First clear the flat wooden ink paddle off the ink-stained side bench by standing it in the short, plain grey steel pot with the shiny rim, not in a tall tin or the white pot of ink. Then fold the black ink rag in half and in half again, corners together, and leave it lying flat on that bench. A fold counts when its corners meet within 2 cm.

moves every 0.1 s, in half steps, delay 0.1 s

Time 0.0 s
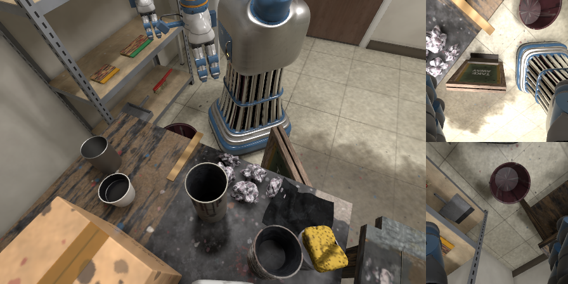C556 R430600456500600500532500405115t500428616i515570617m485570617e468507512 L484580371500600500469500595115t500572616i515429617m485429617e537492416

hold
R500504500 L500504500
R500514500e500516500 L500514500e500516500
R500530500e500532502 L500528500e502532502
R500542502e500542500 L500542500e500542500
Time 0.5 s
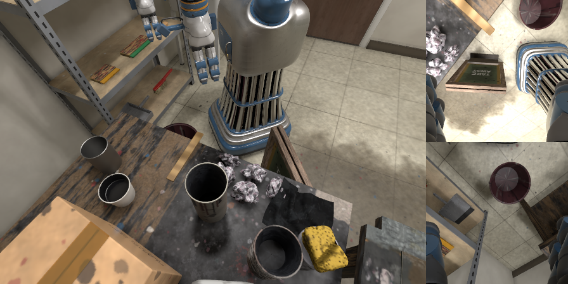C556 R430604456500600500532500405115t500428616i515570617m485570617e468511512 L484584371500600500469500595115t500572616i515429617m485429617e537495416

R500548502e500544498 L500550500e498542498
R502548500e498544498 L502548502e498542498
R500544500e498542498 L502544500e500540500
R500538500e500540500 L500538500e500540500
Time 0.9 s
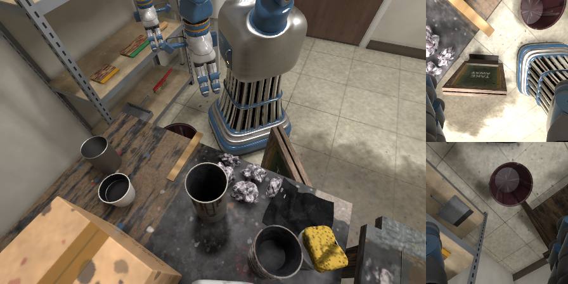C556 R430615456500600500532500405115t500428616i515570617m485570617e467521511 L484595371500600500469500595115t500572616i515429617m485429617e536505416

R502536500e502538500 L500536502e502540502
R500540500e500540500 L500538500e500540500
R500538500e500540500 L502538500e500540500
R500538500e500540500 L500540500e500540500
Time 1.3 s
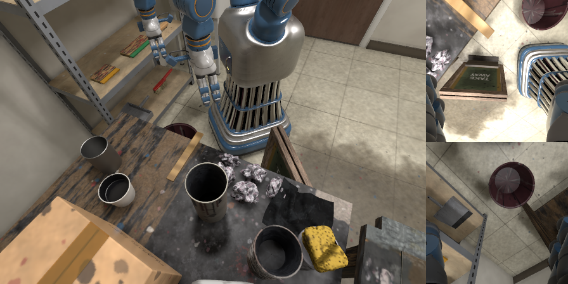C556 R430624456500600500532500405115t500428616i515570617m485570617e467530511 L484604371500600500469500595115t500572616i515429617m485429617e536514416

R500534500e502538502 L500534500e502538502
R500522500e503532503 L500522500e505534503
hold
hold
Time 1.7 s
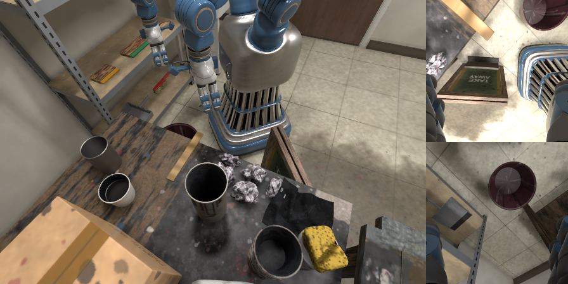C556 R430629456500600500531500405115t500428616i515570617m485570617e468536512 L484609371500600500469500595115t500572616i515429617m485429617e537521416

R502500500
hold
hold
hold
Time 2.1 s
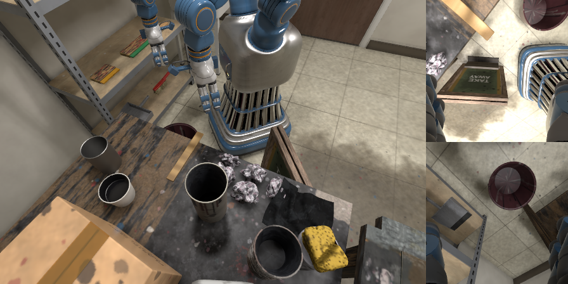C556 R430629456500600500532500405115t500428616i515570617m485570617e468536512 L484609371500600500469500595115t500572616i515429617m485429617e537520416

hold
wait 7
L500502500500508500500t500498500i500504500m500504500
L500506498500520500500t500491500i500509500m500509500
L497512497500536500500t500488500i500512500m500512500
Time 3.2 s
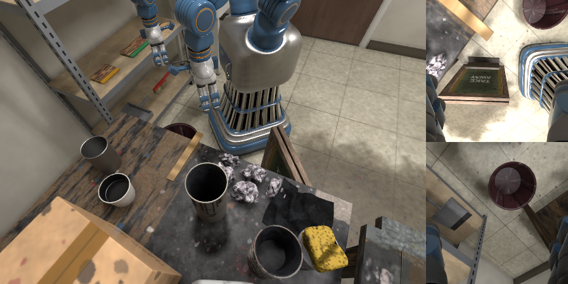C556 R430629456500600500532500405115t500428616i515570617m485570617e468536512 L483609371500600500476500597113t500569616i515433618m485433618e536521416

L496516493500552500500t500489500i500511500m500511500
L494518491500562500500t500489499i500511499m500511499
L494520493500566500500t500489500i500511500m500511500
L494520493500566500500t500489499i500511499m500511499
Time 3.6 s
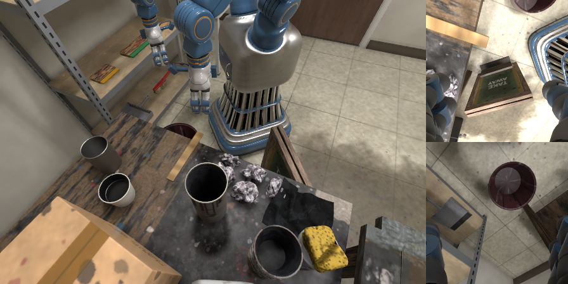C556 R430629456500600500532500405115t500428616i515570617m485570617e468536512 L482614369500600500521500598087t500556616i515447617m485447617e535523413

L494520491500566500500t500489498i500512497m500512497
L494520491500568500500t500488495i500512495m500512495
L494518493500568502500t500487493i500513493m500513493
L494520493500568502500t500488493i500511494m500511494
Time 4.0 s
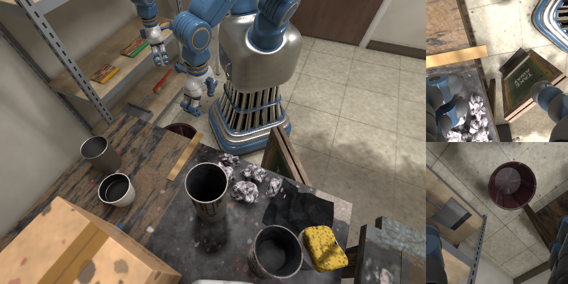C556 R430629456500600500532500405115t500428616i515570617m485570617e468536512 L481618368500600500567500574059t500542612i515460613m485460613e533526410

L494520491500568500500t500496499i500503499m500503499
L494520491500566500500t500500499i500501499m500501499
L494520493500566500500t500500499
L494518493498568500500t500494497i500505498m500505498
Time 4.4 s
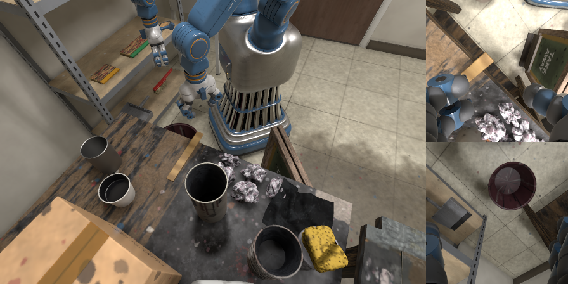C556 R430629456500600500532500405115t500428616i515570617m485570617e468536512 L479622366500600500593500537050t500537610i515465611m485465611e532528407

L494520493500568500500t500499499i500501499m500501499
L494520491500566500500t500498499i500501499m500501499
L492520492500566500500i500501500m500501500
L492522492500558500500
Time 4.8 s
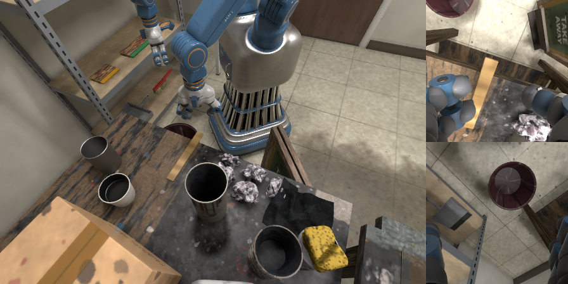C556 R430629456500600500532500405115t500428616i515570617m485570617e468536512 L477627364500600500598500479046t500535608i515467610m485467610e531533403

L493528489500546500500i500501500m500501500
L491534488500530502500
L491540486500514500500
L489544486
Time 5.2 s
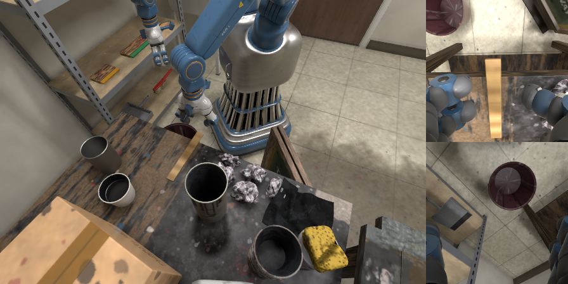C556 R430629456500600500532500405115t500428616i515570617m485570617e468536512 L476635361500600500590500456045t500535608i515467610m485467610e528538398

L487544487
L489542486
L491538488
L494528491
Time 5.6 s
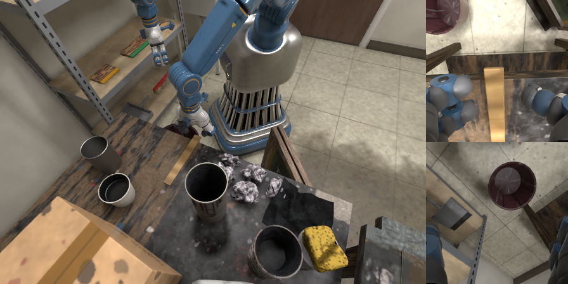C556 R430629456500600500532500405115t500428616i515570617m485570617e468536512 L473645358501600500590500456045t500535608i515467610m485467610e524545395

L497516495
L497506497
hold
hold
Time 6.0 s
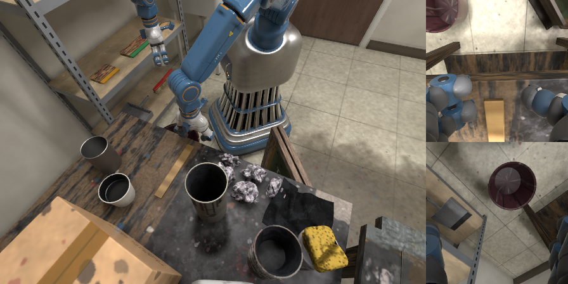C556 R430629456500600500532500405115t500428616i515570617m485570617e468536512 L472647357500600500590500456045t500535608i515467610m485467610e523547394

hold
hold
L496500493
L489500480
L480500466
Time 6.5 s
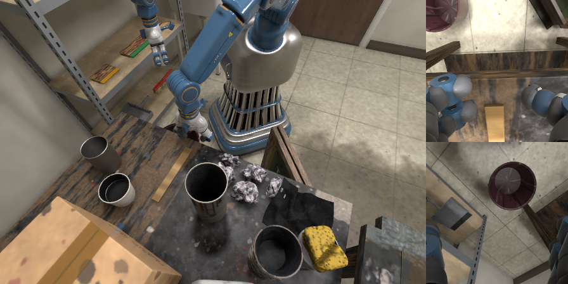C556 R430629456500600500532500405115t500428616i515570617m485570617e468536512 L471647356500600500590500456045t500535608i515467610m485467610e522548394

L473500453
L472502449
L473502453
L480500464
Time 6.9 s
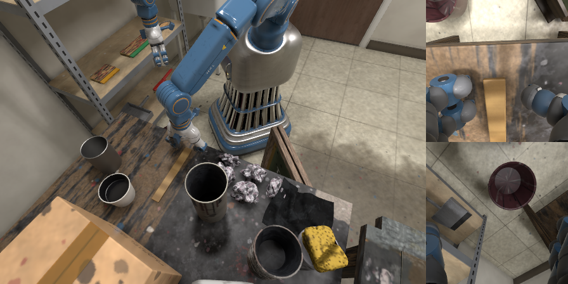C556 R430629456500600500532500405115t500428616i515570617m485570617e468536512 L465647344501600500590500456045t500535608i515467610m485467610e517559390

L484500475
hold
hold
L500498500
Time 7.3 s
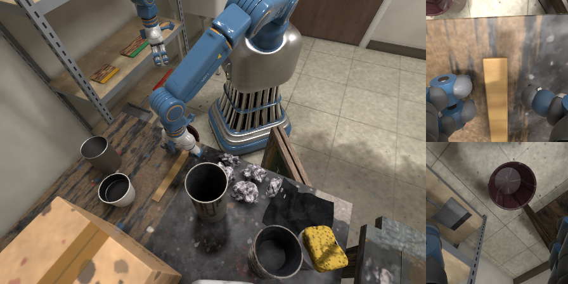C556 R430629456500600500532500405115t500428616i515570617m485570617e468536512 L463648341501600500590500456045t500535608i515467610m485467610e515563389

hold
hold
L499502496
L498504492500502502500
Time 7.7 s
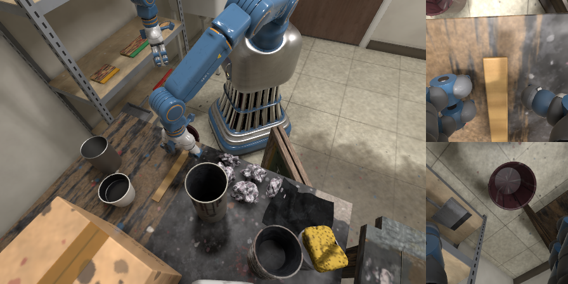C556 R430629456500600500532500405115t500428616i515570617m485570617e468536512 L463647341500600500590500456045t500535608i515467610m485467610e515563390

L497508495
L500510498
L500510500
L500510500
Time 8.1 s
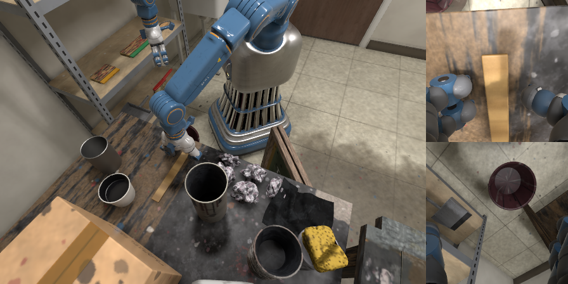C556 R430629456500600500532500405115t500428616i515570617m485570617e468536512 L462650340500600500589501455045t500535608i515467610m485467610e514566389

L500510500
L502510500
L502510500
L500510500
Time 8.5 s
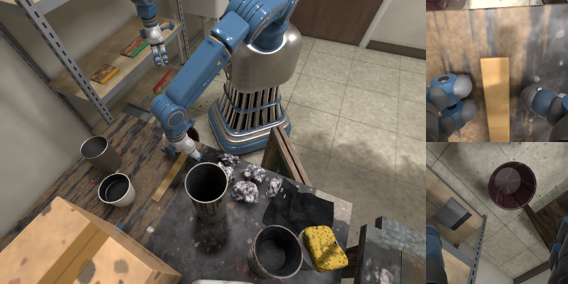C556 R430629456500600500532500405115t500428616i515570617m485570617e468536512 L462652340500600500590500455045t500535608i515467610m485467610e514567389

L500510502
L502510502
L500514502
L500500500t500500501
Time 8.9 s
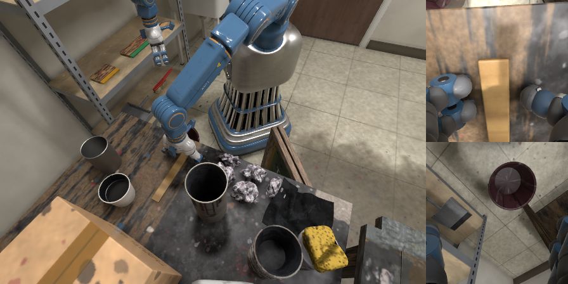C556 R431629456500600500532500405115t500428616i515570617m485570617e468536512 L462653340500600500590500456044t500534607i515467610m485467610e513568388

hold
hold
L500500502
hold
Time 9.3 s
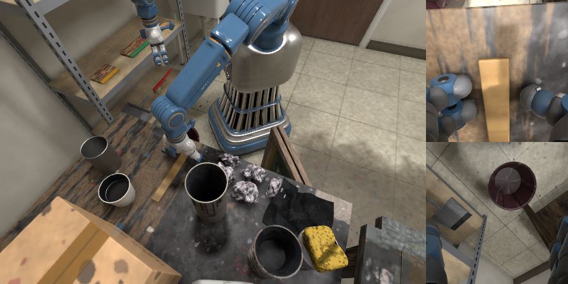C556 R430629456500600500532500405115t500428616i515570617m485570617e468536512 L462653340500600500590500455044t500534608i515467610m485467610e513568389

hold
L500500502500500500500t500497501i500503500m500503500
Lt500495500i500505500m500505500
Lt500495500i500505500m500505500
Lt500495500i500505500m500505500
Lt500495500i500505500m500505500
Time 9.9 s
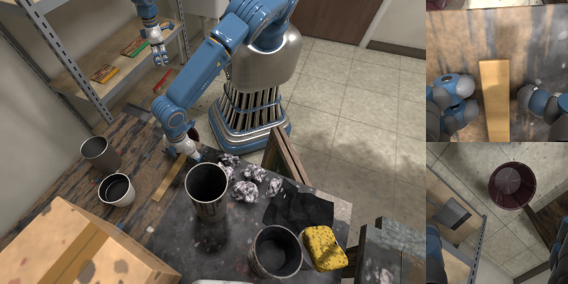C556 R430629456500600500532500405115t500428616i515570617m485570617e468536512 L462653340500600500589500455036t500530608i515471610m485471610e513567389

Lt500495500i500505500m500505500
Lt500495500i500506500m500506500
Lt500495500i500506500m500506500
Lt500495500i500506500m500506500
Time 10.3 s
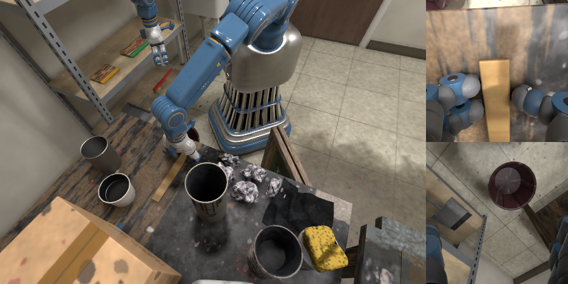C556 R430629456500600500532500405115t500428616i515570617m485570617e468536512 L462653340500600500590500455025t500525608i515477610m485477610e514567389

Lt500495500i500506500m500506500
Lt500499499i500501499m500502499
Lt500498498i500502498m500502498
Lm500502497
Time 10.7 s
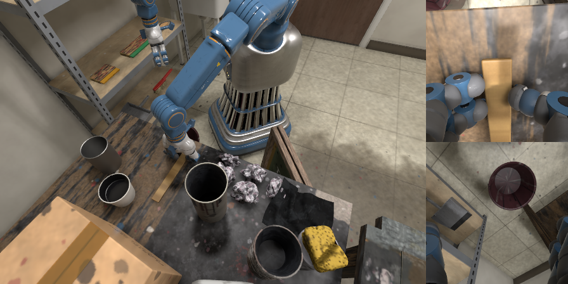C556 R430629456500600500532500405115t500428616i515570617m485570617e468536512 L462653340500600500589500455020t500522608i515480610m485479610e514567389

L502502500t500496498i500504498m500504498
L502500500
L502494500
L502488500
L500478500
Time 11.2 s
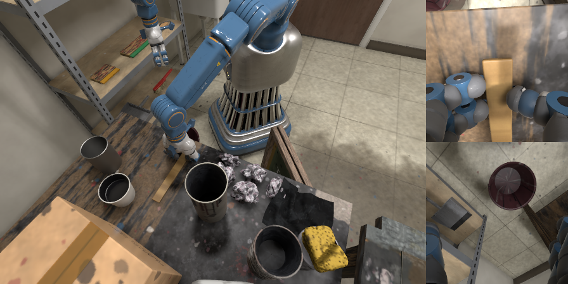C556 R430629456500600500532500405115t500428616i515570617m485570617e468536512 L462652340500600500590500455017t500521607i515481609m485481609e514567389

L500474500t500496498m500503498
L500482500
hold
Lt500495497i500504498m500504498
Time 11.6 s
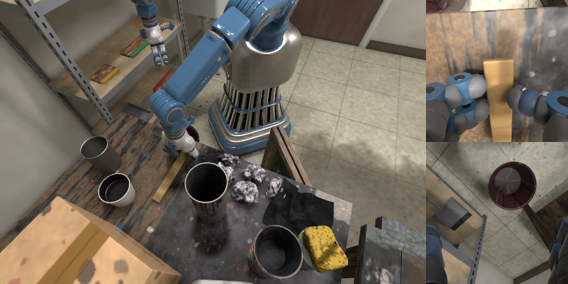C556 R430629456500600500532500405115t500428616i515570617m485570617e468536512 L462648340500600500590500455017t500521608i515481609m485481609e514565389

hold
L500496502t500494496
L495484505502496502500
L486466511505490505500t500493496i500505497m500505497
L467448526511480514500
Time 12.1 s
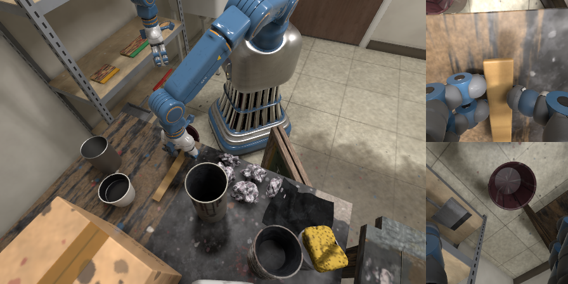C556 R430629456500600500532500405115t500428616i515570617m485570617e468536512 L461646341499600502591502458017t500521607i515481609m485481610e514563390

L448434542519468520500
L437430547526460523500
L430430546528458524500
L427432541526458525500
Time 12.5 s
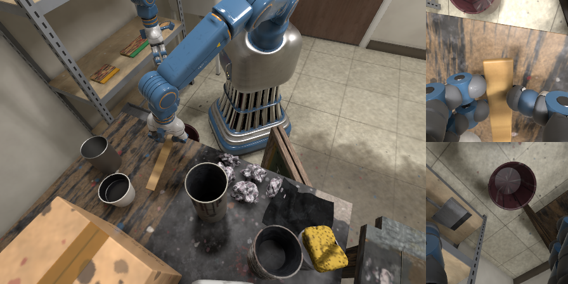C556 R430629456500600500532500405115t500428616i515570617m485570617e468536512 L449632349481597514596521484017t500521608i515481609m485481610e515558391

L426430537527458527500
L427430531527458527500
L427428521527458527500
L427428514528458526500
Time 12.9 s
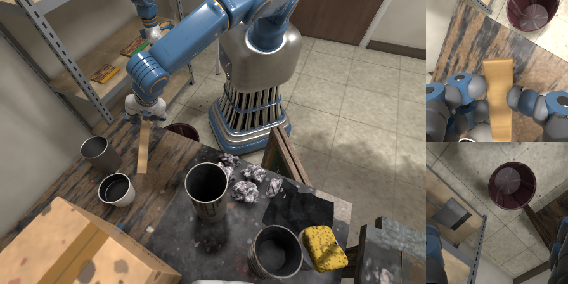C556 R430629456500600500532500405115t500428616i515570617m485570617e468536512 L433616357457587523590539521017t500521608i515481609m485481610e515555393

L428428510528458524500
L431430503526456525500
L434432496527456527500
L438438489527458527500
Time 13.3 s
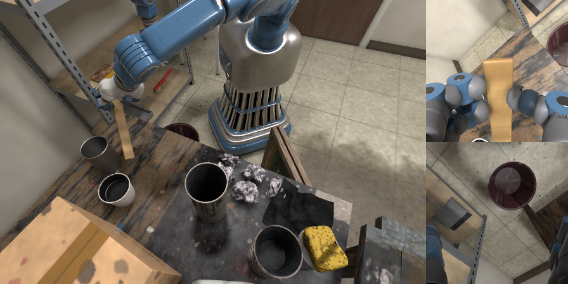C556 R430629456500600500532500405115t500428616i515570617m485570617e468536512 L417600358433571521568546557017t500521608i515481609m485481610e514554394

L443448482525458527500
L448454477525456527500
L455460471526456525500
L460466466526458525500
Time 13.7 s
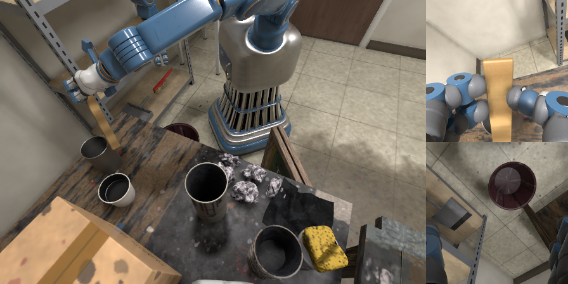C556 R430629456500600500532500405115t500428616i515570617m485570617e468536512 L404589354415552509534542584017t500521608i515481609m485481610e512554395

L465472463527458527500
L472476459527456527500
L478480456524456525500
L483484453524456525500
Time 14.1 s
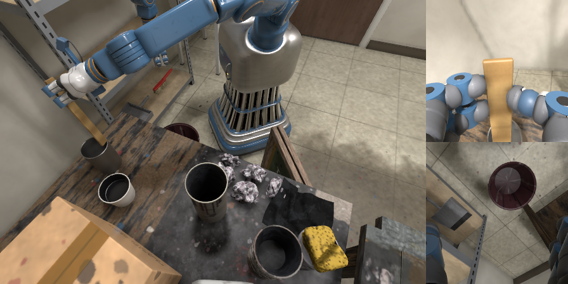C556 R430629456500600500532500405115t500428616i515570617m485570617e468536512 L397583346407535488497526597017t500521608i515481609m485481610e511556395

L491490453526458525500
L499502457523464521500
L501520467517470519500
L502546481511482512500t500493495i500505498
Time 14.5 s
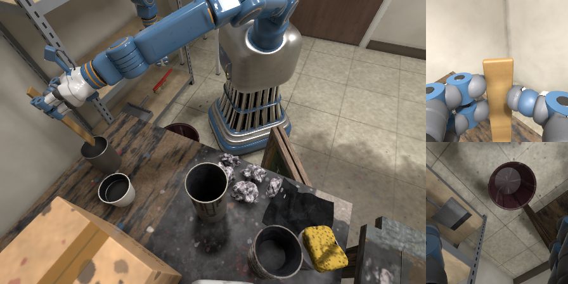C556 R430629456500600500532500405115t500428616i515570617m485570617e468536512 L395582337408524468468506595017t500521608i515481609m485481610e510559394

L506568492505492503500
L509578502
L507576505498500500500
L506566501
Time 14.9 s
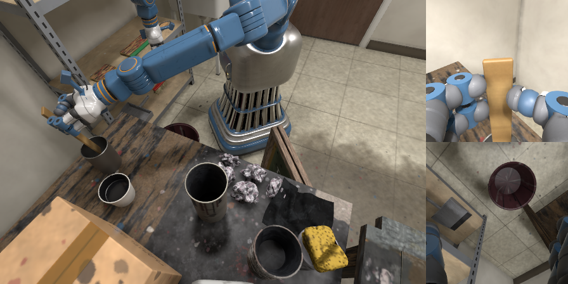C556 R430629456500600500532500405115t500428616i515570617m485570617e468536512 L396598335411522461460500592017t500520608i515481610m485481610e515575386

L506556501
L505542503
L503532503
L502524502
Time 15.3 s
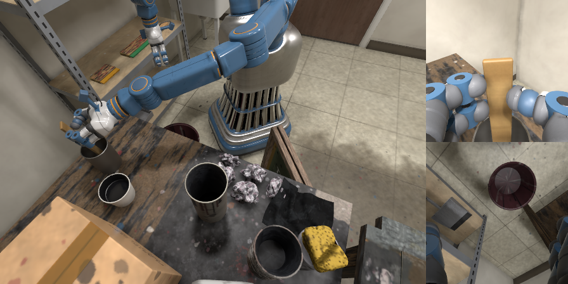C556 R430629456500600500532500405115t500428616i515570617m485570617e468536512 L397609335410521461460500592017t500520608i515481610m485481610e517585384

L502516502
hold
hold
hold
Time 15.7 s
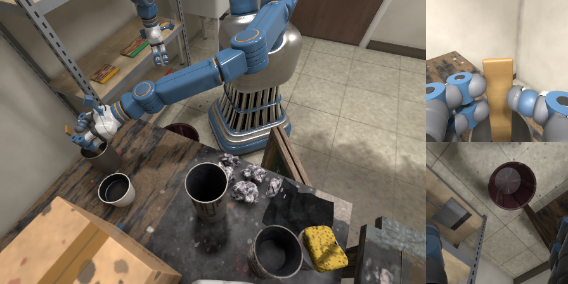C556 R430629456500600500532500405115t500428616i515570617m485570617e468536512 L397612335410521461460500592017t500520608i515481610m485481610e517587383

Li500504498m500504498
Lt500499502i500498503m500498503
Lt500516511i500482510m500482510
Lt500536513i500460510m500463511
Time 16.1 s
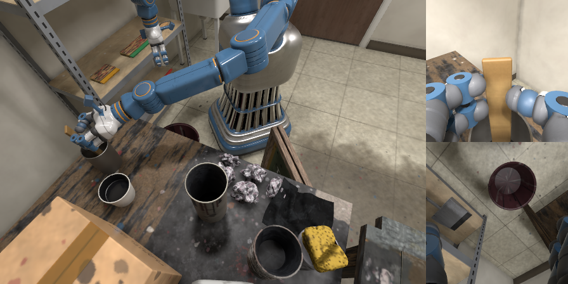C556 R430629456500600500532500405115t500428616i515570617m485570617e468536512 L397612335410521461460500592021t500521610i515478613m485478613e517587383

Lt500547507i500456505m500453504
Lt500541499i500466500m500467501
Li500480497m500477496
Li500489497
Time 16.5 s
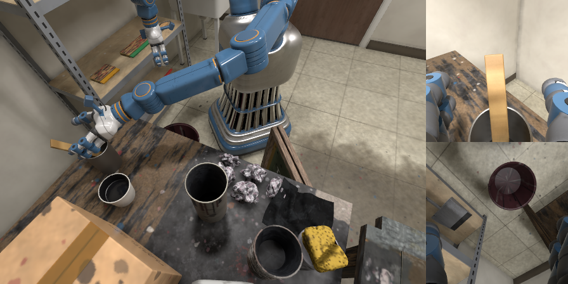C556 R430629456500600500532500405115t500428616i515570617m485570617e468536512 L397612335410521461460500592108t500567618i515437620m485436620e517587383

Li500493498
L502498502m500497498
L516496507i500497499m500498499
L536492514t500499500i500502499m500502499
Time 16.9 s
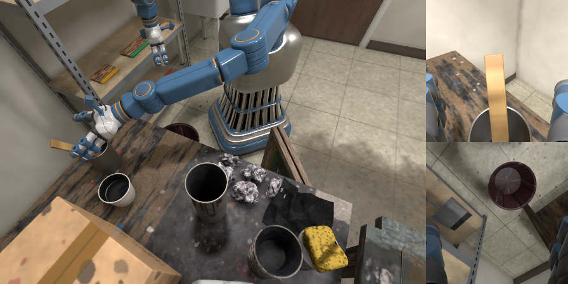C556 R430629456500600500532500405115t500428616i515570617m485570617e468536512 L398612335410521461460500592115t500572616i515430618m485431618e517587383

L564488522499502494500t500495500i500508499m500504499
L590488527495504489500i500509499
L605494528492506481500t500495500i500503499m500504500
L608500525490508474500t500496500i500503500m500505500
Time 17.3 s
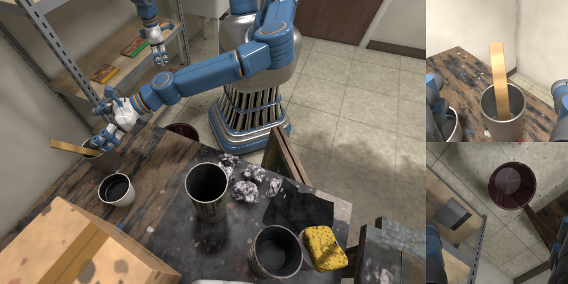C556 R430629456500600500532500405115t500428616i515570617m485570617e468536512 L417610341412527462463507592108t500567616i515438618m485435617e538576378

L612502524491508469500t500495500i500501500
L616502525491508467500t500498501i500503501m500502501
L618502523488510466500t500499500i500501500m500501500
L618504523488510466500t500498500i500501500m500502500
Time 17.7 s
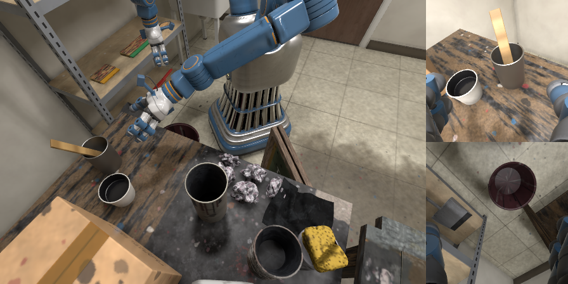C556 R430629456500600500532500405115t500428616i515570617m485570617e468536512 L439610346417542464471521593102t500563617i515439618m485438618e551559383

L618504523491508467500t500494501i500504501m500505501
L618502523491510467500t500500499i500500499m500500499
L616502523488510466500t500499500i500501500m500501500
L615502521489508468500t500502499i500498499m500498499
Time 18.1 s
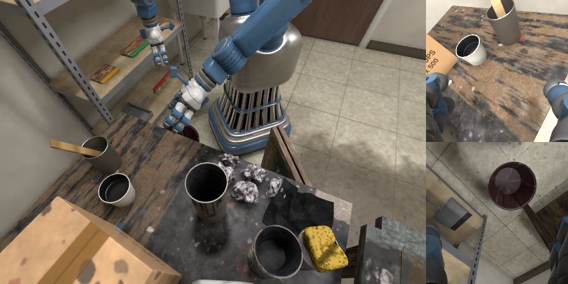C556 R431629456500600500532500405115t500428616i515570617m485570617e468536512 L468611352429561465486536592098t500561616i515441618m485441618e563534400

L613502518491508467500
L610504508491510469500t500499500i500502500m500502500
L605508485490510472500t500492500i500505500m500505500
L602512461490508472500t500490500
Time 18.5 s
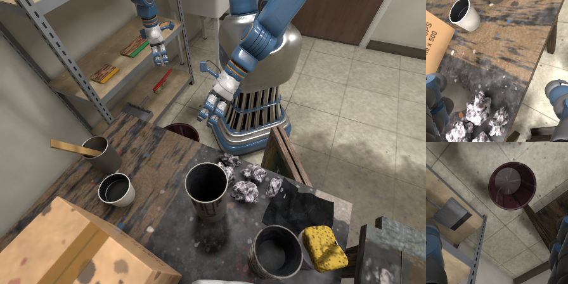C556 R430629456500600500532500405115t500428616i515570617m485570617e468536512 L492613353442573464501545589096t500560616i515442617m485441617e569524412

L598514443491508471500t500496500i500505500m500505500
L596514435491506471500t500496500i500505500m500505500
L596514433490506474500i500505500m500505500
L596516435490508474500i500501500m500501500
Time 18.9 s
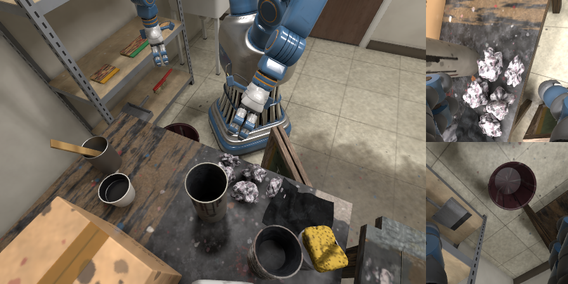C556 R430629456500600500532500405115t500428616i515570617m485570617e468536512 L514616339456581461517550585084t500554616i515447617m485447617e569524412

L596516435490508474500i500502500m500502500
L592516436490506476500t500498500i500502500m500502500
L589516439492506475500t500494500i500505500m500506500
L585514442492506475500t500499500i500501500m500501500
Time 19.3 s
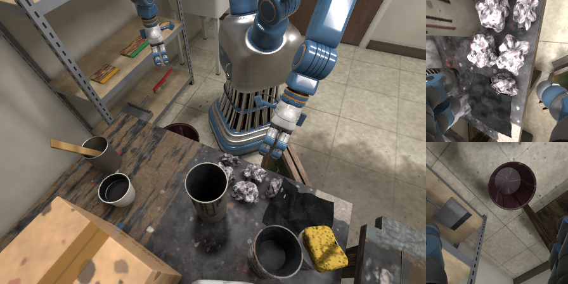C556 R430629456500600500532500405115t500428616i515570617m485570617e468536512 L535620325470586458532551580079t500551616i515449617m485449617e572529408

L566510454494504481500t500501500
L543506472495502489500
L520502487497500495500
hold
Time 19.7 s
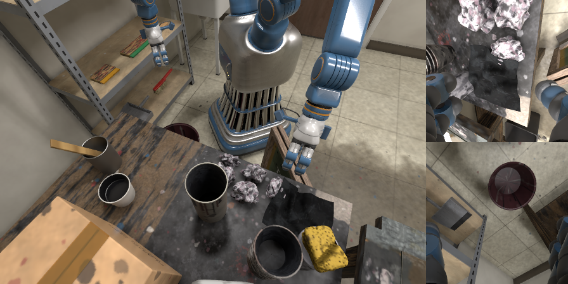C556 R430629456500600500532500405115t500428616i515570617m485570617e468536512 L545622318478587455538550578079t500552616i515450617m485450617e573532405

hold
hold
L511508487500492500500t500495500i500506500m500506500
L522516472502484500500t500490500i500511500m500511500
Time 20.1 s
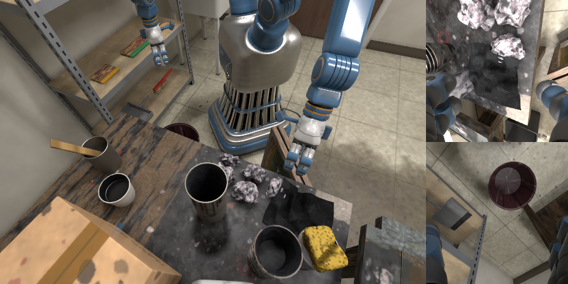C556 R430629456500600500532500405115t500428616i515570617m485570617e468536512 L546622317479587455536550579079t500551616i515450617m485450617e573532404

L535524457506476499500t500489500i500512500m500512500
L547530446506470499500t500489500i500511500m500511500
L550534440506466499500t500498500i500502500m500502500
L551536437506464499500t500495499i500505499m500505499
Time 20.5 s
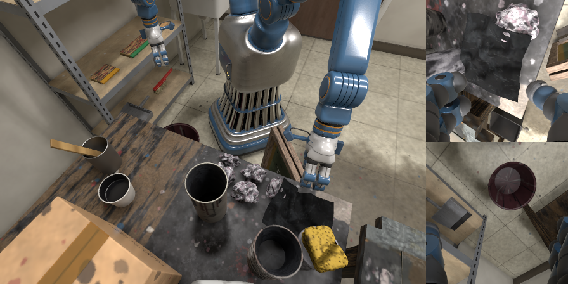C556 R430629456500600500532500405115t500428616i515570617m485570617e468536512 L555629305490589455518546587057t500541616i515462618m485461618e570541395

L552536439506464499500t500498500i500501500m500501500
L550534442506466499500t500495499i500504500m500503500
L540536452504472499500t500498500i500502500
L529540465504480499500t500497500i500502500m500502500
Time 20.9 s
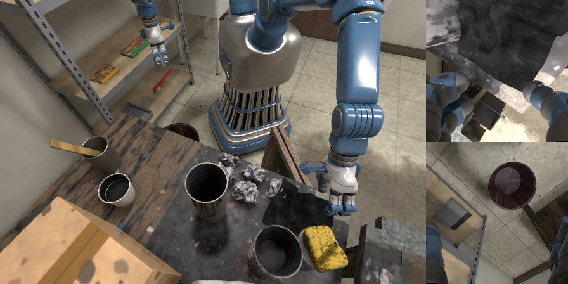C556 R430629456500600500532500405115t500428616i515570617m485570617e468536512 L565636294500591458498542591052t500538616i515464617m485463617e568552388

L516544482502490500500t500499500
L505546495
L502536500t500501500
L502526502
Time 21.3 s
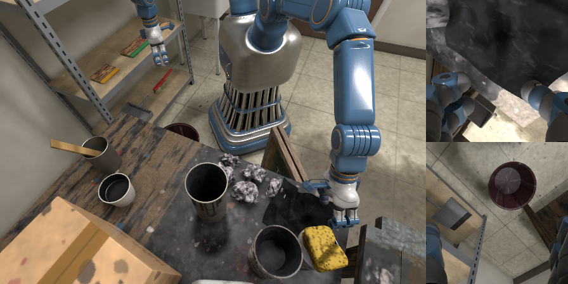C556 R430629456500600500532500405115t500428616i515570617m485570617e468536512 L568647290503591460492540591049t500536616i515465617m485464617e567564382

L508512500
L519504502
L533504503
L544504504
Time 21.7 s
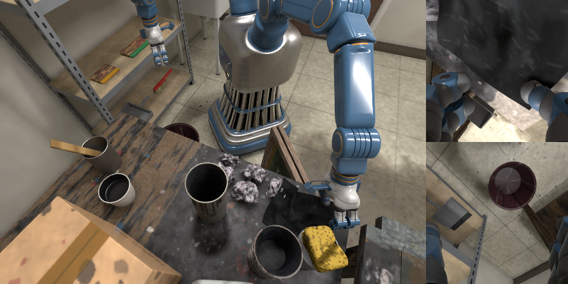C556 R430629456500600500532500405115t500428616i515570617m485570617e468536512 L572648290503591459492541591049t500536615i515465617m485464617e569565382

L544504504
L542504503t500502501e528508506
L541502501e526508504
L533500501t500503501m497498501e517504504
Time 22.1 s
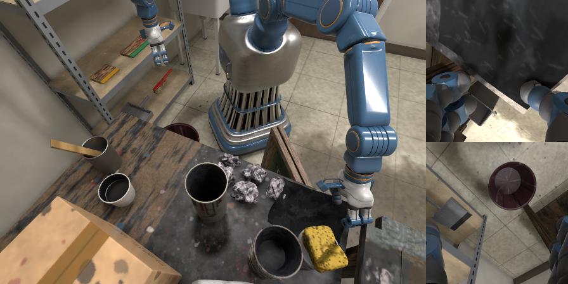C556 R430629456500600500532500405115t500428616i515570617m485570617e468536512 L581648291503591459492541591048t500536616i515465617m486466617e574566383

L515486501m499499500e507494505
L503468503e504480507
L486454511498506500500t500501500
L471450525496514501500t500499500
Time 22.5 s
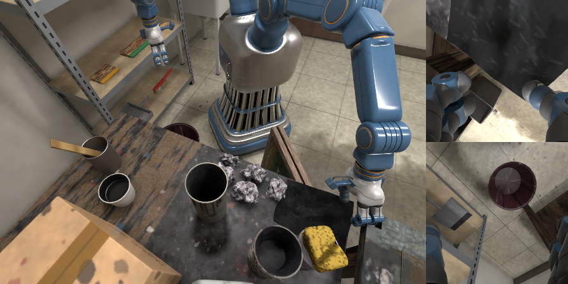C556 R431629456500600500532500405115t500428616i515570617m485570617e468536512 L581642292502591459494541591051t500538616i515465617m485465617e575561385

L452450542496524501500
L439456555494532501500
L430458561492536502500
L428458563494536501500
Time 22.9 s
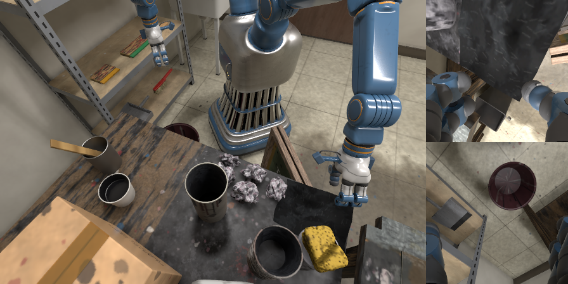C556 R430629456500600500532500405115t500428616i515570617m485570617e468536512 L568632303492589455514546588050t500537616i515465617m485465617e576544395

L428458563494536501500
L431460559494534501500
L445468547496528501500
L462476533498520500500
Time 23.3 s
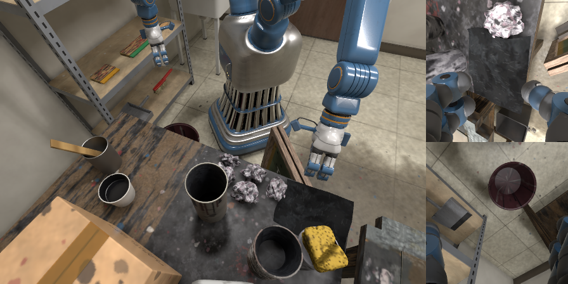C556 R430629456500600500532500405115t500428616i515570617m485570617e468536512 L555624315482587454533549581050t500537616i515465617m485465617e576535403

L481488517498510502500
hold
hold
hold
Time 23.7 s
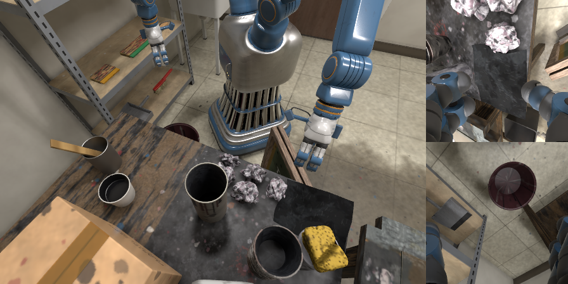C556 R430629456500600500532500405115t500428616i515570617m485570617e468536512 L551622318478586455538550578050t500537616i515465617m485465617e576531406

L500520500502500500500t500496499i500503500m500502500
L502546500t500494499i500505500m500505500
L503572495504500499500t500494500
L503590497503500497500t500495500i500505500m500505500
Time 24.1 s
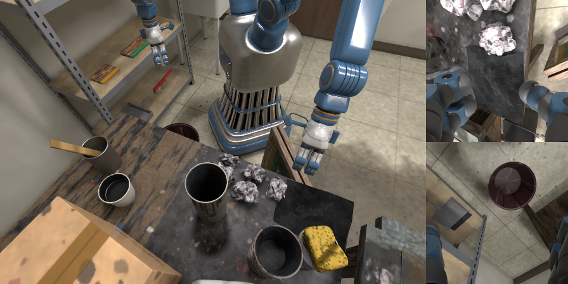C556 R430629456500600500532500405115t500428616i515570617m485570617e468536512 L552631318478587456538549579042t500533616i515468617m485468617e577537401

L502592498503500497500t500496500i500505500m500505500
L501582496t500497500m500505500
L501566494i500502500m500501500
L499550494i500502500m500501500
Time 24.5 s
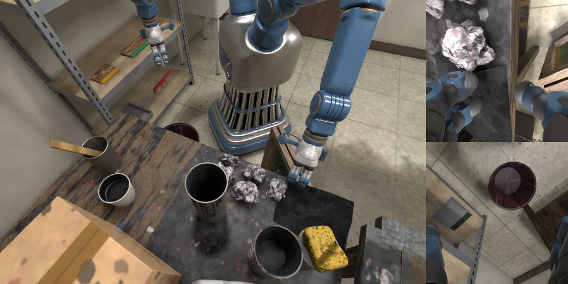C556 R430629456500600500532500405115t500428616i515570617m485570617e468536512 L552650317479588458539547579034t500529616i515472617m485472617e577547393

L497532495t500498500m500501500
L497518495t500495499i500504499m500504499
L500510498t500499500i500501500m500501500
Lt500498500i500502500m500502500
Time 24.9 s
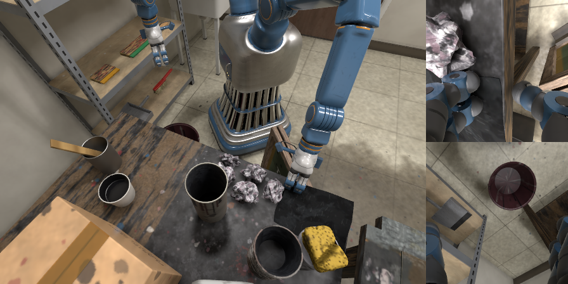C556 R430629456500600500532500405115t500428616i515570617m485570617e468536512 L551655316479588457539547579030t500526615i515474617m485474617e576551391

L503504503496500501500i500501500m500501500
L503504505493500504500t500497499i500503499m500502499
L504504507491500506500t500497500i500504500m500504500
L504504507489500507500t500499500i500501500m500501500
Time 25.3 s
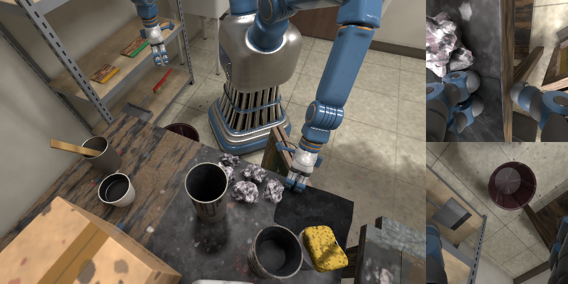C556 R430629456500600500532500405115t500428616i515570617m485570617e468536512 L551655316477585453537553576027t500524615i515474617m485475617e579551392

L504504509487500505500t500497499i500503499m500503499
L504504509485500505500t500497500i500504500m500504500
L506502507483500508500t500496500i500505500
L506502507484500510500t500497501i500507500m500506501
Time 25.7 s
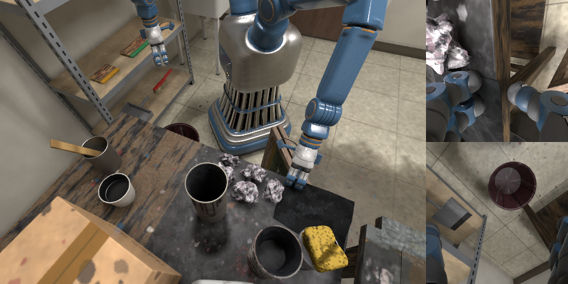C556 R430629456500600500532500405115t500428616i515570617m485570617e468536512 L552655318473579445535561571023t500522615i515476617m485476617e583552393

L504502507480500511500t500496501m500505500
L504502507476500512500t500496501i500506500m500506500e540524512
L506502509471500515500t500495500i500506499m500507499e546534512
L504500507471500515500t500494499i500507499m500506499e550542513
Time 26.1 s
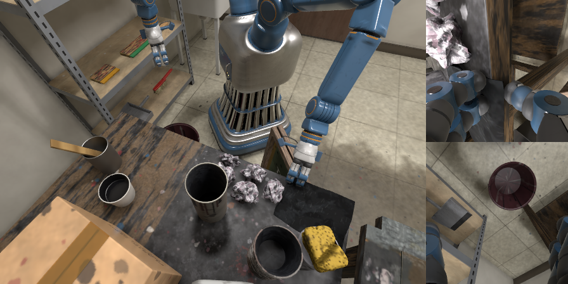C556 R430629456500600500532500405115t500428616i515570617m485570617e468536512 L553656320466563430528578557014t500517616i515481618m485482618e594558396

L503492505483500508500t500494499i500507500m500507501e531522511
L503486503t500495500i500507502m500507502e506492507
L500486502t500495500i500507501m500508501
L500490502502500500500t500495500i500508500m500508499
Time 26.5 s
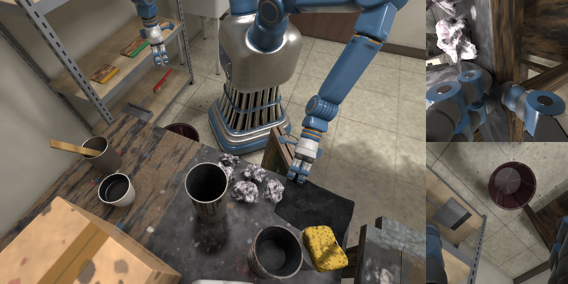C556 R430629456500600500532500405115t500428616i515570617m485570617e468536512 L553654320464557426525582551003t500512616i515486620m485486620e597560397

Lt500495500
L500496500t500495500
L500496500t500495500i500504498m500503499
hold
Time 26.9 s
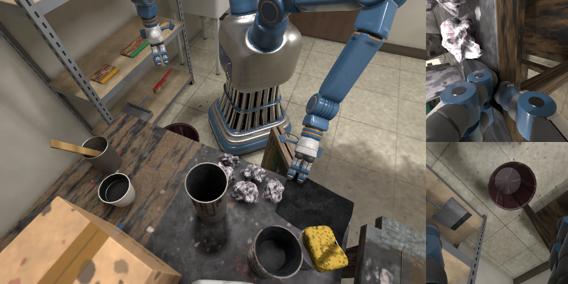C556 R430629456500600500532500405115t500428616i515570617m485570617e468536512 L553653320464557426525582552000t500507617i516491620m484491620e597558398

Lt500498499m500502499
Lt500495497i499502499
Lt500493495i499505498m501505498
Lt500490494i499507497m501507497
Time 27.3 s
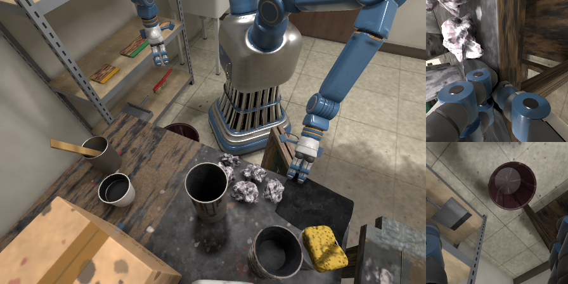C556 R430629456500600500532500405115t500428616i515570617m485570617e468536512 L553653320464557426525582552000t500506617i517491620m484491620e597558398

Lt500490494
hold
hold
L500498500
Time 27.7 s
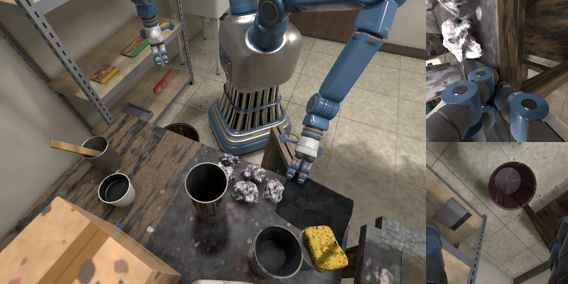C556 R430629456500600500532500405115t500428616i515570617m485570617e468536512 L553652320464557426525582552000t500504616i518492619m483492620e597558398

hold
Li497506497
hold
L502498500499500504500
L504494499495496513500e516510507
L504488499492492526500e520516508
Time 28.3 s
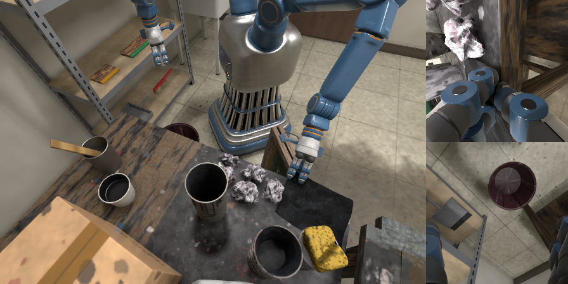C556 R430629456500600500532500405115t500428616i515570617m485570617e468536512 L554652320463554425521584551000t500504616i518492619m483492620e599559399

L506480499487486542500e529526512
L508472498484482555500e529534510
L510470498483482561500e519534502
L512472497485484563500e509530494
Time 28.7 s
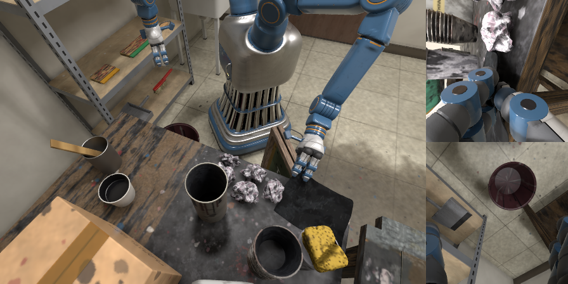C556 R431629456500600500532500405115t500428616i515570617m485570617e468536512 L555647320457534416487589543000t500504616i518492619m483492620e603564400

L515472495493486561500e500520492
L519474492500490562500e493514489
L522474489504492565500e487508487
L526474486509494566500e484504485
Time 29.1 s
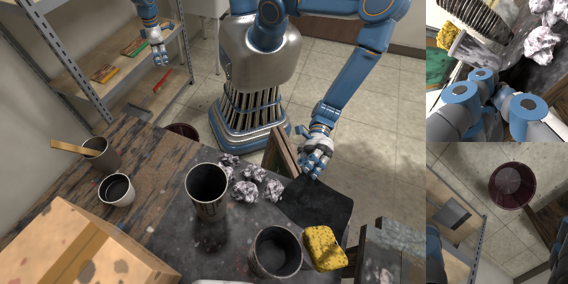C556 R430629456500600500532500405115t500428616i515570617m485570617e468536512 L559641318455507411438569537000t500504616i518493619m482492620e602569398

L529480485513496565500e482500486
L531484485514500564500e482504486
L535488482518502564500e487508489
L537490481520502563500e499514494
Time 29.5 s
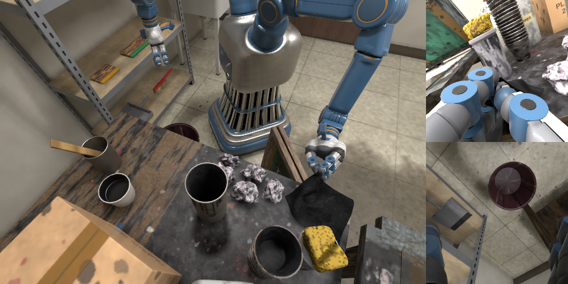C556 R430629456500600500532500405115t500428616i515570617m485570617e468536512 L565637315455496411415533541000t500504616i518493619m482492620e600569395

L537498483522502563500e501516496
L537504483526504562500e506518499
L535508482528504561500
L535512484530504559500
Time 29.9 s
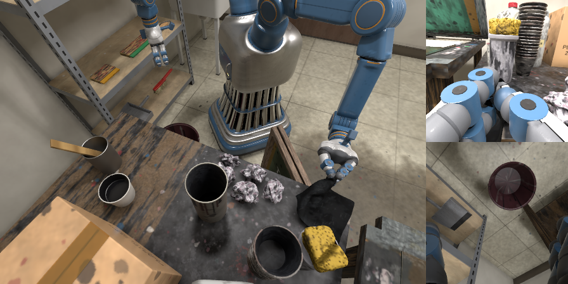C556 R430629456500600500532500405115t500428616i515570617m485570617e468536512 L574637311456491411412483545000t500503616i518493619m482492620e600572394

L532518487533504554500e504514499
L528522486536504551500e495506495
L524526486539502553500
L524530490539500553500m503506497
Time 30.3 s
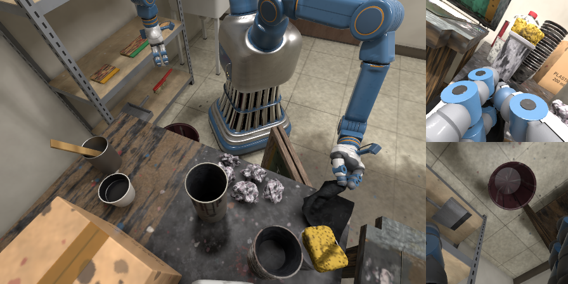C556 R430629456500600500532500405115t500428616i515570617m485570617e468536512 L580641308456496410431438537000t500503615i518493619m482492620e601576395

L523530491540500550500
L517530492539498547500
L509524496531498536500
L505516497519498522500e520512514
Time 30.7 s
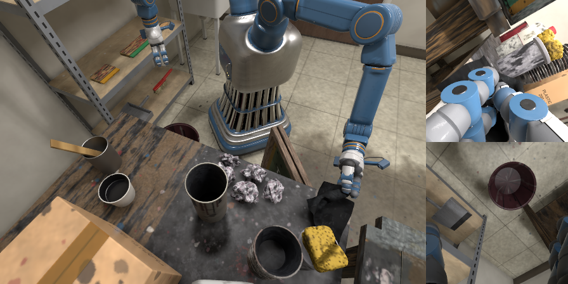C556 R430629456500600500532500405115t500428616i515570617m485570617e468536512 L585649306456507410462408512000t500503615i518493619m482492619e603579395

L504506499508498510500
hold
hold
hold
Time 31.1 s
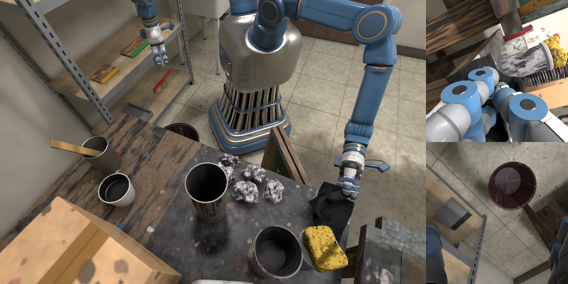C556 R430629456500600500532500405115t500428616i515570617m485570617e468536512 L585650306456508410466406508000t500503615i518493619m482492619e605580397

L500500500
hold
hold
hold
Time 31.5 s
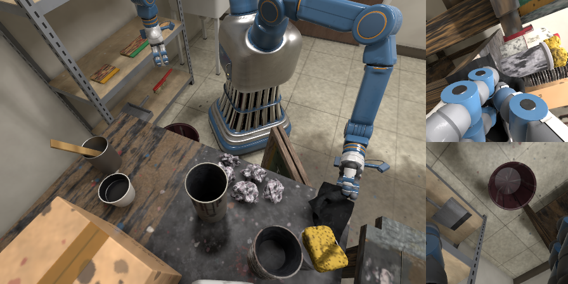C556 R430629456500600500532500405115t500428616i515570617m485570617e468536512 L585650306456508410466406508000t500503615i518493619m482492619e605581397

hold
L505500503t500494495i498506497m502506497
L507498505t500500498i498501499m502501499e508502506
L507498505t500512502i498496499m502495499e510500510
Lt500519501i498485499m503485498
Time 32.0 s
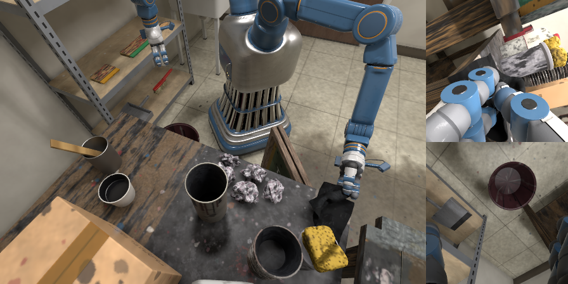C556 R430629456500600500532500405115t500428616i515570617m485570617e468536512 L586650306457508410466406508000t500504615i518493619m482493619e606581398

Lt500520501i497483499m503483499
L500502500t500516500i498484500m502485500
Lt500508500i498491500m501491500
hold
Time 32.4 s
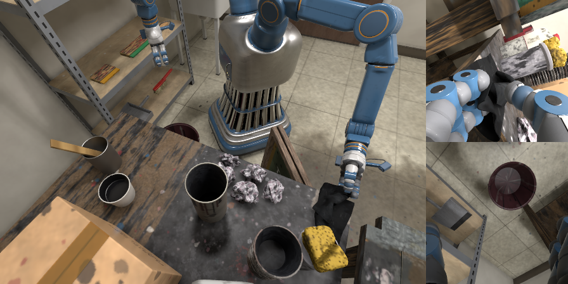C556 R430629456500600500532500405115t500428616i515570617m485570617e468536512 L586650306456508410466406508021t500523616i516480618m485479617e607581398

L500498502i500498500m500499500
L503498505
L511498520
L516496533500502498500t500502500i500498500m500498500
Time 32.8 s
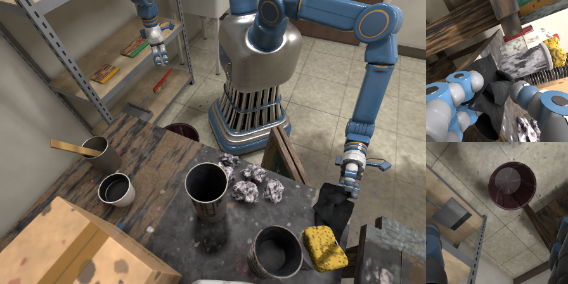C556 R430629456500600500532500405115t500428616i515570617m485570617e468536512 L587650307456508410466406508025t500525616i515477618m485477617e607581398

L515492540496502491500t500508500i500492500m500492500e504476509
L506490538492502481500t500512500i500488500m500487500e494470501
L490484529481504461500m500489500e477464487
L476476520471506443500e462460478
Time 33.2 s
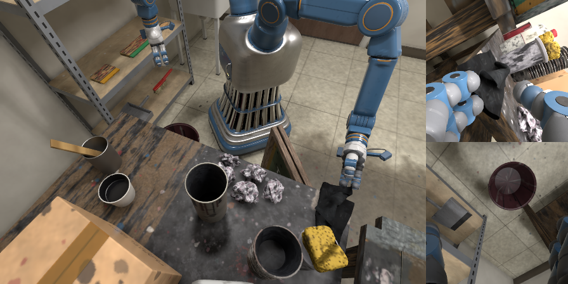C556 R430629456500600500532500405115t500428616i515570617m485570617e468536512 L589648316456509411455412513040t500532616i515470618m485470618e606573399

L469474515466506432500e454458476
L468472513465506428500e459462481
L466472514465508428500
L469474515466508430500
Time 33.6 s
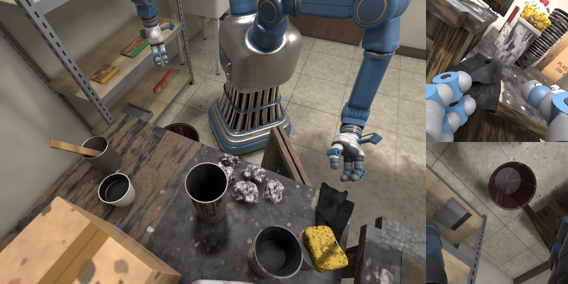C556 R430629456500600500532500405115t500428616i515570617m485570617e468536512 L582642319456509410419452535049t500537616i515465618m485465617e597564395

L469474515466508430500
L466472514467510427500
L463472508476520428500
L463474500488528429500
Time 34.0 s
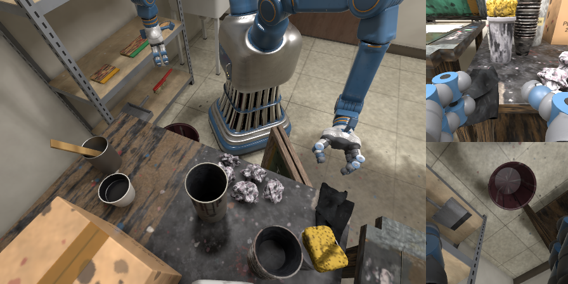C556 R430629456500600500532500405115t500428616i515570617m485570617e468536512 L575636323455511412412510546050t500537616i515465618m485465617e590555395

L464476496501534430500
L462478494507536431500
L461478492509538430500
L461478492511538430500
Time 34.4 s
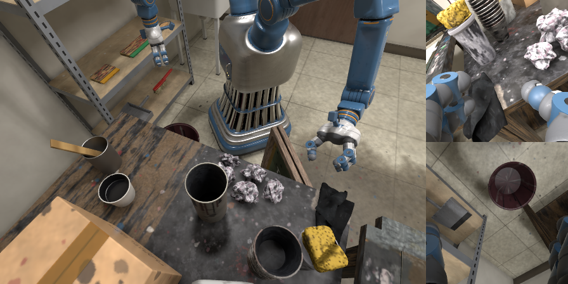C556 R430629456500600500532500405115t500428616i515570617m485570617e468536512 L566631322446539425445551566050t500537616i515465618m485465617e578541398

L461476492510538428500
L461476492508538428500
L463478492509536432500
L466480493508534437500
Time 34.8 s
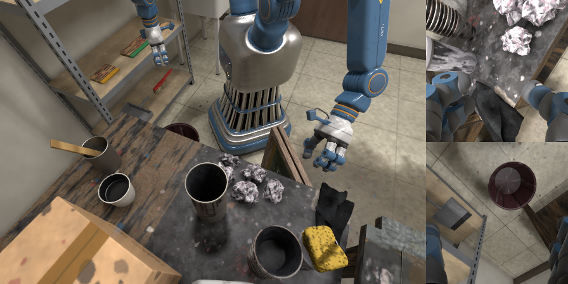C556 R430629456500600500532500405115t500428616i515570617m485570617e468536512 L557625320457571444499561579050t500537616i515465618m485465617e566531403

L472482494506528445500
L478486495504522456500
L487492497504514474500
L496496501502506491500
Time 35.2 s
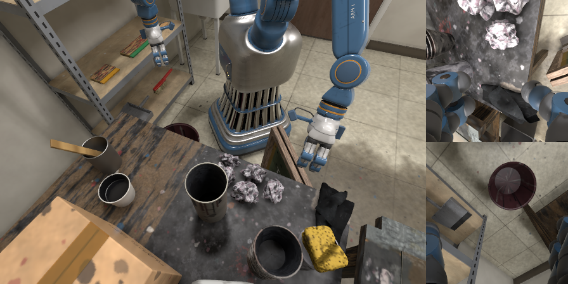C556 R430629456500600500532500405115t500428616i515570617m485570617e468536512 L551622318477586454536551578050t500537616i515465618m485465617e557528404

hold
hold
L506510492502512500500t500498500i500502500m500502500
L517520484502528498500t500492500i500508500m500508500
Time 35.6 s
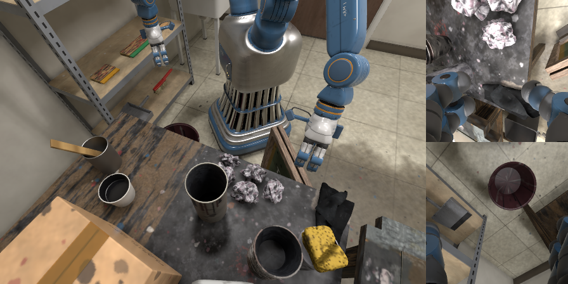C556 R430629456500600500532500405115t500428616i515570617m485570617e468536512 L551622318477587455539550577050t500537616i515465618m485465617e558529403

L527532473503542497500t500487500i500513500m500512500e528546459
L530536469503550495500t500487500i500513500m500512500
L533540466503554495500t500497499i500503499m500502499
L533540464503556495500t500495498i500505498m500505498
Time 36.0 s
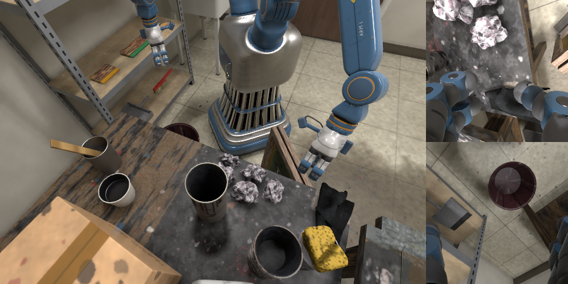C556 R430629456500600500532500405115t500428616i515570617m485570617e468536512 L557629312467588467564547561028t500526616i515475618m485474618e564542393

L535540463503556497500t500497500i500504500m500505500
L533540466503554497500t500496499i500503499m500503499e509614447
L523542474501540496500t500495498i500504499m500504499
L509544484502526498500t500499500i500501500m500501500
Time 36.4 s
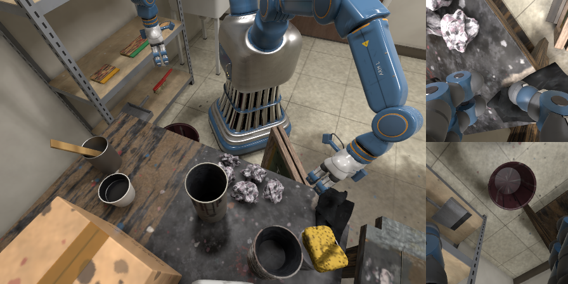C556 R431629456500600500532500405115t500428616i515570617m485570617e468536512 L565638304460590485585543530022t500523615i515478617m485478617e566565382

L506544492500512500500t500499500i500501500
L503544497t500498499i500502499m500502499e498536490
L500532500t500494497i500505498m500505498
L498518498500498498500t500501500i500499500m500499500
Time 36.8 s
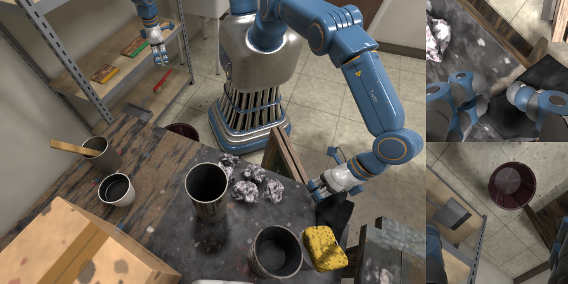C556 R431629456500600500532500405115t500428616i515570617m485570617e468536512 L566647303459590489587543523019t500521615i515479617m485479617e567574379

L495506497500486500500t500500501i500501500m500501500
L490500494500474500500t500499500i500501500m500501500
L486498491500466500500i500502499m500502499
L483500487498460500500t500503501i500498501m500499501
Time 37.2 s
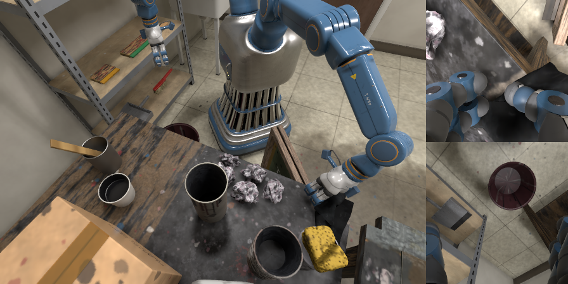C556 R430629456500600500532500405115t500428616i515570617m485570617e468536512 L564650302461591484584542535015t500519614i515481616m485481616e564571380

L481500490498460500500t500504502
L482498492500460500500
L481500490500460502500m500499501
L483502489500460502500
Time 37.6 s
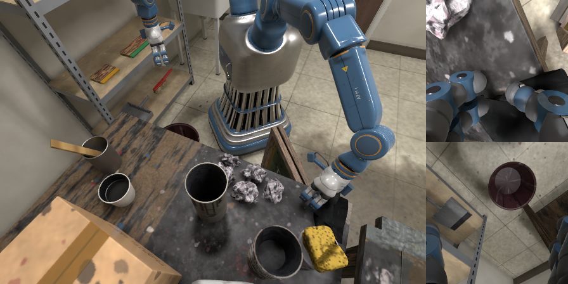C556 R430629456500600500532500405115t500428616i515570617m485570617e468536512 L560649300468590472569543559018t500521615i515480617m485480617e558564381

L483502489498460500500t500503501
L481502490498460500500
L485502487498460500500
L487502487497460503500t500503502
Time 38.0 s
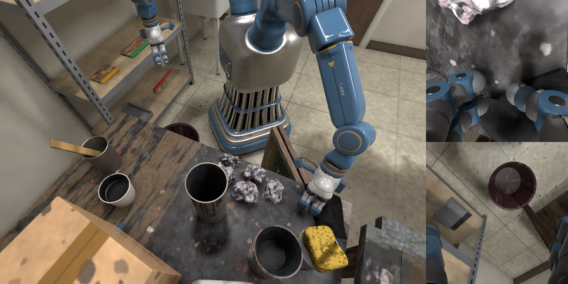C556 R430629456500600500532500405115t500428616i515570617m485570617e468536512 L557649298476590463550544575019t500521615i515479617m485479617e553561382

L488502484495460503500
L490502484494460501500e469500501
L490504484494460501500e467504499
L490504482494460501500e459510499
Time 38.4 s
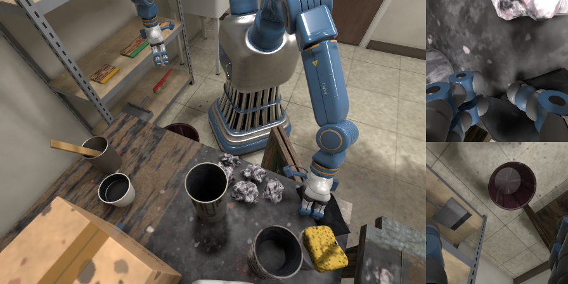C556 R430629456500600500532500405115t500428616i515570617m485570617e468536512 L554649294489588453520548585020t500522616i515479617m485479617e544559382

L490506482494460501500e451518499
L490506484494460499500e443524501
L488506484494460499500t500503501e431534503
L488504484494462499500e427544504
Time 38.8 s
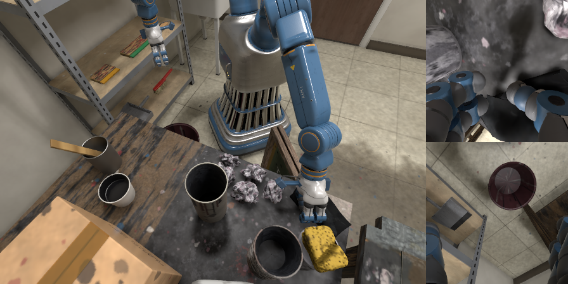C556 R430629456500600500532500405115t500428616i515570617m485570617e468536512 L552649290505585448493552585019t500521616i515479617m485479617e531564383

L491504486496470499500e442544505
L492498490498480498500e460534505
L495482495498490500500e475512506
L498462502500500500500t500506500i500497500m500497500e486486509
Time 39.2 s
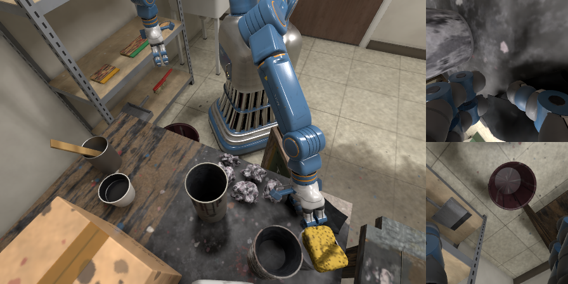C556 R430629456500600500532500405115t500428616i515570617m485570617e468536512 L551648288515584448477554581021t500522616i515479617m485479617e523570384

L501446524502516500500t500508499i500492500m500492500e504440518
L502442547502532500500t500508499i500490500m500490500
L505444567504548499500m500492500
L502446582506558499500t500503500
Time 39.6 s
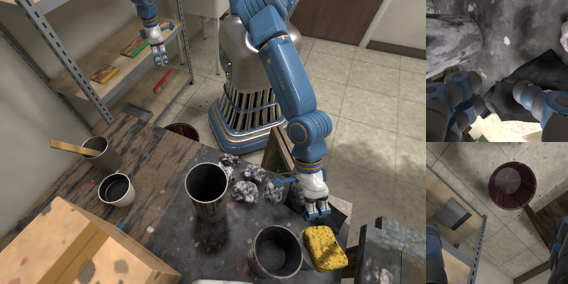C556 R430629456500600500532500405115t500428616i515570617m485570617e468536512 L551637295507584447490554584035t500530616i515473617m485473617e528551390

L501444588504562501500t500501500
L502444584504560501500
L501454569504550499500
L501470551504536499500
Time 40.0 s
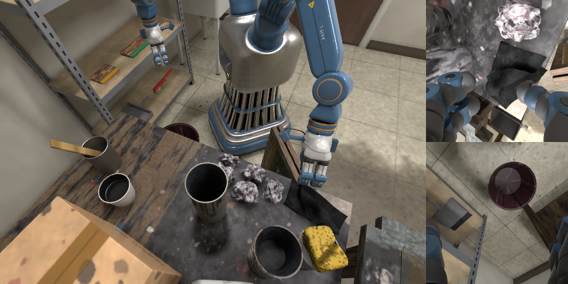C556 R431629456500600500532500405115t500428616i515570617m485570617e468536512 L551624313484586451528552581040t500532616i515469617m485470617e543531401

L502486526504520499500
hold
hold
hold
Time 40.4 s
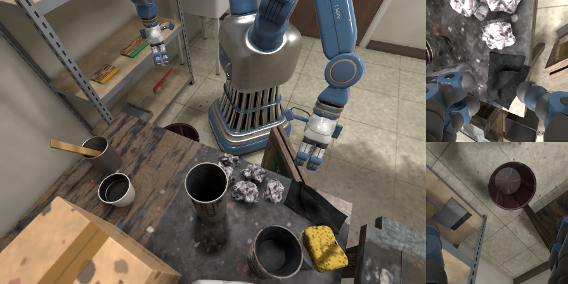C556 R430629456500600500532500405115t500428616i515570617m485570617e468536512 L551622318478587455539550577040t500532616i515469617m485470617e545529403

hold
L500498500
L502500498t500506500i500494500m500494500
L505504495500502500500t500511500i500489500m500489500
L510510490502504500500t500516500i500484500m500484500
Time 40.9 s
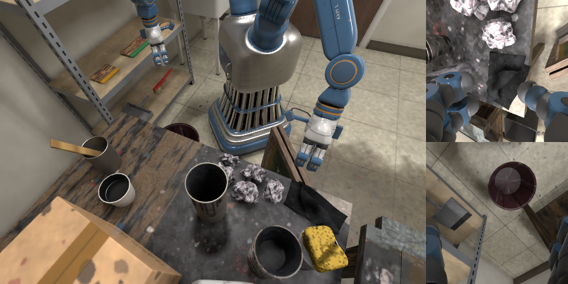C556 R430629456500600500532500405115t500428616i515570617m485570617e468536512 L552622318478587455539550577048t500536616i515465617m485466617e545530402

L513512487504504499500t500519500i500481500m500481500
L513514487504506499500t500520500i500480500m500480500
L515514486502506498500t500520500i500480500m500480500
L515514484502506498500t500516500i500484500m500481499
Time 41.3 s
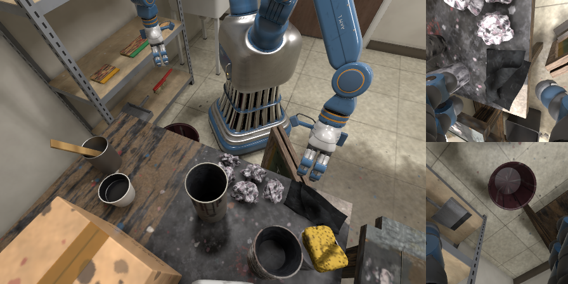C556 R430629456500600500532500405115t500428616i515570617m485570617e468536512 L554625315477588458542548577084t500554617i515448618m485448618e545533399

L513512485503506497500m500487499
L513514487503504497500t500507499i500492499
L515514486502504500500
L513512487502506500500
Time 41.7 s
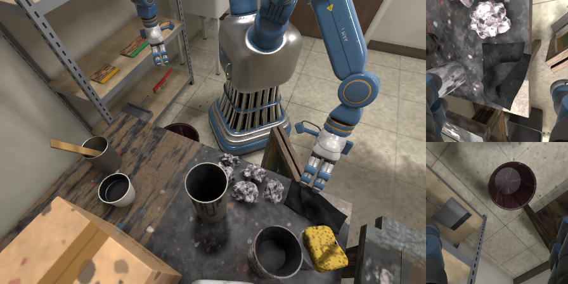C556 R430629456500600500532500405115t500428616i515570617m485570617e468536512 L558628311477589461547545576113t500568616i515433617m485433617e545540394

L513512487503506497500i500499500
L513514485503506497500
L513514485504506499500
L515514486502504498500
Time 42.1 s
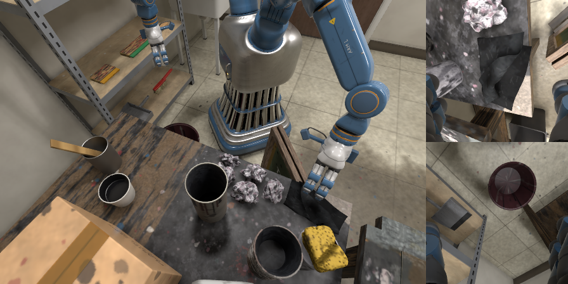C556 R430629456500600500532500405115t500428616i515570617m485570617e468536512 L561631308477591465551542575115t500569616i515432617m485432617e546546389

L515514486502504498500
L513514487504506499500
L513514485503506497500
L515514486502506498500
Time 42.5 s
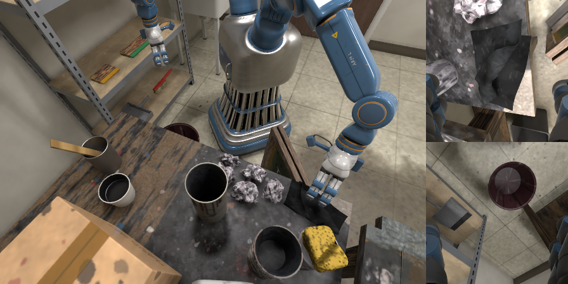C556 R430629456500600500532500405115t500428616i515570617m485570617e468536512 L564635305477592468555539574115t500569616i515432617m485432617e547552386

L513512487502506500500
L515512486503504497500
L513514487503504497500
L513514487502506498500
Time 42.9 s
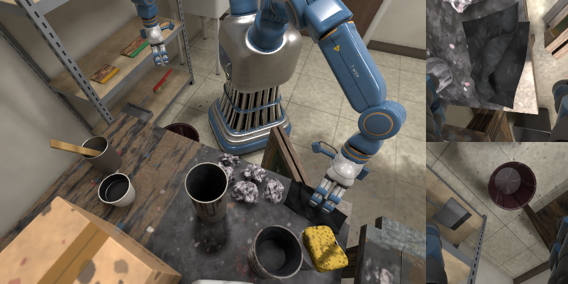C556 R430629456500600500532500405115t500428616i515570617m485570617e468536512 L566637302478593471558537573115t500569616i515432617m485432617e549557383

L513514485502506500500
L513516487504504499500
L511520487502504498500
L508526490
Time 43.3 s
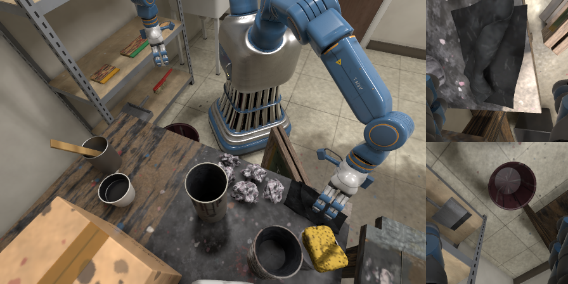C556 R430629456500600500532500405115t500428616i515570617m485570617e468536512 L569642299478594474562534571115t500569616i515432617m485432617e552566380

L505534493
L503540495
L503540497500500500500
L507532503t500498500i500501500m500501500
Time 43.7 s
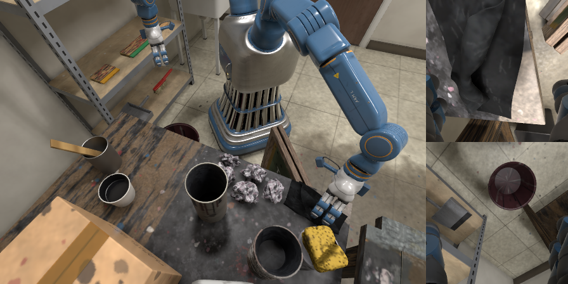C556 R430629456500600500532500405115t500428616i515570617m485570617e468536512 L570650297478594474562534571115t500569616i515432617m485432617e554572378

L512520510498500502500t500496501i500503501m500503501e515498501
L518508516t500498500i500502500m500502500
L521502520498500502500t500496500i500505500m500505500
L521502522498500502500t500496500
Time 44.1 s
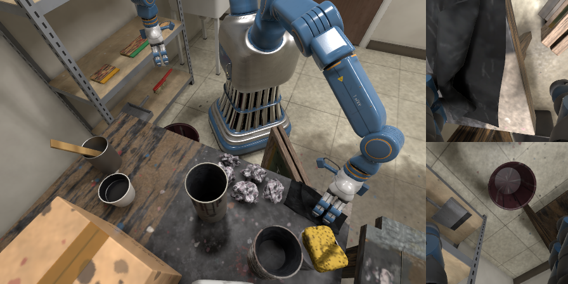C556 R430629456500600500532500405115t500428616i515570617m485570617e468536512 L574653301476593473561536570109t500566616i515435618m485435618e556571379

L523500521497500503500t500496500i500504500m500504500
L521500522t500492500i500508500m500508500
L521500520497500503500t500489500i500511500m500511500
L521500520497500503500t500497500i500499500m500500499
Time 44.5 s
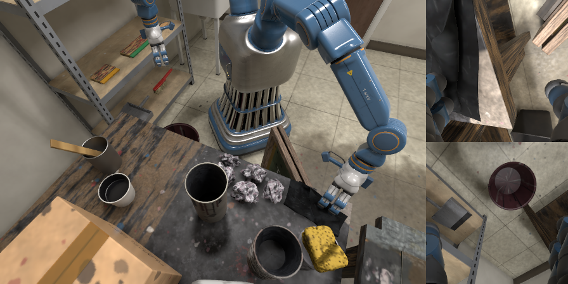C556 R430629456500600500532500405115t500428616i515570617m485570617e468536512 L579653305474592471561539569093t500558617i515443618m485443618e559567380

L523500521497500503500t500498500i500502500m500502500
L521498522495500503500t500498500i500503500m500503500
L521498522495500505500t500497499i500503499
L514486517495494505500t500492500i500507500m500510500
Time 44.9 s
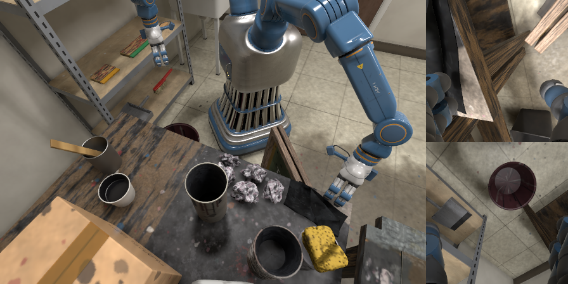C556 R430629456500600500532500405115t500428616i515570617m485570617e468536512 L583653309472591468560543568088t500556616i515445618m485445618e561564381

L505470513493488506500t500496500i500505500m500504500
L498460511491486506500t500496500i500505500m500504500
L497464507493486506500t500496500i500504500m500504500
L497476503497490503500i500504500
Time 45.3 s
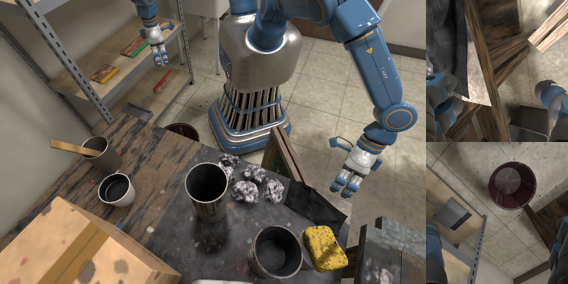C556 R430629456500600500532500405115t500428616i515570617m485570617e468536512 L584647312471587460552549570078t500551616i515450618m485451618e562556384

L498490502t500499500i500501500m500501500
Lt500497500i500503500m500503500
Lt500500499i500500499m500501500
Lt500497500i500503500m500503500
L497500497t500499500i500501500m500501500
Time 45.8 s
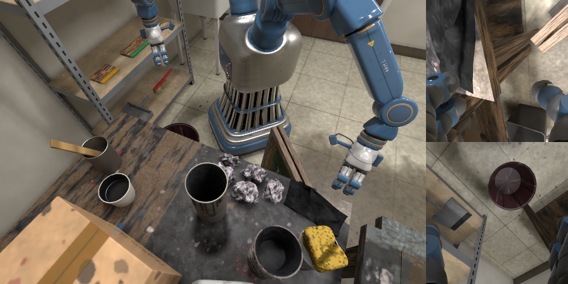C556 R430629456500600500532500405115t500428616i515570617m485570617e468536512 L584645313472587459549550571071t500547616i515453617m485454618e562553386

L494500491502504500500t500506501i500494501m500493501
L491500486505508497500t500515500i500486500m500485500
L488502482507510494500t500517500i500485500m500483500
L485500481505512495500i500488499m500488499
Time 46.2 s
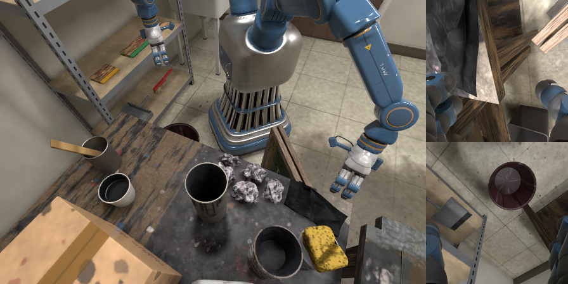C556 R430629456500600500532500405115t500428616i515570617m485570617e468536512 L582645310472588462553547571085t500554617i515446618m485447619e561555385

L485500481505512495500t500507499
L485500481505510495500
L486502483505510495500
L488500482505510495500
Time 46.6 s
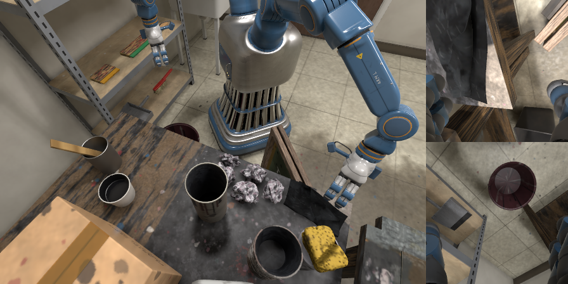C556 R430629456500600500532500405115t500428616i515570617m485570617e468536512 L578645305473591469562541567103t500564616i515438617m485438618e558561382

L487500480507510494500
L485502481507510496500
L486502483505510497500
L491508488503508495500
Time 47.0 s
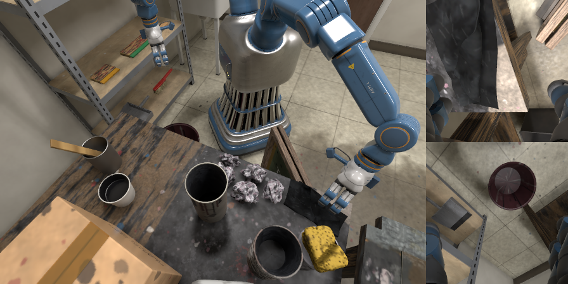C556 R430629456500600500532500405115t500428616i515570617m485570617e468536512 L575646301474593476568536564104t500564616i515437617m485438618e558568380

L494520493502506498500
L497528497
L500534498
L504530501t500498500i500502500m500501500
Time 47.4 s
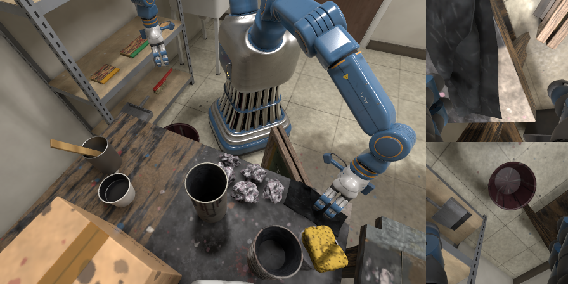C556 R430629456500600500532500405115t500428616i515570617m485570617e468536512 L574651300474594477570534562104t500564616i515437617m485438618e558573378

L508522506t500496501i500504501m500503501
L512512510t500495500i500505500m500504500
L518504514t500495500i500505500m500504500
L520500516498500500500i500504500
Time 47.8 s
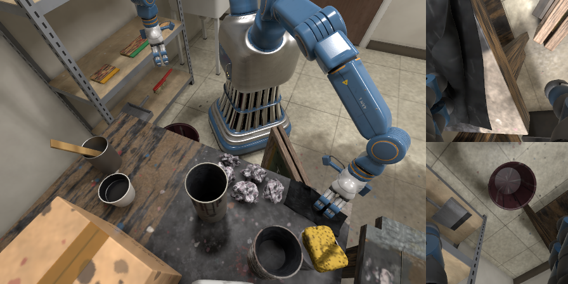C556 R430629456500600500532500405115t500428616i515570617m485570617e468536512 L577655302474594477570534562095t500560616i515442617m485441618e559574378

L522500516498500502500t500496500i500505500m500504500
L522500516498500502500t500497500m500504500
L520500516498500502500t500499500i500501500m500501500
L518498516497500503500t500496500i500503500m500503500
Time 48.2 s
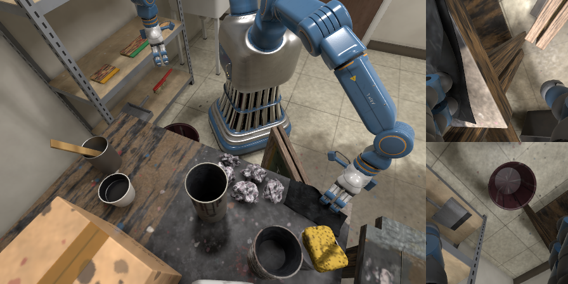C556 R430629456500600500532500405115t500428616i515570617m485570617e468536512 L582655306473593476570536562089t500556616i515446617m485445618e561571379

L520498516497500503500t500496500i500505500m500504500e518482508
L522500518497500505500t500496500
L522498516497500505500t500496500i500505500m500504500
L518496516497498505500t500491500i500505500m500508500
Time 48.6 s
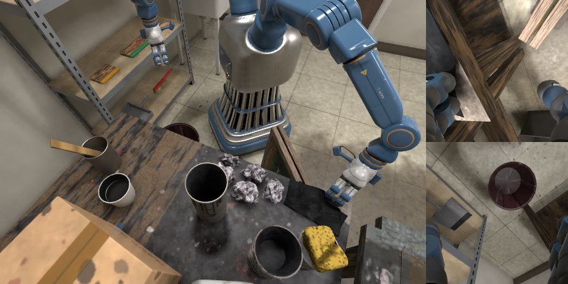C556 R431629456500600500532500405115t500428616i515570617m485570617e468536512 L586655309470592473568540561081t500552616i515450617m485448618e565568381

L514492517497496505500t500495500i500505500m500510500
L508480517495488505500t500495500i500505500m500504500
L497464515491480506500t500495500i500505500m500505500
L490456512491476506500t500499500i500501500m500501500
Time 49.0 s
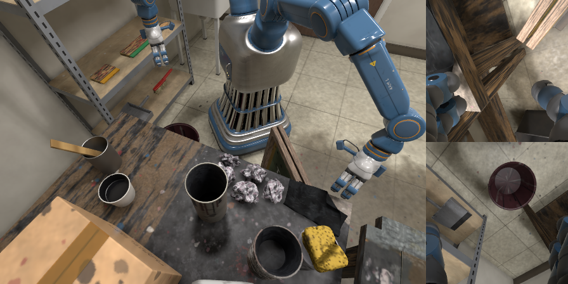C556 R431629456500600500532500405115t500428616i515570617m485570617e468536512 L588650313469589466561546565069t500546616i515455617m485455618e566560383

L492460512493478506500t500497500i500502500m500503500
L494474510497484505500i500502500
L497488505
Lt500494499i500505499m500504499
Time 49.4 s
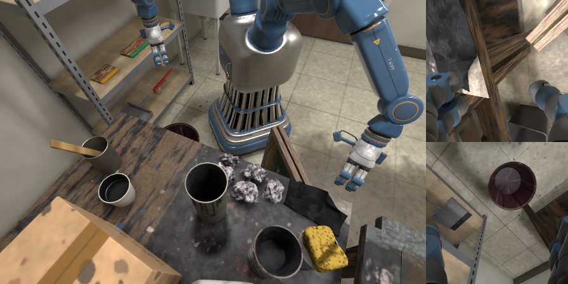C556 R430629456500600500532500405115t500428616i515570617m485570617e468536512 L586644315471587460551550570064t500544616i515457617m485457618e564552387

Lt500499500i500501500m500501500
Li500501500
hold
hold
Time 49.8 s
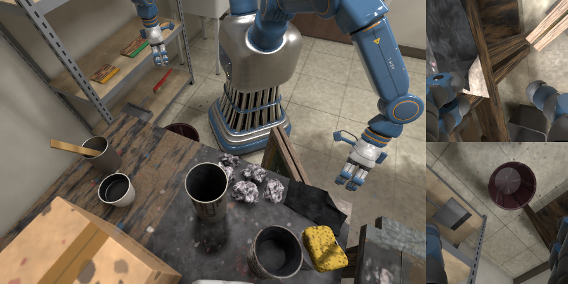C556 R430629456500600500532500405115t500428616i515570617m485570617e468536512 L586644315471587460551550570061t500542616i515458617m485458618e564552387

hold
hold
L471498488503494497500t500501500i500499500
L439498477509486494500
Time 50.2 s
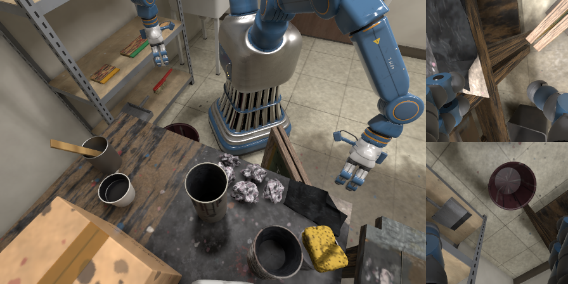C556 R431629456500600500532500405115t500428616i515570617m485570617e468536512 L584644314472587460550549572062t500543616i515458617m485458618e562552386

L418498471514482491500
L413498470516480490500t500503500i500498500m500498500
L431508475513484493500i500497500m500497500
L453520484507490496500i500498500
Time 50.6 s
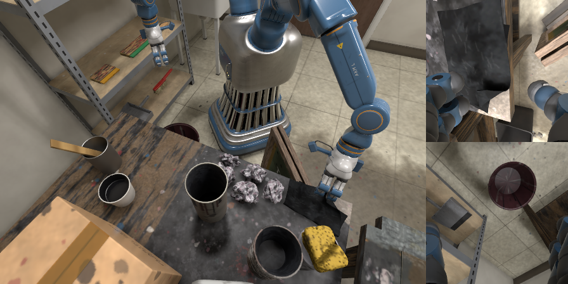C556 R430629456500600500532500405115t500428616i515570617m485570617e468536512 L566645308483593467543537582065t500545616i515457617m485457618e547554385

L476530493503496497500
L492534500502498498500t500500499m500500499
L498532500t500497500i500502500m500503500
L502526500t500498500m500502500
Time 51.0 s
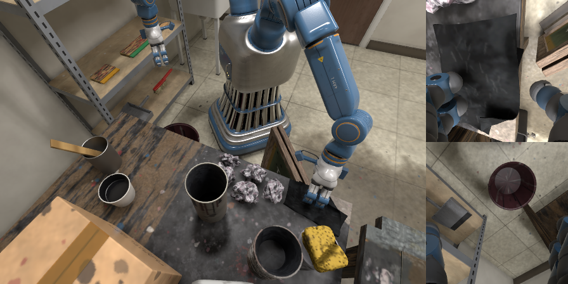C556 R430629456500600500532500405115t500428616i515570617m485570617e468536512 L563652307485594468541535584066t500545616i515456617m485456617e545558383

L510514500i500501500m500501500
L518502498497500503500t500496500i500504500m500503500
L522498497495500503500t500495500i500505500m500505500
L522500497495500503500t500495500
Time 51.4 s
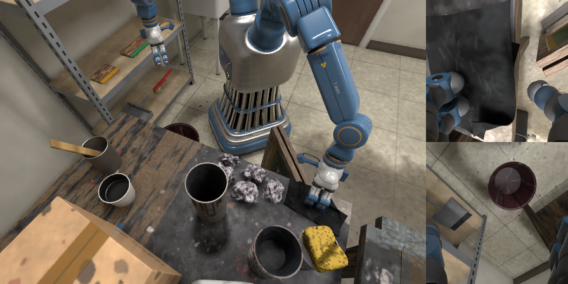C556 R430629456500600500532500405115t500428616i515570617m485570617e468536512 L566654306484593466541537583060t500542616i515459617m485459617e547560382

L520500498495500503500t500495500i500505500m500505500e527498500
L520498498493500504500t500495500i500505500m500505500
L522498497492500502500t500495500i500505500m500505500
L522500497494500501500t500495500i500505500m500505500
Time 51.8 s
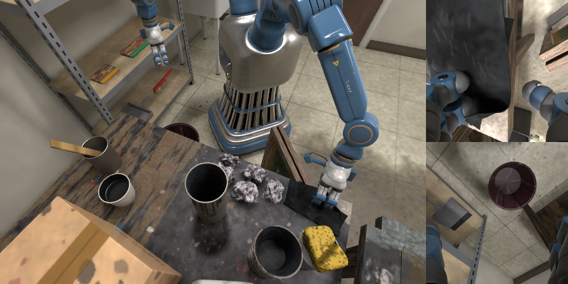C556 R431629456500600500532500405115t500428616i515570617m485570617e468536512 L571654306482591462540542581049t500536616i515464617m485464617e552559382

L520500498493500504500t500495500i500505500m500505500
L520500498493500506500t500495500i500505500m500505500
L520500498493500504500t500496500i500505500m500505500
L520500498491502504500t500495500i500505500m500505500
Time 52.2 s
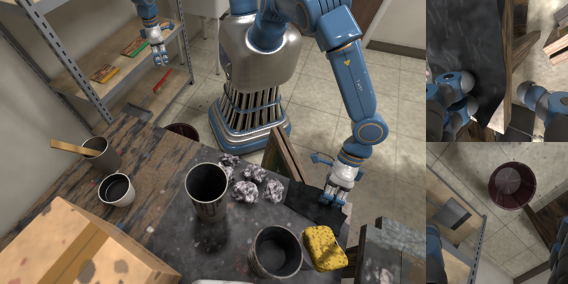C556 R430629456500600500532500405115t500428616i515570617m485570617e468536512 L575654305479588458539547579040t500531616i515469617m485469617e556559382

L520500498491500506500t500496500i500505500m500505500
L522498499491500506500t500498500i500501500m500501500
L518494498491500504500t500496499i500503499m500504499
L516490498491500504500t500499500i500501500m500501500
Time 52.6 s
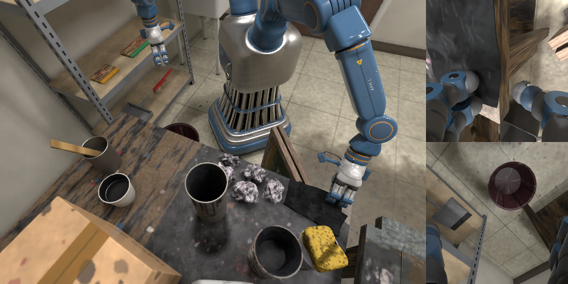C556 R431629456500600500532500405115t500428616i515570617m485570617e468536512 L580653304476584451537555575032t500527616i515473617m485473617e562560383

L510484500t500497499i500503499m500503499
L504480499t500501500i500501500m500501500
hold
L500496500
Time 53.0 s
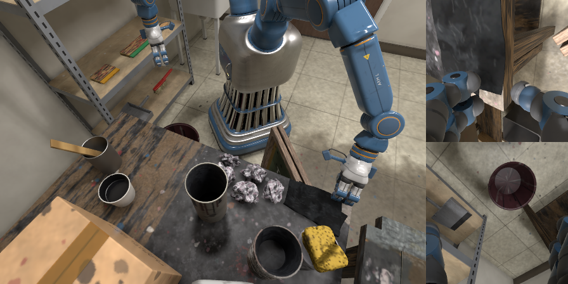C556 R430629456500600500532500405115t500428616i515570617m485570617e468536512 L581650304475582449536557574029t500526615i515474617m485475617e563558384

hold
hold
L496504501t500498500i500502500m500502500
L490512502502500498500t500499500i500500501m500501500
L488518501503500497500t500497499i500502499m500502499
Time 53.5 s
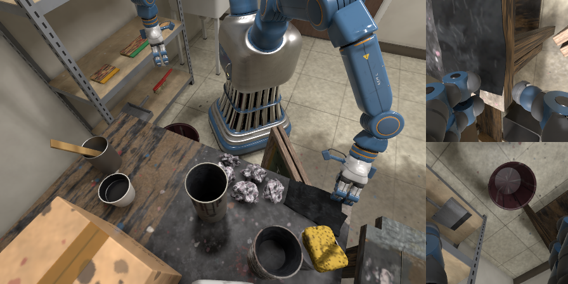C556 R430629456500600500532500405115t500428616i515570617m485570617e468536512 L580651304475582449536557574029t500527616i515475617m485475617e563558384

L488520501504500499500t500497500i500503500m500503500
L492518500t500498499i500502499m500502499
L497510497t500499501i500501501m500501501
Lt500499500i500501500m500501500
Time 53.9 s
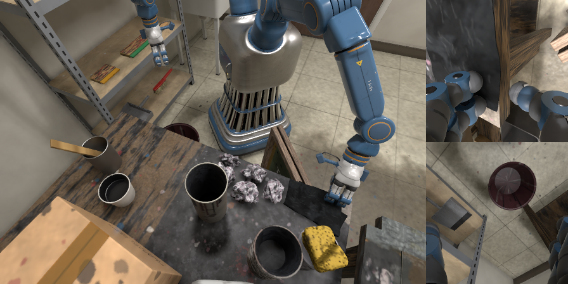C556 R430629456500600500532500405115t500428616i515570617m485570617e468536512 L578655304476584451537555575024t500524615i515477617m485477617e561560383

L500504500t500497499i500502499m500502499
L503504503495500503500t500497500i500504500m500503500
L504504507487500507500t500499500i500501500m500501500
L506504507483500508500t500500501
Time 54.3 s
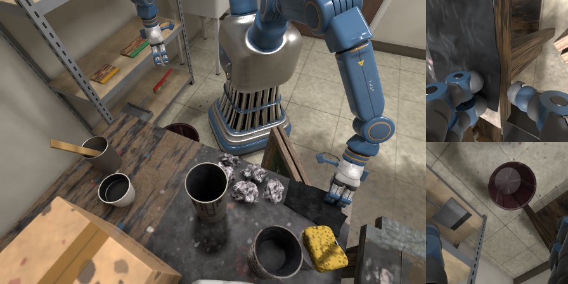C556 R430629456500600500532500405115t500428616i515570617m485570617e468536512 L578655305473580447535560572022t500522615i515477617m485478617e564560383

L506504507483500508500t500496501i500505500m500505500
L504504507480500511500
L502502510476500512500t500495500i500505500
L504502509471500515500t500495500i500506500m500506500
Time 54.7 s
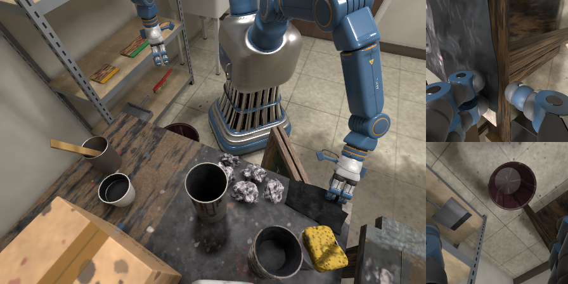C556 R430629456500600500532500405115t500428616i515570617m485570617e468536512 L579656306468569435530573561016t500519616i515480618m485481618e570560384

L504502507469500515500t500494500i500506500m500506500
L505492505t500495500i500506500m500506501
L502484502t500494500i500508502m500508502
L500486502502500500500t500494499i500508501m500509500
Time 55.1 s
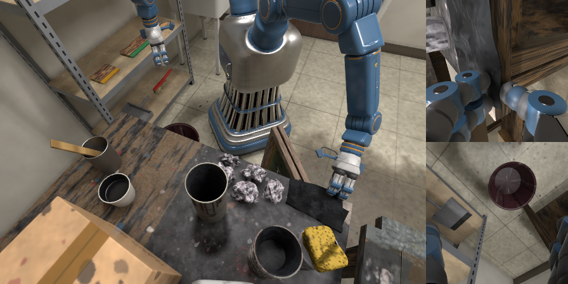C556 R430629456500600500532500405115t500428616i515570617m485570617e468536512 L580654307464557426525582551005t500513616i515485619m485485620e573561385

L500492502t500494500i500508500m500508499
L500494500t500494500i500507498m500507498
L500494500t500495500i500505498
Lt500496499
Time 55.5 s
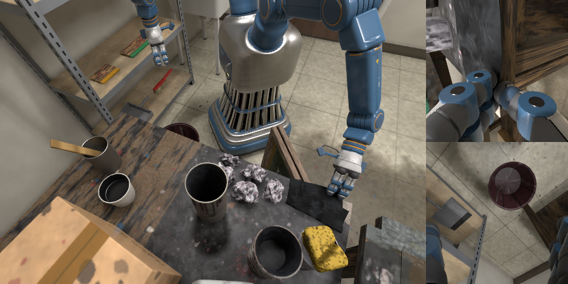C556 R430629456500600500532500405115t500428616i515570617m485570617e468536512 L580653308464557426525582551000t500508617i515491620m484491620e573560385

Lm500504498
L500498500t500498499
hold
Lt500496498i499501500m501499500
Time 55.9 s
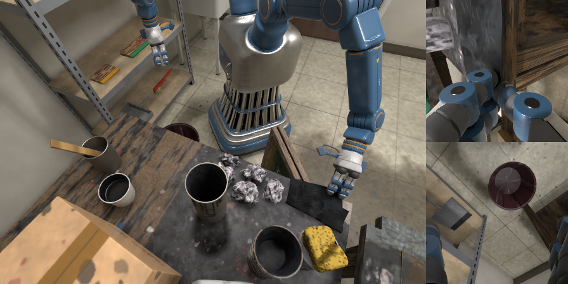C556 R430629456500600500532500405115t500428616i515570617m485570617e468536512 L580652308464557426525582551000t500507617i516491620m483494619e573559385

Lt500493496i499504498m502502499
Lt500490494i499506497m502504498
Lt500489493i499507496m502505497
hold
Lt500490494i499506497m502505497
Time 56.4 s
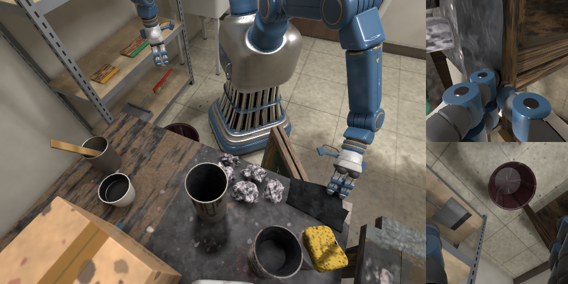C556 R430629456500600500532500405115t500428616i515570617m485570617e468536512 L580652308464557426525582551000t500506616i517494619m483494619e573559385

Lm502505497
Lm502505497
Li497505497
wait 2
Li497505497m503505497
hold
L500492498502502500500
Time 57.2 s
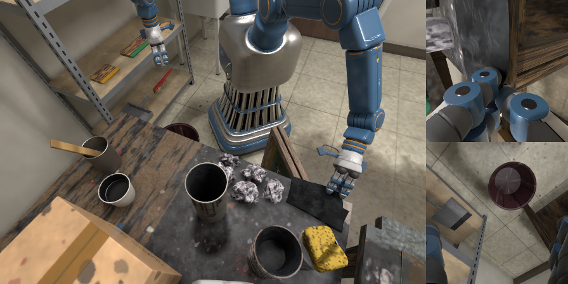C556 R430629456500600500532500405115t500428616i515570617m485570617e468536512 L580652308464557426525582551000t500505616i518495618m482495618e573559385

L497484497503502497500
L494472493505504497500
L489462488509506496500
L482464482515506493500
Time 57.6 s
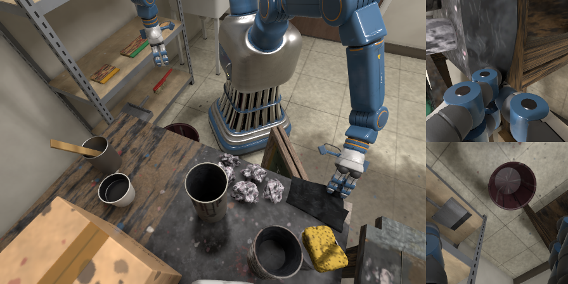C556 R430629456500600500532500405115t500428616i515570617m485570617e468536512 L579648306463561429528580554000t500505616i518495618m482496618e571555387

L474472475520508489500
L471476472520508489500
L473478469520508487500
L473482469520508487500
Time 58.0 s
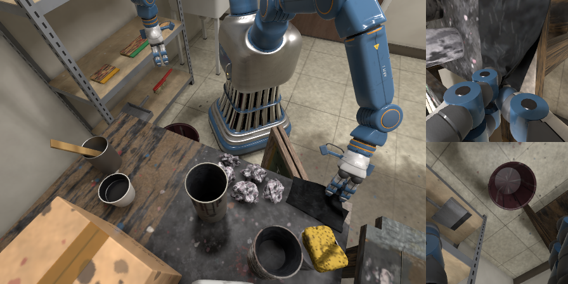C556 R430629456500600500532500405115t500428616i515570617m485570617e468536512 L573642301465573441537569562000t500505616i518495618m482496618e564554386

L470486468520508487500
L468490466520508487500
L468492466520508487500
L473494473516506490500
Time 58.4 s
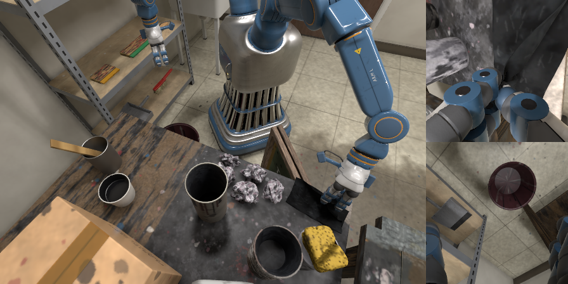C556 R430629456500600500532500405115t500428616i515570617m485570617e468536512 L567639294469583453547556568000t500505616i518495618m482496618e558559383

L482496484511504493500
L492498494
L498498498500500498500
hold
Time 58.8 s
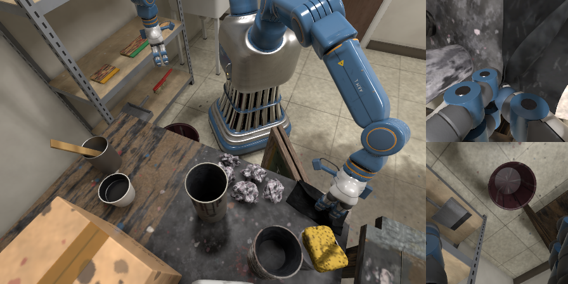C556 R430629456500600500532500405115t500428616i515570617m485570617e468536512 L563638290472588462552547571000t500505616i518495618m482496618e555566380

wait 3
L500500500
hold
hold
L495500497502500500500
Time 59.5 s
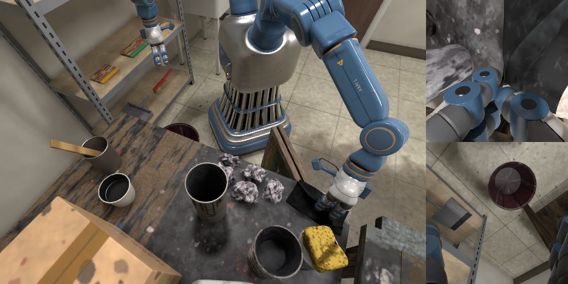C556 R430629456500600500532500405115t500428616i515570617m485570617e468536512 L563638290473588462552547571000t500504616i518495618m482496618e554566380

L488500494
L481502490502500500500
L479502488503500497500
L481502490503500497500
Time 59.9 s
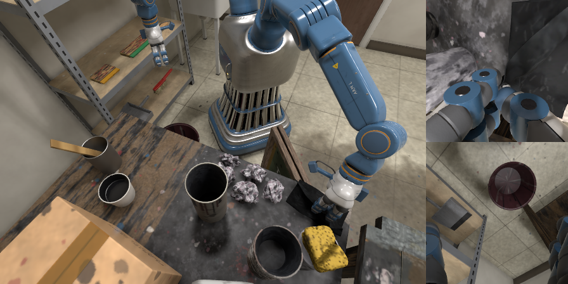C556 R430629456500600500532500405115t500428616i515570617m485570617e468536512 L559638288474589464553545572000t500504616i518495618m482496618e553569379

L486500493
L493500497
hold
Li497506497m503506497
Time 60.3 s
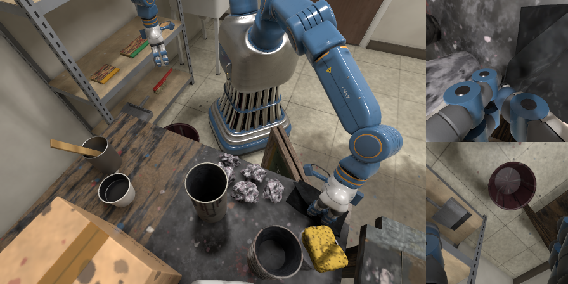C556 R430629456500600500532500405115t500428616i515570617m485570617e468536512 L557638287474590464553544572000t500504616i518495618m482496618e552571379

hold
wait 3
L509500504
L518500508500502500500
L527500512498504502500
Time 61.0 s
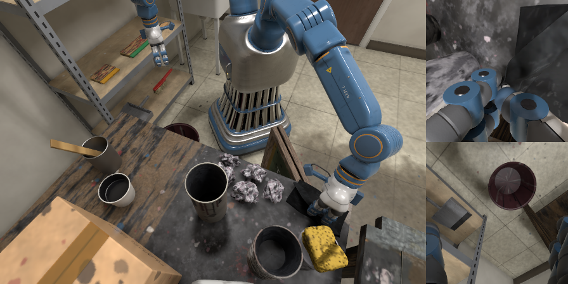C556 R430629456500600500532500405115t500428616i515570617m485570617e468536512 L559638287474590464553544572000t500504616i518495618m482495618e553570379

L535504517495504505500
L539508518491506506500e532478507
L540510514490506508500
L540512512488506511500
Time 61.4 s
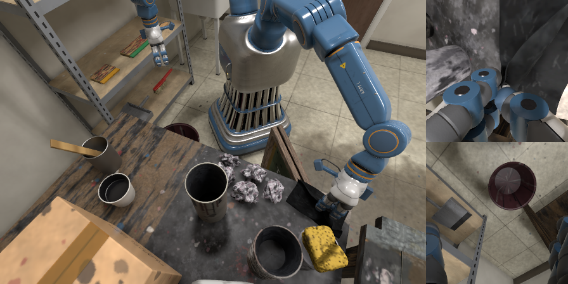C556 R430629456500600500532500405115t500428616i515570617m485570617e468536512 L565639290470587462554549568000t500504616i518495618m482495618e557567380

L537518510484508512500
L537522510483508514500
L537524510483506516500
L531524509483506516500
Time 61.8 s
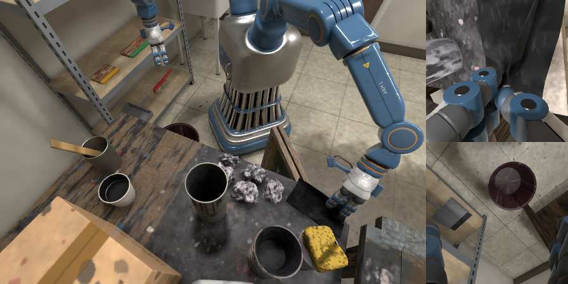C556 R430629456500600500532500405115t500428616i515570617m485570617e468536512 L575644293458578453552563558000t500504616i518495618m482495618e569568381

L525520509483504516500
L516516509486502511500
L510512506491500506500
hold
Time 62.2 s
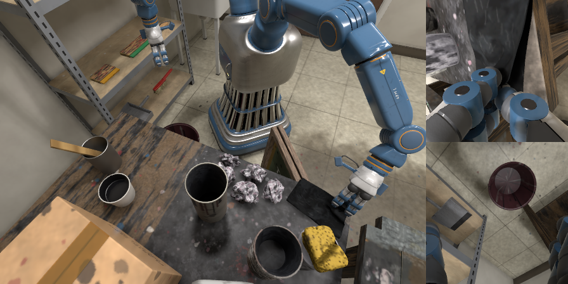C556 R431629456500600500532500405115t500428616i515570617m485570617e468536512 L579648295450568447547573550000t500504616i518495618m482495618e575571382

hold
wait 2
Lt500494496i498504498m502504498
L500498498t500502499i498497500m502498500
L498496498t500511500i498492499m502492499
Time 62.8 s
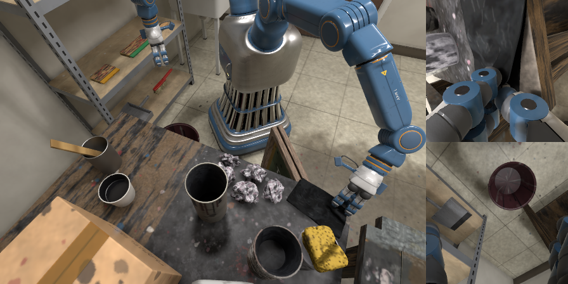C556 R430629456500600500532500405115t500428616i515570617m485570617e468536512 L580649295450567445546574549000t500504616i519495618m482495618e576572382

L498496498t500515500i498487499m502487499
L500496498t500516501i496484499m504484499
L498496498t500511500i497486501m503485501
L498496498t500505500i498492501m501492501
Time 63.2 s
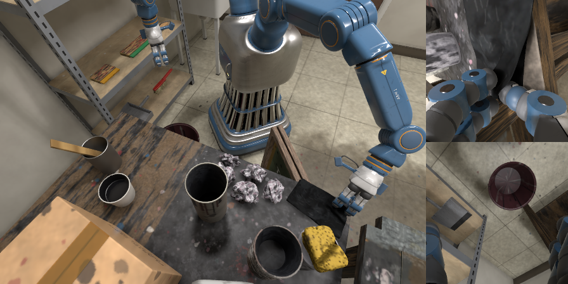C556 R430629456500600500532500405115t500428616i515570617m485570617e468536512 L579648294450567445546574549005t500516616i517488617m483489617e575572382

L498496498i500497500m500497500
L498496498t500499500
L500496498t500499500
L505496503
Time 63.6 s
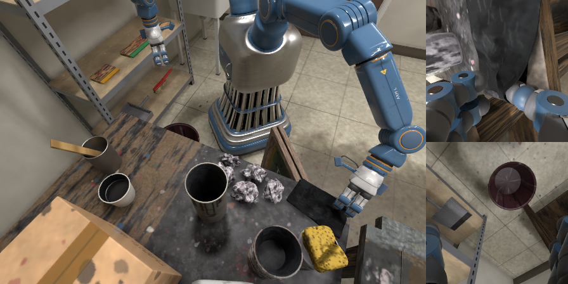C556 R430629456500600500532500405115t500428616i515570617m485570617e468536512 L579647294450567445546574549017t500520616i515481617m485481617e575571382

L511498512
L519498520
L523498528t500503500i500497501m500497501
L514492534504498499500t500509500i500491501m500492501
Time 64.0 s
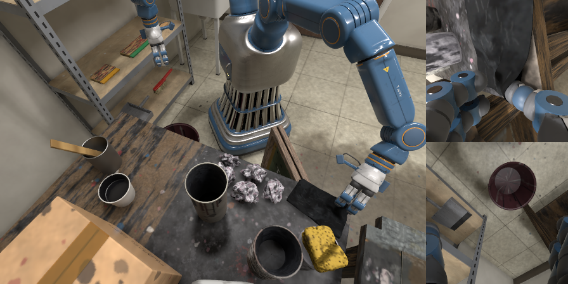C556 R430629456500600500532500405115t500428616i515570617m485570617e468536512 L581647296450567445546574549016t500520616i516481617m485481617e576569383

L495480534505494497500t500514500i500486501m500486501
L463464535511488493500t500517500i500483500m500483500
L437450539516484490500
L425442539518482488500
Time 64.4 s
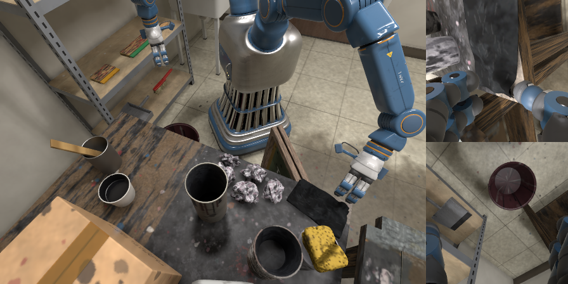C556 R431629456500600500532500405115t500428616i515570617m485570617e468536512 L579643304454571446545571554038t500531616i516471618m485471618e572557386

L423442540518480488500e445408547
L423442540518480488500
L422444538518482488500
L433452531514484491500
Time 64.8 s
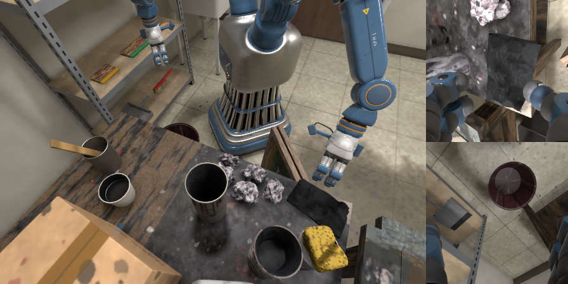C556 R431629456500600500532500405115t500428616i515570617m485570617e468536512 L560628314471582451541557571054t500539616i516462618m485463617e557533399

L452464523511488493500
L476480514507494496500
L493494504
hold
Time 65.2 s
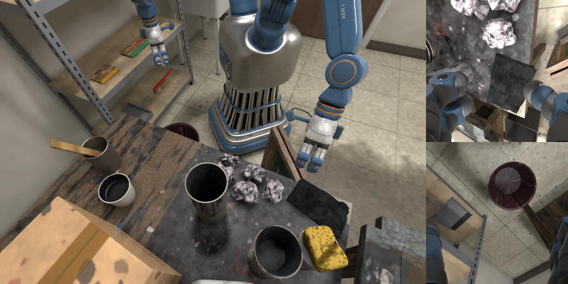C556 R430629456500600500532500405115t500428616i515570617m485570617e468536512 L551622318478587455538550578054t500539616i516462617m485462617e552528404

hold
L500520500498486500500t500503500i500498500m500497500
L502546498496470501500t500504500i500496500m500496500
L501574494494454501500
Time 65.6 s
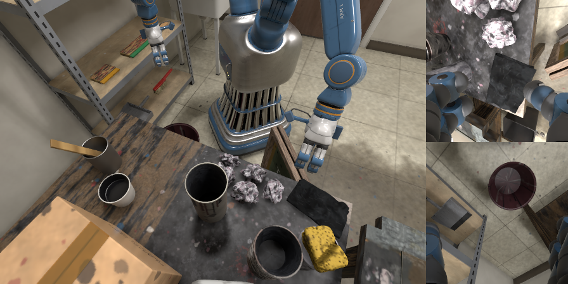C556 R430629456500600500532500405115t500428616i515570617m485570617e468536512 L551625318481586453532551580056t500540616i516462617m485461617e551530402

L505590493494444499500
L505582497496450499500
L506564501496460501500
L506554501496466501500
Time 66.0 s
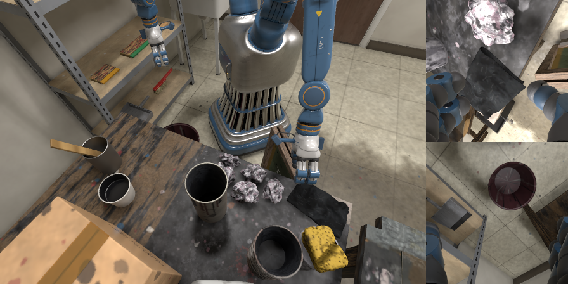C556 R430629456500600500532500405115t500428616i515570617m485570617e468536512 L552643317500584446501554584062t500543616i516459617m485459617e554538395

L503548495496474501500
L494548493498484500500
L496542493498492500500
L499534494
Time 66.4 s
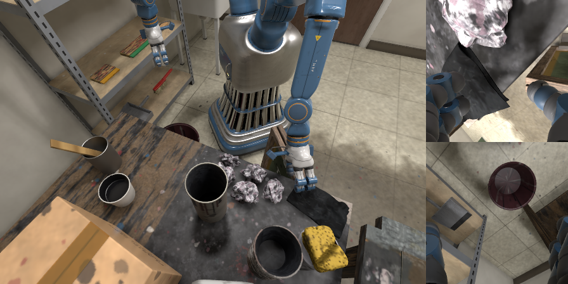C556 R430629456500600500532500405115t500428616i515570617m485570617e468536512 L552654316509583445486556582062t500543616i516458617m485459617e557547389

L499522496500502500500
L500510498500504500500
L506504501500512500500
L515504501500524500500
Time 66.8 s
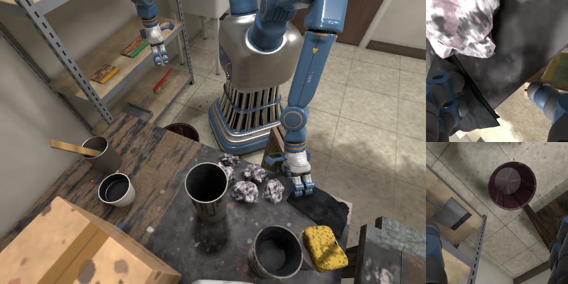C556 R430629456500600500532500405115t500428616i515570617m485570617e468536512 L552658315509583444487556582063t500543616i515458617m485458617e559549388

L521502501502534500500
L525502503502538500500
L527502500502540500500i499502500
L526502498502540502500m500501500
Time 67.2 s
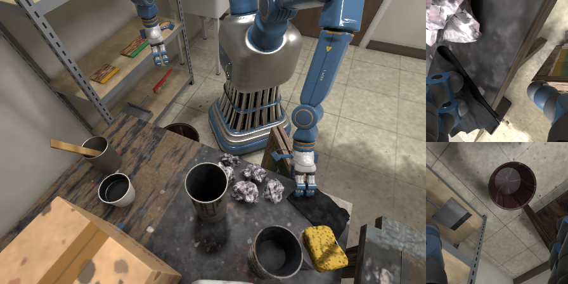C556 R430629456500600500532500405115t500428616i515570617m485570617e468536512 L556658315497583444506556582063t500543616i516457618m485458617e569550389

L524502499502540502500
L526502498500542500500i499503500
L526504496500542500500e536520506
L526502496502540500500e512516497
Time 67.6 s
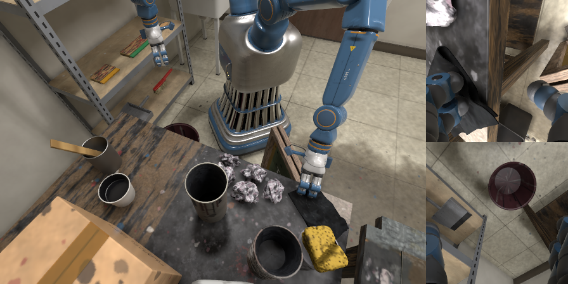C556 R430629456500600500532500405115t500428616i515570617m485570617e468536512 L562658314478583448534556576063t500543616i515457618m485457617e584555392

L521502493502540500500m499502500e503516493
L521502493500540500500i499504500e495518489
L521504493500540500500i499504499e490524484
L519502492502542500500e487530480
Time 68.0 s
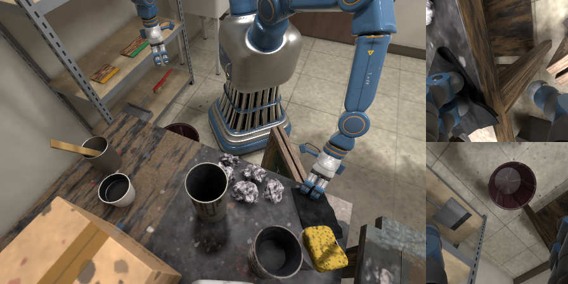C556 R431629456500600500532500405115t500428616i515570617m485570617e468536512 L567658313463583457554556562063t500543616i515457618m485458617e584559390

L516502490502542500500e487536478
L512504491500540500500e485540477
L508504492500536500500i500503500e483540479
L505502493502530500500e484536483
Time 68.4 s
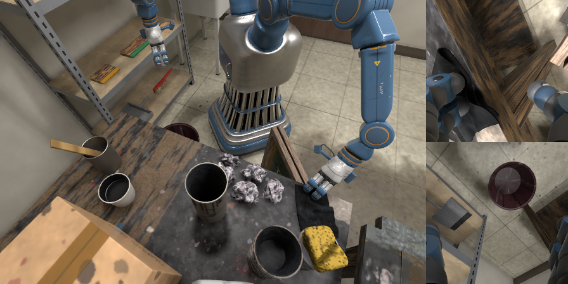C556 R430629456500600500532500405115t500428616i515570617m485570617e468536512 L570658311452582470570557543062t500543616i514458617m485458617e581567386

L501500496502520498500m500502500
L500498498t500499500i501503500
L498492500500500500500t500494500i501507500m500506500
L497482503500494500500t500488500i501511500m500511500
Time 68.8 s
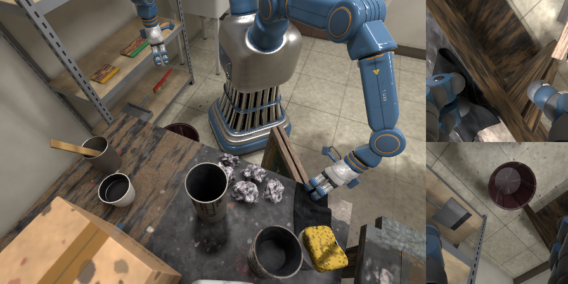C556 R430629456500600500532500405115t500428616i515570617m485570617e468536512 L570657310449583476575556535061t500543616i515459617m484459617e580569384

L494478501502484498500t500488500i500512500m500512500
L490484502502474498500t500495500i500504500m500504500
L489490505502468498500t500496498i500503499m500503499
L491492504502464498500t500497500i500502500m500503500
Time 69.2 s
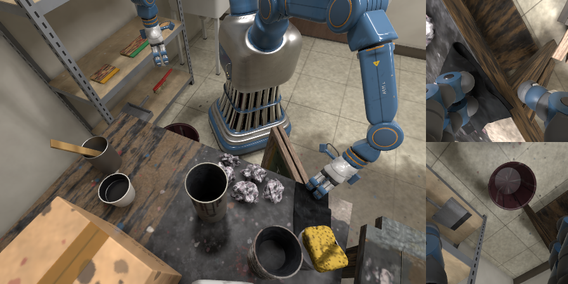C556 R430629456500600500532500405115t500428616i515570617m485570617e468536512 L569654310454584469570555546041t500532616i515469617m484468618e577560386

L489492505502462498500t500498500i500501500m500502500
L489494505504464499500t500496499i500503499m500503499
L489494505504464499500t500498500i500502500m500502500
L487492505502462498500i500501500m500501500
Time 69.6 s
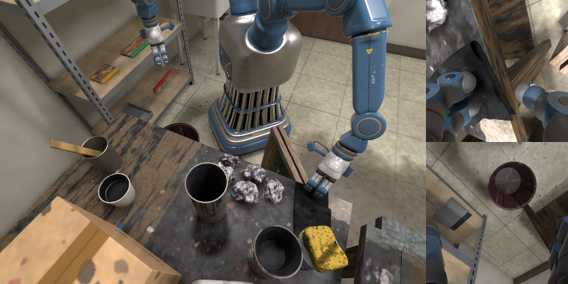C556 R430629456500600500532500405115t500428616i515570617m485570617e468536512 L566653311466585460554553565036t500529615i515470617m484471617e573553388

L491492504502466498500t500497499i500502500m500503499
L492496502502476498500t500501500i500499500m501500500
L494498501502486498500t500497500i500502500m500502500
Lt500500501
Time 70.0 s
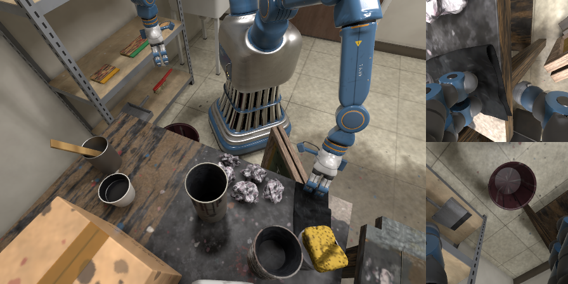C556 R430629456500600500532500405115t500428616i515570617m485570617e468536512 L564651312477586454539551577034t500528615i515471617m485472617e568548389

Lt500499500i500501500m500501500
Lt500496498i500503499m500503499
Lt500500501i500499500m500500501
L498504498500492500500t500501500m500499500
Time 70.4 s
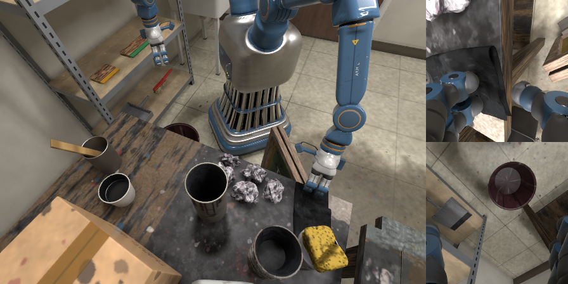C556 R430629456500600500532500405115t500428616i515570617m485570617e468536512 L564651312478586454538551577029t500526615i515473616m485474617e568548390

L496510499500482500500t500499500i500501500m500501500
L493514497502480500500t500499500i500501501m500502500
L495518495502486500500i500500501m500501500
L495514495500492500500t500497499i500502499m500503499
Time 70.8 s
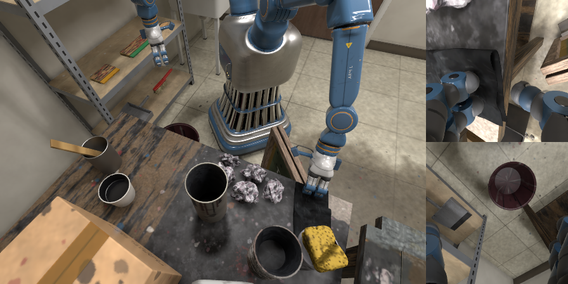C556 R430629456500600500532500405115t500428616i515570617m485570617e468536512 L563654311484586452528550582029t500526615i515473617m485474617e565550388

Lt500500501i500502500m500502500
L500506502497500503500t500498500i500505500m500503500
L501506506493500504500t500498501i500504501m500504501e556504512
L501514512491500504500t500496500i500504500
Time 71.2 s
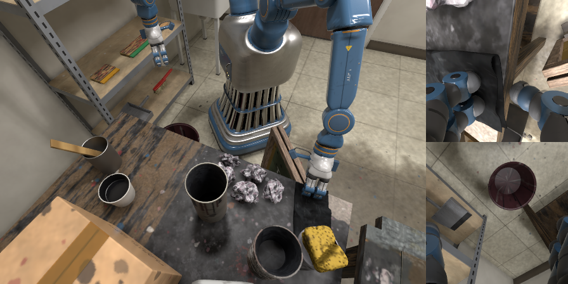C556 R430629456500600500532500405115t500428616i515570617m485570617e468536512 L562655311484585450526553581027t500524616i515474617m485475617e567550388

L501516512489502505500i500506499m501500500
L503510512489502505500t500498499i500505498m501504498
L504506509485500505500t500499500i501503499m501504499
L506504507483500506500t500496500m500503499
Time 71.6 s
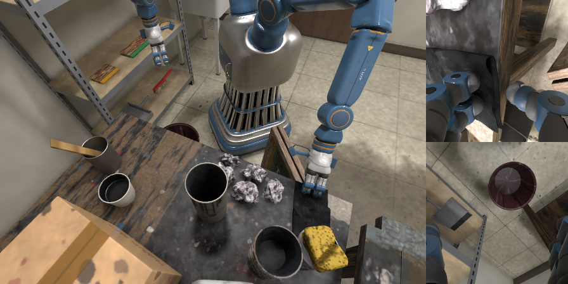C556 R430629456500600500532500405115t500428616i515570617m485570617e468536512 L562656313480578440524563574024t500521615i514474618m485474618e595559396

L508502506481500506500
L503498505483500506500t500496500
L505492505t500495500
L503490503496500501500t500495500
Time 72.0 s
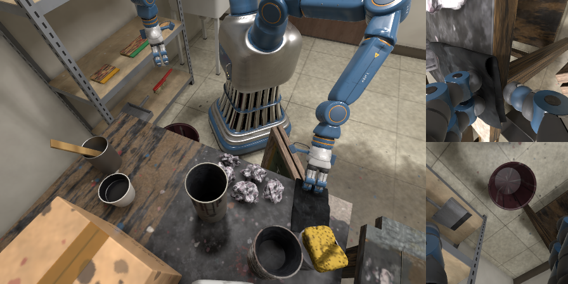C556 R431629456500600500532500405115t500428616i515570617m485570617e468536512 L564655315478570432522571567018t500517616i515476618m485476618e609571403

L500488502t500495500
L500490502t500495500
L500492502t500495500
L500494502t500495500
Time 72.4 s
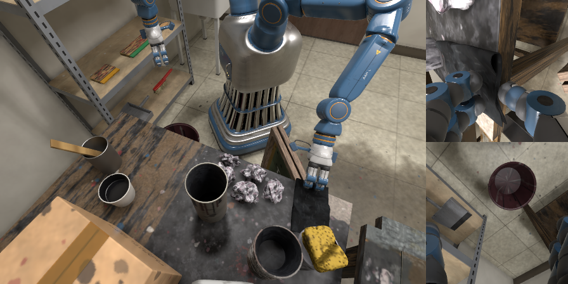C556 R430629456500600500532500405115t500428616i515570617m485570617e468536512 L564653315478569432522572566013t500512616i515476618m485476618e610569404

L502494502t500495500
Lt500495500
L500496500i500502499m500501499
Lt500496497i500505498m500504498
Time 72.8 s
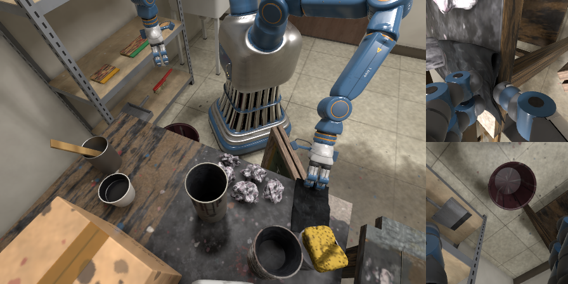C556 R430629456500600500532500405115t500428616i515570617m485570617e468536512 L564652315478569432521572566008t500507616i515476618m485476617e610568405

Lt500498500i500505500m500504500
Lt500498500
Li500504501m500503501
Li500505500m500504500
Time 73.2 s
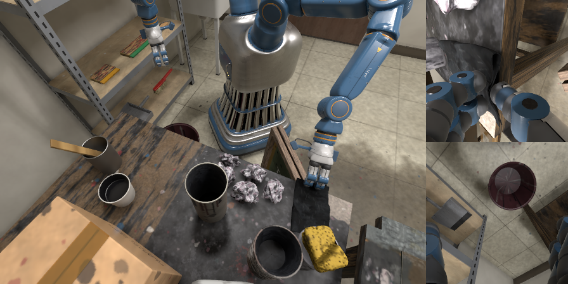C556 R430629456500600500532500405115t500428616i515570617m485570617e468536512 L564652315478569432522572566002t500504616i515481618m485480617e609568405

Li500506500m500505500
Li500507501m500505500
Li500507502m500505500
Li500508501m500507503
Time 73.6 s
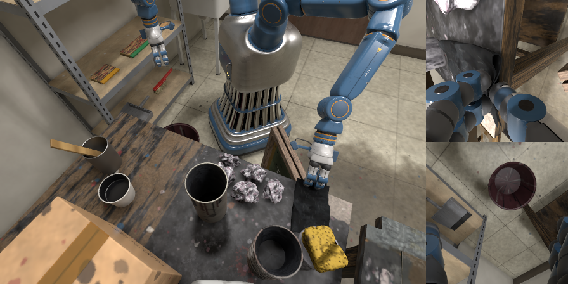C556 R430629456500600500532500405115t500428616i515570617m485570617e468536512 L564652315478569432522572566000t500504616i515486620m485484618e610568405

Li500507499m500507502
Li500507498m500508500
Lm500508498
hold
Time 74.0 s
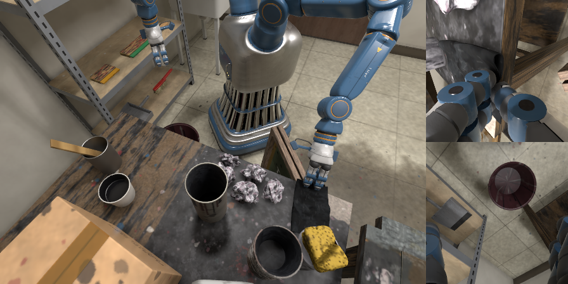C556 R430629456500600500532500405115t500428616i515570617m485570617e468536512 L564652315478569432522572566000t500505617i516490620m485489621e610568405

hold
Lm500504498
Lt500507498i500499500m501499500
Lt500517496i499490496m501490496
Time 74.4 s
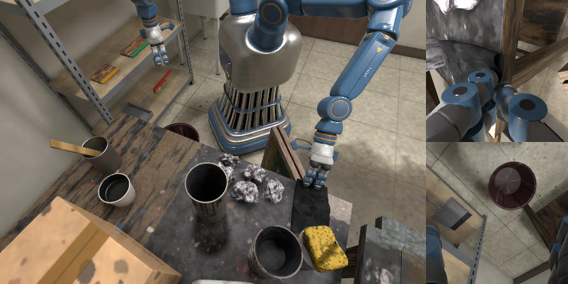C556 R430629456500600500532500405115t500428616i515570617m485570617e468536512 L564652315478569432522572566000t500507617i516492620m484492619e610568405

Lt500521495i499484496m501484496
Lt500519499i500487498
Lt500506501i500490500m500489500
Lt500499502i500496501m500496501
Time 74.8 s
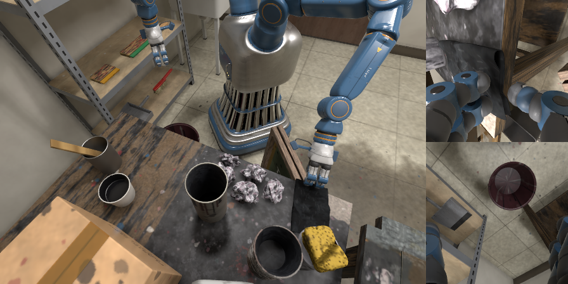C556 R430629456500600500532500405115t500428616i515570617m485570617e468536512 L564652315478569432522572566022t500525615i515481617m485480616e610568405

hold
Lm500501501
hold
hold
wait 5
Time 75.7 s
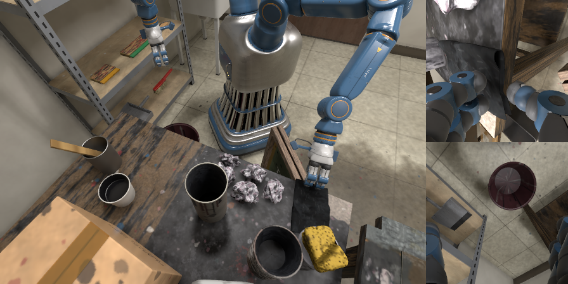C556 R430629456500600500532500405115t500428616i515570617m485570617e468536512 L564652315478569432522572566019t500522616i515480617m485480618e610568405

L500502498504500499500
L497508497508500498500
L494512493509500496500
L496512491507500496500
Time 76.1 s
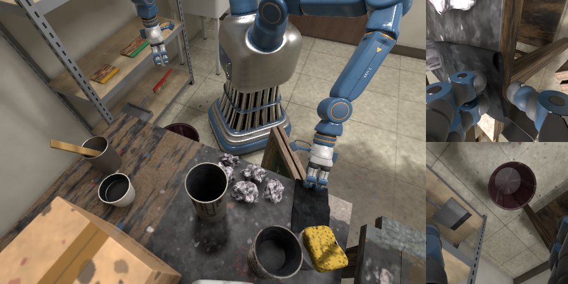C556 R430629456500600500532500405115t500428616i515570617m485570617e468536512 L563654314478572434522569569019t500522616i515480617m485480618e607566403

L498512492
L499510496
hold
L500508502498500500500t500499499i500501499m500502499
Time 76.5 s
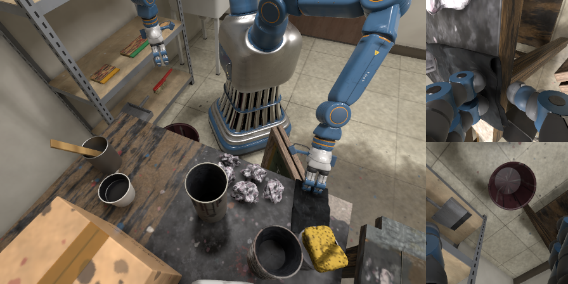C556 R431629456500600500532500405115t500428616i515570617m485570617e468536512 L563655313479574436523568570019t500522616i515480617m485480618e603565400

L501508504495500503500t500497499i500503499m500504499
L503506505491500504500t500498500i500502500m500502500
L503504505491500504500t500498499i500503499m500504498
L503500505495500503500t500500501i500503500m500502499
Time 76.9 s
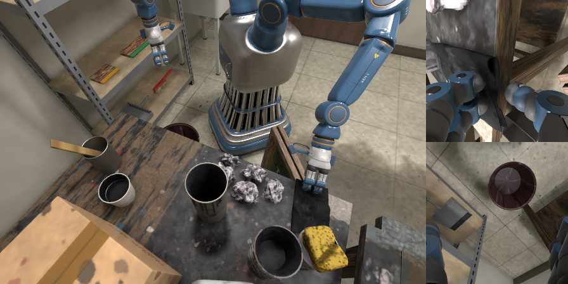C556 R430629456500600500532500405115t500428616i515570617m485570617e468536512 L563656314477569431521572565018t500520615i515479618m485479618e610573403

L501498506t500496501i500506500
L501498504t500497501e500494502
L503496503t500495500i500506499e498492500
L501496504t500495500i500509502e498490502
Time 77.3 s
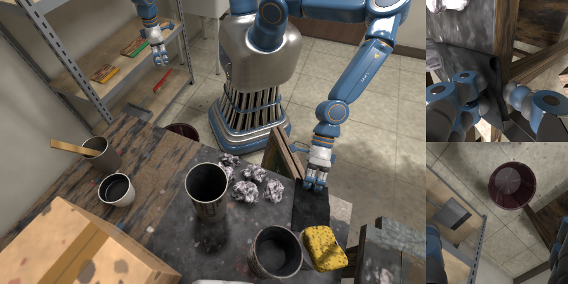C556 R430629456500600500532500405115t500428616i515570617m485570617e468536512 L564655315477568431521573565013t500517616i515483619m485481617e611573404

L500494502t500495500i500509501e496490499
L500492502t500495500i500509500e496488499
L500496500t500494500i500503497e496490499
L500496500t500494500e496490499
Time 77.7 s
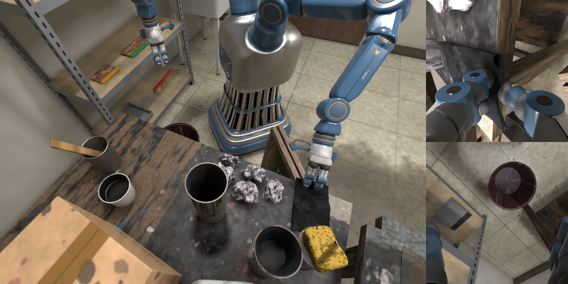C556 R430629456500600500532500405115t500428616i515570617m485570617e468536512 L564654315477568431521573565004t500511616i515488621m485481617e610570405

L500494502t500494500e493488497
L500492502t500495499i501500500
L500494500t500496497i500504500m500504499
Lt500494495i500508498m500507497
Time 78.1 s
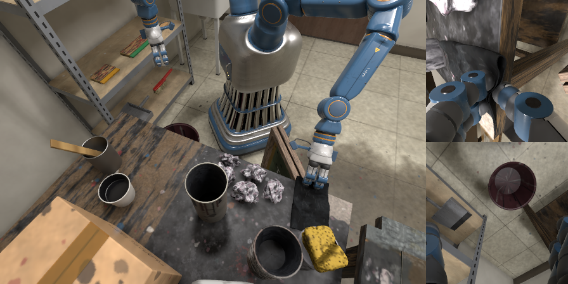C556 R430629456500600500532500405115t500428616i515570617m485570617e468536512 L564653315477568431521573565000t500506616i516488620m485481617e609568405

L500498500t500493495i500510497m500508497
hold
Lt500495497
Lm500502499
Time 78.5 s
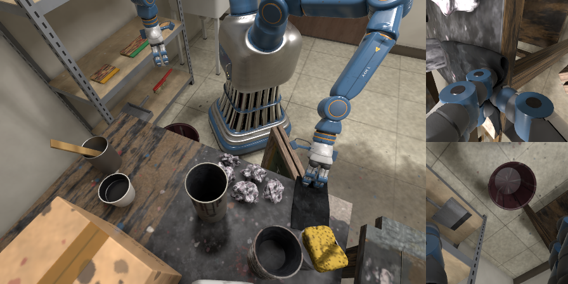C556 R430629456500600500532500405115t500428616i515570617m485570617e468536512 L564652315477568431521573565000t500504614i517491620m485487615e609568405

Li498508496
Lm500502499
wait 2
L503494505498500500500e494486499
L505488511e488468501
L504478518500498500500e478450503
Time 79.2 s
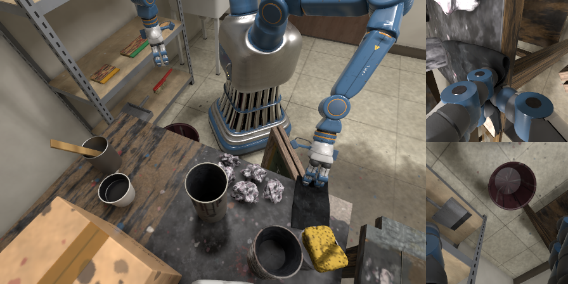C556 R430629456500600500532500405115t500428616i515570617m485570617e468536512 L564651316477568430521574564000t500504614i517491620m484487615e608564405

L505470521504496499500e464432502
L502468516517496494500e430412491
L498466502527498492500
L495470489525498492500
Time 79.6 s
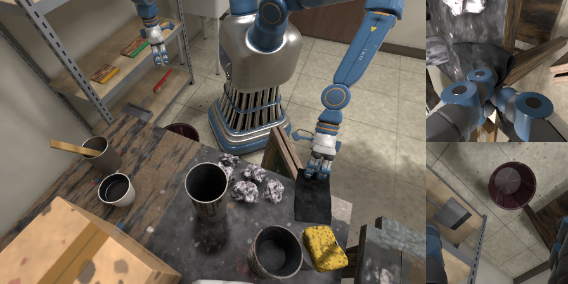C556 R431629456500600500532500405115t500428616i515570617m485570617e468536512 L564645320480574436522567571000t500504614i517491620m484487615e600552404

L494478481519498494500
L495484479516498496500
L495484479518498496500
L493486471519498494500
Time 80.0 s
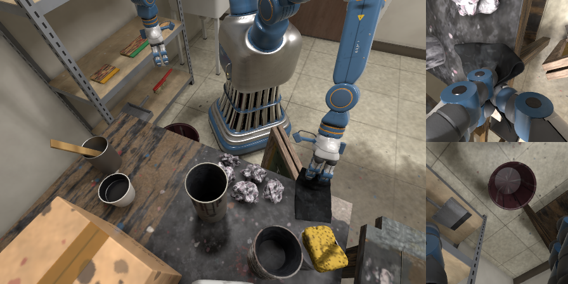C556 R431629456500600500532500405115t500428616i515570617m485570617e468536512 L563641315484583447523555580000t500504614i517491620m484487615e576540398

L490488463519498492500
L493496469515498495500e437522473
L495498479509498496500e459518481
L498498490
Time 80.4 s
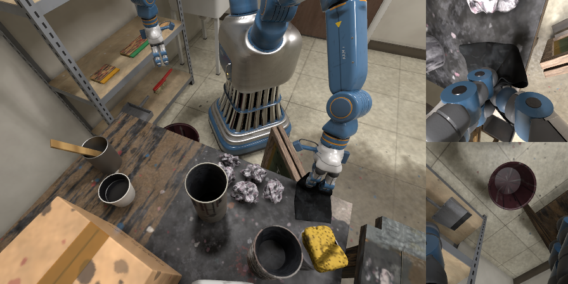C556 R430629456500600500532500405115t500428616i515570617m485570617e468536512 L561639308488590458524543587000t500504614i517491620m484487615e557543391

L502500498502500498500
hold
hold
hold
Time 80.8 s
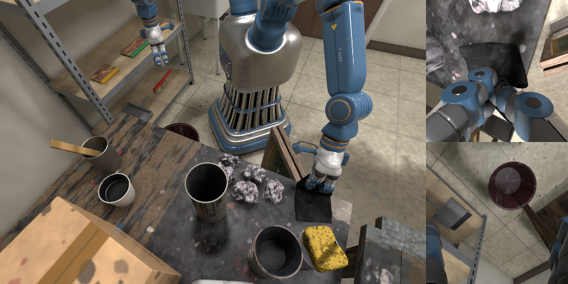C556 R430629456500600500532500405115t500428616i515570617m485570617e468536512 L561639308489591459524542587000t500504614i517491620m484487615e556543391

hold
hold
L502498502
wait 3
L500504492500492500500
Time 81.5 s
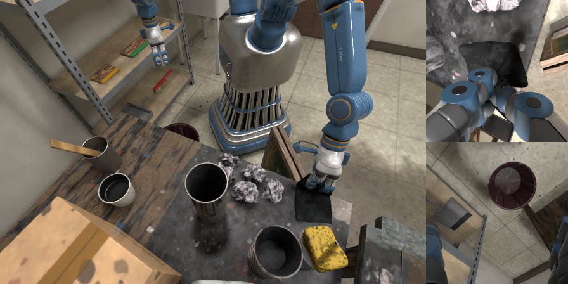C556 R430629456500600500532500405115t500428616i515570617m485570617e468536512 L561638308489591459524542587000t500504614i517491620m484487615e556543391

L498508482500486500500
L493516471500484500500e467528481
L494524464500482500500e459542474
L492528463500488500500e468548474
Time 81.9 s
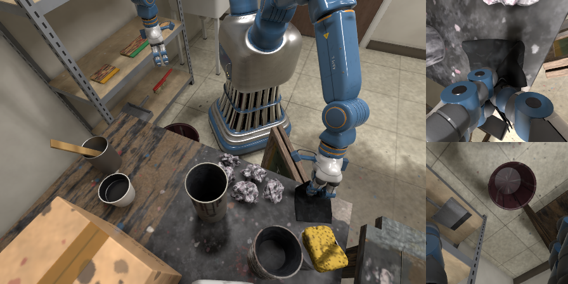C556 R430629456500600500532500405115t500428616i515570617m485570617e468536512 L560642302494591458513542590000t500504614i517491620m484487615e550549387

L494532466e478548476
L497528478e486538483
L497520486e492526490
L499512494t500500499i498504498m501500500e497514495
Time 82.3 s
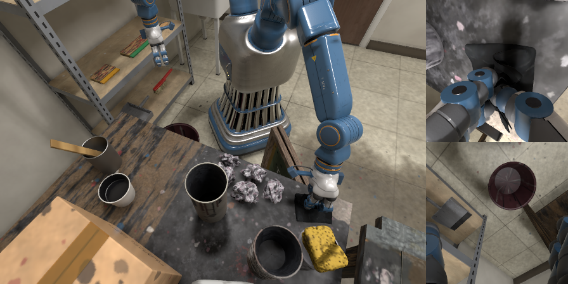C556 R431629456500600500532500405115t500428616i515570617m485570617e468536512 L559648297495591458512542590000t500504614i517491620m484487615e547557383

L499504496t500510502i498496499m500497501e499506496
L501500496t500514502i498491498m500495502e500502500
L502500498t500514501i498488499m500495502e500502500
L502500498t500512500i499489498
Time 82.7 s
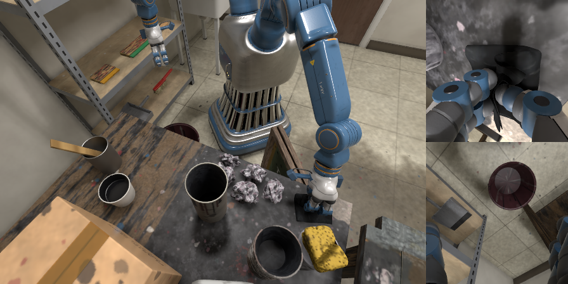C556 R430629456500600500532500405115t500428616i515570617m485570617e468536512 L559649296495591458512542590006t500514616i516488618m485484617e546559382

L499498496t500506500i499493500
L500494492i500497499
L499490486i500499500
L498488480e487518495
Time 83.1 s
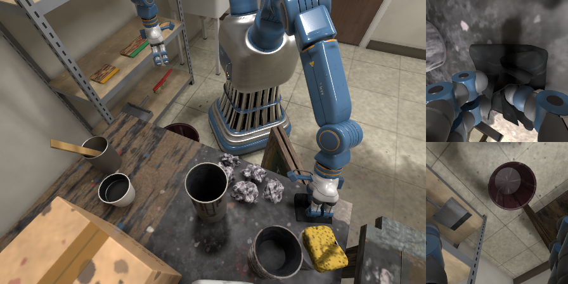C556 R430629456500600500532500405115t500428616i515570617m485570617e468536512 L559648294495591458512542590016t500520616i515482617m485482617e546560382

L496486474
L495480479
L500468490
L499456506498502500500
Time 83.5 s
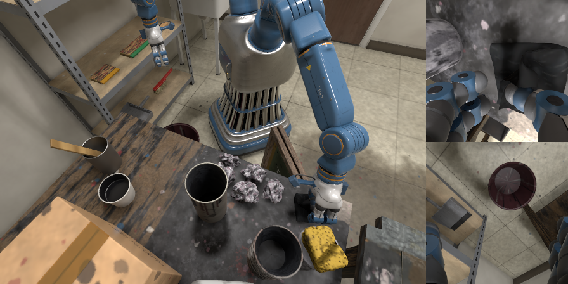C556 R430629456500600500532500405115t500428616i515570617m485570617e468536512 L558643289495591458512542590016t500520616i515481617m485482617e544563381

L499448521498504500500t500503500i500497500m500496500
L493450543498510500500t500509500i500491500m500491500
L485454563497518503500t500512500i500488500m500488500
L481456578495524503500
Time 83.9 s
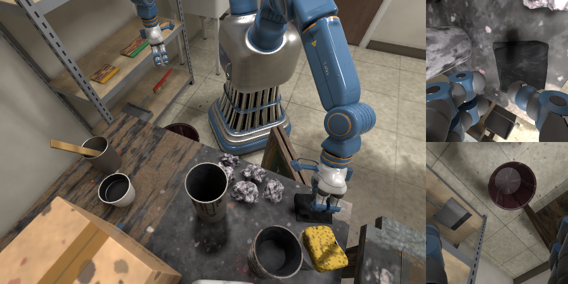C556 R430629456500600500532500405115t500428616i515570617m485570617e468536512 L557633296492590457517544588024t500524616i515478617m485478617e544553385

L478460585494526501500t500506500
L478464583494526501500e536422562
L478466577494524501500e538436559
L486474558496518501500
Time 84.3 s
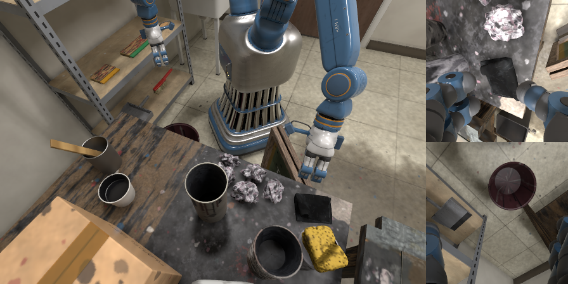C556 R430629456500600500532500405115t500428616i515570617m485570617e468536512 L552625314482587455533549581039t500532616i515470617m485470617e550533399

L490484539498512502500
L496494517
L501498504
L500500500
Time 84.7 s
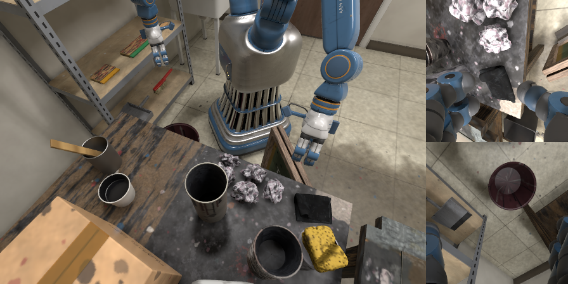C556 R430629456500600500532500405115t500428616i515570617m485570617e468536512 L550622322478586455538551577040t500532616i515469617m485470617e554526406

hold
L501502496t500497500i500502500m500503500
L501512479502494500500t500495500i500504500m500505500
L499524457504486499500m500505500
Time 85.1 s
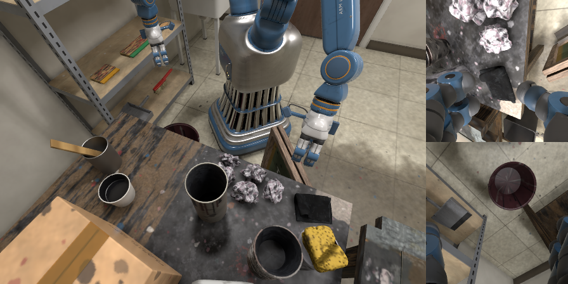C556 R431629456500600500532500405115t500428616i515570617m485570617e468536512 L550623320479587455537550579037t500530616i515470617m485471617e553528404

L497534431504478499500t500496500i500504500m500504500
L497544413504472499500t500499500i500501500m500501500
L497548406505470497500t500496499i500502500m500503499
L496548409505472497500t500499500i500499500m500501500
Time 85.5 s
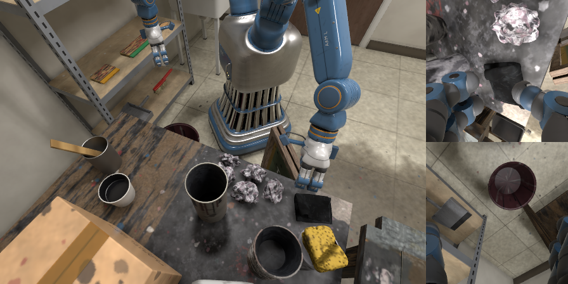C556 R430629456500600500532500405115t500428616i515570617m485570617e468536512 L550631305487588455523547585031t500527616i515473617m485474617e546538395

L495550425504476499500t500497499i500502499m500503499
L498550447502482500500t500500501i500502500m501500500
L500550471t500499500i500501500m500501500
L500546492t500501501i500501501m500499501
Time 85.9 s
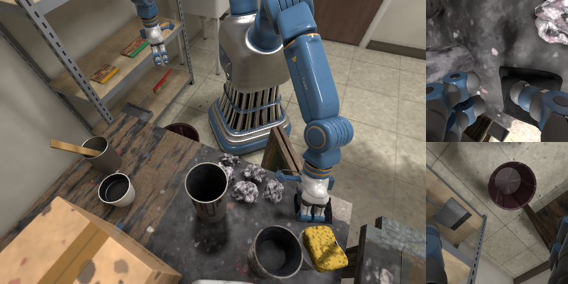C556 R430629456500600500532500405115t500428616i515570617m485570617e468536512 L549643290495590457510543590027t500525616i515475617m485476617e537562382

L500534500t500501500
L500518500
L496506501
L496496501
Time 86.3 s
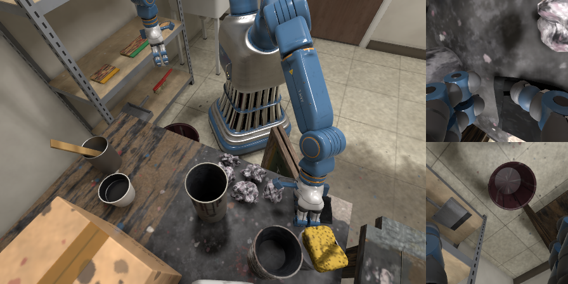C556 R430629456500600500532500405115t500428616i515570617m485570617e468536512 L549648290495590456510544589028t500525616i515475618m485475618e537565381

L497476503
L500458508t500503500i500498499m500498499
L505448532498508500500t500508500i500492499m500492499
L507444558496518501500t500513500i500487500m500487500
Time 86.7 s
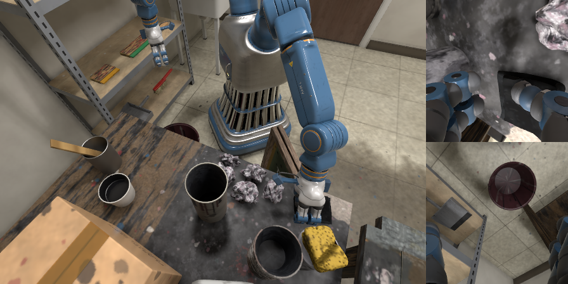C556 R430629456500600500532500405115t500428616i515570617m485570617e468536512 L548641293494590456512544589032t500528616i515474617m485474617e537557384

L509444578496524501500t500514500i500486500m500486500
L508446588496526501500
L507448593495526503500
L508450590497526503500i500497500
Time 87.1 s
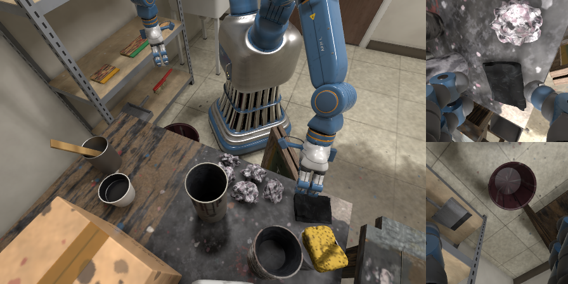C556 R430629456500600500532500405115t500428616i515570617m485570617e468536512 L550630309486588454526548584056t500540616i515462617m485462617e543540394

L508458574498522500500
L506470554498516500500
L504486528500510500500
L502496508
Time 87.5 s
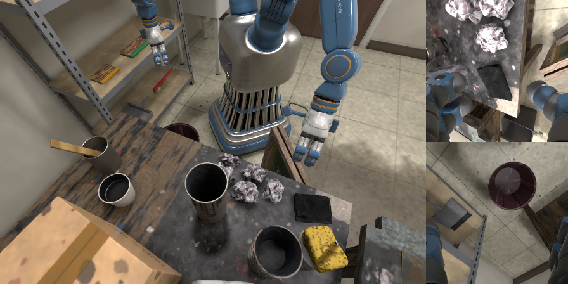C556 R430629456500600500532500405115t500428616i515570617m485570617e468536512 L551622324478586455538550578060t500542616i515460617m485460617e552525407

L502500500500500500500
hold
hold
hold
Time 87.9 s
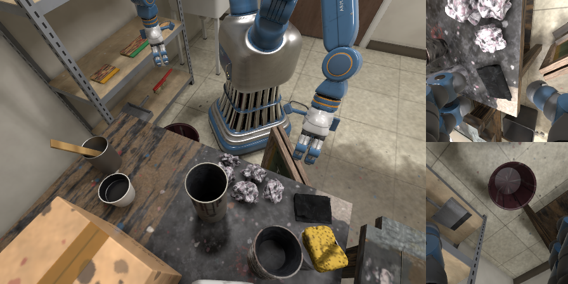C556 R430629456500600500532500405115t500428616i515570617m485570617e468536512 L551622324478586455538550577060t500542616i515460617m485460617e553525407

hold
hold
hold
hold
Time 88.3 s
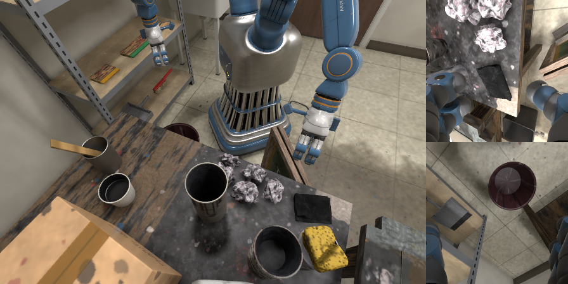C556 R430629456500600500532500405115t500428616i515570617m485570617e468536512 L551622324478587455538550578060t500542616i515460617m485460617e553525407

hold
hold
hold
hold
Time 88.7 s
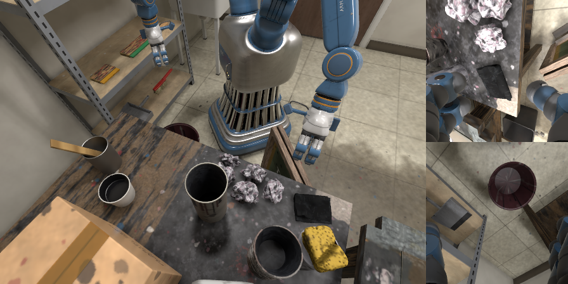C556 R430629456500600500532500405115t500428616i515570617m485570617e468536512 L551622324478587455538550578060t500542616i515460617m485460617e553525407

done
